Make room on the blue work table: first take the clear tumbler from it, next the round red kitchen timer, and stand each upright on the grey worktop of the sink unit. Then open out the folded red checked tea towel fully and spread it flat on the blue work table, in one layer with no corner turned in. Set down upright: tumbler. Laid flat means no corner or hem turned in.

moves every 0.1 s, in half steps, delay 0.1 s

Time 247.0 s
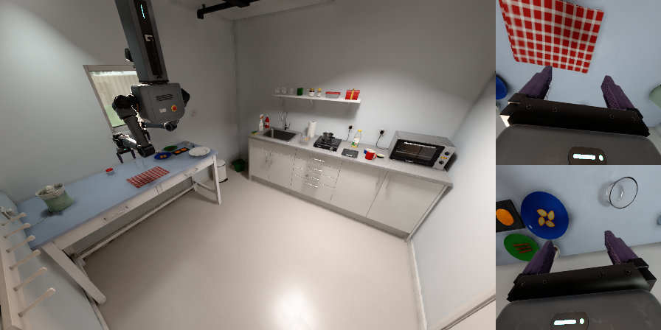C530 R216672684500600500442500419094e304624668 L226679588500600500442500419094e304633543

hold
B503504500
B511513500
B521524500
B529534500
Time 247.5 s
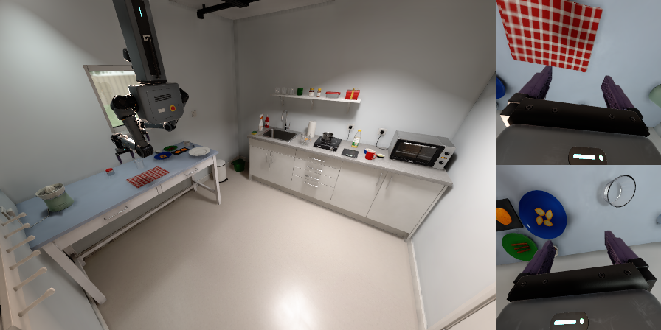C530 R209673683500600500442500419094e297624666 L219679587500600500442500419094e297633541

B534539500
B535540500
B533537500
B526530500
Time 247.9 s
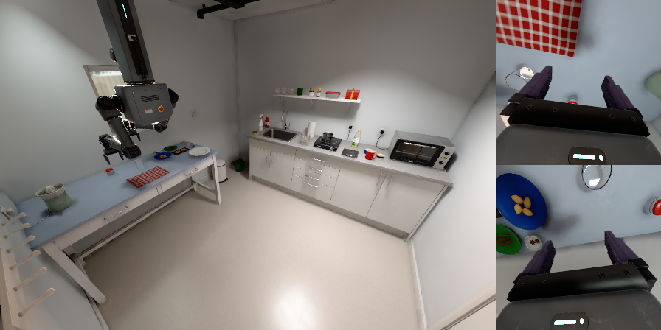C530 R186672677500600500442500419094e275624661 L196679581500600500442500419094e274633536

B517520500
B507508500
hold
hold
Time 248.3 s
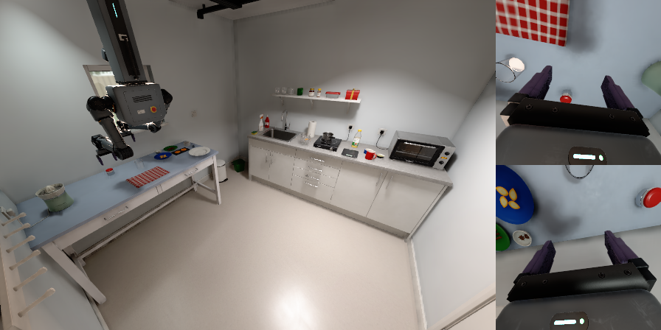C530 R179672676500600500442500419094e268624659 L190679580500600500442500419094e268633534

hold
hold
hold
R508510489500494503500 L482514514502500501500
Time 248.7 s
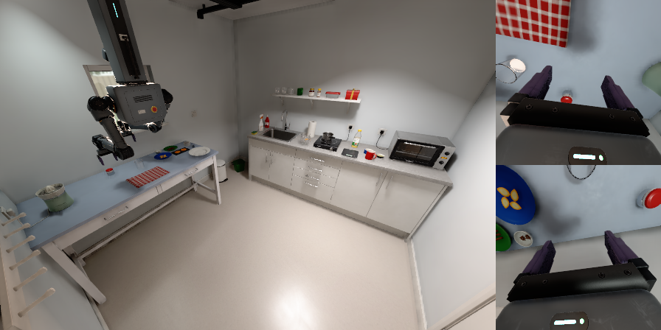C530 R180672676500600500442500419094e268624659 L190679580500600500442500419094e268633534

R518522476504488505500 L463528530502500504500
R527534468504482508500 L450540543504500505500
R529538462503480510500 L440546550507500508500
R532542457503478510500 L436548555507500508500
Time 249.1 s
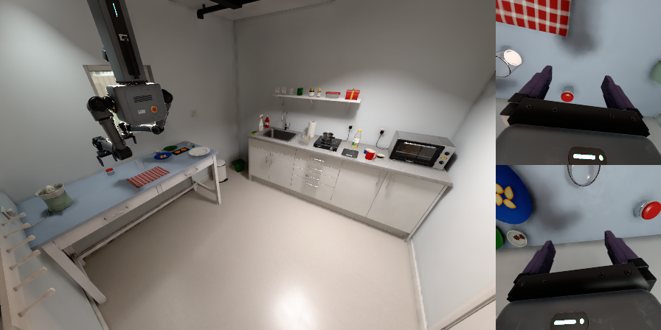C530 R185679669494600502452499412094e278629656 L180687589496600503442500419094e259636540

R534544455504476511500 L436550555506500509500
R534544455504476511500 L438550553506500509500
R534544455504476511500 L438550553506500509500
R532546457504476511500 L434548555506498509500
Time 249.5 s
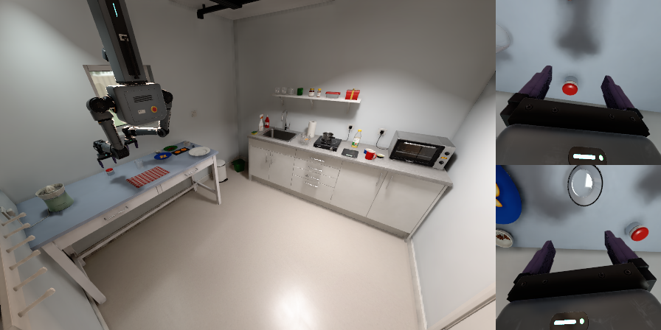C530 R192688659485599504469499405094e291635653 L165699600490599507442500419094e247638548

R534548458504478508500 L435548554507498508500
R529552464502484507500 L435548554507500508500
R526558472501490506500 L435548554506500509500
R522556481 L439546552506500509500
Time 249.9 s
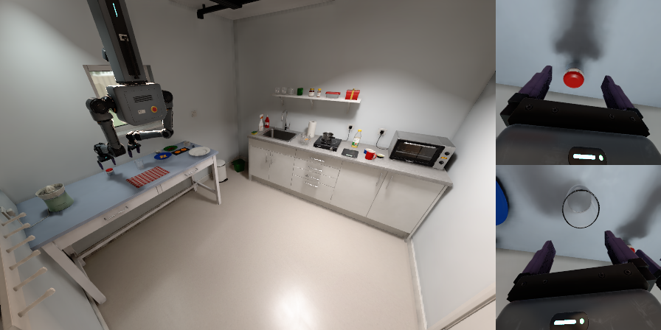C530 R199700651480598504482500402094e300637652 L151710612485598511443500418094e234637558

R518550486500498500500 L444544548505500506500
R512540491 L454534538504500505500
R508528493 L468522526504500505500
R505514496 L486512512
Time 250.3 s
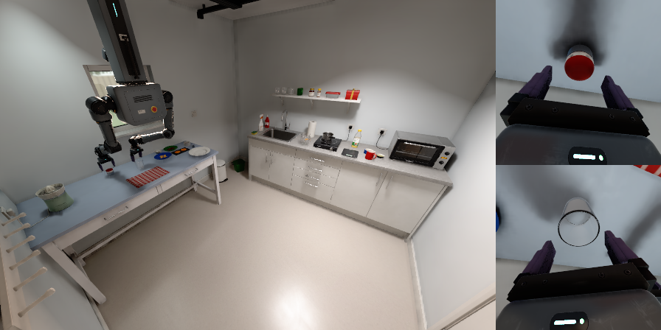C530 R202709649480598504483500402094e302637652 L141717621481597514443500418094e223634566

hold
hold
R500500500
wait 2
R500522497
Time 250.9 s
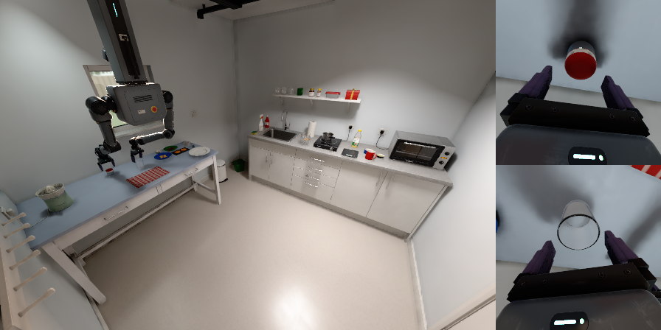C530 R202710649480598504483500402094e302637651 L140718621480597514443500418094e223634567

R500542497
R502546497
R501542498
R498536499
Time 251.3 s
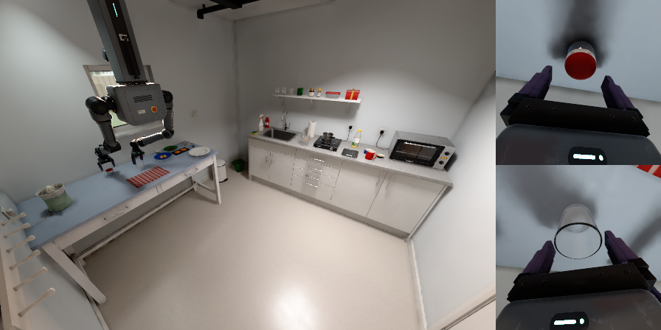C530 R202718648480598504483500402094e299637651 L140718621480597514443500418094e223634566

R497528500
R500518500
R503506500
hold
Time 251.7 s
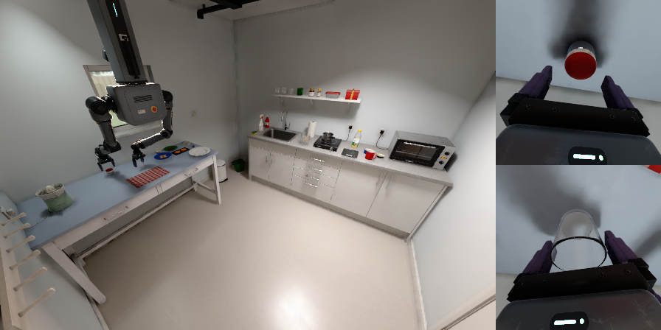C530 R202724648480598504483500402094e298636650 L140718621480597514443500418094e223634566

R500500500500500500460
R500500500500500500460
R500500500500500500460
hold
R500500500500500500460
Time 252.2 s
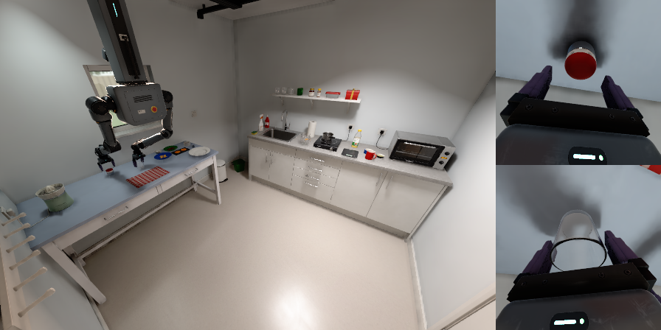C530 R202724648480598504483500402083e298637650 L140718621480597514443500418094e223634567

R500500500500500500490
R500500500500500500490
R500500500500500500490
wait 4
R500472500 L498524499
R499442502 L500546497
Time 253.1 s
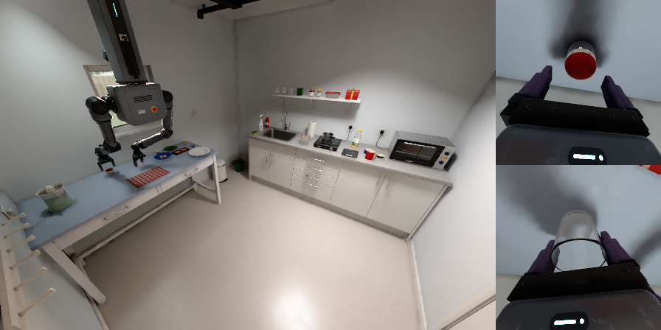C530 R202723648480598503483500402081e299637650 L140718621480597514443500418094e222634567

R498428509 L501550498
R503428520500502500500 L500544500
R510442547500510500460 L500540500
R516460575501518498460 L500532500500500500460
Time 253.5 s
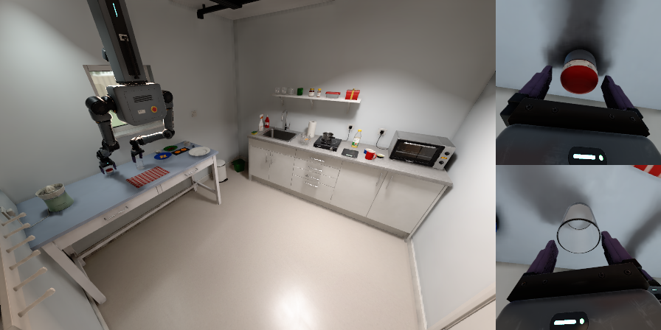C530 R203707651479598504481500402083e304638652 L140729621480597514443500418094e217632570

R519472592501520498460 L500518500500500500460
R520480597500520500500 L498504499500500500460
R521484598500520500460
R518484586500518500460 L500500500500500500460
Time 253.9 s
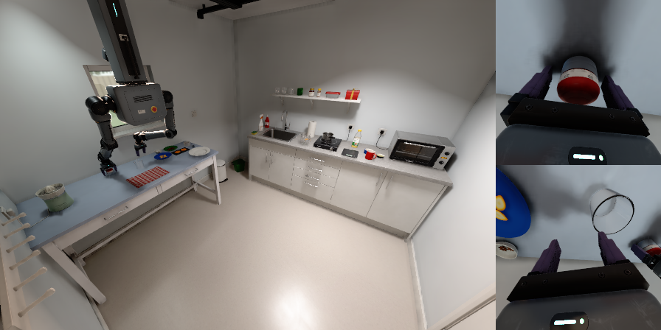C530 R207702672480598507466500406057e307638654 L140732621480597514443500418080e215631571

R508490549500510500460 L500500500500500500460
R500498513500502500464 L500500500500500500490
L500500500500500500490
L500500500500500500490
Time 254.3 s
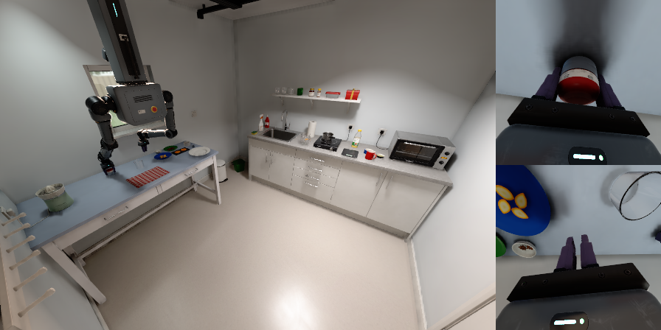C530 R208700680481598507461499408000e306638654 L140732621480597514443500418063e215631571

R500500497500500500540
R495506476500496500540
R488514449500490500540
R484522425500484500540
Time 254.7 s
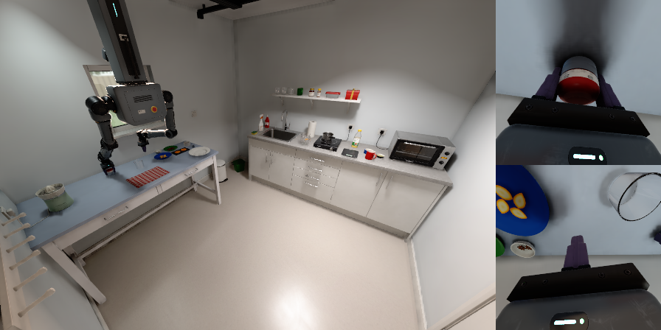C530 R208701677481598507463499407000e306638654 L140732621480597514443500418063e215631571

R482526411500482500540
R480526407500482500540
R480524410500482500540
R484518428500486500540
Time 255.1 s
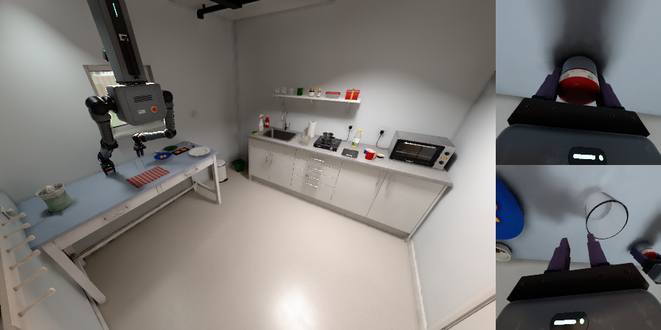C530 R203706658480598505476500403049e303637652 L140732621480597514443500418062e215631571

R490512450500490500538
R495508474500494500500
hold
hold
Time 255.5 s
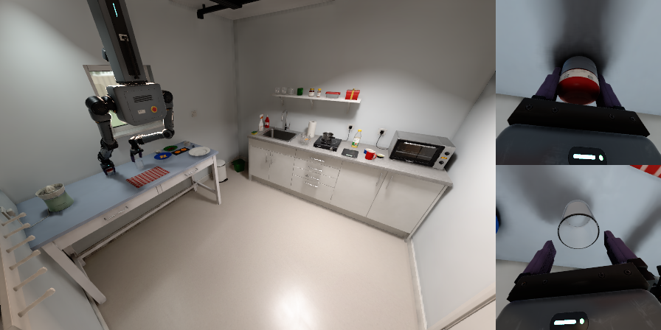C530 R202709648480598504482500402094e301637651 L140732621480597514443500418062e215631571

hold
R500524500
R501548498
R501556498
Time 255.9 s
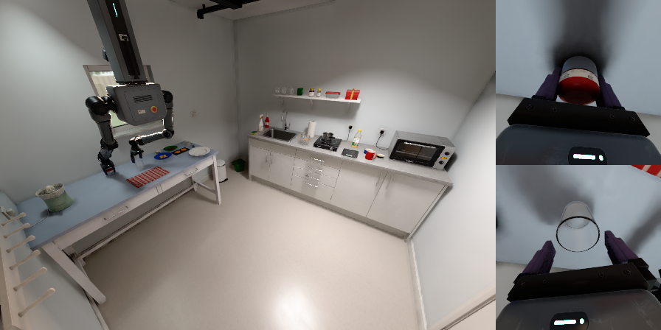C530 R202714648480598504482500402094e300637651 L140732621480597514443500418062e215631571

R500550500
R500542500
R500534500
R500520500
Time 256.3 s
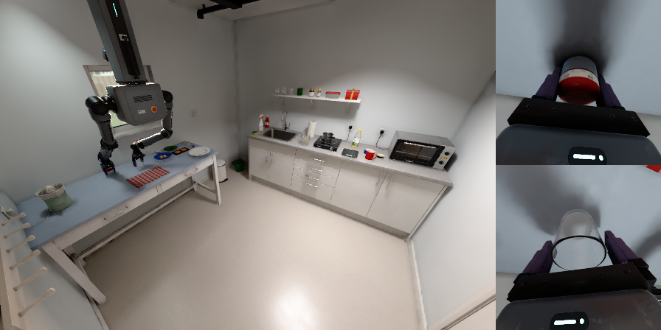C530 R202724648480598504482500402094e297636650 L140732621480597514443500418062e215631571

hold
hold
R500500500500500500460
R500500500500500500460
R500500500500500500460
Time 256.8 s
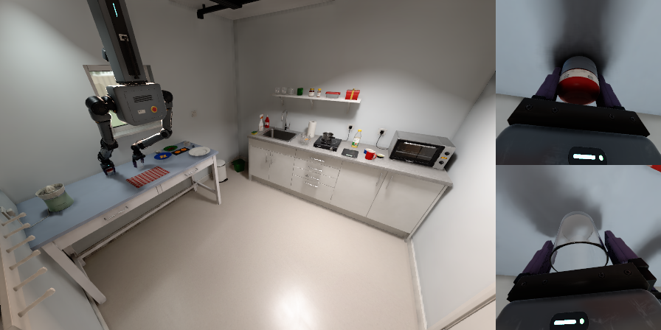C530 R202725648480598504482500402094e296636650 L140732621480597514443500418062e215631571

R500500500500500500460
R500500500500500500490
R500500500500500500490
R500496500500500500490
R500476500
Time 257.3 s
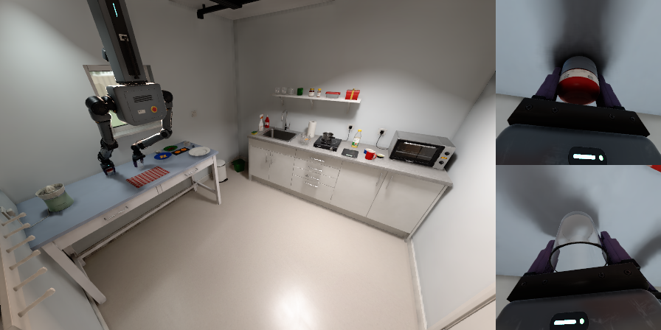C530 R202725648480598504482500402081e296636650 L140732621480597514443500418062e215631571

R500454500
R499442502
R501438506
R503440522500504500500
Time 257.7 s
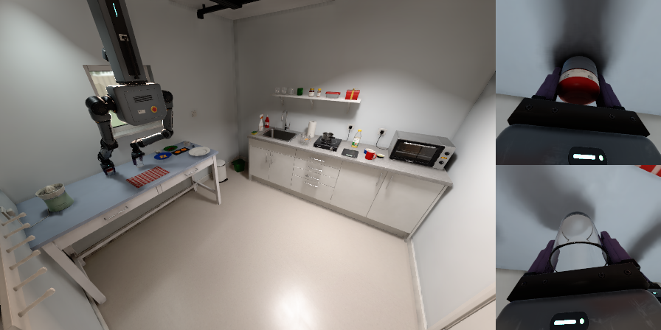C530 R202715648480598504482500402081e301637651 L140732621480597514443500418062e215631571

R508450539500508500500
R513462562500512500500
R516474579500516500500
R517480588500518500500
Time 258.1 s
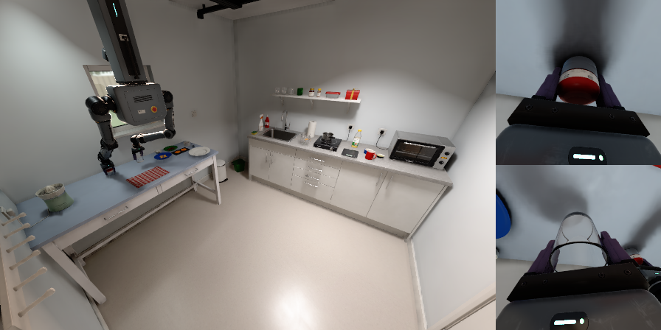C530 R204705659480598505475500403081e305638653 L140732621480597514443500418062e215631571

R518482589500518500500
R520482587502518501500
R517482580502518501500
R513488562500514500500
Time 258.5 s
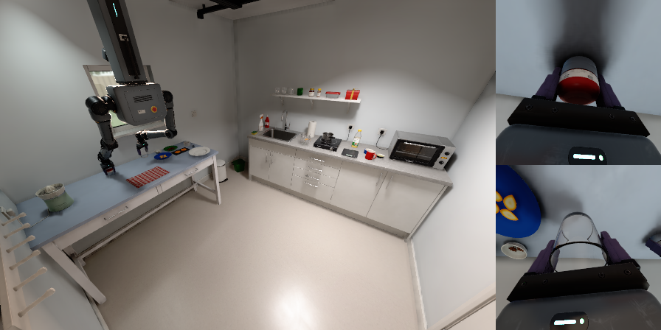C530 R208701678480598508462500408081e307638654 L140732621480597514443500418062e215631571

R508490543500508500500
R503494522501504498500
hold
hold
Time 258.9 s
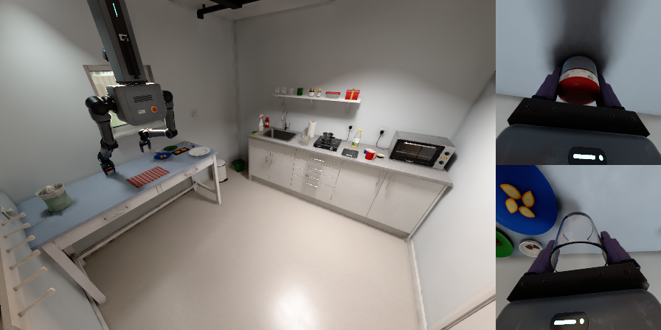C530 R210700686482598509457500410081e306638655 L140732621480597514443500418062e215631571

hold
L500476500
L500450500
L503436502
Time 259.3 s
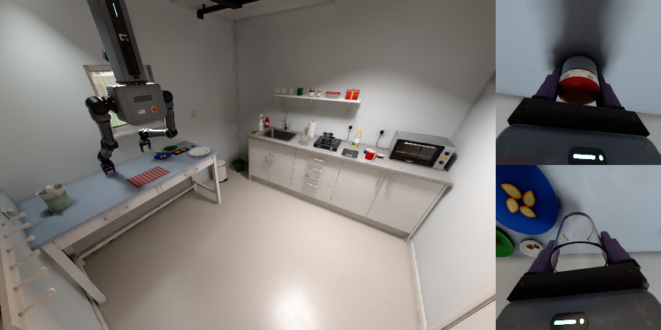C530 R210700686482598509457500410081e306638655 L140729621480597514443500418062e219633569

R500498500 L508434506
L523436512500504500500
L542442521498508499500
L562454531498510499500
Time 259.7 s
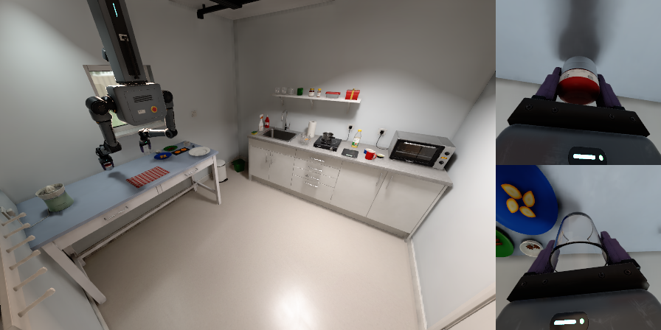C530 R210700686482598509457500410081e306638655 L144714622481597514441500419062e227636565

L571462538498510499500
L578468539500512497500
L576466539500512497500
L572468537498512499500
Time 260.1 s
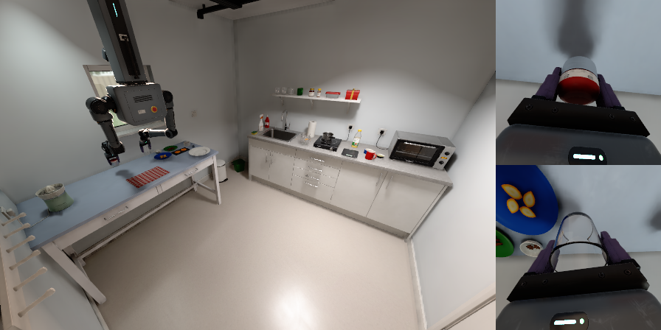C530 R210700686482598509457500410081e306638655 L160706631483597515434500425063e236637561

L568470533498510499500
L552478527498508499500
L536484519498506499500
L516490509
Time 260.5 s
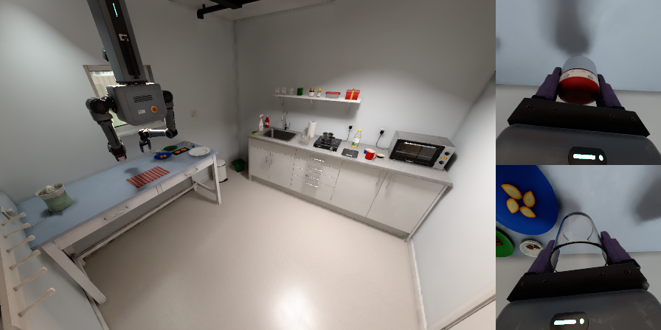C530 R210700686482598509457500410081e306638655 L174700637485598515429500429063e238638558

hold
L500500500
hold
hold
B499498499
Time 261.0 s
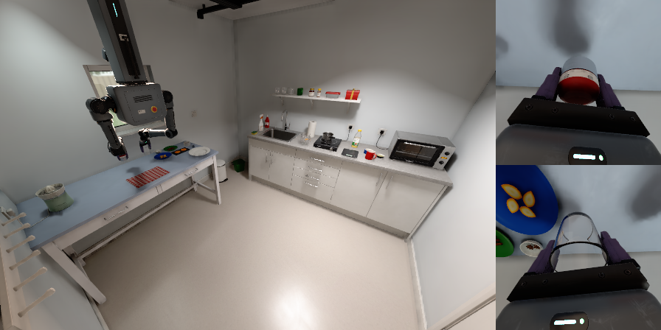C530 R210700686482598509457500410081e306638655 L175700638485598515429500430063e238638558

B496495497
B493492495
B490488494
B487485492
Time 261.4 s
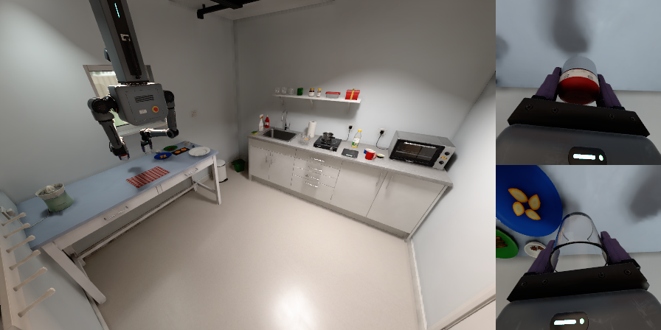C530 R215700688482598509456500410081e311638656 L180700640485598515428500431063e242638560

B484482490
B482479488
B479475486
B477472484
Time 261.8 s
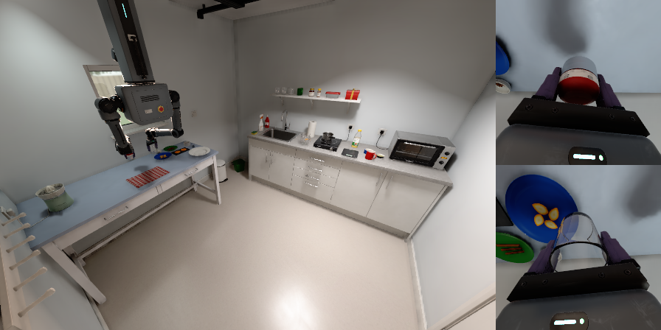C530 R230700694482598510452500412081e325638658 L193700647486598515425500434063e252638565

B474470483
B472467482
B469464480
B467462478
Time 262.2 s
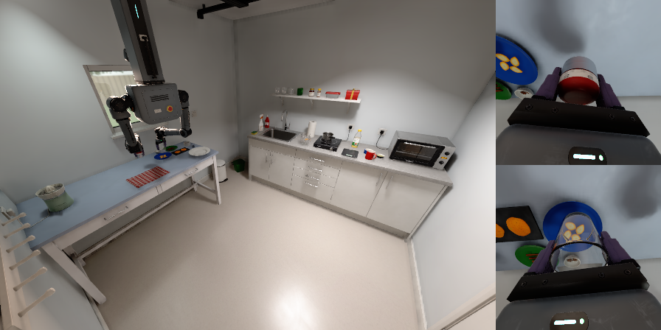C530 R255700701483598511447500415081e348638660 L215700657487598516422500438063e269638571

B465459477
B463457476
B461455475
B459454473
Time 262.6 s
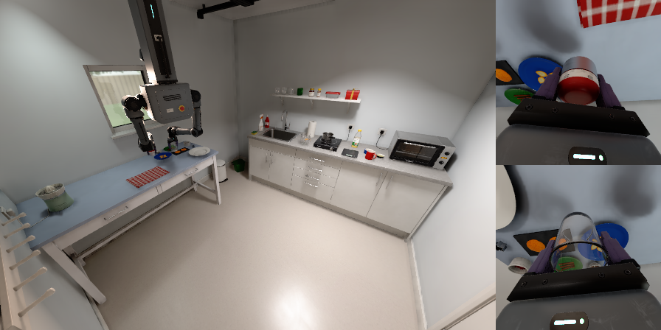C530 R287700709484598512441500419081e377638661 L245700667488598517417500444063e292638578

B458452472
B456450472
B455448471
B454447470
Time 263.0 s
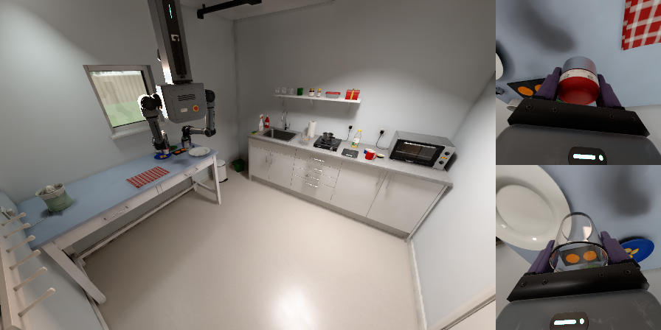C530 R326700714485598514434500425081e411638659 L280700677490598518413500451063e319638584

B453447470
B452446469
B452445469
B452445469
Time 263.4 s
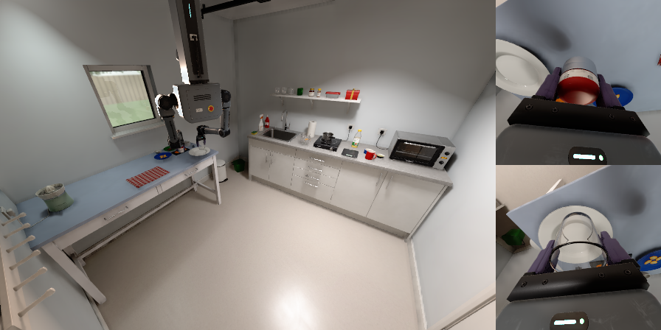C530 R369700717486598515427500431081e448638653 L319700684491598519408500460063e349638587

B452445468
B451445468
B451444469
B452445469
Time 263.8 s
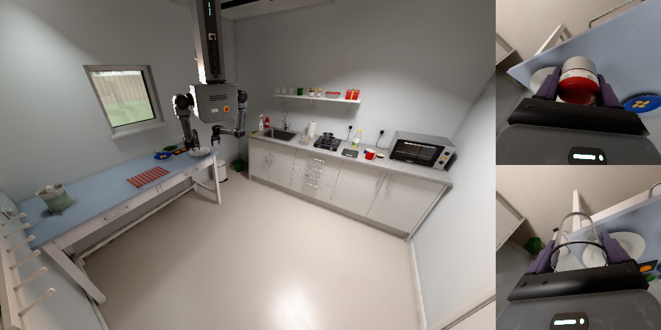C530 R413700715488598516421500439081e485638644 L360700687493598520405500469063e381638588

B453446469
B453447469
B454447470
B455448471
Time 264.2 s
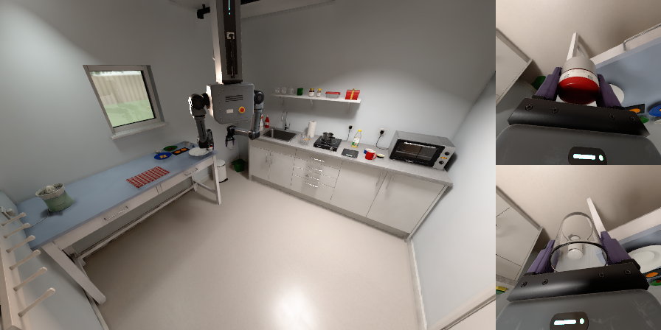C530 R455700709489598517416500446081e520638632 L400700686495598520402500478063e411638586

B456450472
B458452473
B459453473
B461455474
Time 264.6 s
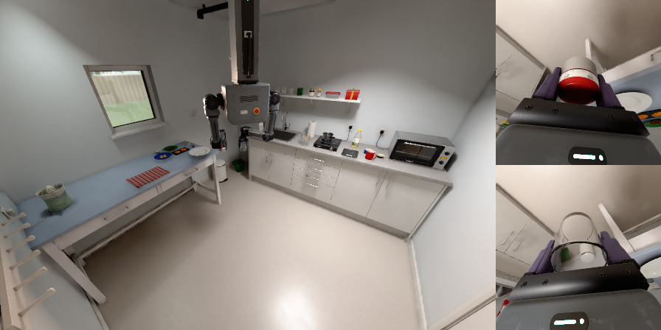C530 R492700700491598518411500454081e551638618 L435700682497598521401500487063e438638581

B463457476
B465460477
B467462478
B469464480
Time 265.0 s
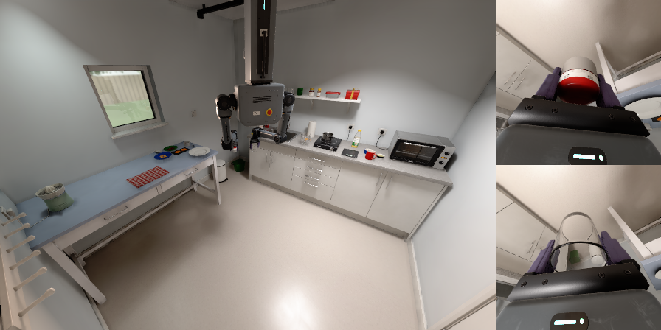C530 R523700690492598519408500460081e575638604 L465700677498598521400500494063e460638576

B472467482
B474470483
B477472484
B479475486
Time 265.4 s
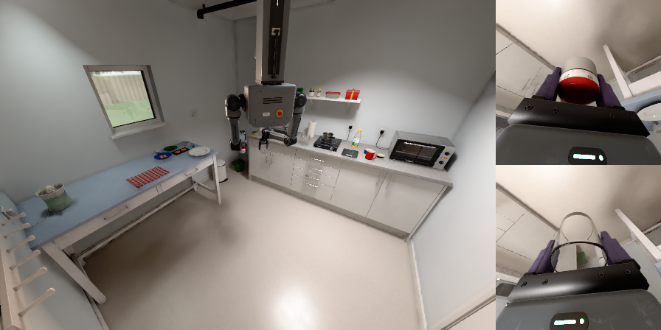C530 R545700682493598519406500465081e593638592 L487700671500598521400500499063e476638571

B482478488
B484482490
B487485492
B490488493
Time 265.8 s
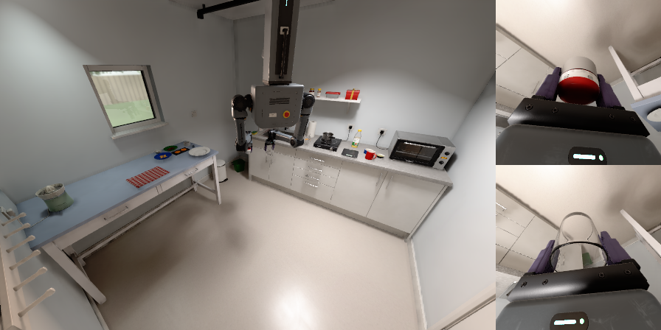C530 R559700676494598519405500468081e603638585 L500700667500598521400500503063e486638567

B493492495
B496495497
hold
B500497499
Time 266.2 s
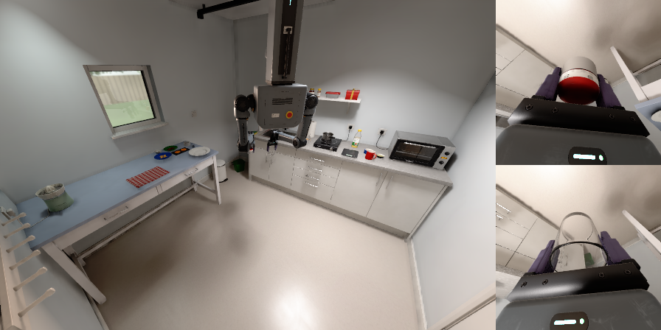C530 R563700674494598520405500469081e607638583 L504700666500598521400500504063e489638566

B501494497
B502489495
B503484493
B503480492
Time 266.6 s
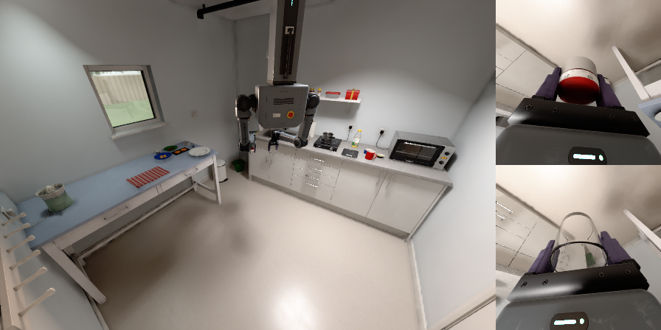C530 R569700675494598520404500471081e611638583 L510700668501598521400500505063e494638568

B503476490
B504472488
B505468486
B506464484
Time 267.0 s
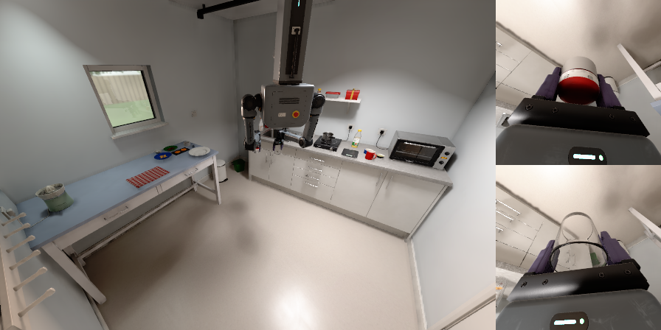C530 R585700678495598520403500474081e624638584 L525700673501598521400500509063e506638573

B506460482
B506456481
B507453480
B507450478
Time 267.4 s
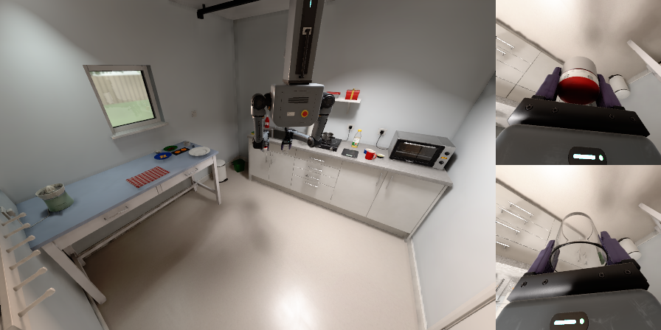C530 R611700681496598520402500480081e644638585 L551700679503598521401500514063e526638581

B508447477
B508444475
L502498501 B508441474
B509439473
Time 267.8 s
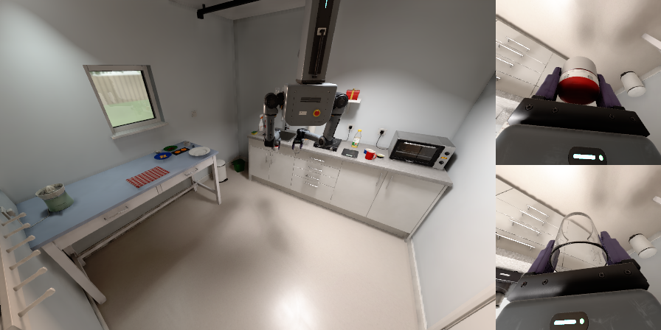C530 R644700682498598520401500487081e670638584 L585700685504598520402500522063e552638589

B509436472
B509434472
B509432471
B510431470
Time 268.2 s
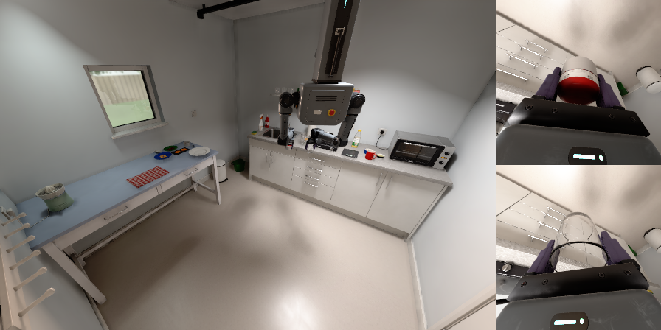C530 R683700681499598520400500496081e701638581 L625700689506598520405500530063e583638596

B510430469
B510428468
B510427468
B510427468
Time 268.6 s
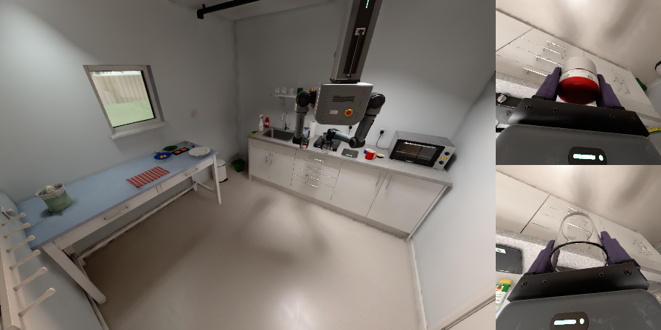C530 R726700675501598520400500506081e734638574 L669700689508598519408500540063e618638601

B510427468
B510427468
B510427468
B509427469
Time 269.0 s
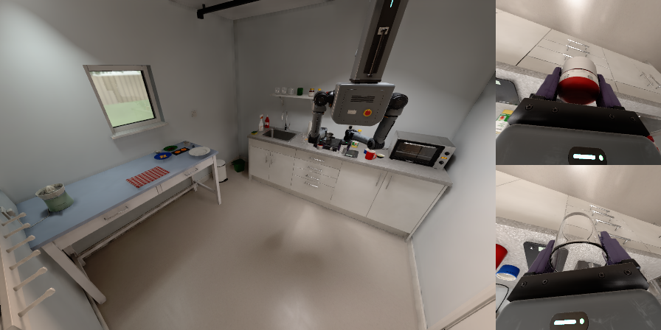C530 R769700665503598520401500516081e767638564 L713700685510598518413500548063e654638602

B509428469
B510430469
B510431470
B509432471
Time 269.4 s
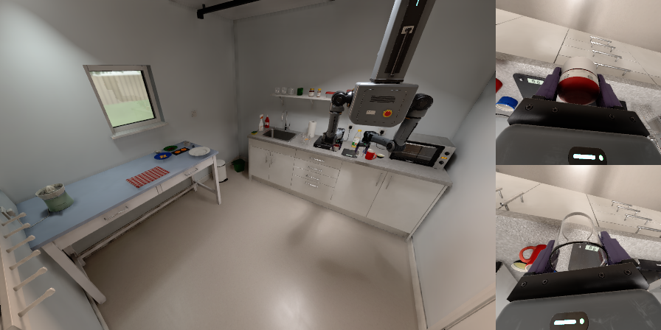C530 R809700652505598520403500525081e798638551 L755700676512598518418500557063e689638600

B509434471
B509436471
B509438473
B509441474
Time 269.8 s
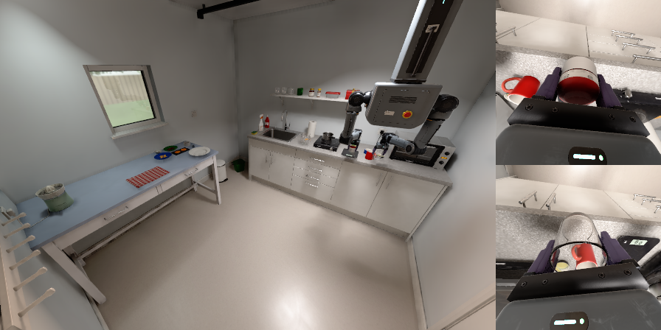C530 R845700636507598519406500533081e824638536 L793700665513598516423500564063e721638594

B508444475
B507446477
B507449478
B507453479
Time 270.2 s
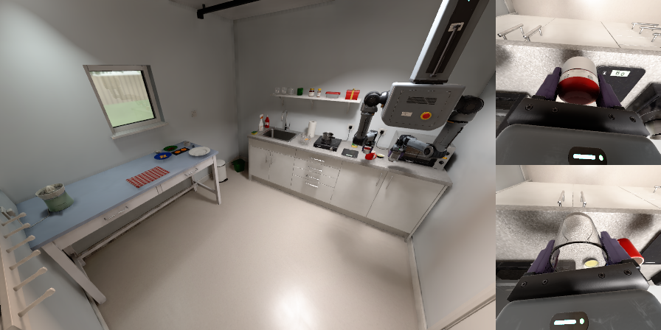C530 R870700622508598519408500540081e841638526 L821700654514598515427500568063e741638590

B507457481
B506460483
B506463484
B505467486
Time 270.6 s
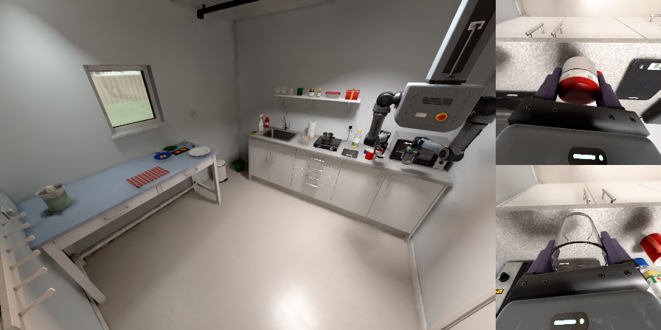C530 R895700607510598518411500545081e861638511 L847700643515598514432500573063e766638582

B504472487
B504476489
B503480491
B502484493
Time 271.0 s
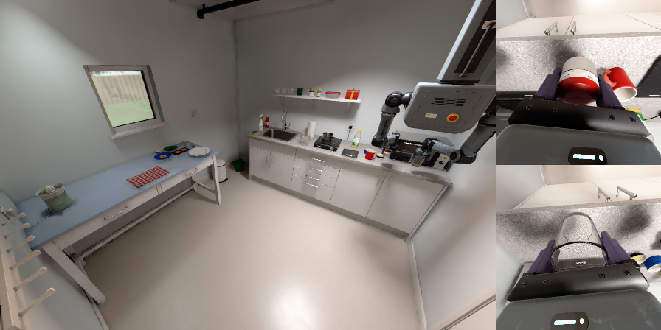C530 R907700598510598518412500548081e870638504 L861700636516598514434500575063e777638578

B502488495
B502492497
hold
hold
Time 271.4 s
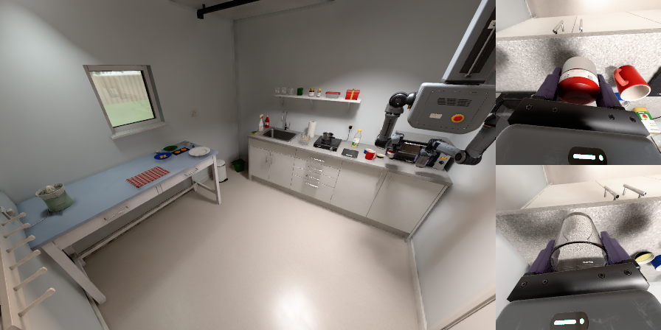C530 R911700595510598518413500549081e873638501 L865700633516598514435500576063e781638576

hold
hold
hold
R504504528 L517512508
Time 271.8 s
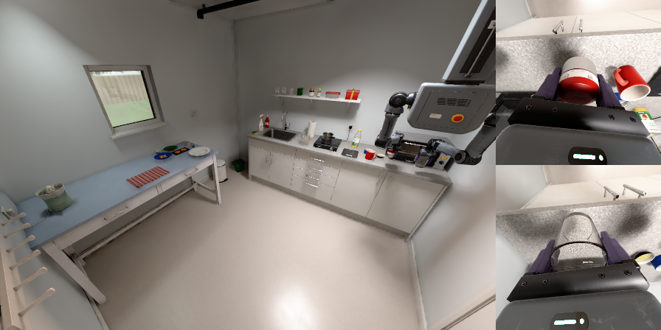C530 R911700595510598518413500549081e873638501 L865700633516598514435500576063e781638576

R508512556 L534528518501498498500
R514516578 L548534526502498497500
R512526581502502501500 L549536524502498497500
R507542560 L540532520502498497500
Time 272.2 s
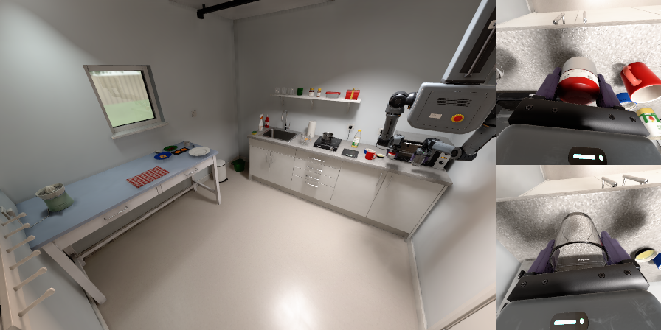C530 R913705610510598518413500550081e878634517 L874707638517597515434500575063e791636581

R504554535 L529522514
R500560513 L515510504
R501558506
R500544500 L500498500
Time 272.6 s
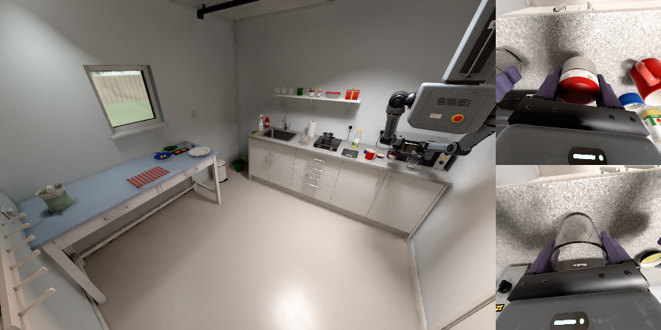C530 R914717615510598518413500550081e880631526 L878710640518597516434500575063e795634583

R498528499
R501522498
R501520498
R500510500
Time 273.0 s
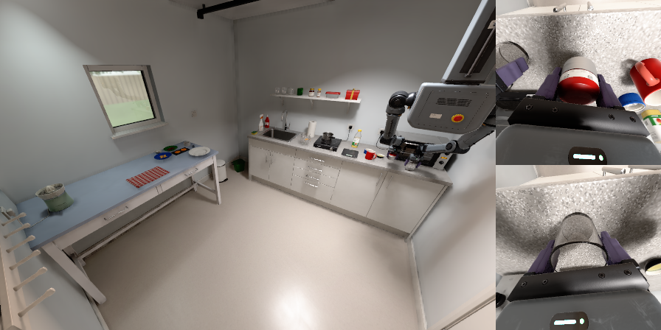C530 R914722616510598519413500550081e881629529 L878710640518597516434500575063e795634583

hold
hold
R498510496
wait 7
R498512496499500502513
L499500502
hold
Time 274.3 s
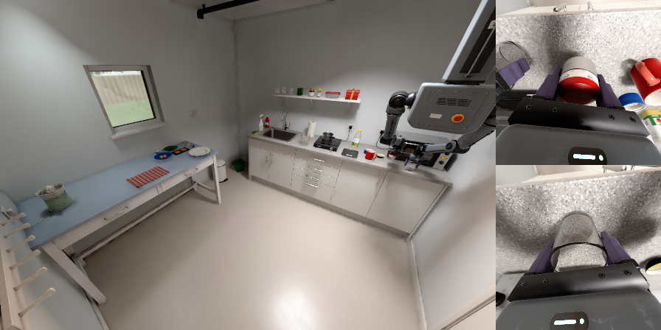C530 R914722616511598519414500550081e881629528 L878710640518597516434500575063e795634583

hold
hold
hold
R500484500 L500512500
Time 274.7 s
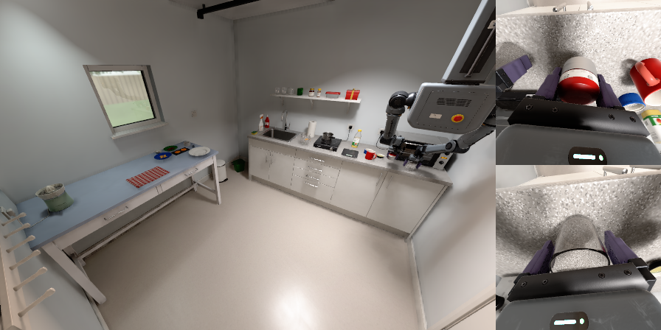C530 R913724615510598518414500550094e881629529 L878711640518597516434500575063e795635583

R500460500 L500538500
R501442498 L500558500
R503434500 L500564500
R501434498498496499500 L500554500501500498500
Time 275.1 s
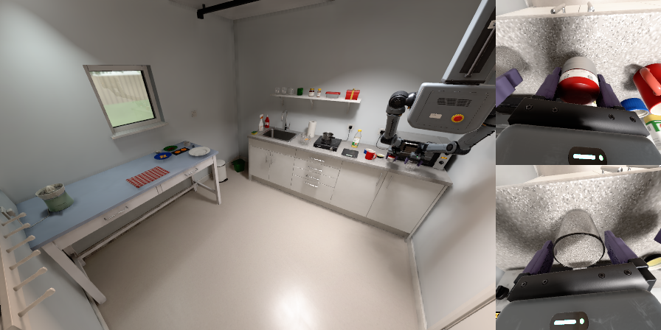C530 R914714615510598518414500550094e879632523 L878720640518597516434500575063e799633585

R502438494497492500500 L498540499
R504456478496478499500 L500528500
R509478462494460498500 L500522500
R508494449491450498500 L501516498
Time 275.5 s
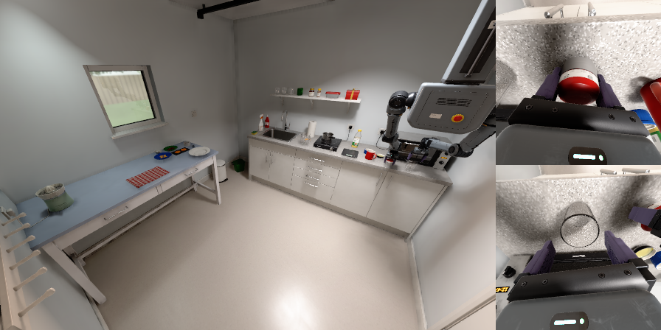C530 R914703612509598517408502539094e880634517 L878729640518597516434500575063e803631587

R510500447490446500500
R508502446490444500500
R509502444491444498500
R509500444491446498500
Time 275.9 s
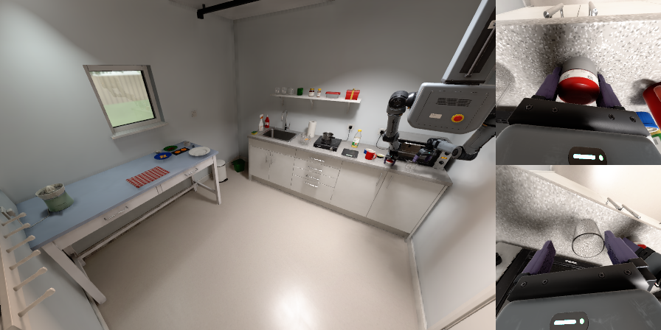C530 R916702600504599513400504497094e880636510 L878730640518597516434500575063e803631587

R508500446490446500500
R509500444490446500500
R509500444491446498500
R509500444491446498500
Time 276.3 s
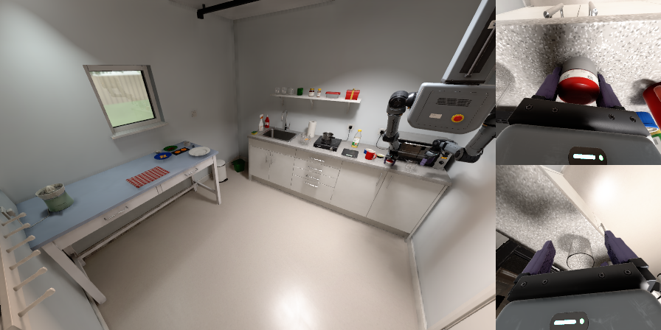C530 R918702590500600508408503461094e879636507 L878730640518597516434500575063e803631587

R510500447491448498500
R508502456493456500500
R505500466493468500500
R504500481496480499500
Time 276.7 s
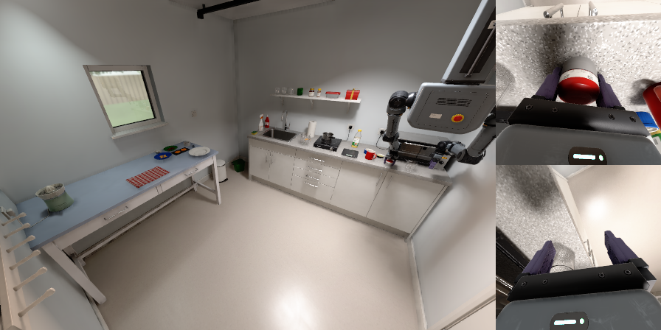C530 R920702577500600501432501427094e879637503 L878730640518597516434500575063e803631587

hold
R500500497
hold
hold
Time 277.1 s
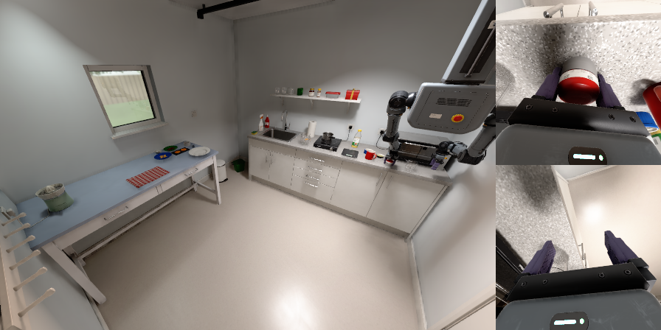C530 R921702576500600500437500423094e879637502 L878730640518597516434500575063e803631587

L497504498499500502531
hold
L497504498500500500500
hold
hold
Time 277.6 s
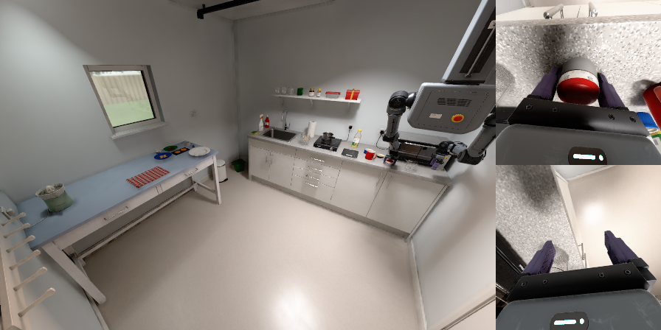C530 R921702575500600500436500423094e879637502 L878730640518597516434500575085e803631587

hold
L499486502
L500462503
L500444500
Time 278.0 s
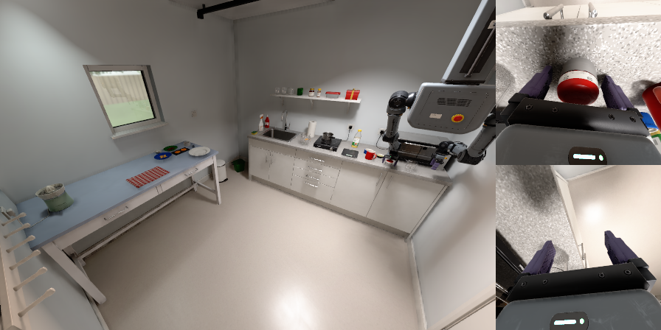C530 R921702576500600500436500423094e879637502 L878728640518597516434500575094e801632586

L502434497
L498434483496498505500
L490438463490492510500
L483448442485486514500
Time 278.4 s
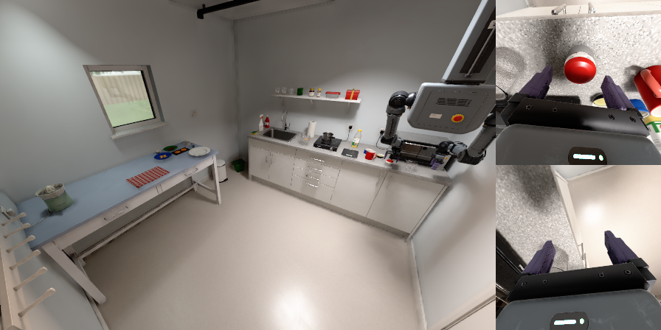C530 R921702576500600500436500423094e879637502 L877714637516598514432500574094e795635581

L478458423481484518500
L479468424483484520500
L484476441485488516500
L489486464490492510500
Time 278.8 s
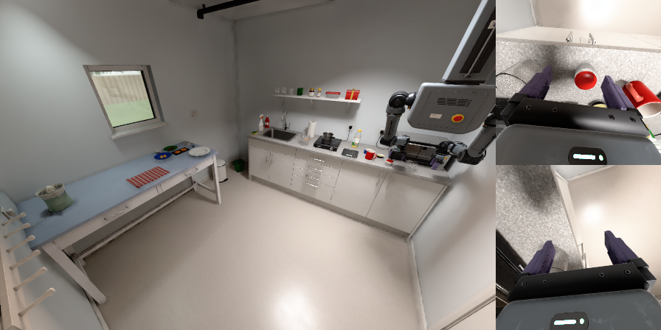C530 R921702575500600500436500423094e879637502 L873705622503600503424500566094e793635579

L495494484
hold
hold
hold
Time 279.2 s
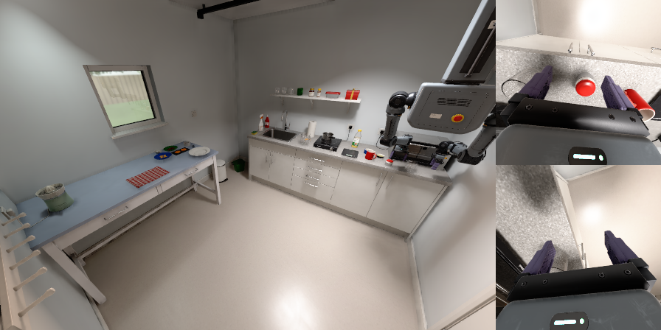C530 R921702576500600500436500423094e879637502 L872703619500600500423500564094e793635578

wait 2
B500503501
B499507503
B498512506
B497517509
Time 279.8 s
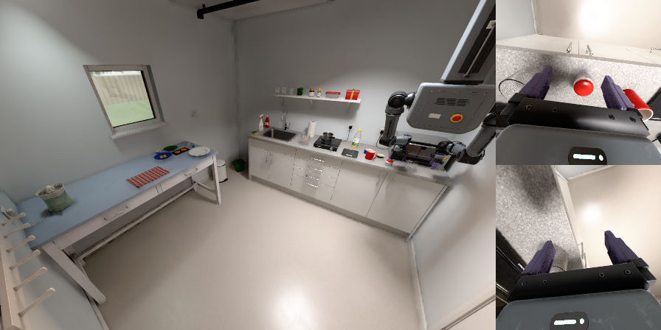C530 R918702578500600500437500422094e876637504 L869703621500600500422500563094e790635580

B497522511
B496526513
B495531515
B494535517
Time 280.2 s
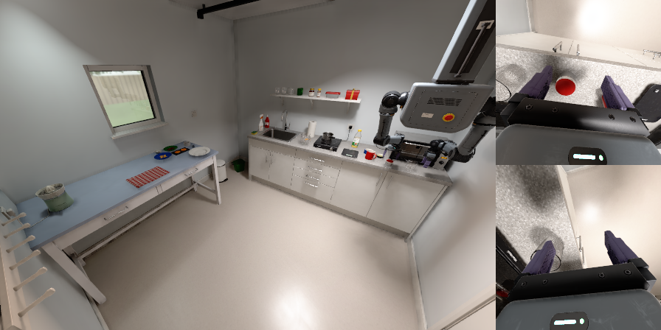C530 R906702588500600500440500420094e867637513 L855703629500600500420500560094e778635585

B494539519
B493543521
B492547523
B491551525
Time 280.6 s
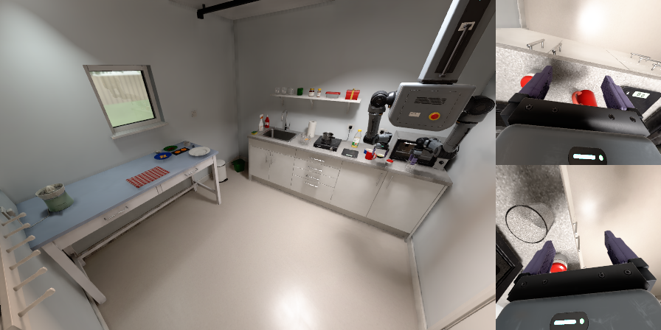C530 R885702603500600500445500416094e851637526 L832703641500600500416500555094e758635592

B491554526
B490557528
B490560530
B489562531
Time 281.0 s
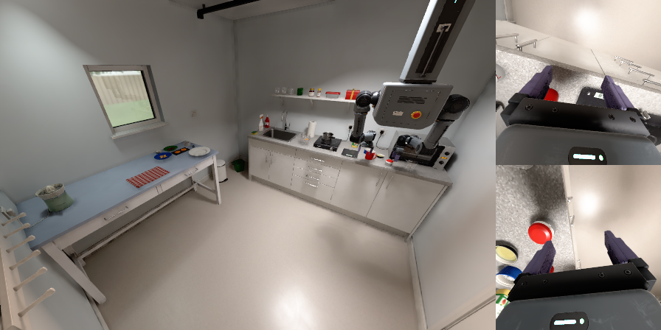C530 R855702621500600500453500412094e829637541 L799703654500600500412500547094e730635599

B488565532
B488567532
B488568533
B488570534
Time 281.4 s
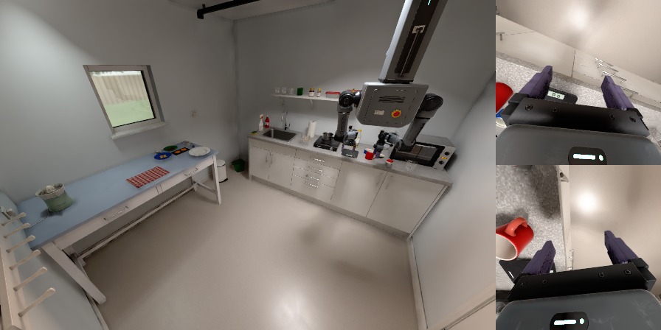C530 R819702639500600500462500408094e800637557 L760703666500600500408500538094e696635604

B487571535
B487572536
B487572536
B487572535
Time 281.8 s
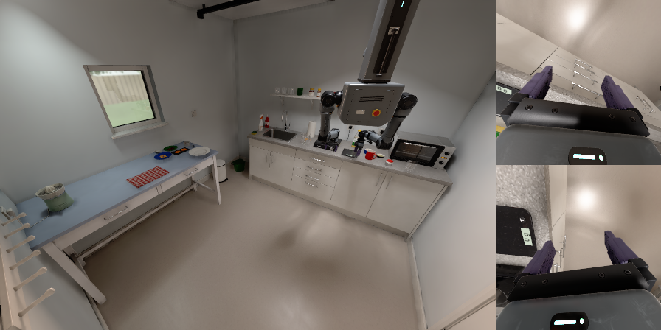C530 R778702655500600500472500404094e768637571 L716703675500600500404500528094e660635606

B487572535
B487571535
B488570535
B488569534
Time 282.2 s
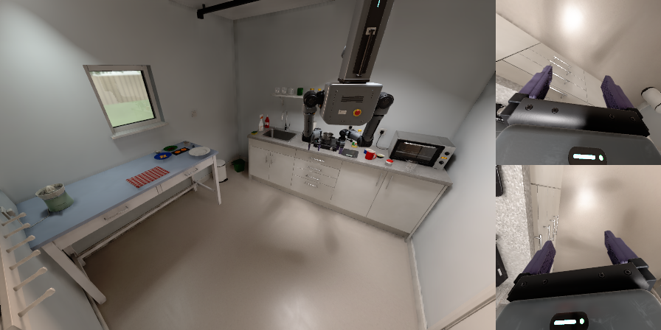C530 R735702665500600500483500401094e735637581 L672703679500600500401500517094e623635604

B488568533
B488566533
B489564532
B489561530
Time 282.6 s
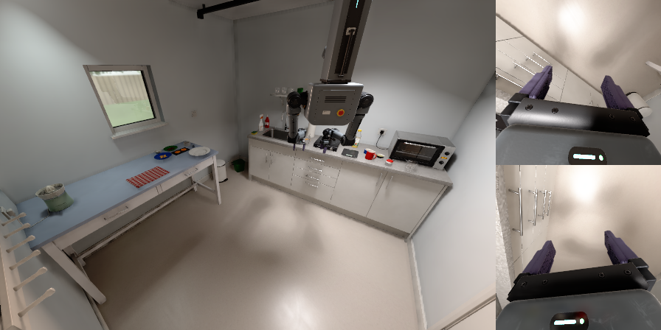C530 R695702671500600500493500400094e704637587 L630703678500600500400500507094e590635599

B490559528
B490556527
B491552526
B492549524
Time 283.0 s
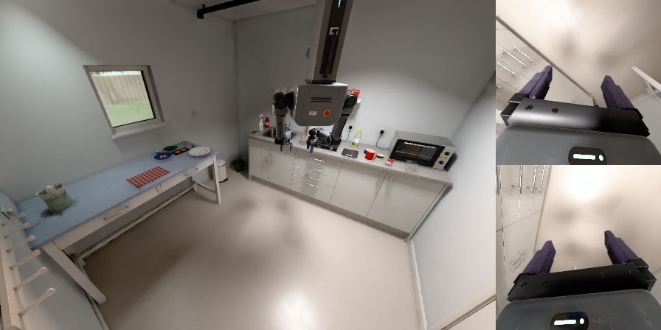C530 R661702672500600500502500400094e676637589 L596703674500600500400500498094e562635592

B493545522
B493541521
B494537519
B495533516
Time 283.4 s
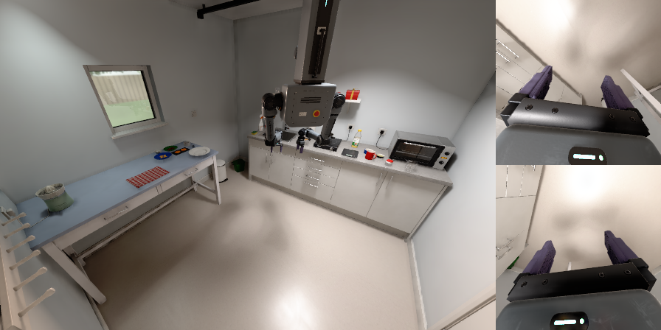C530 R635702671500600500508500400094e656637590 L570703669500600500400500492094e542635585

B495529514
B496524512
B497519509
B498515507
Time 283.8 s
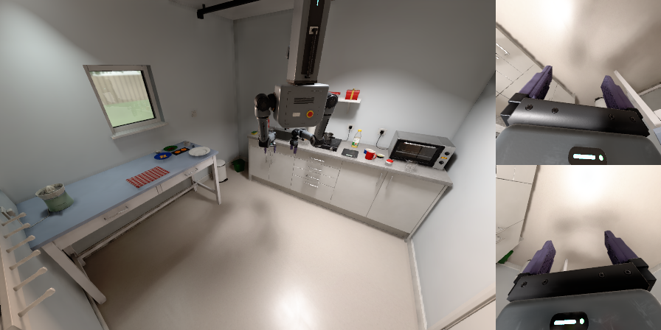C530 R620702670500600500512500401094e644637589 L555703665500600500401500488094e530635580

R502500501 B499510505
B499505502
B501502501
B503503502
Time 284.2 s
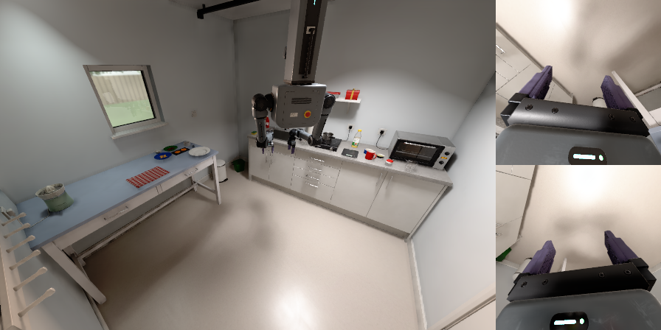C530 R617702670500600500513500401094e641637589 L552703664500600500401500487094e527635579

B506507505
B510512508
B513516510
B516520512
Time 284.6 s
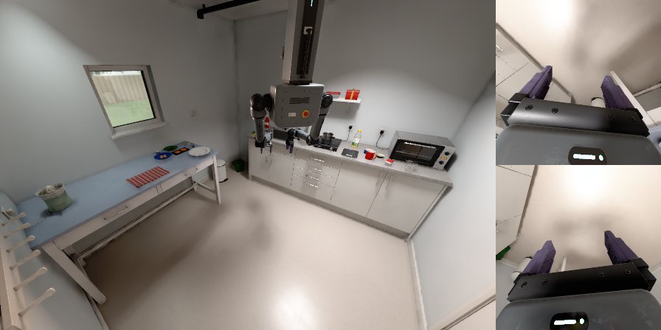C530 R609702674500600500515500401094e635637594 L544703667500600500401500485094e522635581

B519523514
B522527517
B524530519
B526533521
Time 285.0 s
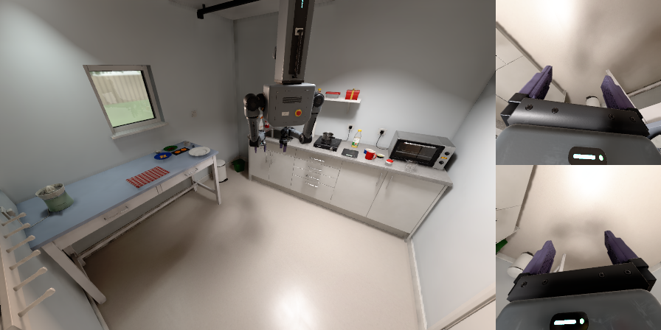C530 R590702683500600500520500402094e620637604 L526703673500600500402500480094e508635586

B529536522
B532540524
B534543526
B535545528
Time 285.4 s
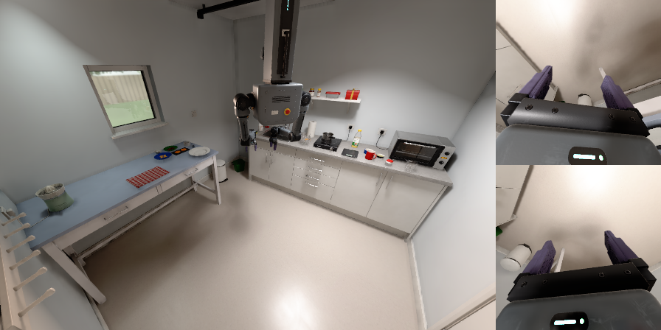C530 R562702695500600500527500404094e598637618 L498703680500600500404500473094e487635592

B537547530
B539549531
B540551532
B541553533
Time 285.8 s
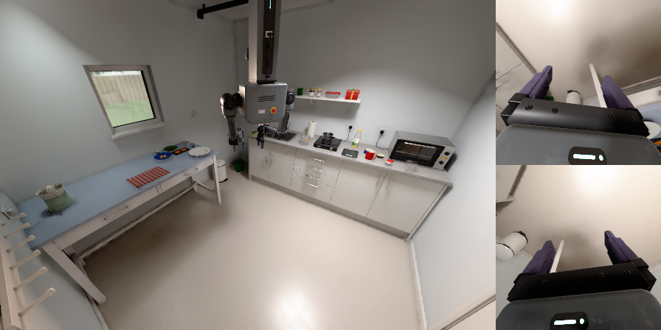C530 R525702706500600500536500407094e568637634 L463703685500600500407500464094e460635596

B543554534
B544556534
B544557535
B544557536
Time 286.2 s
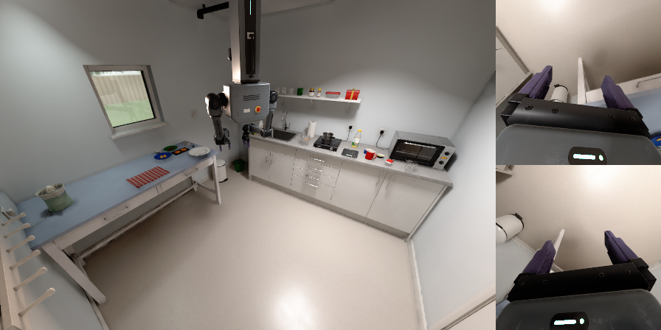C530 R482702715500600500546500411094e532637647 L423703687500600500411500454094e429635599

B545557536
B546558535
B545558535
B544557536
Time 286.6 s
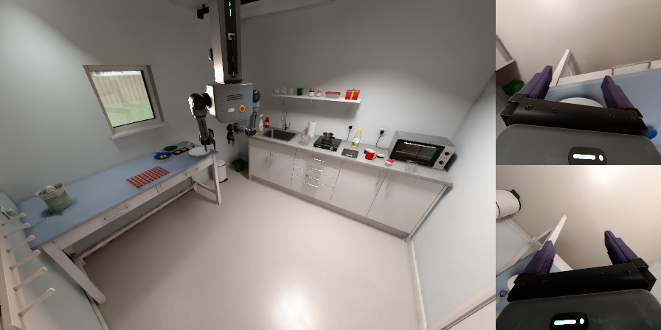C530 R436702719500600500555500417094e494637657 L381703685500600500417500445094e397635598

B544556535
B544556534
B543555534
B541553533
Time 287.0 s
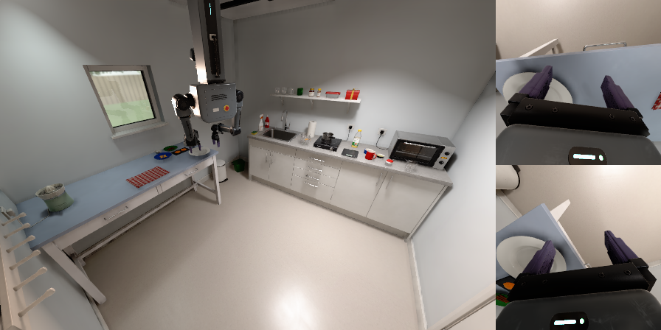C530 R392702718500600500564500423094e456637663 L341703678500600500423500436094e366635593

B540550532
B538548530
B537547529
B535545527
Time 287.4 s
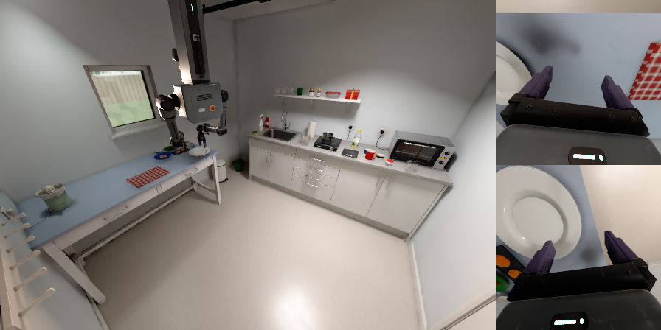C530 R354702713500600500571500430094e423637665 L306703669500600500430500429094e340635587

B533541526
B531538524
B528535522
B526532520
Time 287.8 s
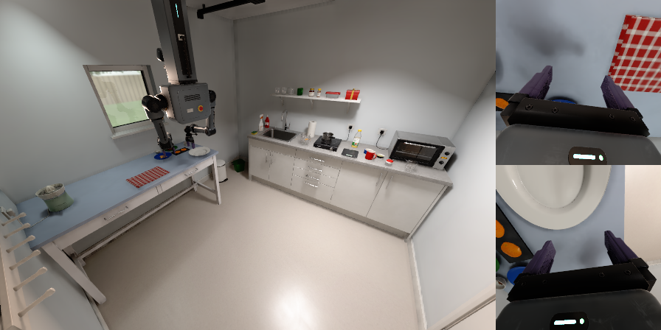C530 R323702707500600500576500435094e396637664 L279703659500600500435500424094e319635580

B523529518
B521526516
B518522514
B515518512
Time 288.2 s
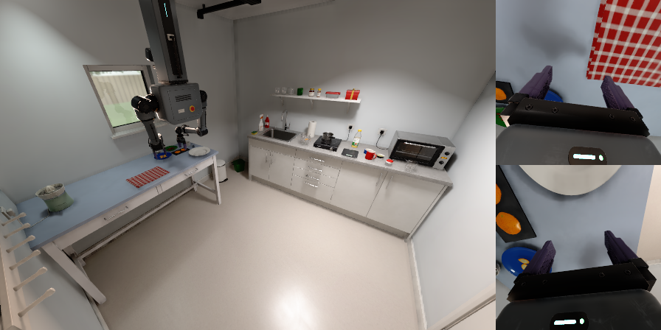C530 R303702701500600500579500439094e378637662 L262703651500600500439500421094e305635574

B512515509
B509511507
B506507504
B502503502
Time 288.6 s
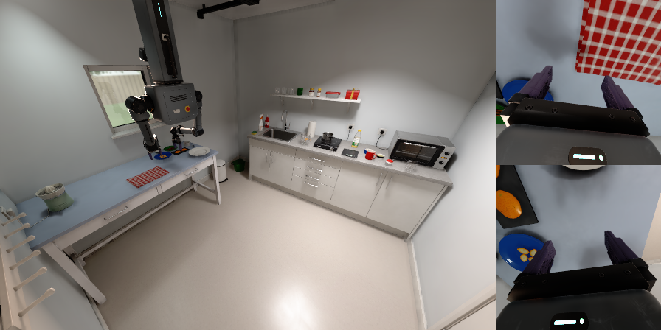C530 R294702699500600500581500441094e370637661 L254703648500600500441500419094e299635571

hold
hold
hold
hold
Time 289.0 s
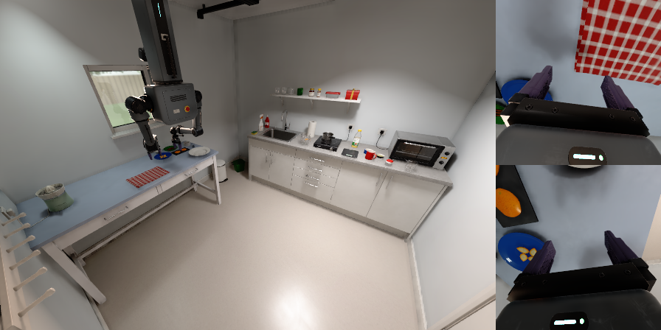C530 R295702698500600500581500441094e370637661 L254703647500600500441500419094e299635571

hold
L490526500499500502460
L479554502499500502460
L473572502497498500460
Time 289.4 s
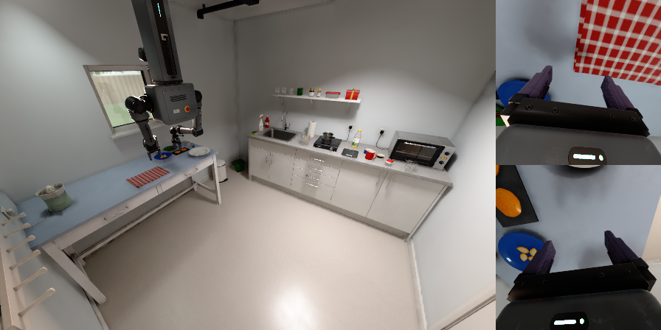C530 R295702698500600500581500441094e370637661 L252709647499600499441499419090e299635574

L472576501496498502460
L476564502498500503465
L482546501
L492524501
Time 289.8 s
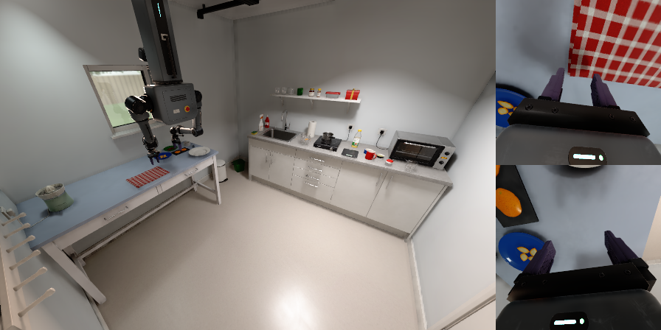C530 R295702698500600500581500441094e370637661 L247724648498600497441497419040e294631582

hold
hold
hold
hold
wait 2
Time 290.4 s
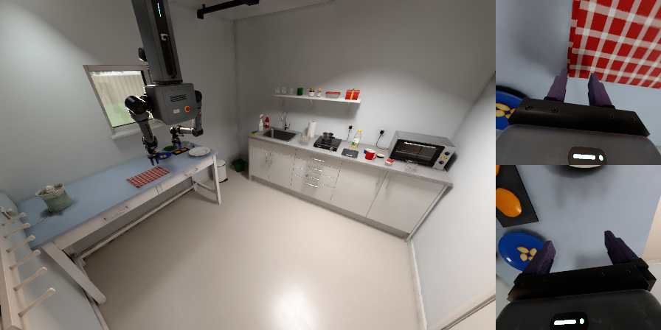C530 R295702698500600500581500441094e370637661 L246724648498600497442497419041e293631582

hold
L502500501
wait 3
L500518500
L500536500e482490514
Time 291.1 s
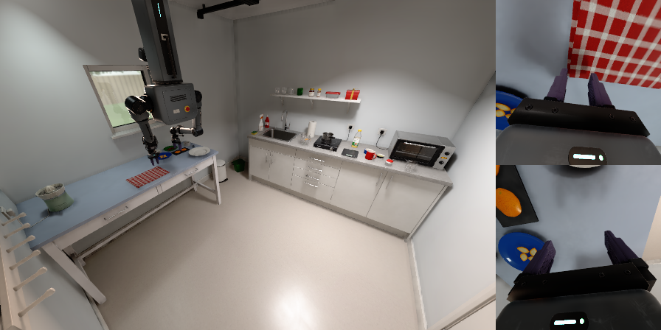C530 R295702698500600500581500441094e370637661 L247725648498600497442497419041e293631583

L500538500e478488516
L500532500e481488518
L502524501e487490518
L499518502e489492514
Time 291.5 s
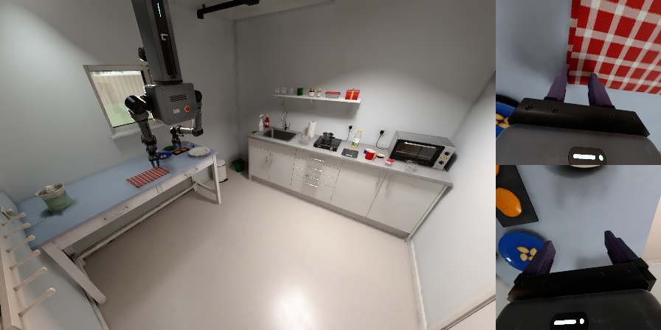C530 R294702698500600500581500441094e370637661 L247733648498600497442496419041e289628587

hold
L500502500
hold
hold
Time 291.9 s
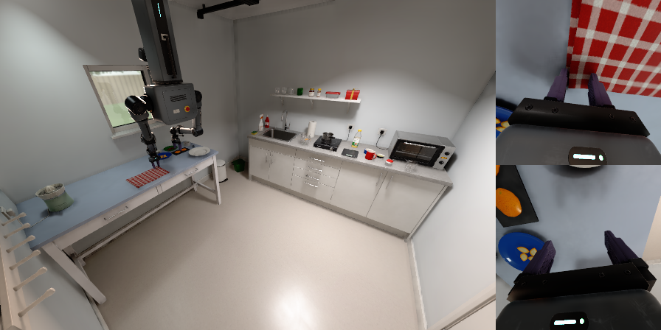C530 R294702698500600500581500441094e370637661 L246734648498600498442497419040e288627588

L501502498500500500490
L501502498500500500490
L501502498500500500490
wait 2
L500500500500500500490
L500500500500500500490
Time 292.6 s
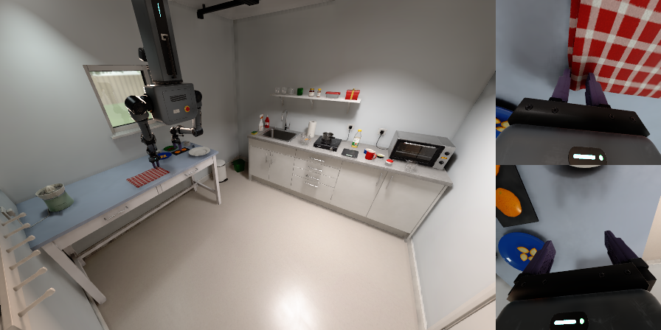C530 R294702698500600500581500441094e370637661 L246734648498600498442497419024e288628587

L501502498500500500490
L500502500500500500490
L501502498500500500494
L501502498500500500494
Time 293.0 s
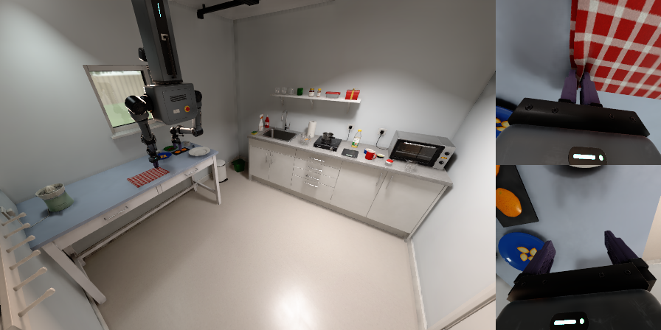C530 R294702698500600500581500441094e370637661 L246734648498600498442497419013e288628587

L501502498500500500494
L500502500
hold
hold
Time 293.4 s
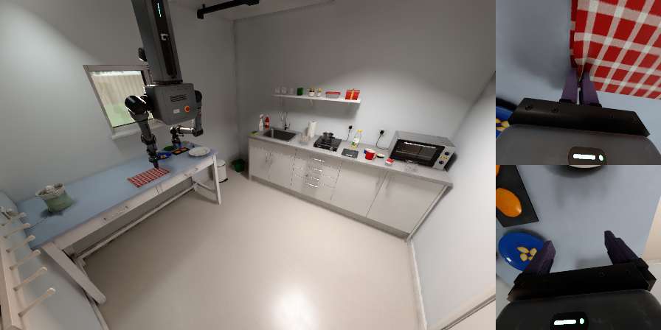C530 R294702698500600500581500441094e370637661 L246734648498600497442497419008e288628587

hold
hold
hold
hold
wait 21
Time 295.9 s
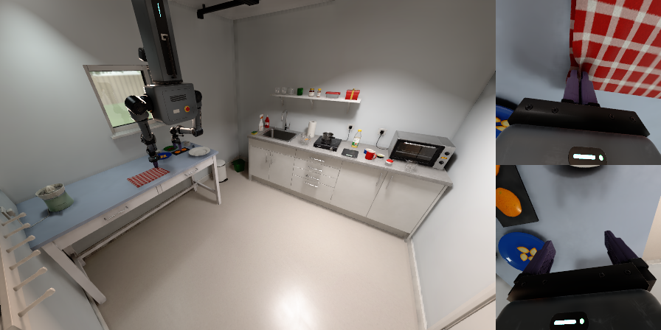C530 R294702698500600500581500441094e370637661 L246734648498600497442497419008e288628587

hold
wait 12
L500482493
L498458489
L497452488
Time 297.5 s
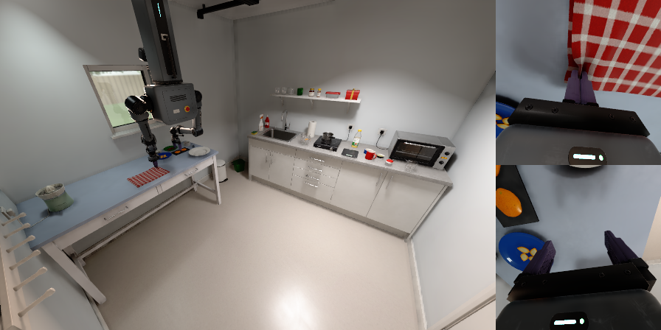C530 R295702698500600500581500441094e370637661 L246729647498600497442497419005e291630583

L494458491
L498474496
hold
hold
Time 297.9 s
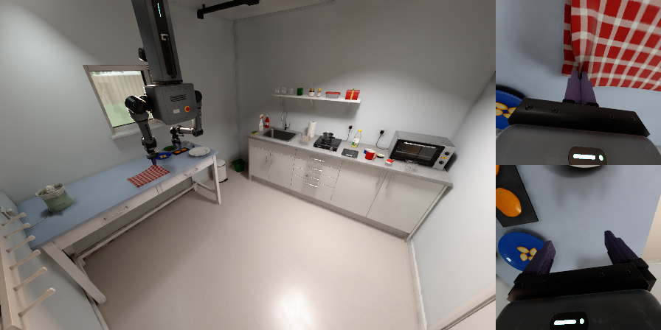C530 R295702698500600500581500441094e370637661 L246724646498600498442497419005e293632578

hold
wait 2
R503504510500500500460 L496476492
R506508519500500500460 L492452484
R506512525500500500460 L489440474500506503500
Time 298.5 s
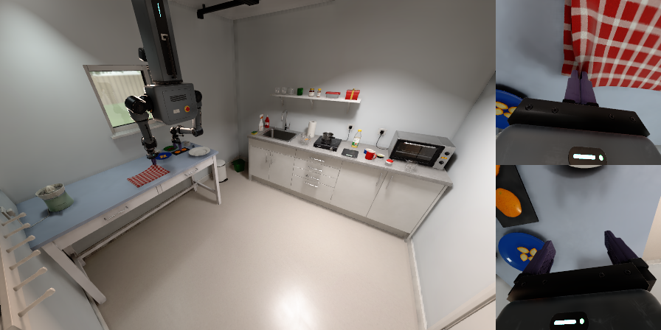C530 R295703700500600500581500441094e370637662 L245720645498600498442497419005e294634575

R506512529 L488434469504516505500
R509514532 L484426461506524509500
R510514530500500500460 L481422456507530510500
R507512528500500500471 L482426454509530512500
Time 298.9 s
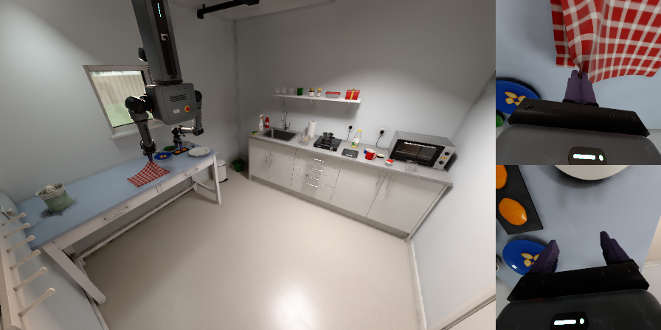C530 R297706706500600500581500441064e370636667 L242704637492600502431496427005e297637560

R505510524 L484430458507528510500
R505508516 L485444466506522509500
R505506514 L490462477505516506500
L496482489
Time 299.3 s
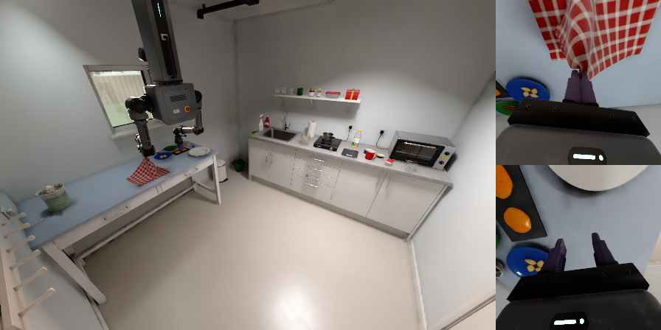C530 R298708710500600500581500441043e370635670 L239691630486599509420494440005e300638552

L500494497500502500500
hold
hold
R500500500
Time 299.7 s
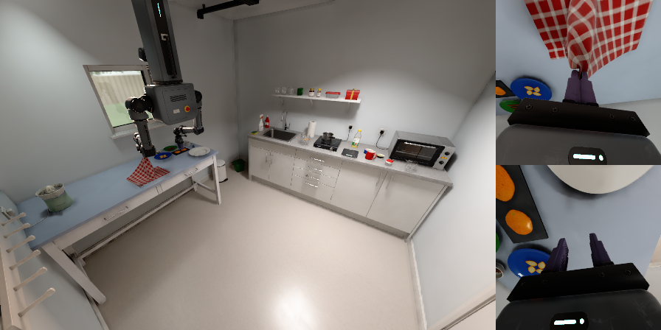C530 R298708711500600500581500441042e370635670 L238689628486598510418494443005e302638551

hold
hold
hold
hold
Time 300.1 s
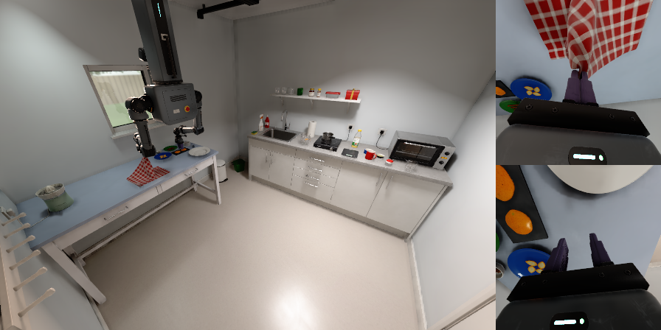C530 R298708711500600500581500441042e370635670 L238689628486598510418494443005e302638551

hold
B499502500
B498509500
B497521500
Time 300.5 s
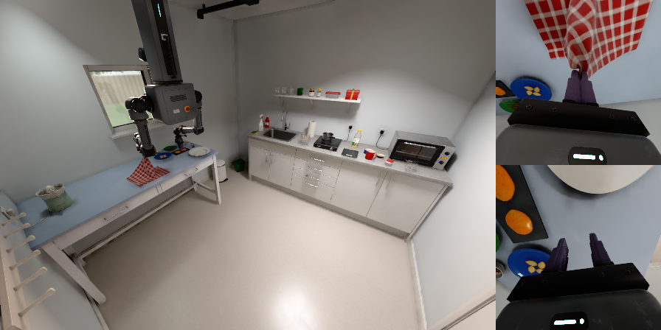C530 R298708711500600500581500441042e370635669 L238689628486598510418494443005e301638550

B495533501
B493543501
B492550501
B491556501
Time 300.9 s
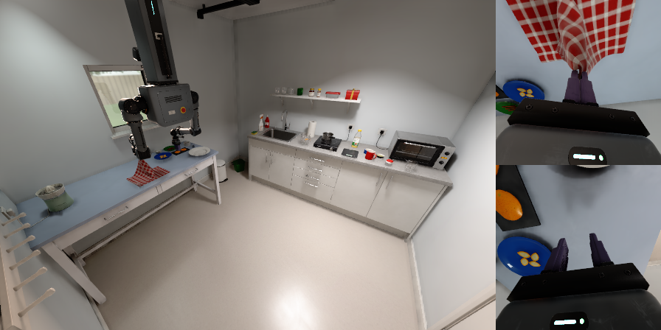C530 R290708697500600500581500441042e361635653 L231689613486598510418494443005e293638533

L498500499 B491561501
B490563501
B490563501
B490561501
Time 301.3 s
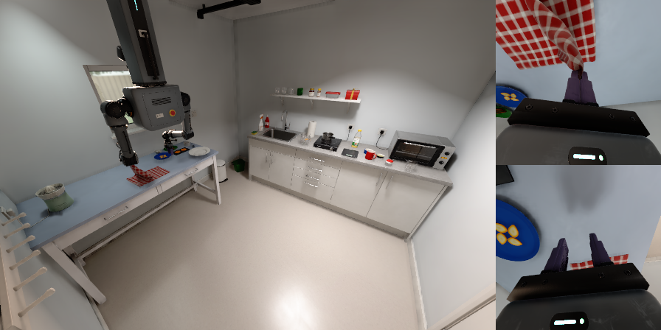C530 R277708672500600500581500441042e348635628 L218689588486598510418494443005e280638508

B491556501
B492549501
B494541501
B496531501
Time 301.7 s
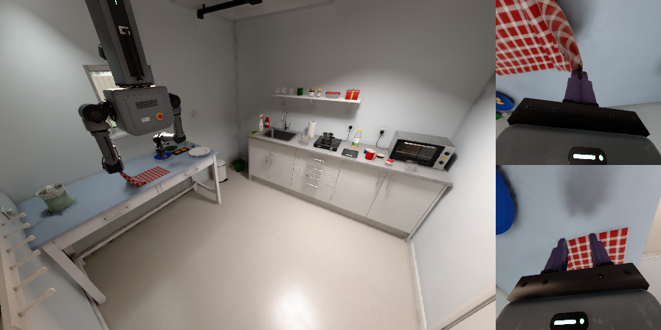C530 R266708650500600500581500442042e338635608 L207689566486598510419494442005e270638488

B497520500
B498509500
hold
hold
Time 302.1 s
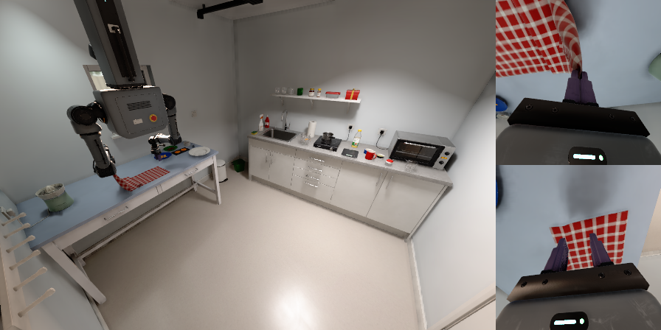C530 R262708643500600500581500442042e335635603 L204689559486598510419494442005e268638483

hold
hold
hold
hold
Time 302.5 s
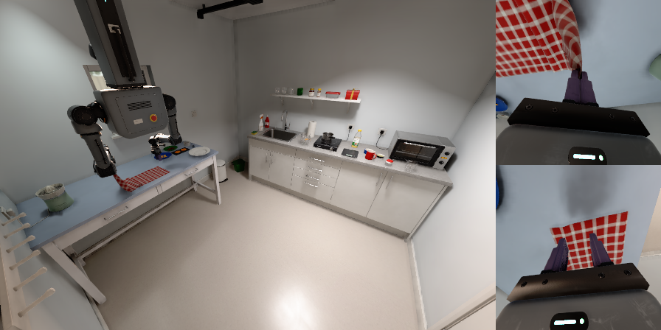C530 R263708644500600500581500442042e335635603 L204689560486598510419494442005e268638483

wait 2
R490514503 L494498495498514503500
R480530507 L486496489496530505500
R470542513 L478494486495542506500
R468550513 L476492485492548507500
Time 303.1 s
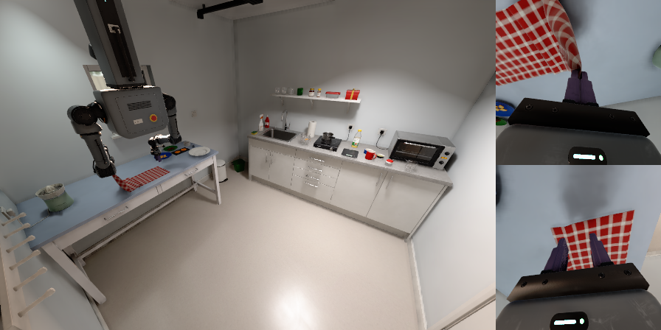C530 R259714645500600500581500442042e332633608 L201688558485598510409490460005e268638483

R466552512 L475492484491552508500
R470552510 L475492484493552510500
R481548508 L475492484494552508500
R489544504 L475492484492552507500
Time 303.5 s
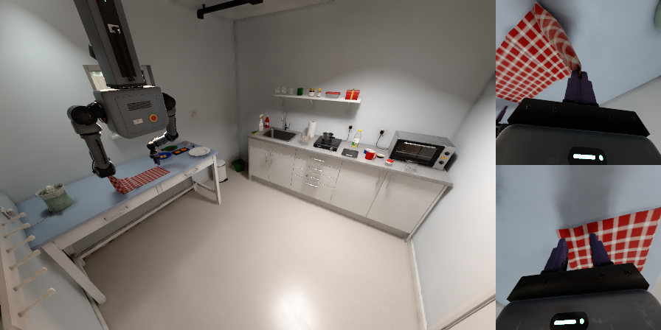C530 R252726647500600500581500442042e322629615 L195687554482598511402482499005e267638483

R496538502 L475492484493552510500
R499532502 L475492484493552510500
R501524498 L478494483491550508500
R500516500 L478494486492546507500
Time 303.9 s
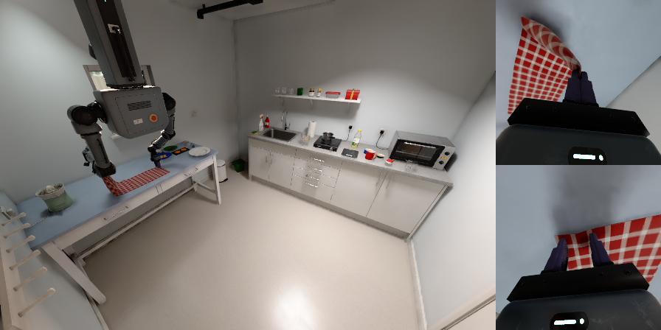C530 R252733647500600500581500442042e317626616 L190685551481597513411477539005e266638483

R500512500 L482494487495536506500
R500512500 L489496492498524503500
L494498495499512502500
R501504498
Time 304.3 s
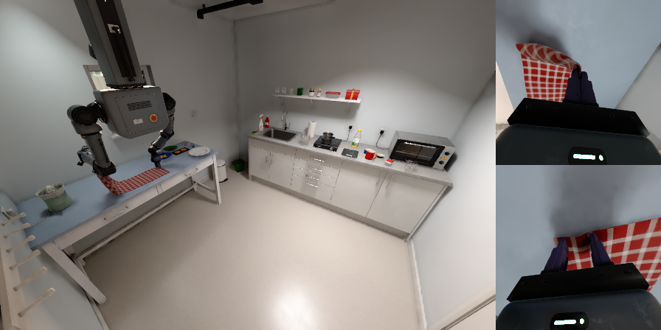C530 R252735648500600500581500442042e315625616 L187684549481597514421476556005e265638485

hold
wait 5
R501502498500500500490
R501502498500500500490
R501502498500500500490
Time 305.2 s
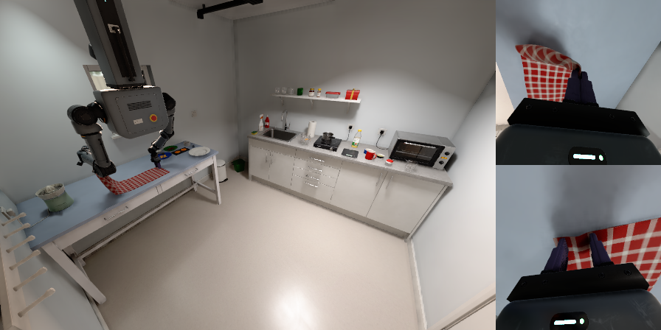C530 R252735648500600500581500442042e315626616 L187684548480597514421476556005e265638485

hold
R503502500500500500490
R503502500500500500490
R501502498498500499490
hold
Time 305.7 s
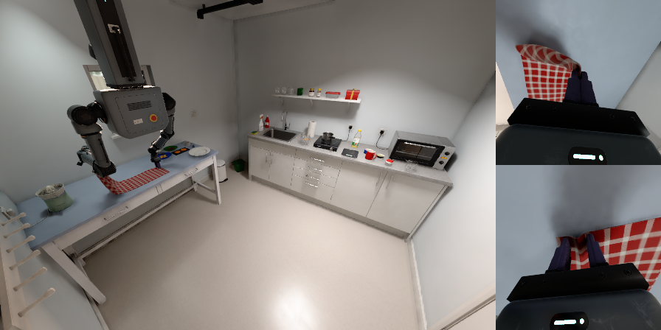C530 R252735648500600500581500442032e315625616 L187684548480597514421476556005e265638485

hold
R503502500500500500490
R503502500500500500490
R503502500500500500493
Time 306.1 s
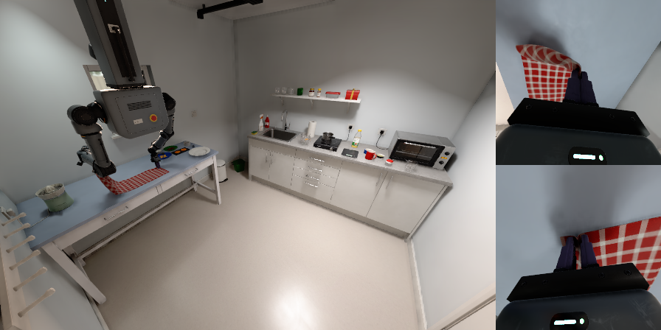C530 R252734648500600500581500442013e315625616 L187684548480597514421476556005e265638485

R503502500500500500494
R503502500500500500494
R503502500500500500494
R501502498500500500495
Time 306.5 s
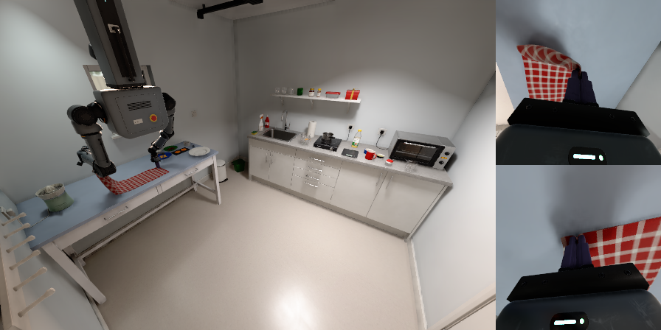C530 R252734647500600500581500442004e315626616 L187684548480597514421476556005e265638485

hold
hold
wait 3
R510478503502502504500 L498494489500502503500
R521448506506502509500 L497488478502502504500
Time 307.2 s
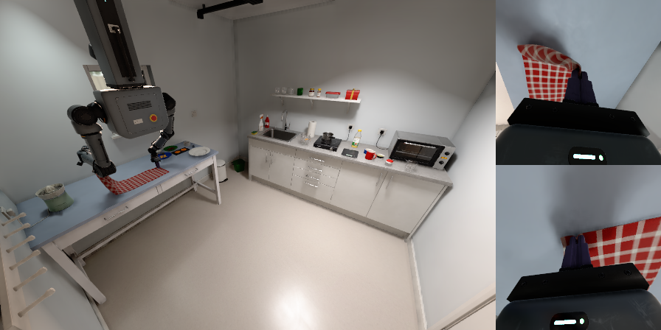C530 R252732648499600501581502442002e319627616 L187683548480597515421475557005e266638484

R535428506509500512500 L498484466504500505500
R536412509511500516500e609528474 L494480461507500508500
R537404510511500516500e598520469 L492476454506500509500
R537404510511500516500e584514468 L496476452506500509500
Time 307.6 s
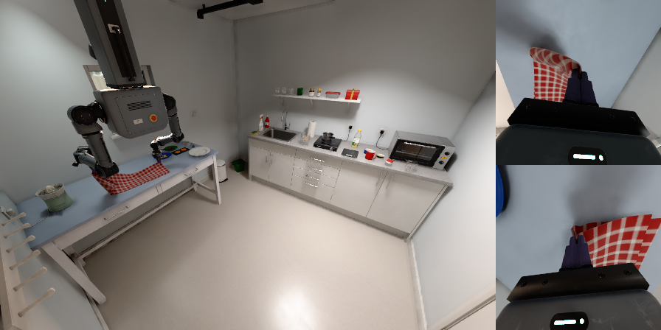C530 R260714649488599508580515442002e342633611 L186679539475595518423469556005e272638482

R536404512512500517500e574510468 L502474454509500512500
R539404512512500517500 L512476454509500514500
R542408504512500517500 L523480460509500514500
R545412496512500517500 L527482468509500514500
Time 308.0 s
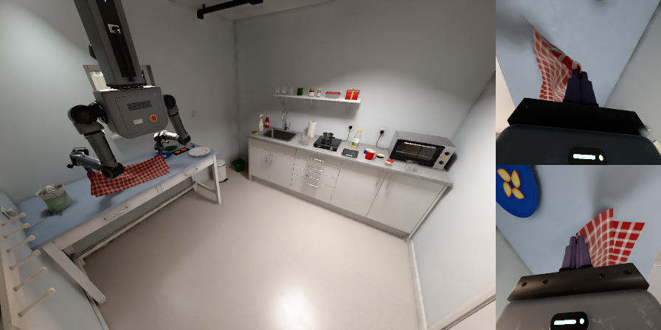C530 R268693651475595517577530444002e358635603 L189674529466591525427457553005e284638478

R554426485517500520500 L529484474510500513500
R556442472519500524500e645456484 L526488479507500510500
R548458469516500522500e632448491 L522492487507500508500e530484450
R532470474511500518500e595454496 L513492490505500506500e524488465
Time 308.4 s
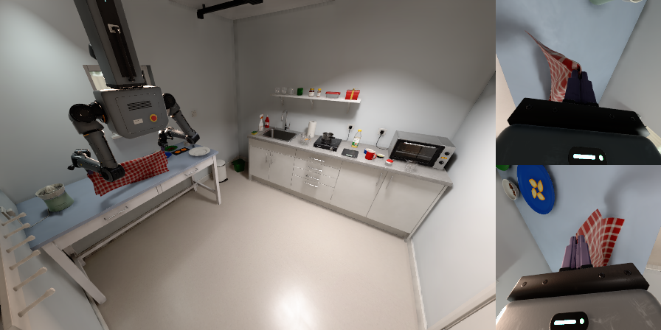C530 R279680646461588528571548449002e383628599 L194671525458586530430449550005e292634465

R517484488 L505496496e513494482
Le503498492
R499498502502500501500
hold
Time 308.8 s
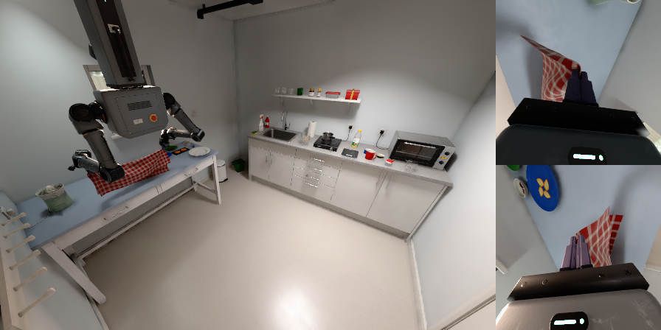C530 R281678644457585531569553450002e389624598 L195671524457585531431447550005e294633463

R500500500
hold
hold
hold
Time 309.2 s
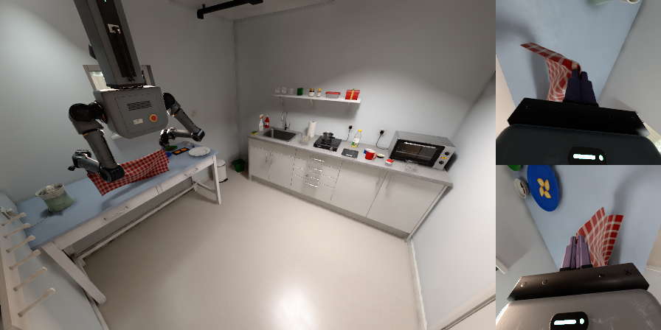C530 R281678644457585531569553450002e389624599 L195671524457585531431447550005e294633463

hold
hold
hold
hold
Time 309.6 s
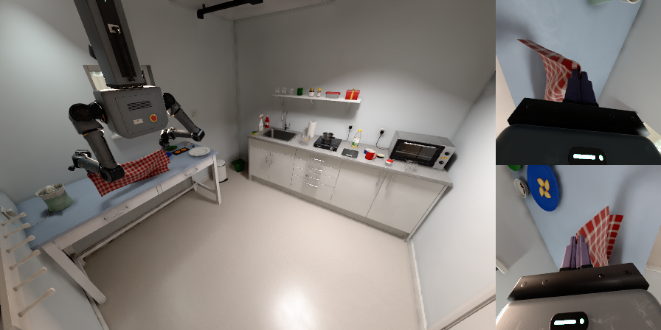C530 R281678644457585531569553450002e389624599 L195671524457585531431447550005e294633463

hold
hold
hold
hold
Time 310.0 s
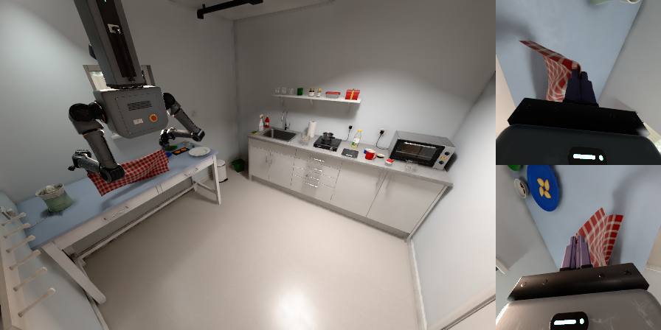C530 R281678644457585531569553450002e389624599 L195671524457585531431447550005e294633463

hold
hold
hold
hold
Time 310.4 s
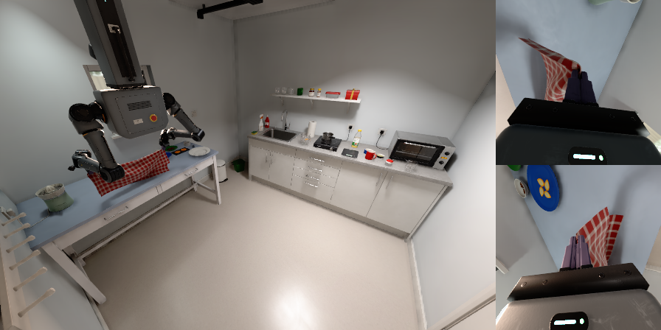C530 R281678644457585531569553450002e389624599 L195671524457585531431447550005e294633463

hold
hold
hold
hold
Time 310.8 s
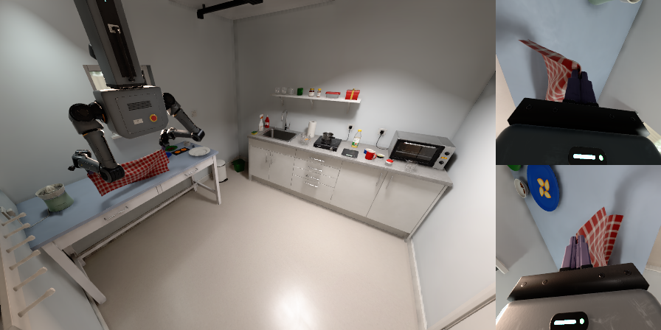C530 R281678644457585531569553450002e389624599 L195671524457585531431447550005e294633463

hold
hold
hold
hold
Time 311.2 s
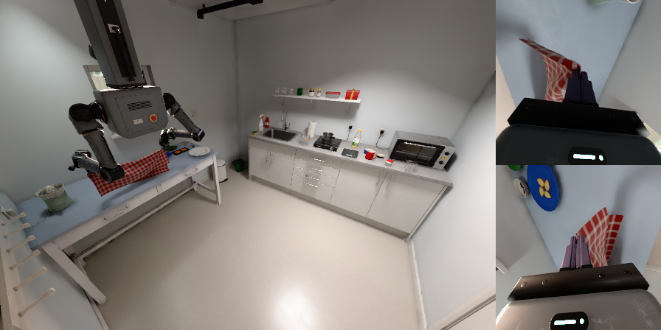C530 R281678644457585531569553450002e389624599 L195671524457585531431447550005e294633463

R498524503497500498500 L497528500497500498500
R492552507495500494500 L492560504495500494500
R478566513496500492500 L482576511495500494500
R466570525496500492500 L468582523495500494500
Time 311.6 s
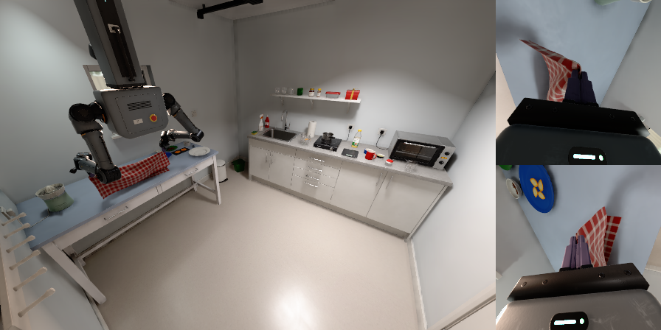C530 R279688646461587528571549449002e384627601 L193682526461587529429451551005e288634459

R452564537496500495500 L452576534496500495500e433514522
R440556543 L439566544498500496500e428516539
R438552546498500499500 L436562549e423512542
R438550543498500499500 L435560546498500499500e425506544
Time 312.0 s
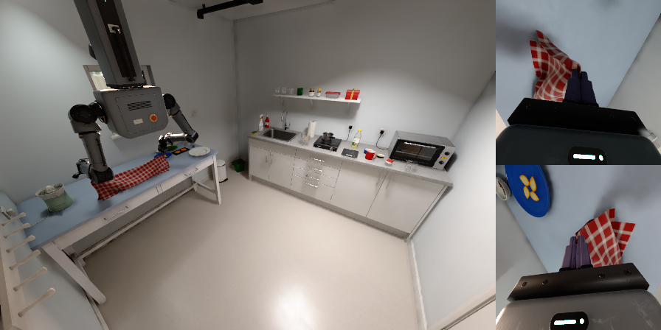C530 R267702655463589526572545448002e368632607 L181698534464589527428455552005e272637466

R440550543498500499500 L439558544498500499500e427502548
R444552541498500499500 L442558541498500499500e430498550
R454550535500500497500 L450554537498500499500
R458546529500500497500 L458552533
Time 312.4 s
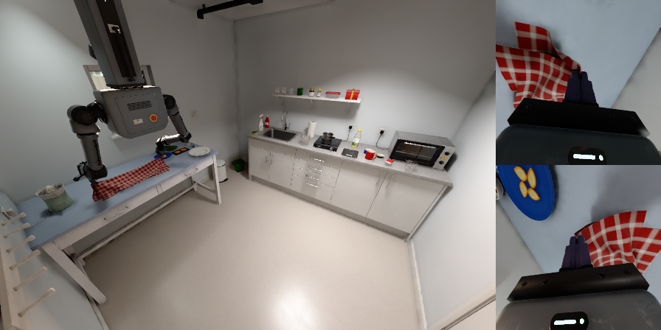C530 R254713663464590525573544448002e350632613 L168711544465590525427457553005e256636477

R465546526 L461552528498500499500
R466548525498500499500 L461552528500500497500
R466550525 L463552530500500497500
R465548524498500499500 L464552528
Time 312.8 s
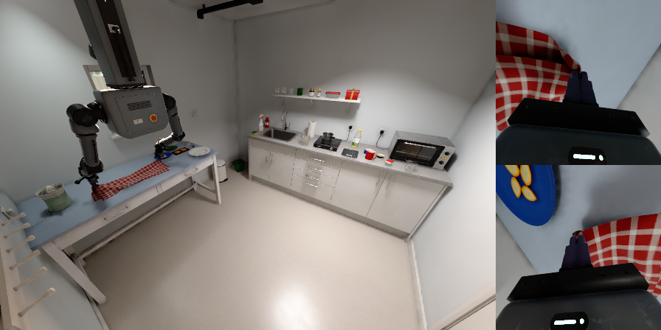C530 R247724669465591524574542447002e334630618 L159723550466591525426458553005e243632489

R473542520 L469544524498500499500
R481530516500500497540 L477534518498500499539
R491516508500500497540 L490520507498500499500
R499506502498500499540 L499508502
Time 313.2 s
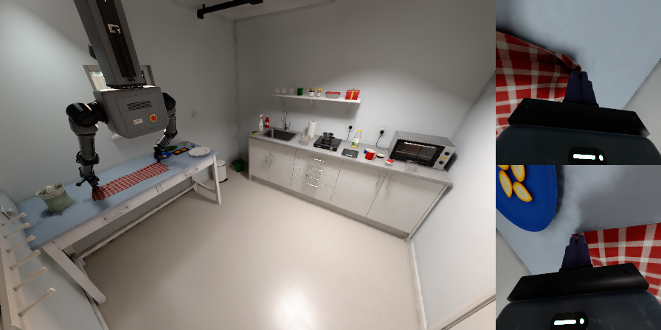C530 R242731673466591524574541447002e319625621 L153730554467591524426459553005e231625501

R502504497498500499540
R500500500500502500537
hold
hold
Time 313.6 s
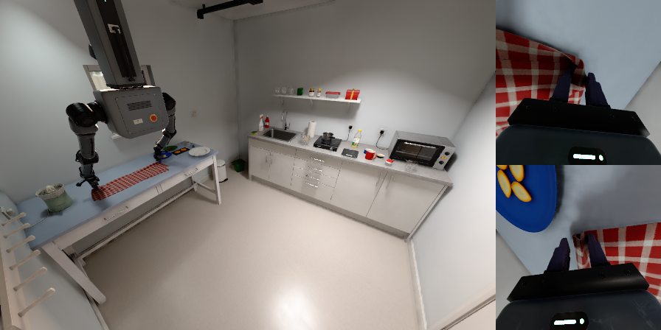C530 R242731673467591524574541446044e319625620 L154730554467591524426459554044e231625501

hold
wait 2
R503496500 L500496497
R510476497498500496500 L498476483498500496500
R518452493495500494500 L496452465495500494500
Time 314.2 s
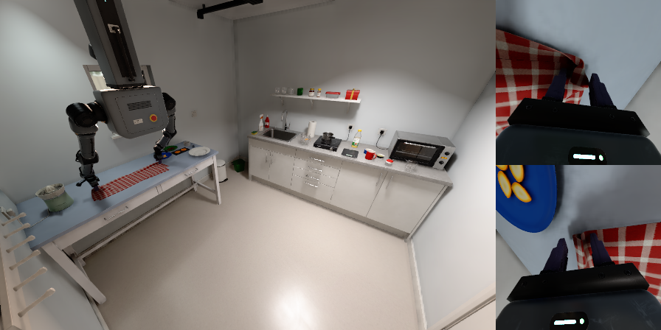C530 R242730673467592523574540446044e323626620 L154729553467591524426460554044e233626498

R533436482493498490500 L505436446493500490500
R550434473489498484500e566520485 L521434436491500486500e546528439
R568452459484500478500 L550452427486500479500
R580472447480500473500 L576472429480500473500
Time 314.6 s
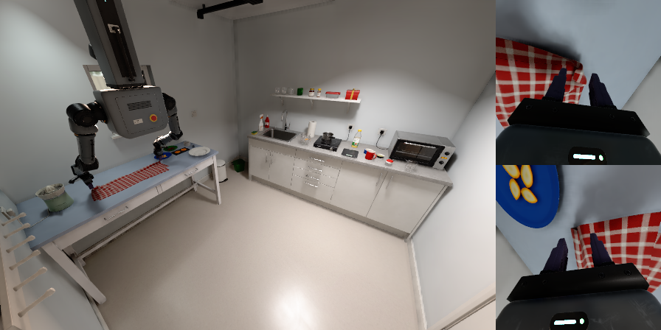C530 R251716668476596517578529444044e337631617 L157716541476595518423470556044e242632485

R583484442480500473500 L586484432479500472500
R576486445481500476500 L584490438482500474500
R562492454484500478500 L570494450486500479500
R542494467489500484500 L551496466489500484500
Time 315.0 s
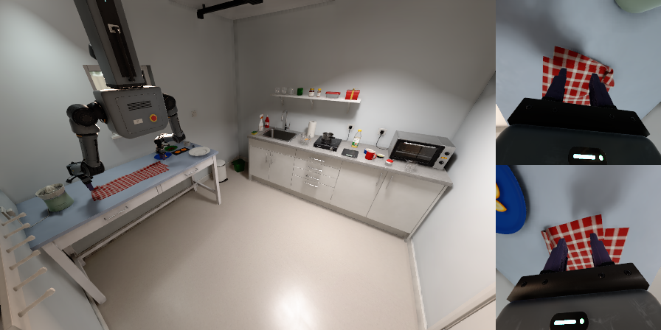C530 R268712656495600504581507442044e341634609 L175712527494600504419493558044e253636482

R519496484493500492500 L526498482492500491500
R508502493
hold
hold
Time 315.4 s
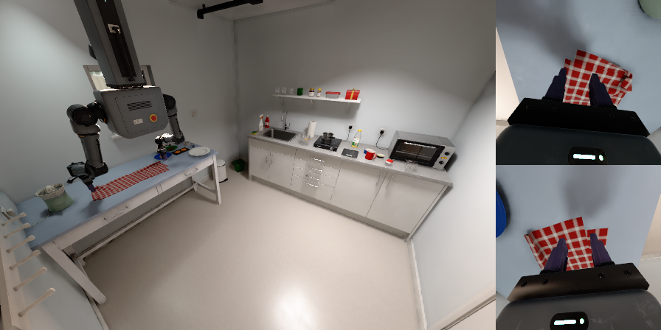C530 R272712653500600500581500442044e340635607 L180712524500600500419500559044e254636482

R494522505500498500500 L506522505503506500500
R489544512500494500500 L513544510503510502500
R490558517500492500500 L516560512503514502500
R488564516500494500500 L516564512502514501500
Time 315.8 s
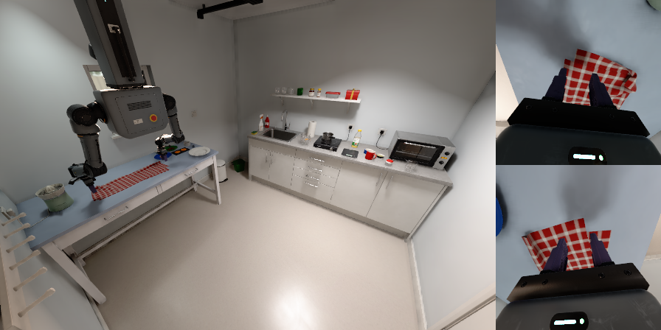C530 R271718655500600500583500444044e338632614 L181718525499600501422499563044e252636480

R492560511 L510560507502510501500
R498552506 L505554504
R502542501 L503540500e490498510
R499528502 L500528500
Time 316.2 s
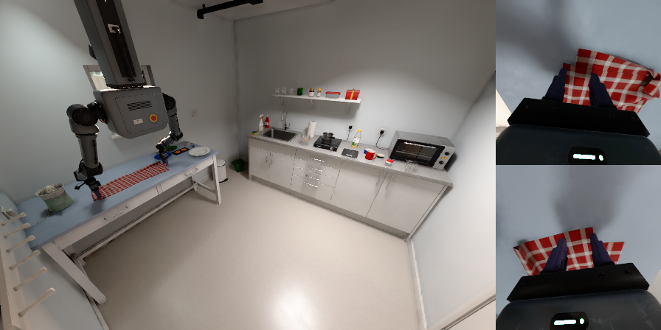C530 R270731657501600500584499446044e332630618 L183731526499600502426498567044e248634481

R500520500 L500520500
R500514500 L500514500
R500508500 L500508500
hold
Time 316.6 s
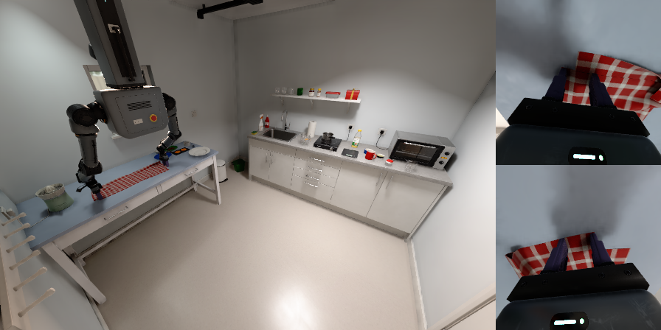C530 R269735657500600500584500446043e330629619 L183735527499600502426498567044e247634482

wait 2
R504504498 L503504500
R502502497501500498490 L503504500502500501490
R502502497501500498490 L503504500502500501490
R504502498498500499490 L501504498500500500490
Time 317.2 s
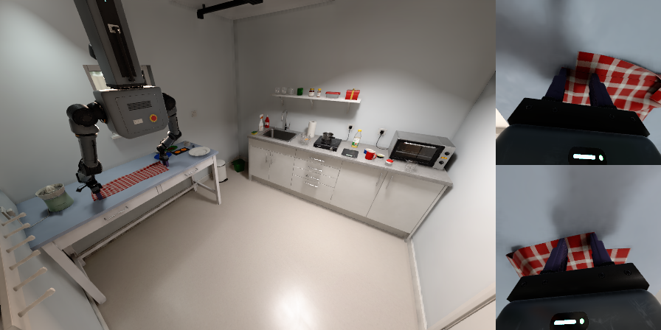C530 R269735657500600501584501446044e331629618 L183735527498600502426498567044e247634482

hold
L503504500500500500490
R502502497500498500490 L504502498500500500490
R502502497500498500490 L503502500500500500490
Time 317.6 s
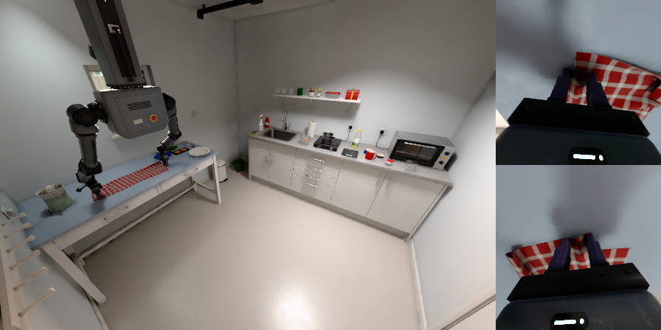C530 R269735657500600500584500446034e331629619 L183735527498600502426498567034e247634482

R502502497501500498490
L501504498500500500490
R502502497498500499500 L501504498500500500490
R503502500498500499490 L503504500500500500492
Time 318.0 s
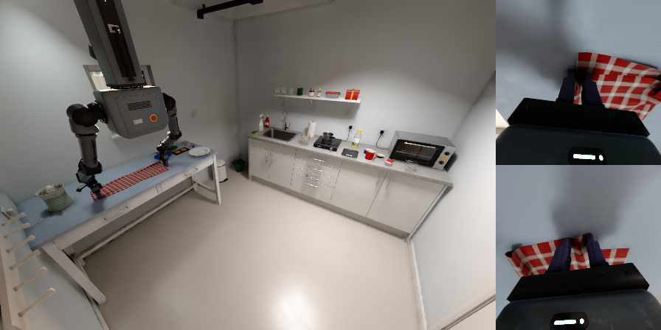C530 R269735657500600500584501446024e331629618 L183735527498600502426498567015e247634482

R503502500500500500490 L503504500500498500492
R502502497500500500492
R504502498498500499493 L504504498500500500500
hold
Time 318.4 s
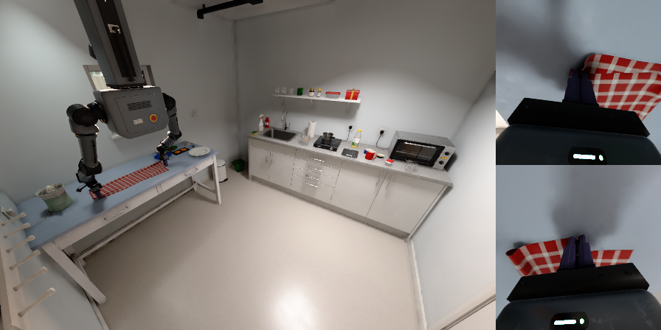C530 R269735657499600500584500446004e331629619 L183735527498600502426497567005e247634482

R501502498501500498495 L503504500500500500495
hold
R501502498500500500500
hold
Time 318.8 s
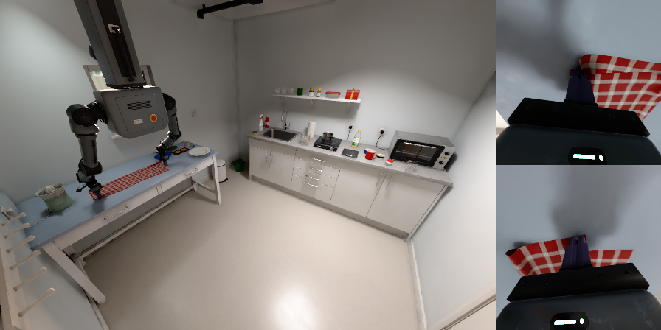C530 R269735657500600500584500446002e331629619 L183735527498600502426497567003e247634482

hold
R500482500500502503500 L495482504502498501500
R498458503504502505500 L488458509504494505500
R496444505507504508500e546514479 L483444512505492506500
R494438505506504509500e542514474 L480440513505492506500
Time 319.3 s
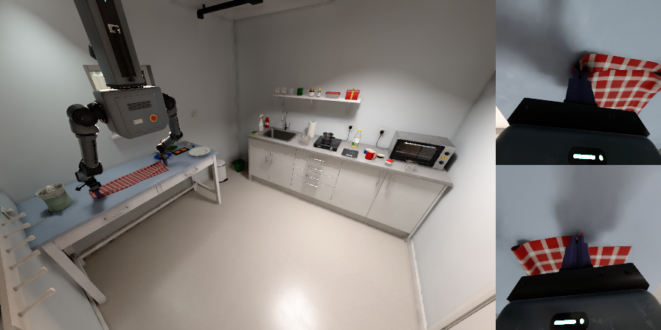C530 R269729657497600502583504445002e337631616 L181729528495600504424494565003e250635480

R495436504506504509500 L478436513505490506500
R494438505506504509500 L482440514505490506500
R494450505505504506500 L484450511504494505500
R495464504504502505500 L488464506502496504500
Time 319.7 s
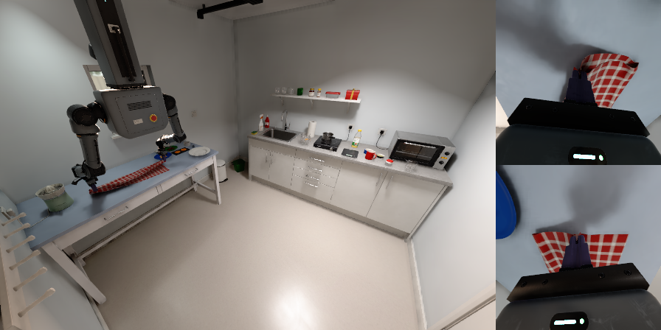C530 R268715658490599507581512443002e344633612 L177715531490599507420488559003e254636480

R497482500 L492480504
R500494500 L499496502502498501500
hold
hold
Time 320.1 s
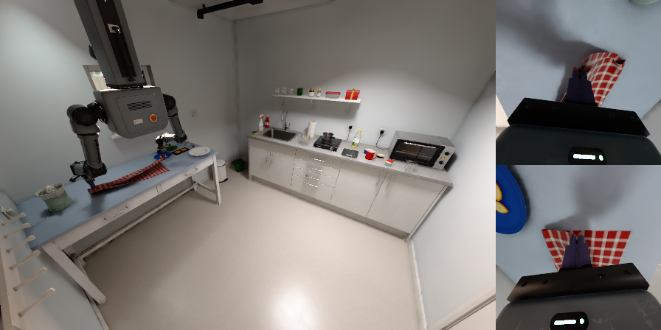C530 R267711659489599508581514443002e344634611 L176712532488599508420486558003e254636480

hold
hold
hold
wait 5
R502510497 L506522495498500499500
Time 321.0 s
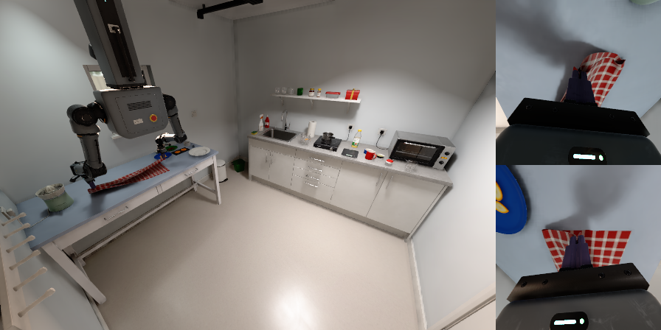C530 R267711659489599508581514443002e344634611 L176712532488599508420486558003e254636480

R504518495 L513546490
R506524492498500499500 L517558488500500497500
R504528491 L517560488500500497500e496498502
R504530491498500499500 L516558489498500499500e495498504
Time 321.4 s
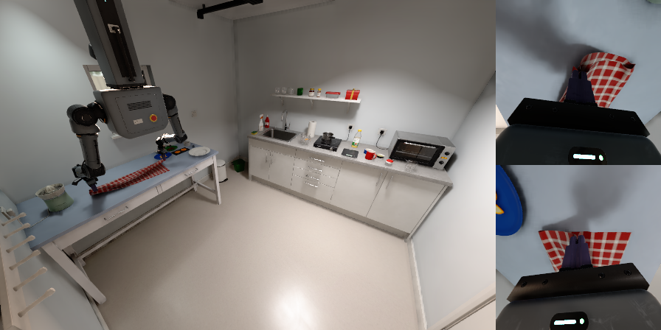C530 R268716657490599507581513442002e345633612 L179722529490599507419488558003e253636479

R504528491500500497500 L516554492498500499500e492498504
R504526491 L510540493e490500503
R503522492498500499500 L505526496
R505516494 L504520498
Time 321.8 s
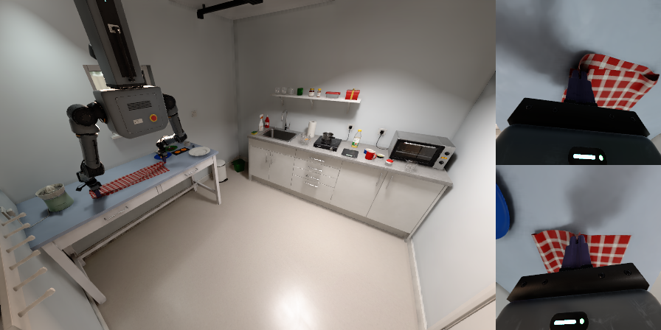C530 R269722655491599507581511442002e344633612 L181732527491599506419489558003e251635479

R502512497 L503516500500500500540
L501508498500500500540
R500502500 L501506498498500499540
L504506498498500499536
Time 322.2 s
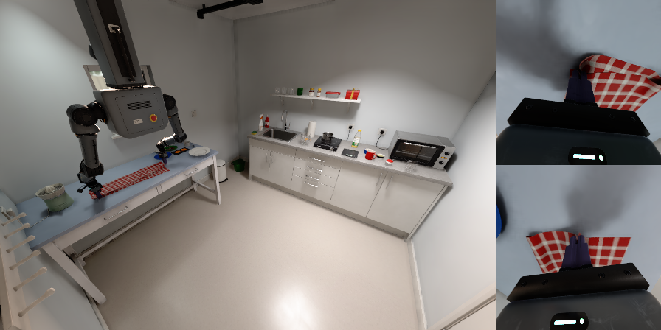C530 R269724655491599506581511442002e344633612 L181734527491599507419489558015e250635480

hold
hold
R504500498
R510500493 L518508489
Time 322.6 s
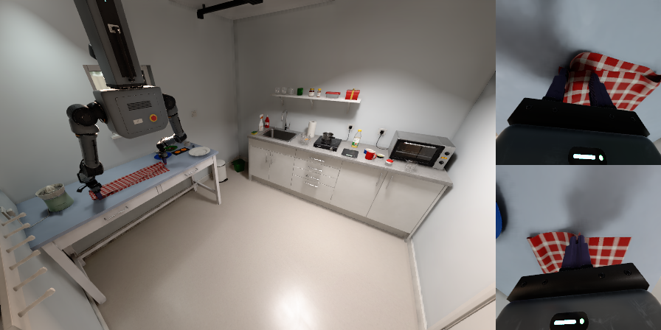C530 R269724655491599506581511442002e344633612 L181734528491599506419490558043e250635480

R521500486 L529508482
R529500482 L535508476
R530500480 L535506476
R529500482 L535506476
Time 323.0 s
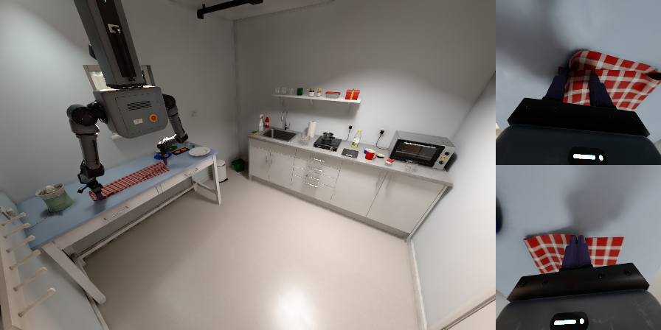C530 R273724652491599506581511442002e350634610 L186734524492599506419490558044e256636475

R526502482 L532508477
R518500486 L530508477
R513500490 L528508479
R509500494 L520508487496500495500
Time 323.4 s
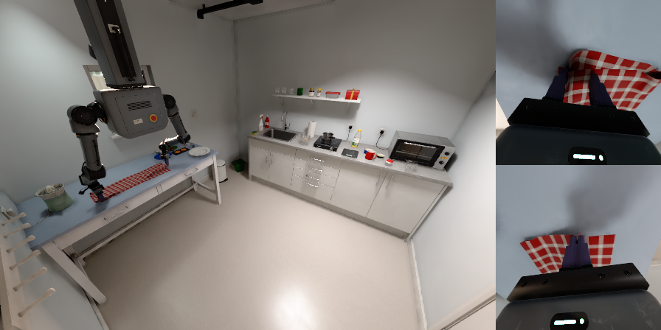C530 R278724648491599506581511442002e354634607 L192734520492599506419490558043e261636471

L512510494493500490500
L504510498493500490500
L506510499493500490500
hold
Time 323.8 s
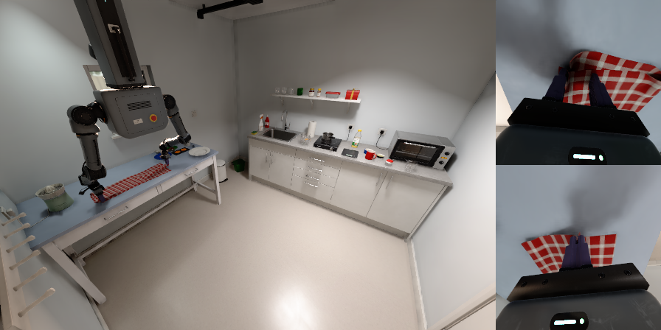C530 R279724648491599506581511442002e355634607 L193734519498600502419498558044e258636474

hold
hold
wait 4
R503502502
hold
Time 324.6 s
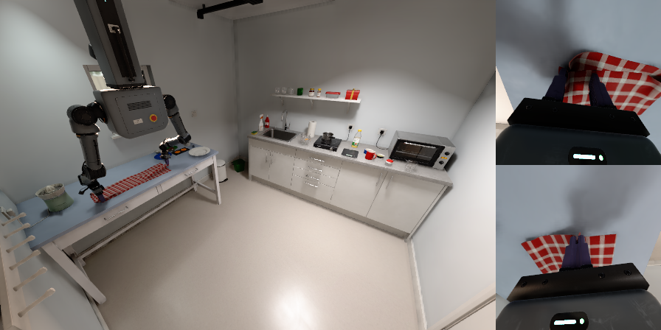C530 R279724648491599506581511442002e355634607 L193735519500600500419500558044e257636475

hold
hold
hold
hold
L506506499500500500534
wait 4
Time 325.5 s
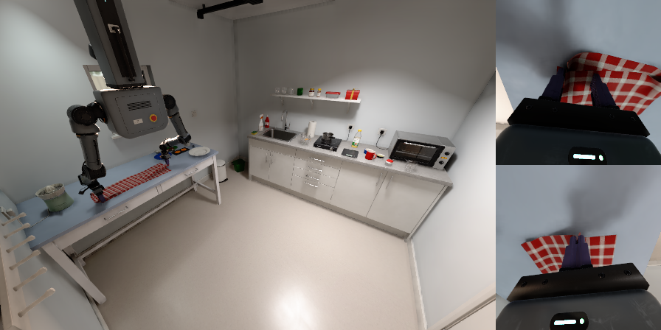C530 R279724648491599506581511442002e355634607 L193735519499600500419499558065e257636475

hold
hold
L505506496
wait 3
L505490496
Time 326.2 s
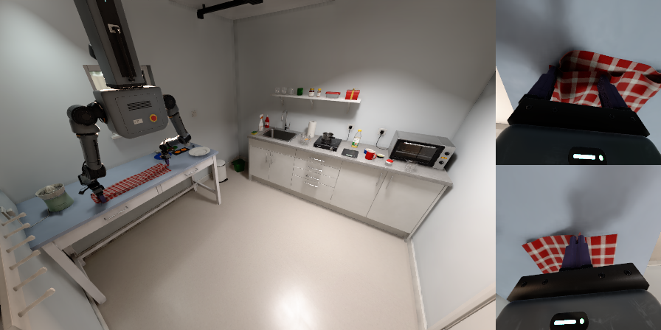C530 R279724648491599506581511442002e355634607 L193735519500600500419500558077e257636475

L507474498500500500490
L506460502500500500490
R500498500 L505452504500500500482
L509456502
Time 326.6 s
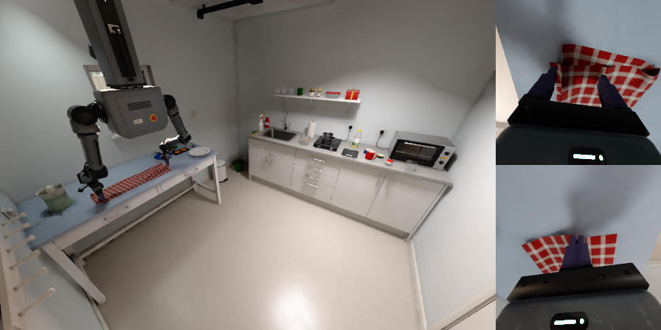C530 R279724648491599506581511442002e355634607 L194726519500600500419500558077e262637473

L509464502
L506480502
hold
hold
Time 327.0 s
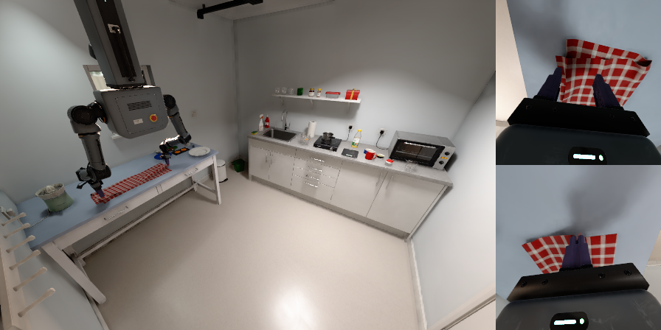C530 R279724648491599506581511442002e355634607 L196722520500600500419500558060e265637473

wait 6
L499500502
hold
hold
hold
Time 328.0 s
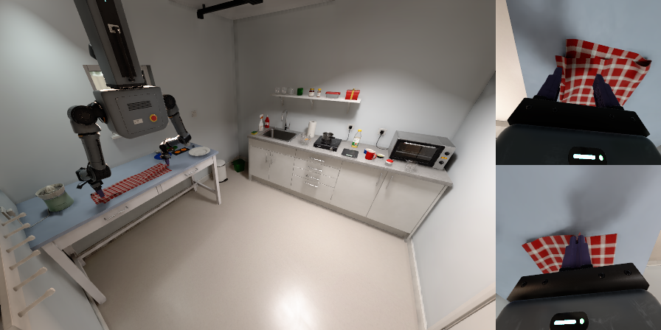C530 R279724648491599506581511442002e355634607 L195722520500600500419500558060e265637474

L502508491500484500485e512502504
L503514480500466500500
L506520472500456500500
L502522467502450501500
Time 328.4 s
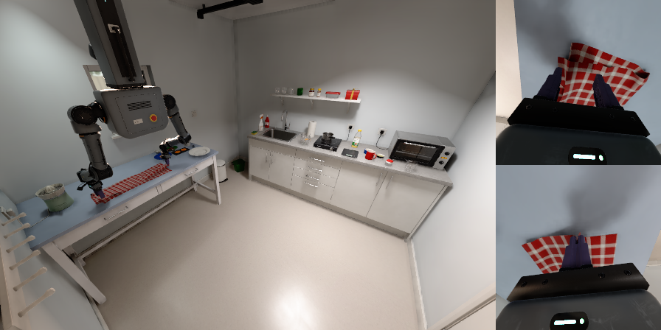C530 R279724648491599506581511442002e355634607 L196724516500600500408500539056e268638474

L502524471500454503500
L504528478499464502500
L504534488500480500500
L500536497500494500500
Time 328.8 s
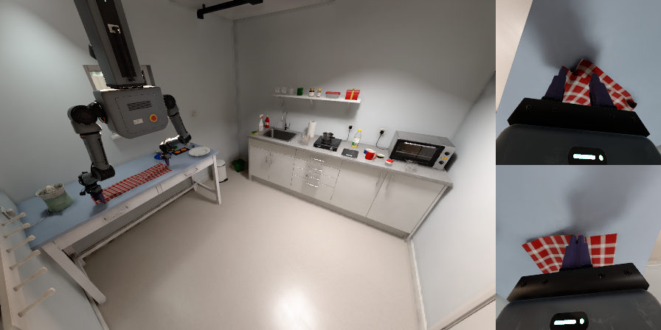C530 R279724648491599506581511442002e355634607 L197731511499600500401499513045e270638474

L498530499
L500520500500500500510
R502500504 L506510499
R505500506 L513506500500500500520
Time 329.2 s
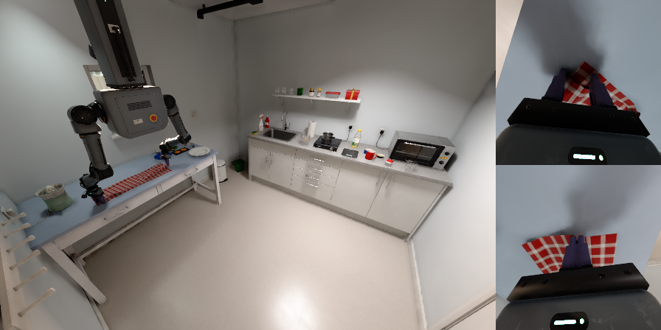C530 R279724648491599506581511442002e355634608 L196735511499600501401499513045e268638475

R507500508 L517506498
R507500508 L520506497500502500523
R507500508 L520506497
R507500508 L520506497497500500510
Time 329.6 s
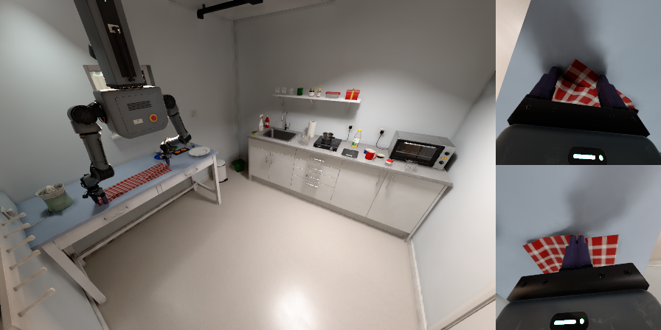C530 R280724650491599506581511442002e355634608 L199735511499600501401499513074e270638474

R508500506 L520506497
R508500509 L520506497500500500510
R508500509 L520506497
R507500508 L517506498
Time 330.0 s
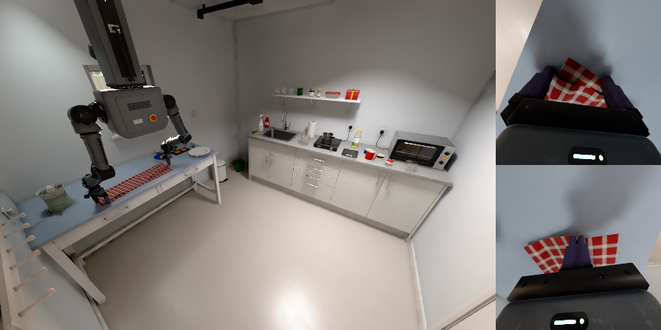C530 R282724651491599506581511442002e356634609 L202735510500600501401500513094e273638473

L511506498
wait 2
L506504499
L506492499
L506476499499502502466
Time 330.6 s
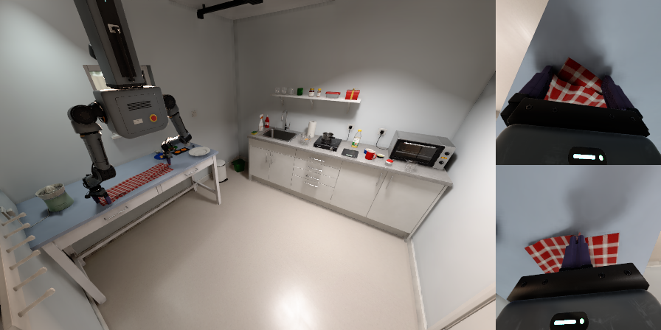C530 R282724652491599506581511442002e356634609 L203734510500600500401500513094e274638472

L508468503499508502500
L512468507500516500500
L520470513500526500500
L525470516498532499500
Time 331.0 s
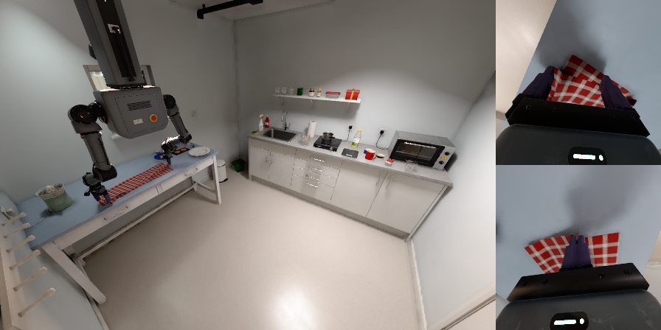C530 R282724652491599506581511442002e356634609 L205728511499600500402499522073e278637469

L524476515500528497500
L517482510501520498500
L509492504500512500500
L503498502500504500500
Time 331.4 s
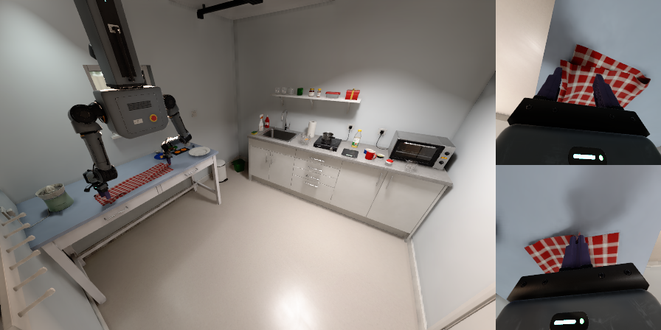C530 R282724652491599506581511442002e356634609 L210723514500600500408500540060e279637467

L499500502
hold
hold
L482512487500508500484
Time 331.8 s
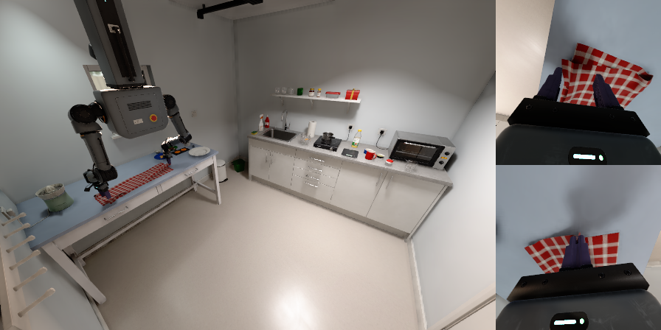C530 R282724652491599506581511442002e356634609 L210723514500600500408500540060e279637468

L466526475500514500500e472502504
L463534470500516500500
L471536476500514500500
L482534484500508500500
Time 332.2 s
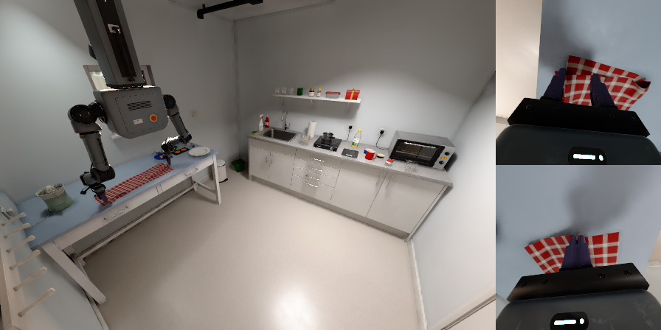C530 R282724652491599506581511442002e356633609 L204729509500600500413500549044e272637467

L492530497
L500524500
L502516501
L500508500
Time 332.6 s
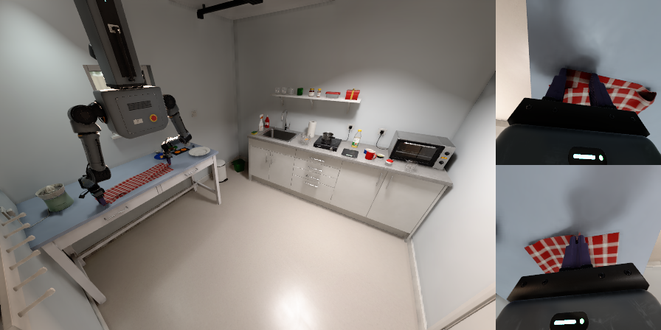C530 R282724652491599506581511442002e356633609 L202735508500600500414500551044e269637468

hold
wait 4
L503506500500500500490
L503506500500500500490
L503506500500500500490
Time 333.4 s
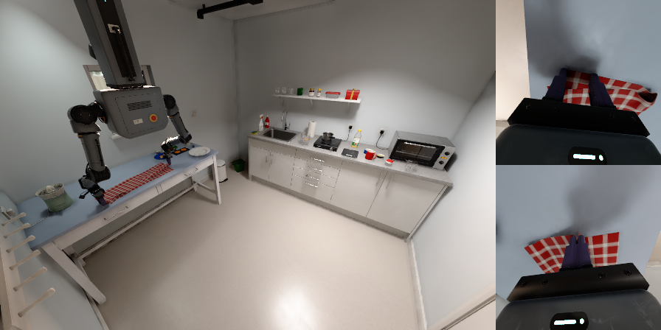C530 R282724652491599506581511442002e356633609 L202735508500600500414500551042e269637468

L503506500500500500490
L503506500500500500490
L503506500500500500490
L503506500500500500490
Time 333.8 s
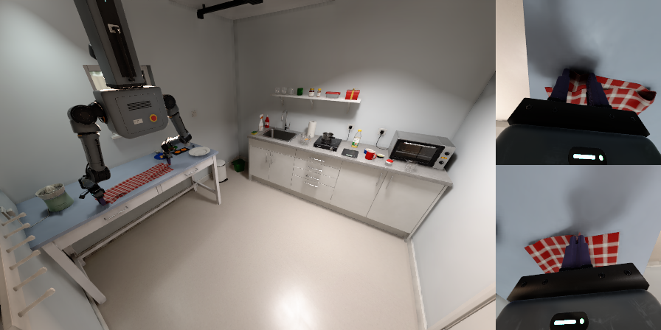C530 R282724652491599506581511442002e356633609 L202735508500600500414500551024e269637468

L504506498498500499490
L504506498498500499490
L504506498500498500491
L504506498500498500493
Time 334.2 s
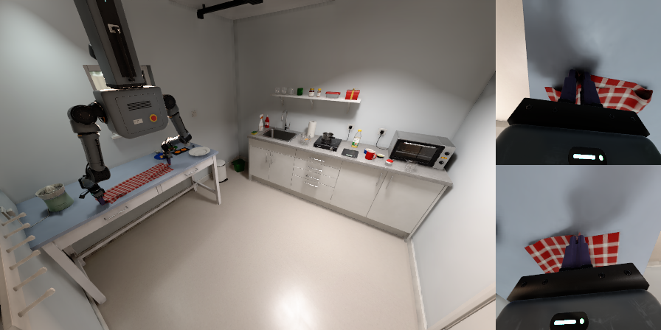C530 R282724652491599506581511442002e356633609 L202735508500600500414500551014e269637468

L504506498500500500493
L504506498500500500493
L504506498498500499495
hold
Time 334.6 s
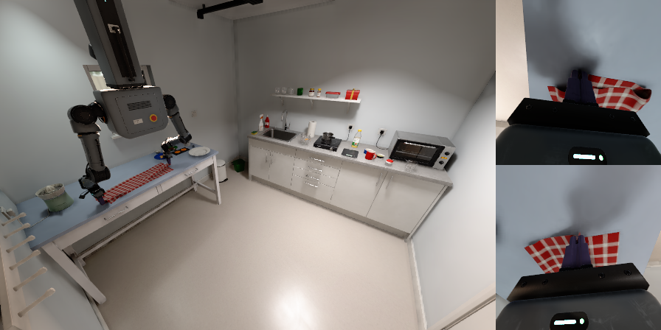C530 R282724652491599506581511442002e356633609 L202735508500600500414500551005e269637468

hold
hold
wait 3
R486476509503500502500
R467450518505500506500e490504493
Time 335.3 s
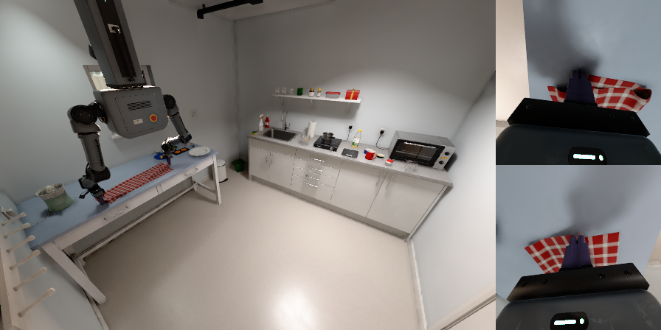C530 R282724652491599506581511442002e356633609 L202735508500600500414500551003e268637468

R449434524506502509500
R440428527509500512500
R428430536512500517500
R420442540514500521500
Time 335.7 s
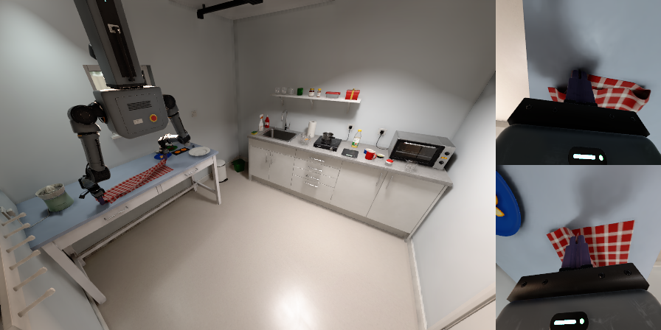C530 R270709658483598512580521443002e351634610 L202735508500600500414500551003e268637468

R413454542516500522500
R409464544518500523500
R405478546518500526500
R404494545518500526500
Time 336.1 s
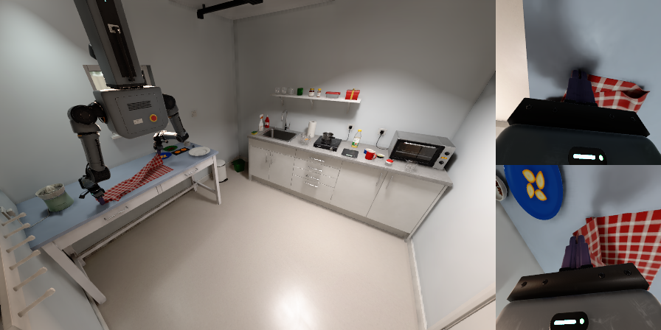C530 R250699667467591524574541447002e345631617 L202735508500600500414500551003e268637468

R403514542518500526500e444488518
R407530540519500524500e430488510
R412538537518500523500e418486506
R421538536516502522500
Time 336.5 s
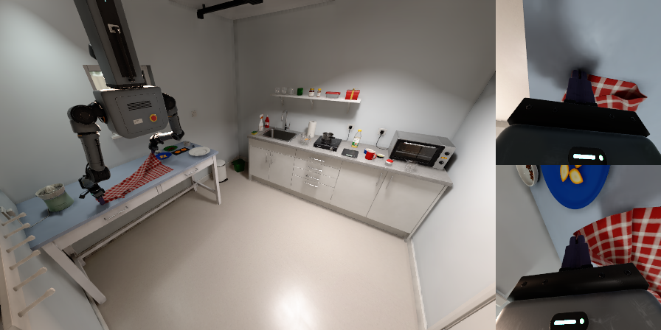C530 R228703676451580535565560453002e329628621 L202735508500600500414500551003e268637468

R437532528512502517500
R458522519510500510540
R480512510506500505540
R496506502502500501540
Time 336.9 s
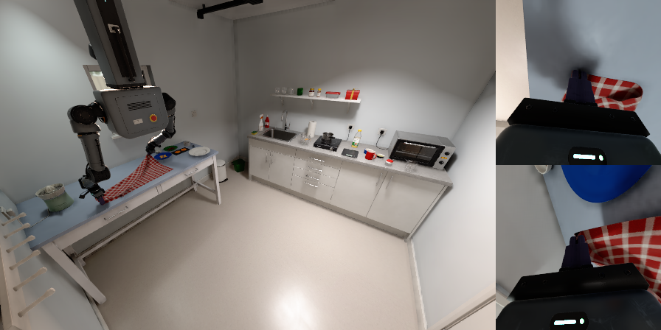C530 R216709682443571541558570459002e314623621 L202735508500600500414500551003e268637468

R501504498500500500540
R501502498500500500540
R501500498500500500527
hold
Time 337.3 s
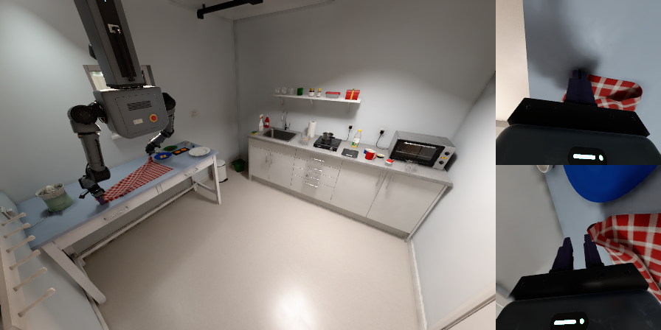C530 R216709682443571541557571459031e314623621 L202735508500600500414500551003e268637468

hold
hold
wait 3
R503498500498500499500
R518480496493500492500
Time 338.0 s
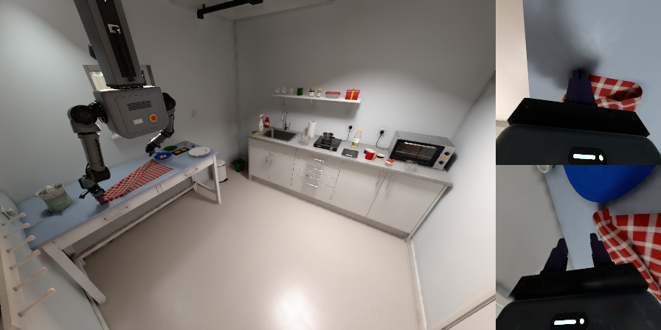C530 R216709682443571541558570458044e315623621 L202735508500600500414500551003e268637468

R538460493489500484500
R558446489486500479500
R570442480481500476500
R584460471480500473500
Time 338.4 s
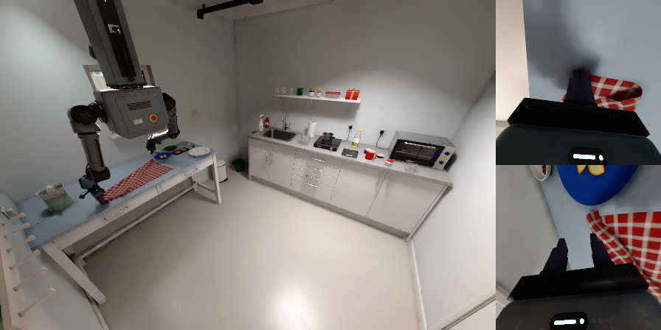C530 R227698679454583533567556451044e330627623 L202735508500600500414500551003e268637468

R592482461482500474500
R596502452482500477500e548520469
R594512451484500478500e540522460
R594518448484498478500 L504506498500500500500
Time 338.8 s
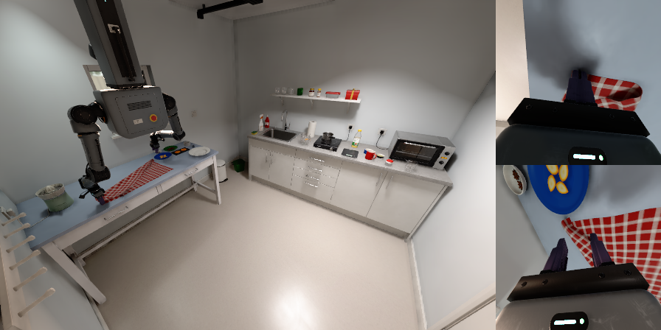C530 R248697669470593522575537446044e341631617 L202735508500600500414500551003e268637468

R592518447484500478500
R592524444484500478500
R589532444484500478500
R584540445484500481500
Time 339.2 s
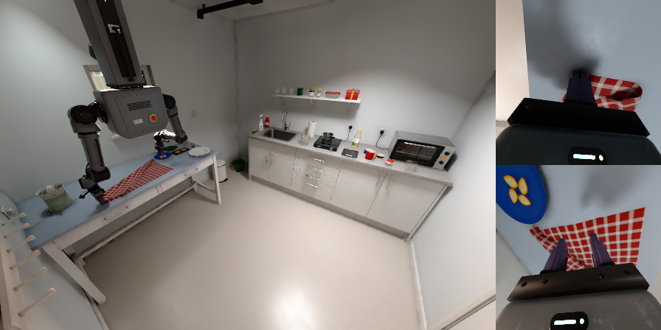C530 R267702657485598511580518443044e347635607 L202735508500600500414500551003e269637468

R578548443488500483500
R572552444489500484500
R566550449491500486500
R550540460493500490500
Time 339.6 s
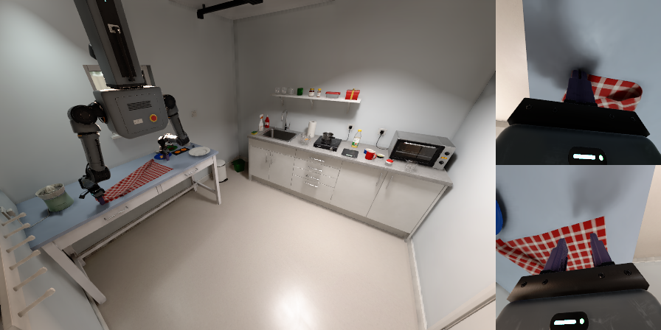C530 R283713645497600503581504442044e354636600 L202735508500600500414500551003e269637468

R535530474493500492500e513502482
R518516486
hold
hold
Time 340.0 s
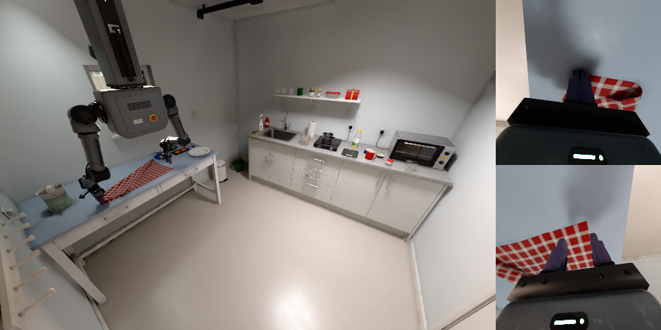C530 R288717641500600500581500442044e356636598 L202735508500600500414500551003e269637468

hold
R494524501500490500500
R492550501500480500500
R496560502500484500500
R497558500500492500500
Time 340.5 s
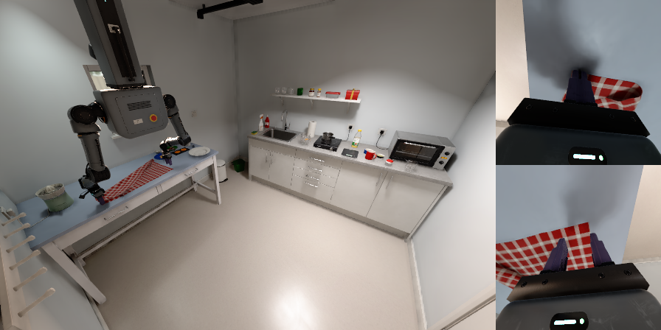C530 R287722642500600500585500448044e356635603 L202735508500600500414500551003e269637468

R500548500
R502536501
R503526500
R500516500
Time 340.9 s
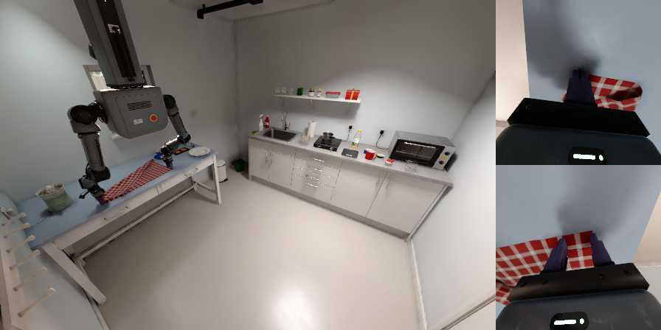C530 R286734642500600500587500451044e353634608 L202735508500600500414500551003e269637468

R502508501
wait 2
R503504500500500500490
R503504500500500500490
R503504500500500500490
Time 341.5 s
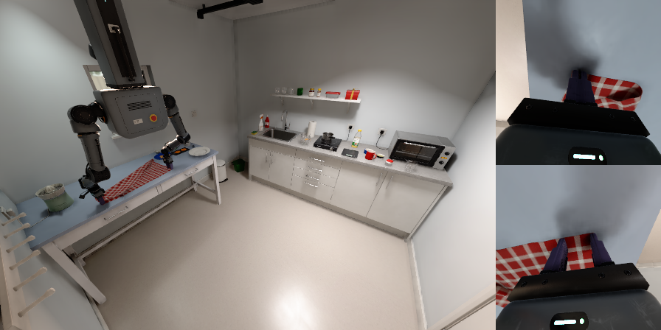C530 R286735642500600500587500451044e353634609 L202735508500600500414500551003e268637468

hold
R503504500501500498490
R502504497501500498490
R502504497500500500490
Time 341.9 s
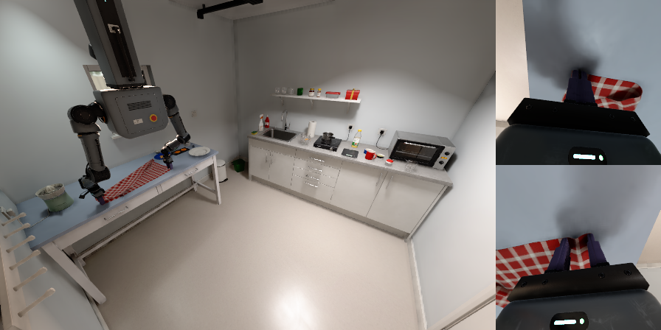C530 R286735642500600500587500451030e353634609 L202735508500600500414500551003e268637468

R504504498500500500490
R504504498500500500490
R504504498500500500490
R504504498498500499493
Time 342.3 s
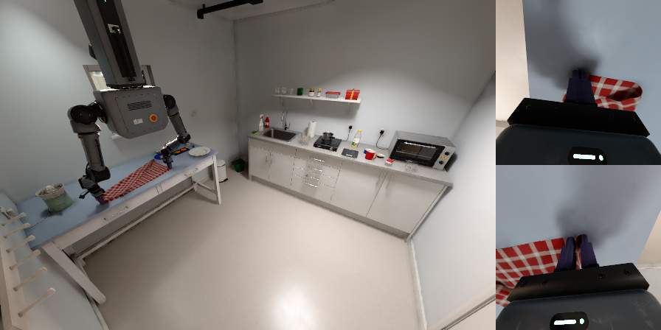C530 R286735642500600500587501451011e353634608 L202735508500600500414500551003e269637468

R504504498498500499495
hold
R504504498
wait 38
R503476500502504504500 L494478505502502504500
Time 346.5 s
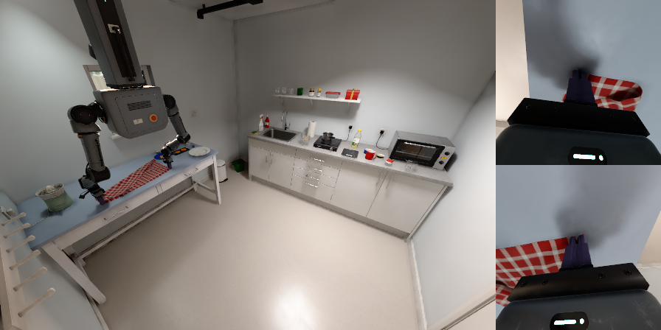C530 R286735642500600500587500451003e353634609 L202735508500600500414500551003e269637468

R501448498506508509500 L483452512504506508500
R499430502507510510500 L476434519506508509500
R494424505507510510500e535502466 L470428520507508510500
R484420511509510512500 L466428522509508512500
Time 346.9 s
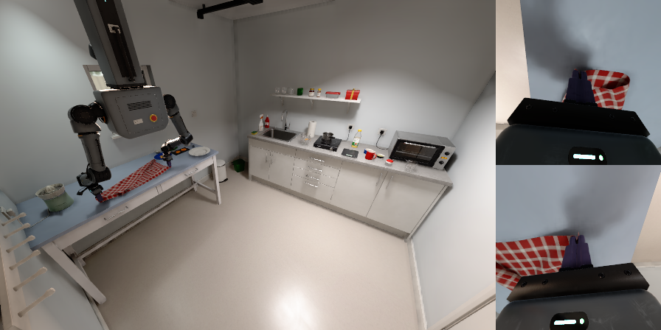C530 R286723642493600504584508446003e362634603 L198724512494600504417493555003e272637466

R473422512509510512500 L463430522507506510500
R456422522509506514500 L450428530509504512500
R440422530511502516500 L438424533509502514500e492504534
R432424534509500514500 L432424534511500516500e484504538
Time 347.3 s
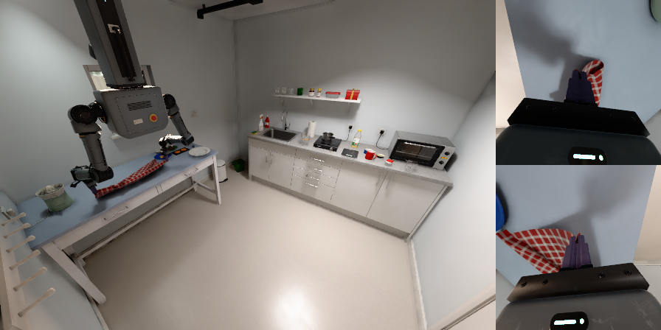C530 R278706646484598512579520443003e361635600 L188707517485598511420482557003e271637471

R430424537509500514500 L430426537511500516500
R426426535511500516500 L425424536511500516500
R428426536512500514500 L428424536512500514500
R430424537512500514500 L428424536511500516500
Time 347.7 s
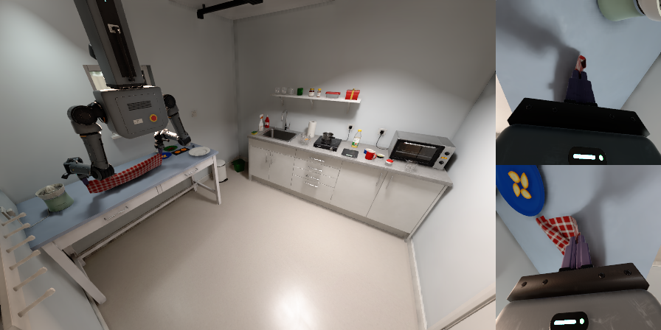C530 R263689653473594519576533445003e352635604 L172691525474595519423468555003e264638480

R428424536511500516500 L427424538511500516500
R429426534509500514500 L426424535511500516500
R429426534511500516500 L428424536511500516500
R430426537511500516500e460488530 L428424536511500516500
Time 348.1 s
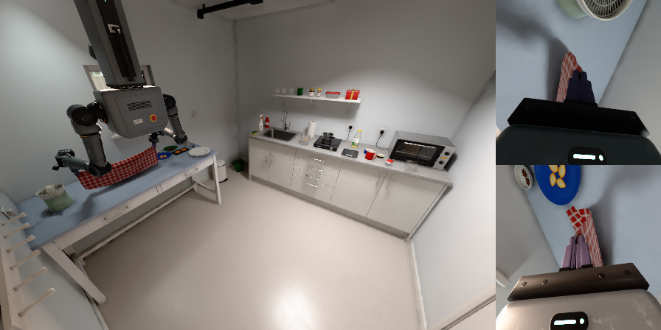C530 R247672661463589527572546448003e343634610 L156674533463589526428455552003e254636486

R431426538512500514500e456486532 L430424537512500517500
R426430539511500516500e457480540 L426426539512500517500
R426434545511500516500 L425432544511500516500
R426438549511500516500 L423436552511500516500e441474518
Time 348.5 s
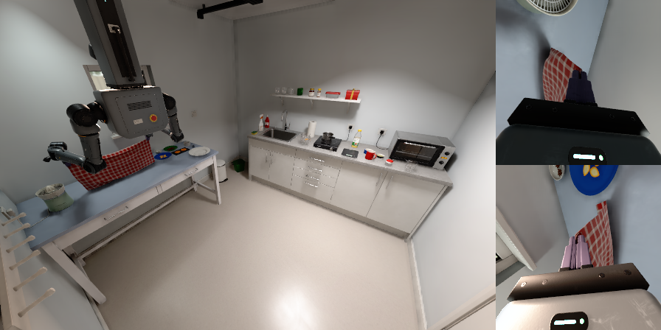C530 R231656670453581534566558452003e333630619 L140657542453582534434442548003e242632491

R425444554512500514500 L422442554512498514500
R424446555510500513500 L424444555512500514500
R425446556509500514500 L422444554511500516500
R424446555511500516500 L422444557511500516500
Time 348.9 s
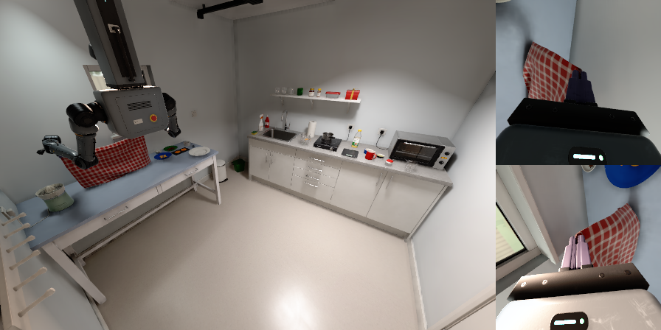C530 R214644682445573540560568457003e323621629 L123644554445573540440432543003e228624495

R425446554511500516500 L422444557511500516500
R428446553511500516500 L424444555511500516500
R432450551509500514500 L430448550509500514500
R446460539507500510500 L444460541509500512500
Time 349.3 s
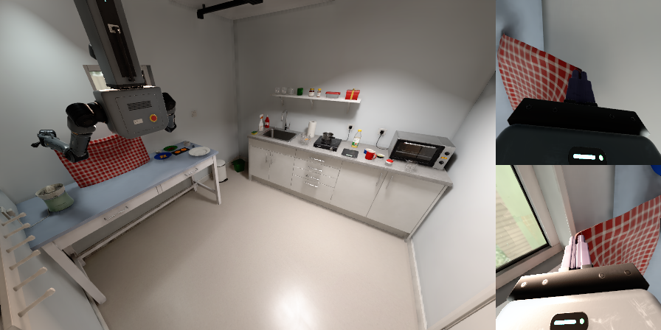C530 R197632694437563545551577463003e312611636 L105632566438564545448423537003e215613500

R461472526507500508500 L460472530507500508500e478468523
R480488513 L482488514504500505500
L496498505
hold
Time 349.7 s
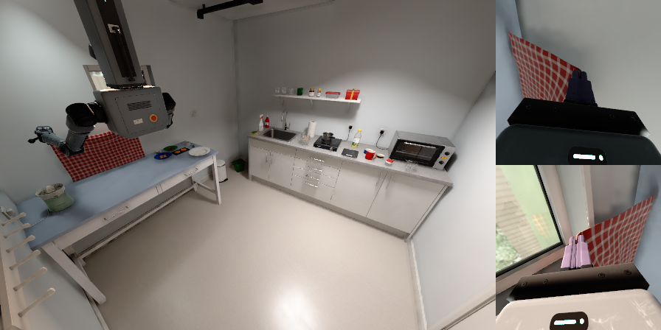C530 R190627699435559548548581466003e308606638 L098627571434559548453419534003e212609503

L500500500
R500500500
hold
hold
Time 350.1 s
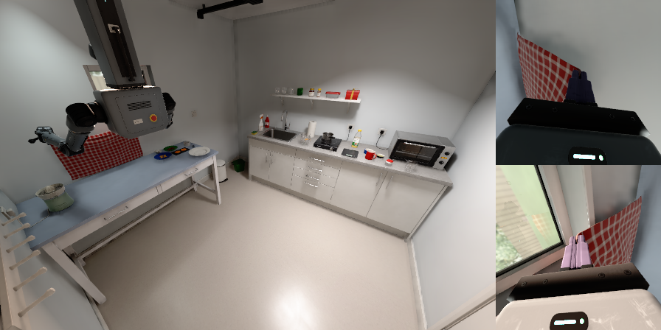C530 R190627699435559548548581466003e308607638 L098627571434558548453419534003e212609503

hold
hold
hold
hold
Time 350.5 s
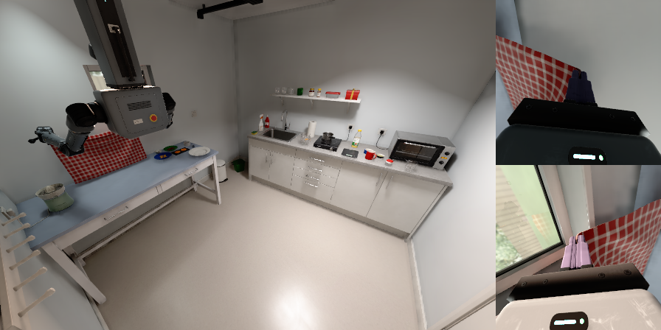C530 R190627699435559548548581466003e308607638 L098627571434559548453419534003e212609503

hold
hold
hold
hold
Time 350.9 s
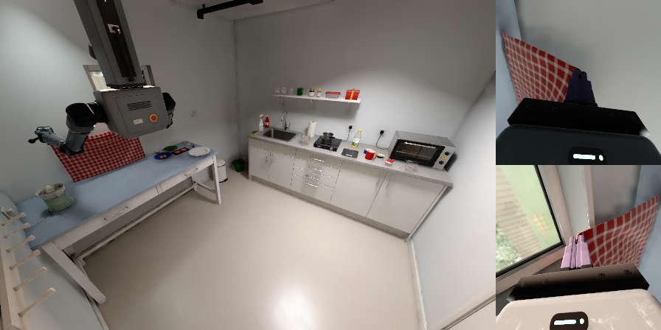C530 R190627699435559548548581466003e308607638 L098627571434559548453419534003e212609503

hold
hold
hold
hold
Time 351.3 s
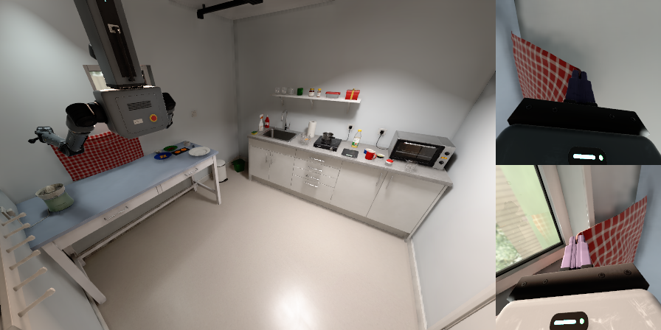C530 R190627699435559548548581466003e308607638 L098627571434559548453419534003e212609503

hold
hold
hold
hold
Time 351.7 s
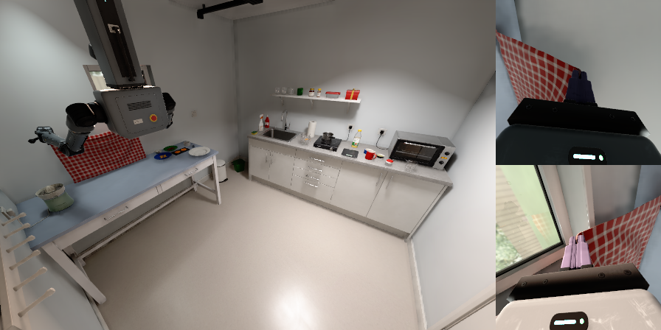C530 R190627699435559548548581466003e308607638 L098627571434559548453419534003e212609503

hold
hold
hold
hold
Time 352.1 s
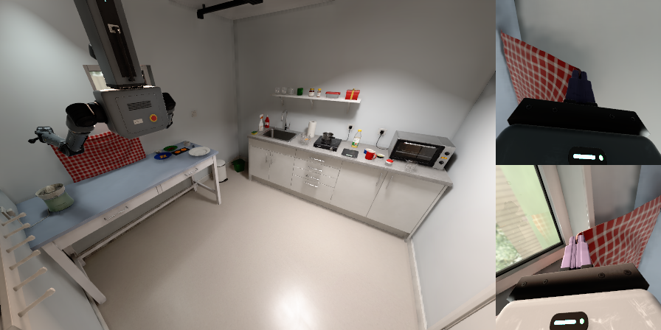C530 R190627699435559548548581466003e308607638 L098627571434559548453419534003e212609503

hold
hold
hold
hold
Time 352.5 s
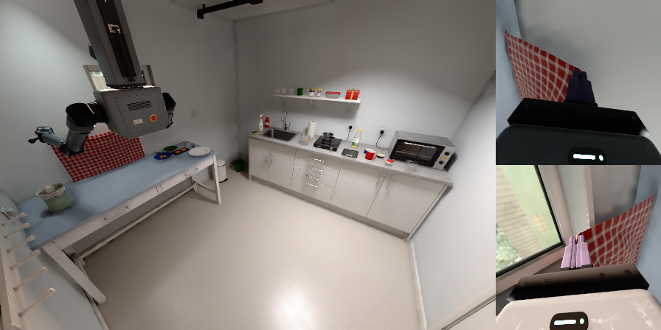C530 R190627699435559548548581466003e308607638 L098627571434559548453419534003e212609503

hold
hold
hold
hold
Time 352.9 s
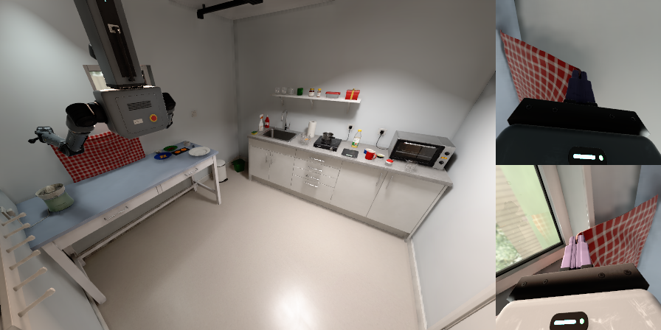C530 R190627699435559548548581466003e308607638 L098627571434559548453419534003e212609503

hold
hold
hold
hold
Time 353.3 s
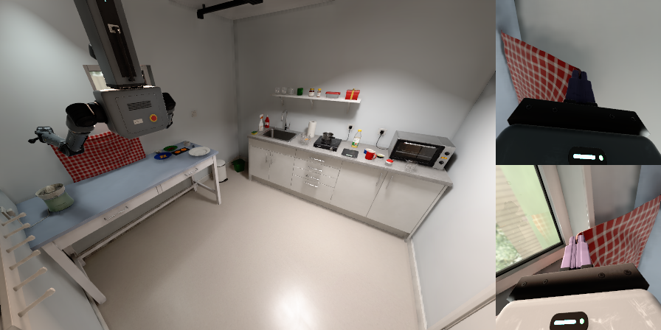C530 R190627699435559548548581466003e308607638 L098627571434559548453419534003e212609503

hold
hold
hold
hold
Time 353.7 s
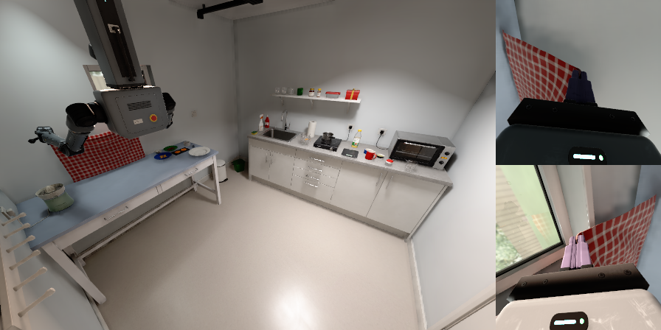C530 R190627699435559548548581466003e308607638 L098627571434559548453419534003e212609503

hold
R516526489496500495500 L516526489495500494500
R532554477491500488500 L531554476491500488500
R550576467488500483500e524534478 L548576463489500484500
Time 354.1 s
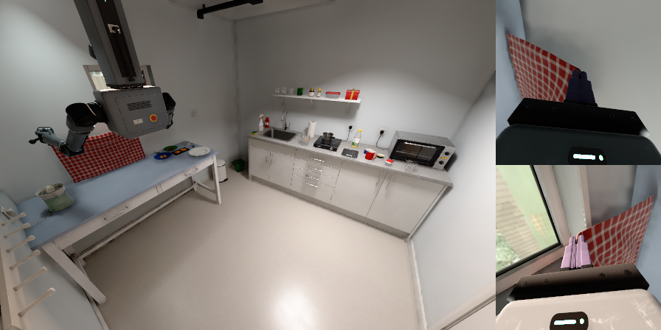C530 R194633696437563546551578463003e310609637 L102633569437563545449422537003e214611501

R557580460486500482500 L556580459487500480500
R562580454486500482500 L562578454486500479500
R568576453486500482500 L566576452486500482500e542542481
R570572450487500480500 L570574450486500482500e548542483
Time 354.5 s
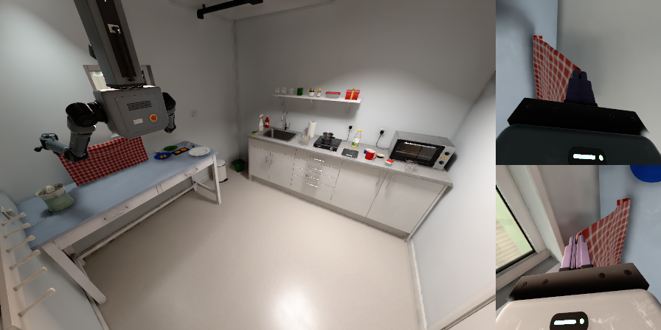C530 R207650687447575538561566456003e318618631 L115650559447576538439434544003e222620496

R570572450487500480500 L571574448487500480500
R568570449486500482500 L567570448486500482500
R570572447484500481500 L570572450486500482500
R570572450486500479500 L572572451487500480500
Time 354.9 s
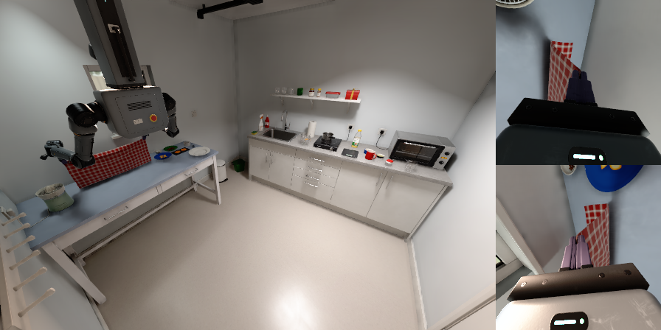C530 R223666675458586530570551450003e326626623 L131666547458586530431448550003e232627491

R570572450487500480500 L568570449486500479500
R570570450486500482500 L568570449484500481500
R571570448486500482500 L571570448486500482500
R571572448486500479500 L571572448486500479500
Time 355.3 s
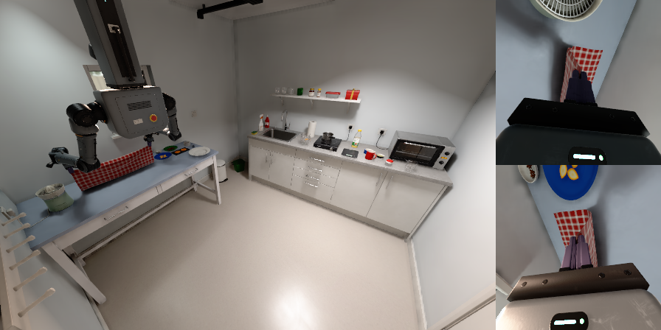C530 R239681664471593521576536445003e332631615 L147682536471593521424464555003e241632487

R571572448484500478500 L571572448484500478500
R567570450482500477500 L568570449482500477500
R570572450484500475500 L570572450482500477500e528510493
R568572449484500478500 L570572450484500478500
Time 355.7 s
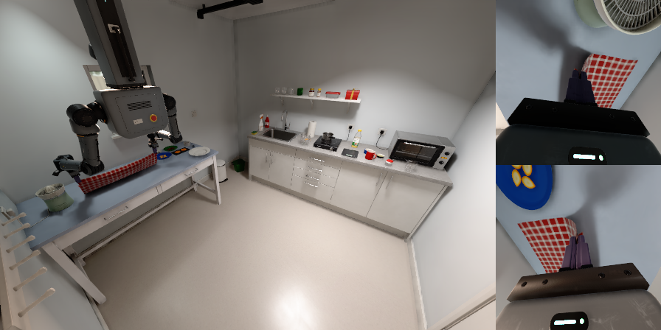C530 R254697653488599509580515442003e335634607 L162698525488599509420485558003e248635484

R571572448484500478500 L573570450484500478500
R572570447482500477500 L571570448482500477500
R568568449482500477500 L568570449482500477500
R570570450485500476500 L570568450484500478500
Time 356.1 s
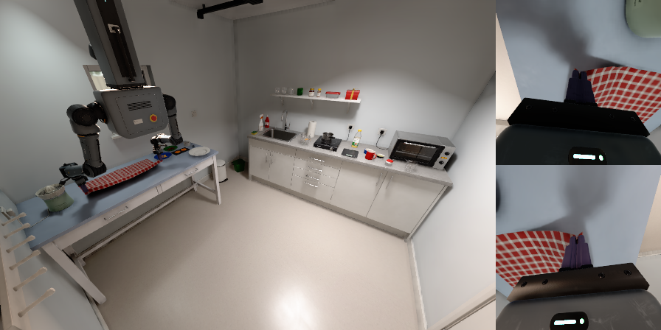C530 R270713642505600496581494442003e338636603 L178713514505600496419506559003e252636481

R566566452486500479500 L567566450484500478500
R556556462488500483500 L553558460488500483500
R536548475493500490500 L534546475493500490500
R512542491502500501500e515498506 L514540491502500501500
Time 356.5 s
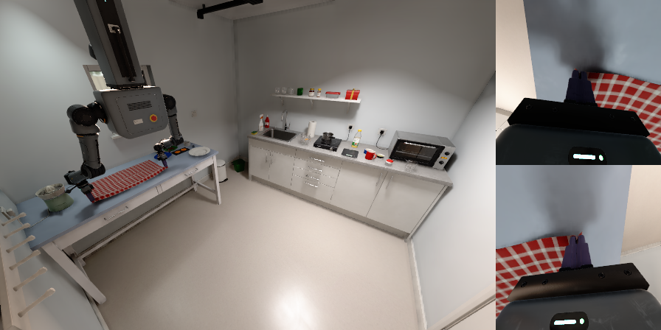C530 R282726633517598487579479443003e339636603 L190726505517598487421522557003e252636478

R495538504509500512500 L495538504509500512500
R488536509511500516500 L487536508511500516500
R486532512511500516500 L486532512511500516500
R491518508507500510500 L492520507
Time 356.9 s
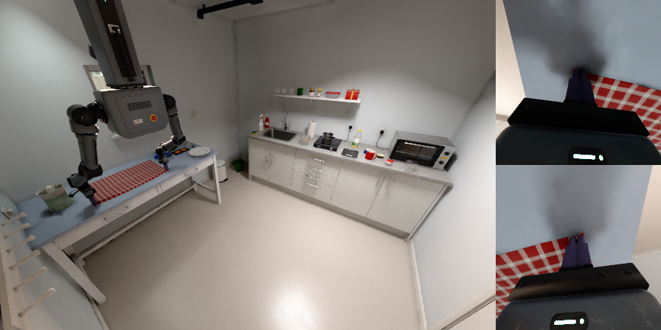C530 R280734635508600494581490442003e344635606 L188734506508600494419510558003e251635474

hold
R500504500 L500504500502500501500
hold
hold
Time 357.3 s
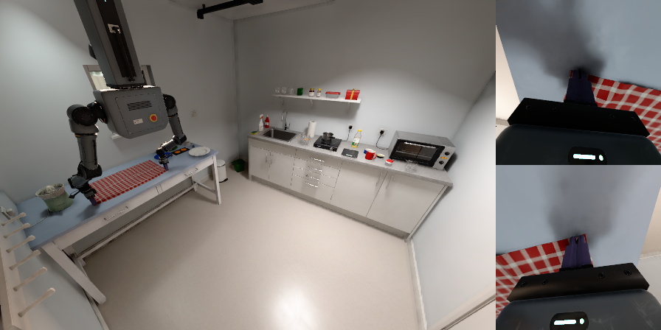C530 R280735635506600495581492442003e345635606 L187735506506600496419508558003e252635474

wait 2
R501504498505500506513 L503504500505500506514
R504504495510500513527 L506504499509500512528
R514504488 L514504491506500509500
R521504486502500504540 L520504487502500504540
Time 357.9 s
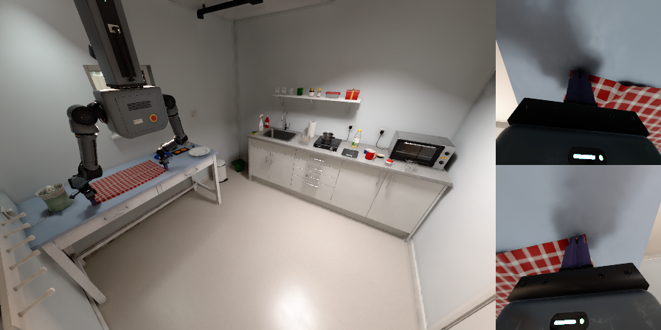C530 R280735634501600500581499442011e351635605 L188735506501600500419501559003e256635470

R521502486 L522502484500498500540
R525502484498500499523 L523502482500500500540
R524502481 L523502482500500500531
R523502482 L524502481e527502490
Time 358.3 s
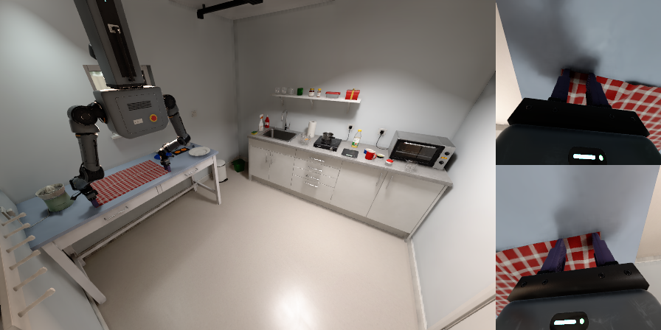C530 R285735631500600500581500442055e356635603 L192735503499600500419499559047e261636466

R523502482 L525502484
R522498487 L522498487
R517474490 L516476489
R510446493500500500514 L510446493500500500514
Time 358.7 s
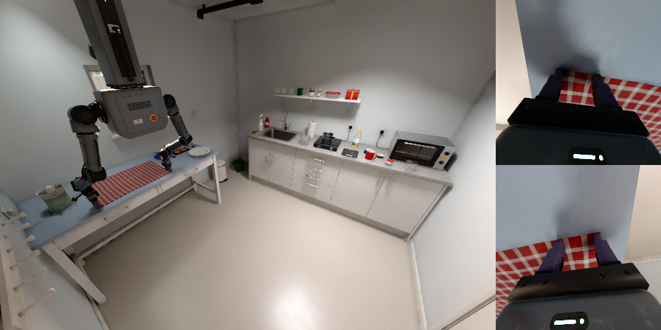C530 R289734628500600500581500442055e361635601 L197734500500600500419500558056e267636464

R503420492 L505420496
R505406494 L505406496
R504402498 L504402495
R503408500 L504408495
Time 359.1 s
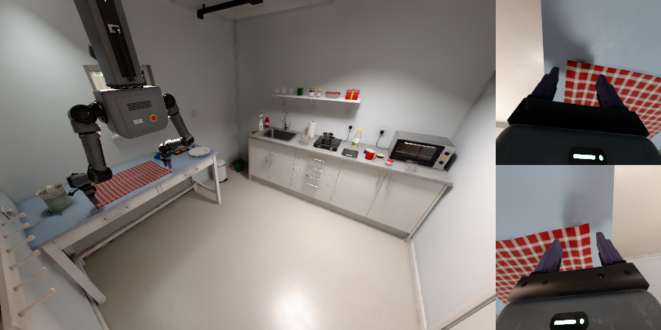C530 R290716627499600500581500442069e363636590 L198716499499600500419499558070e276637469

R503428500 L501428496
R506452499 L501450498
R503474500 L501474498
hold
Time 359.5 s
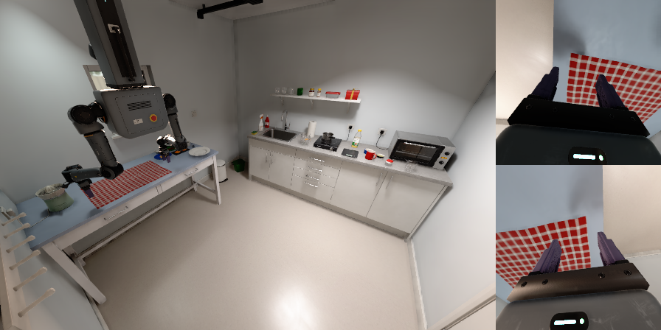C530 R291702627499600500581500442069e353638575 L199702499499600501419499558070e281638482

hold
L502500501
hold
hold
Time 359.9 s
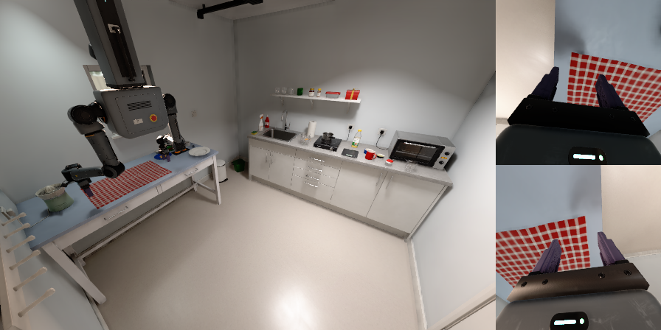C530 R291701627500600500581500442069e353638575 L199701498500600500419500558070e281638482

hold
hold
hold
hold
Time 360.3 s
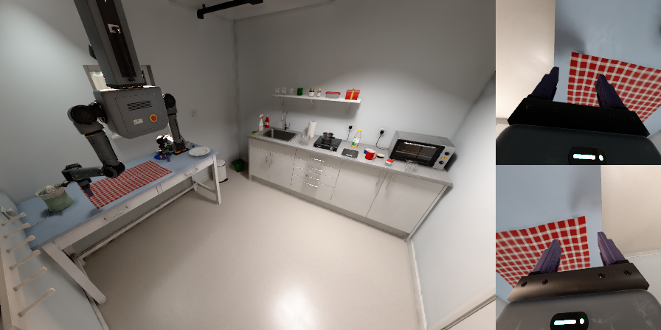C530 R291701627500600500581500442069e353638575 L199701499500600500419500558070e281638482

hold
hold
hold
hold
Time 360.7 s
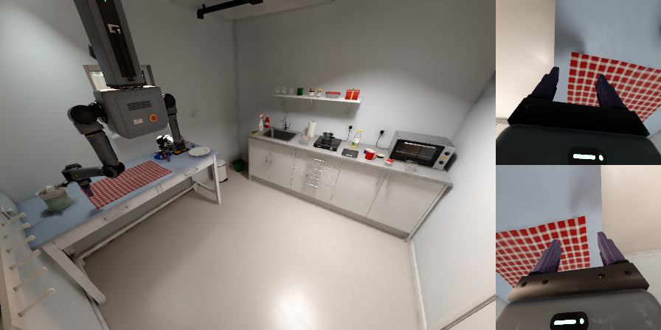C530 R291701627500600500581500442069e353638575 L199701499500600500419500558070e281638482

done
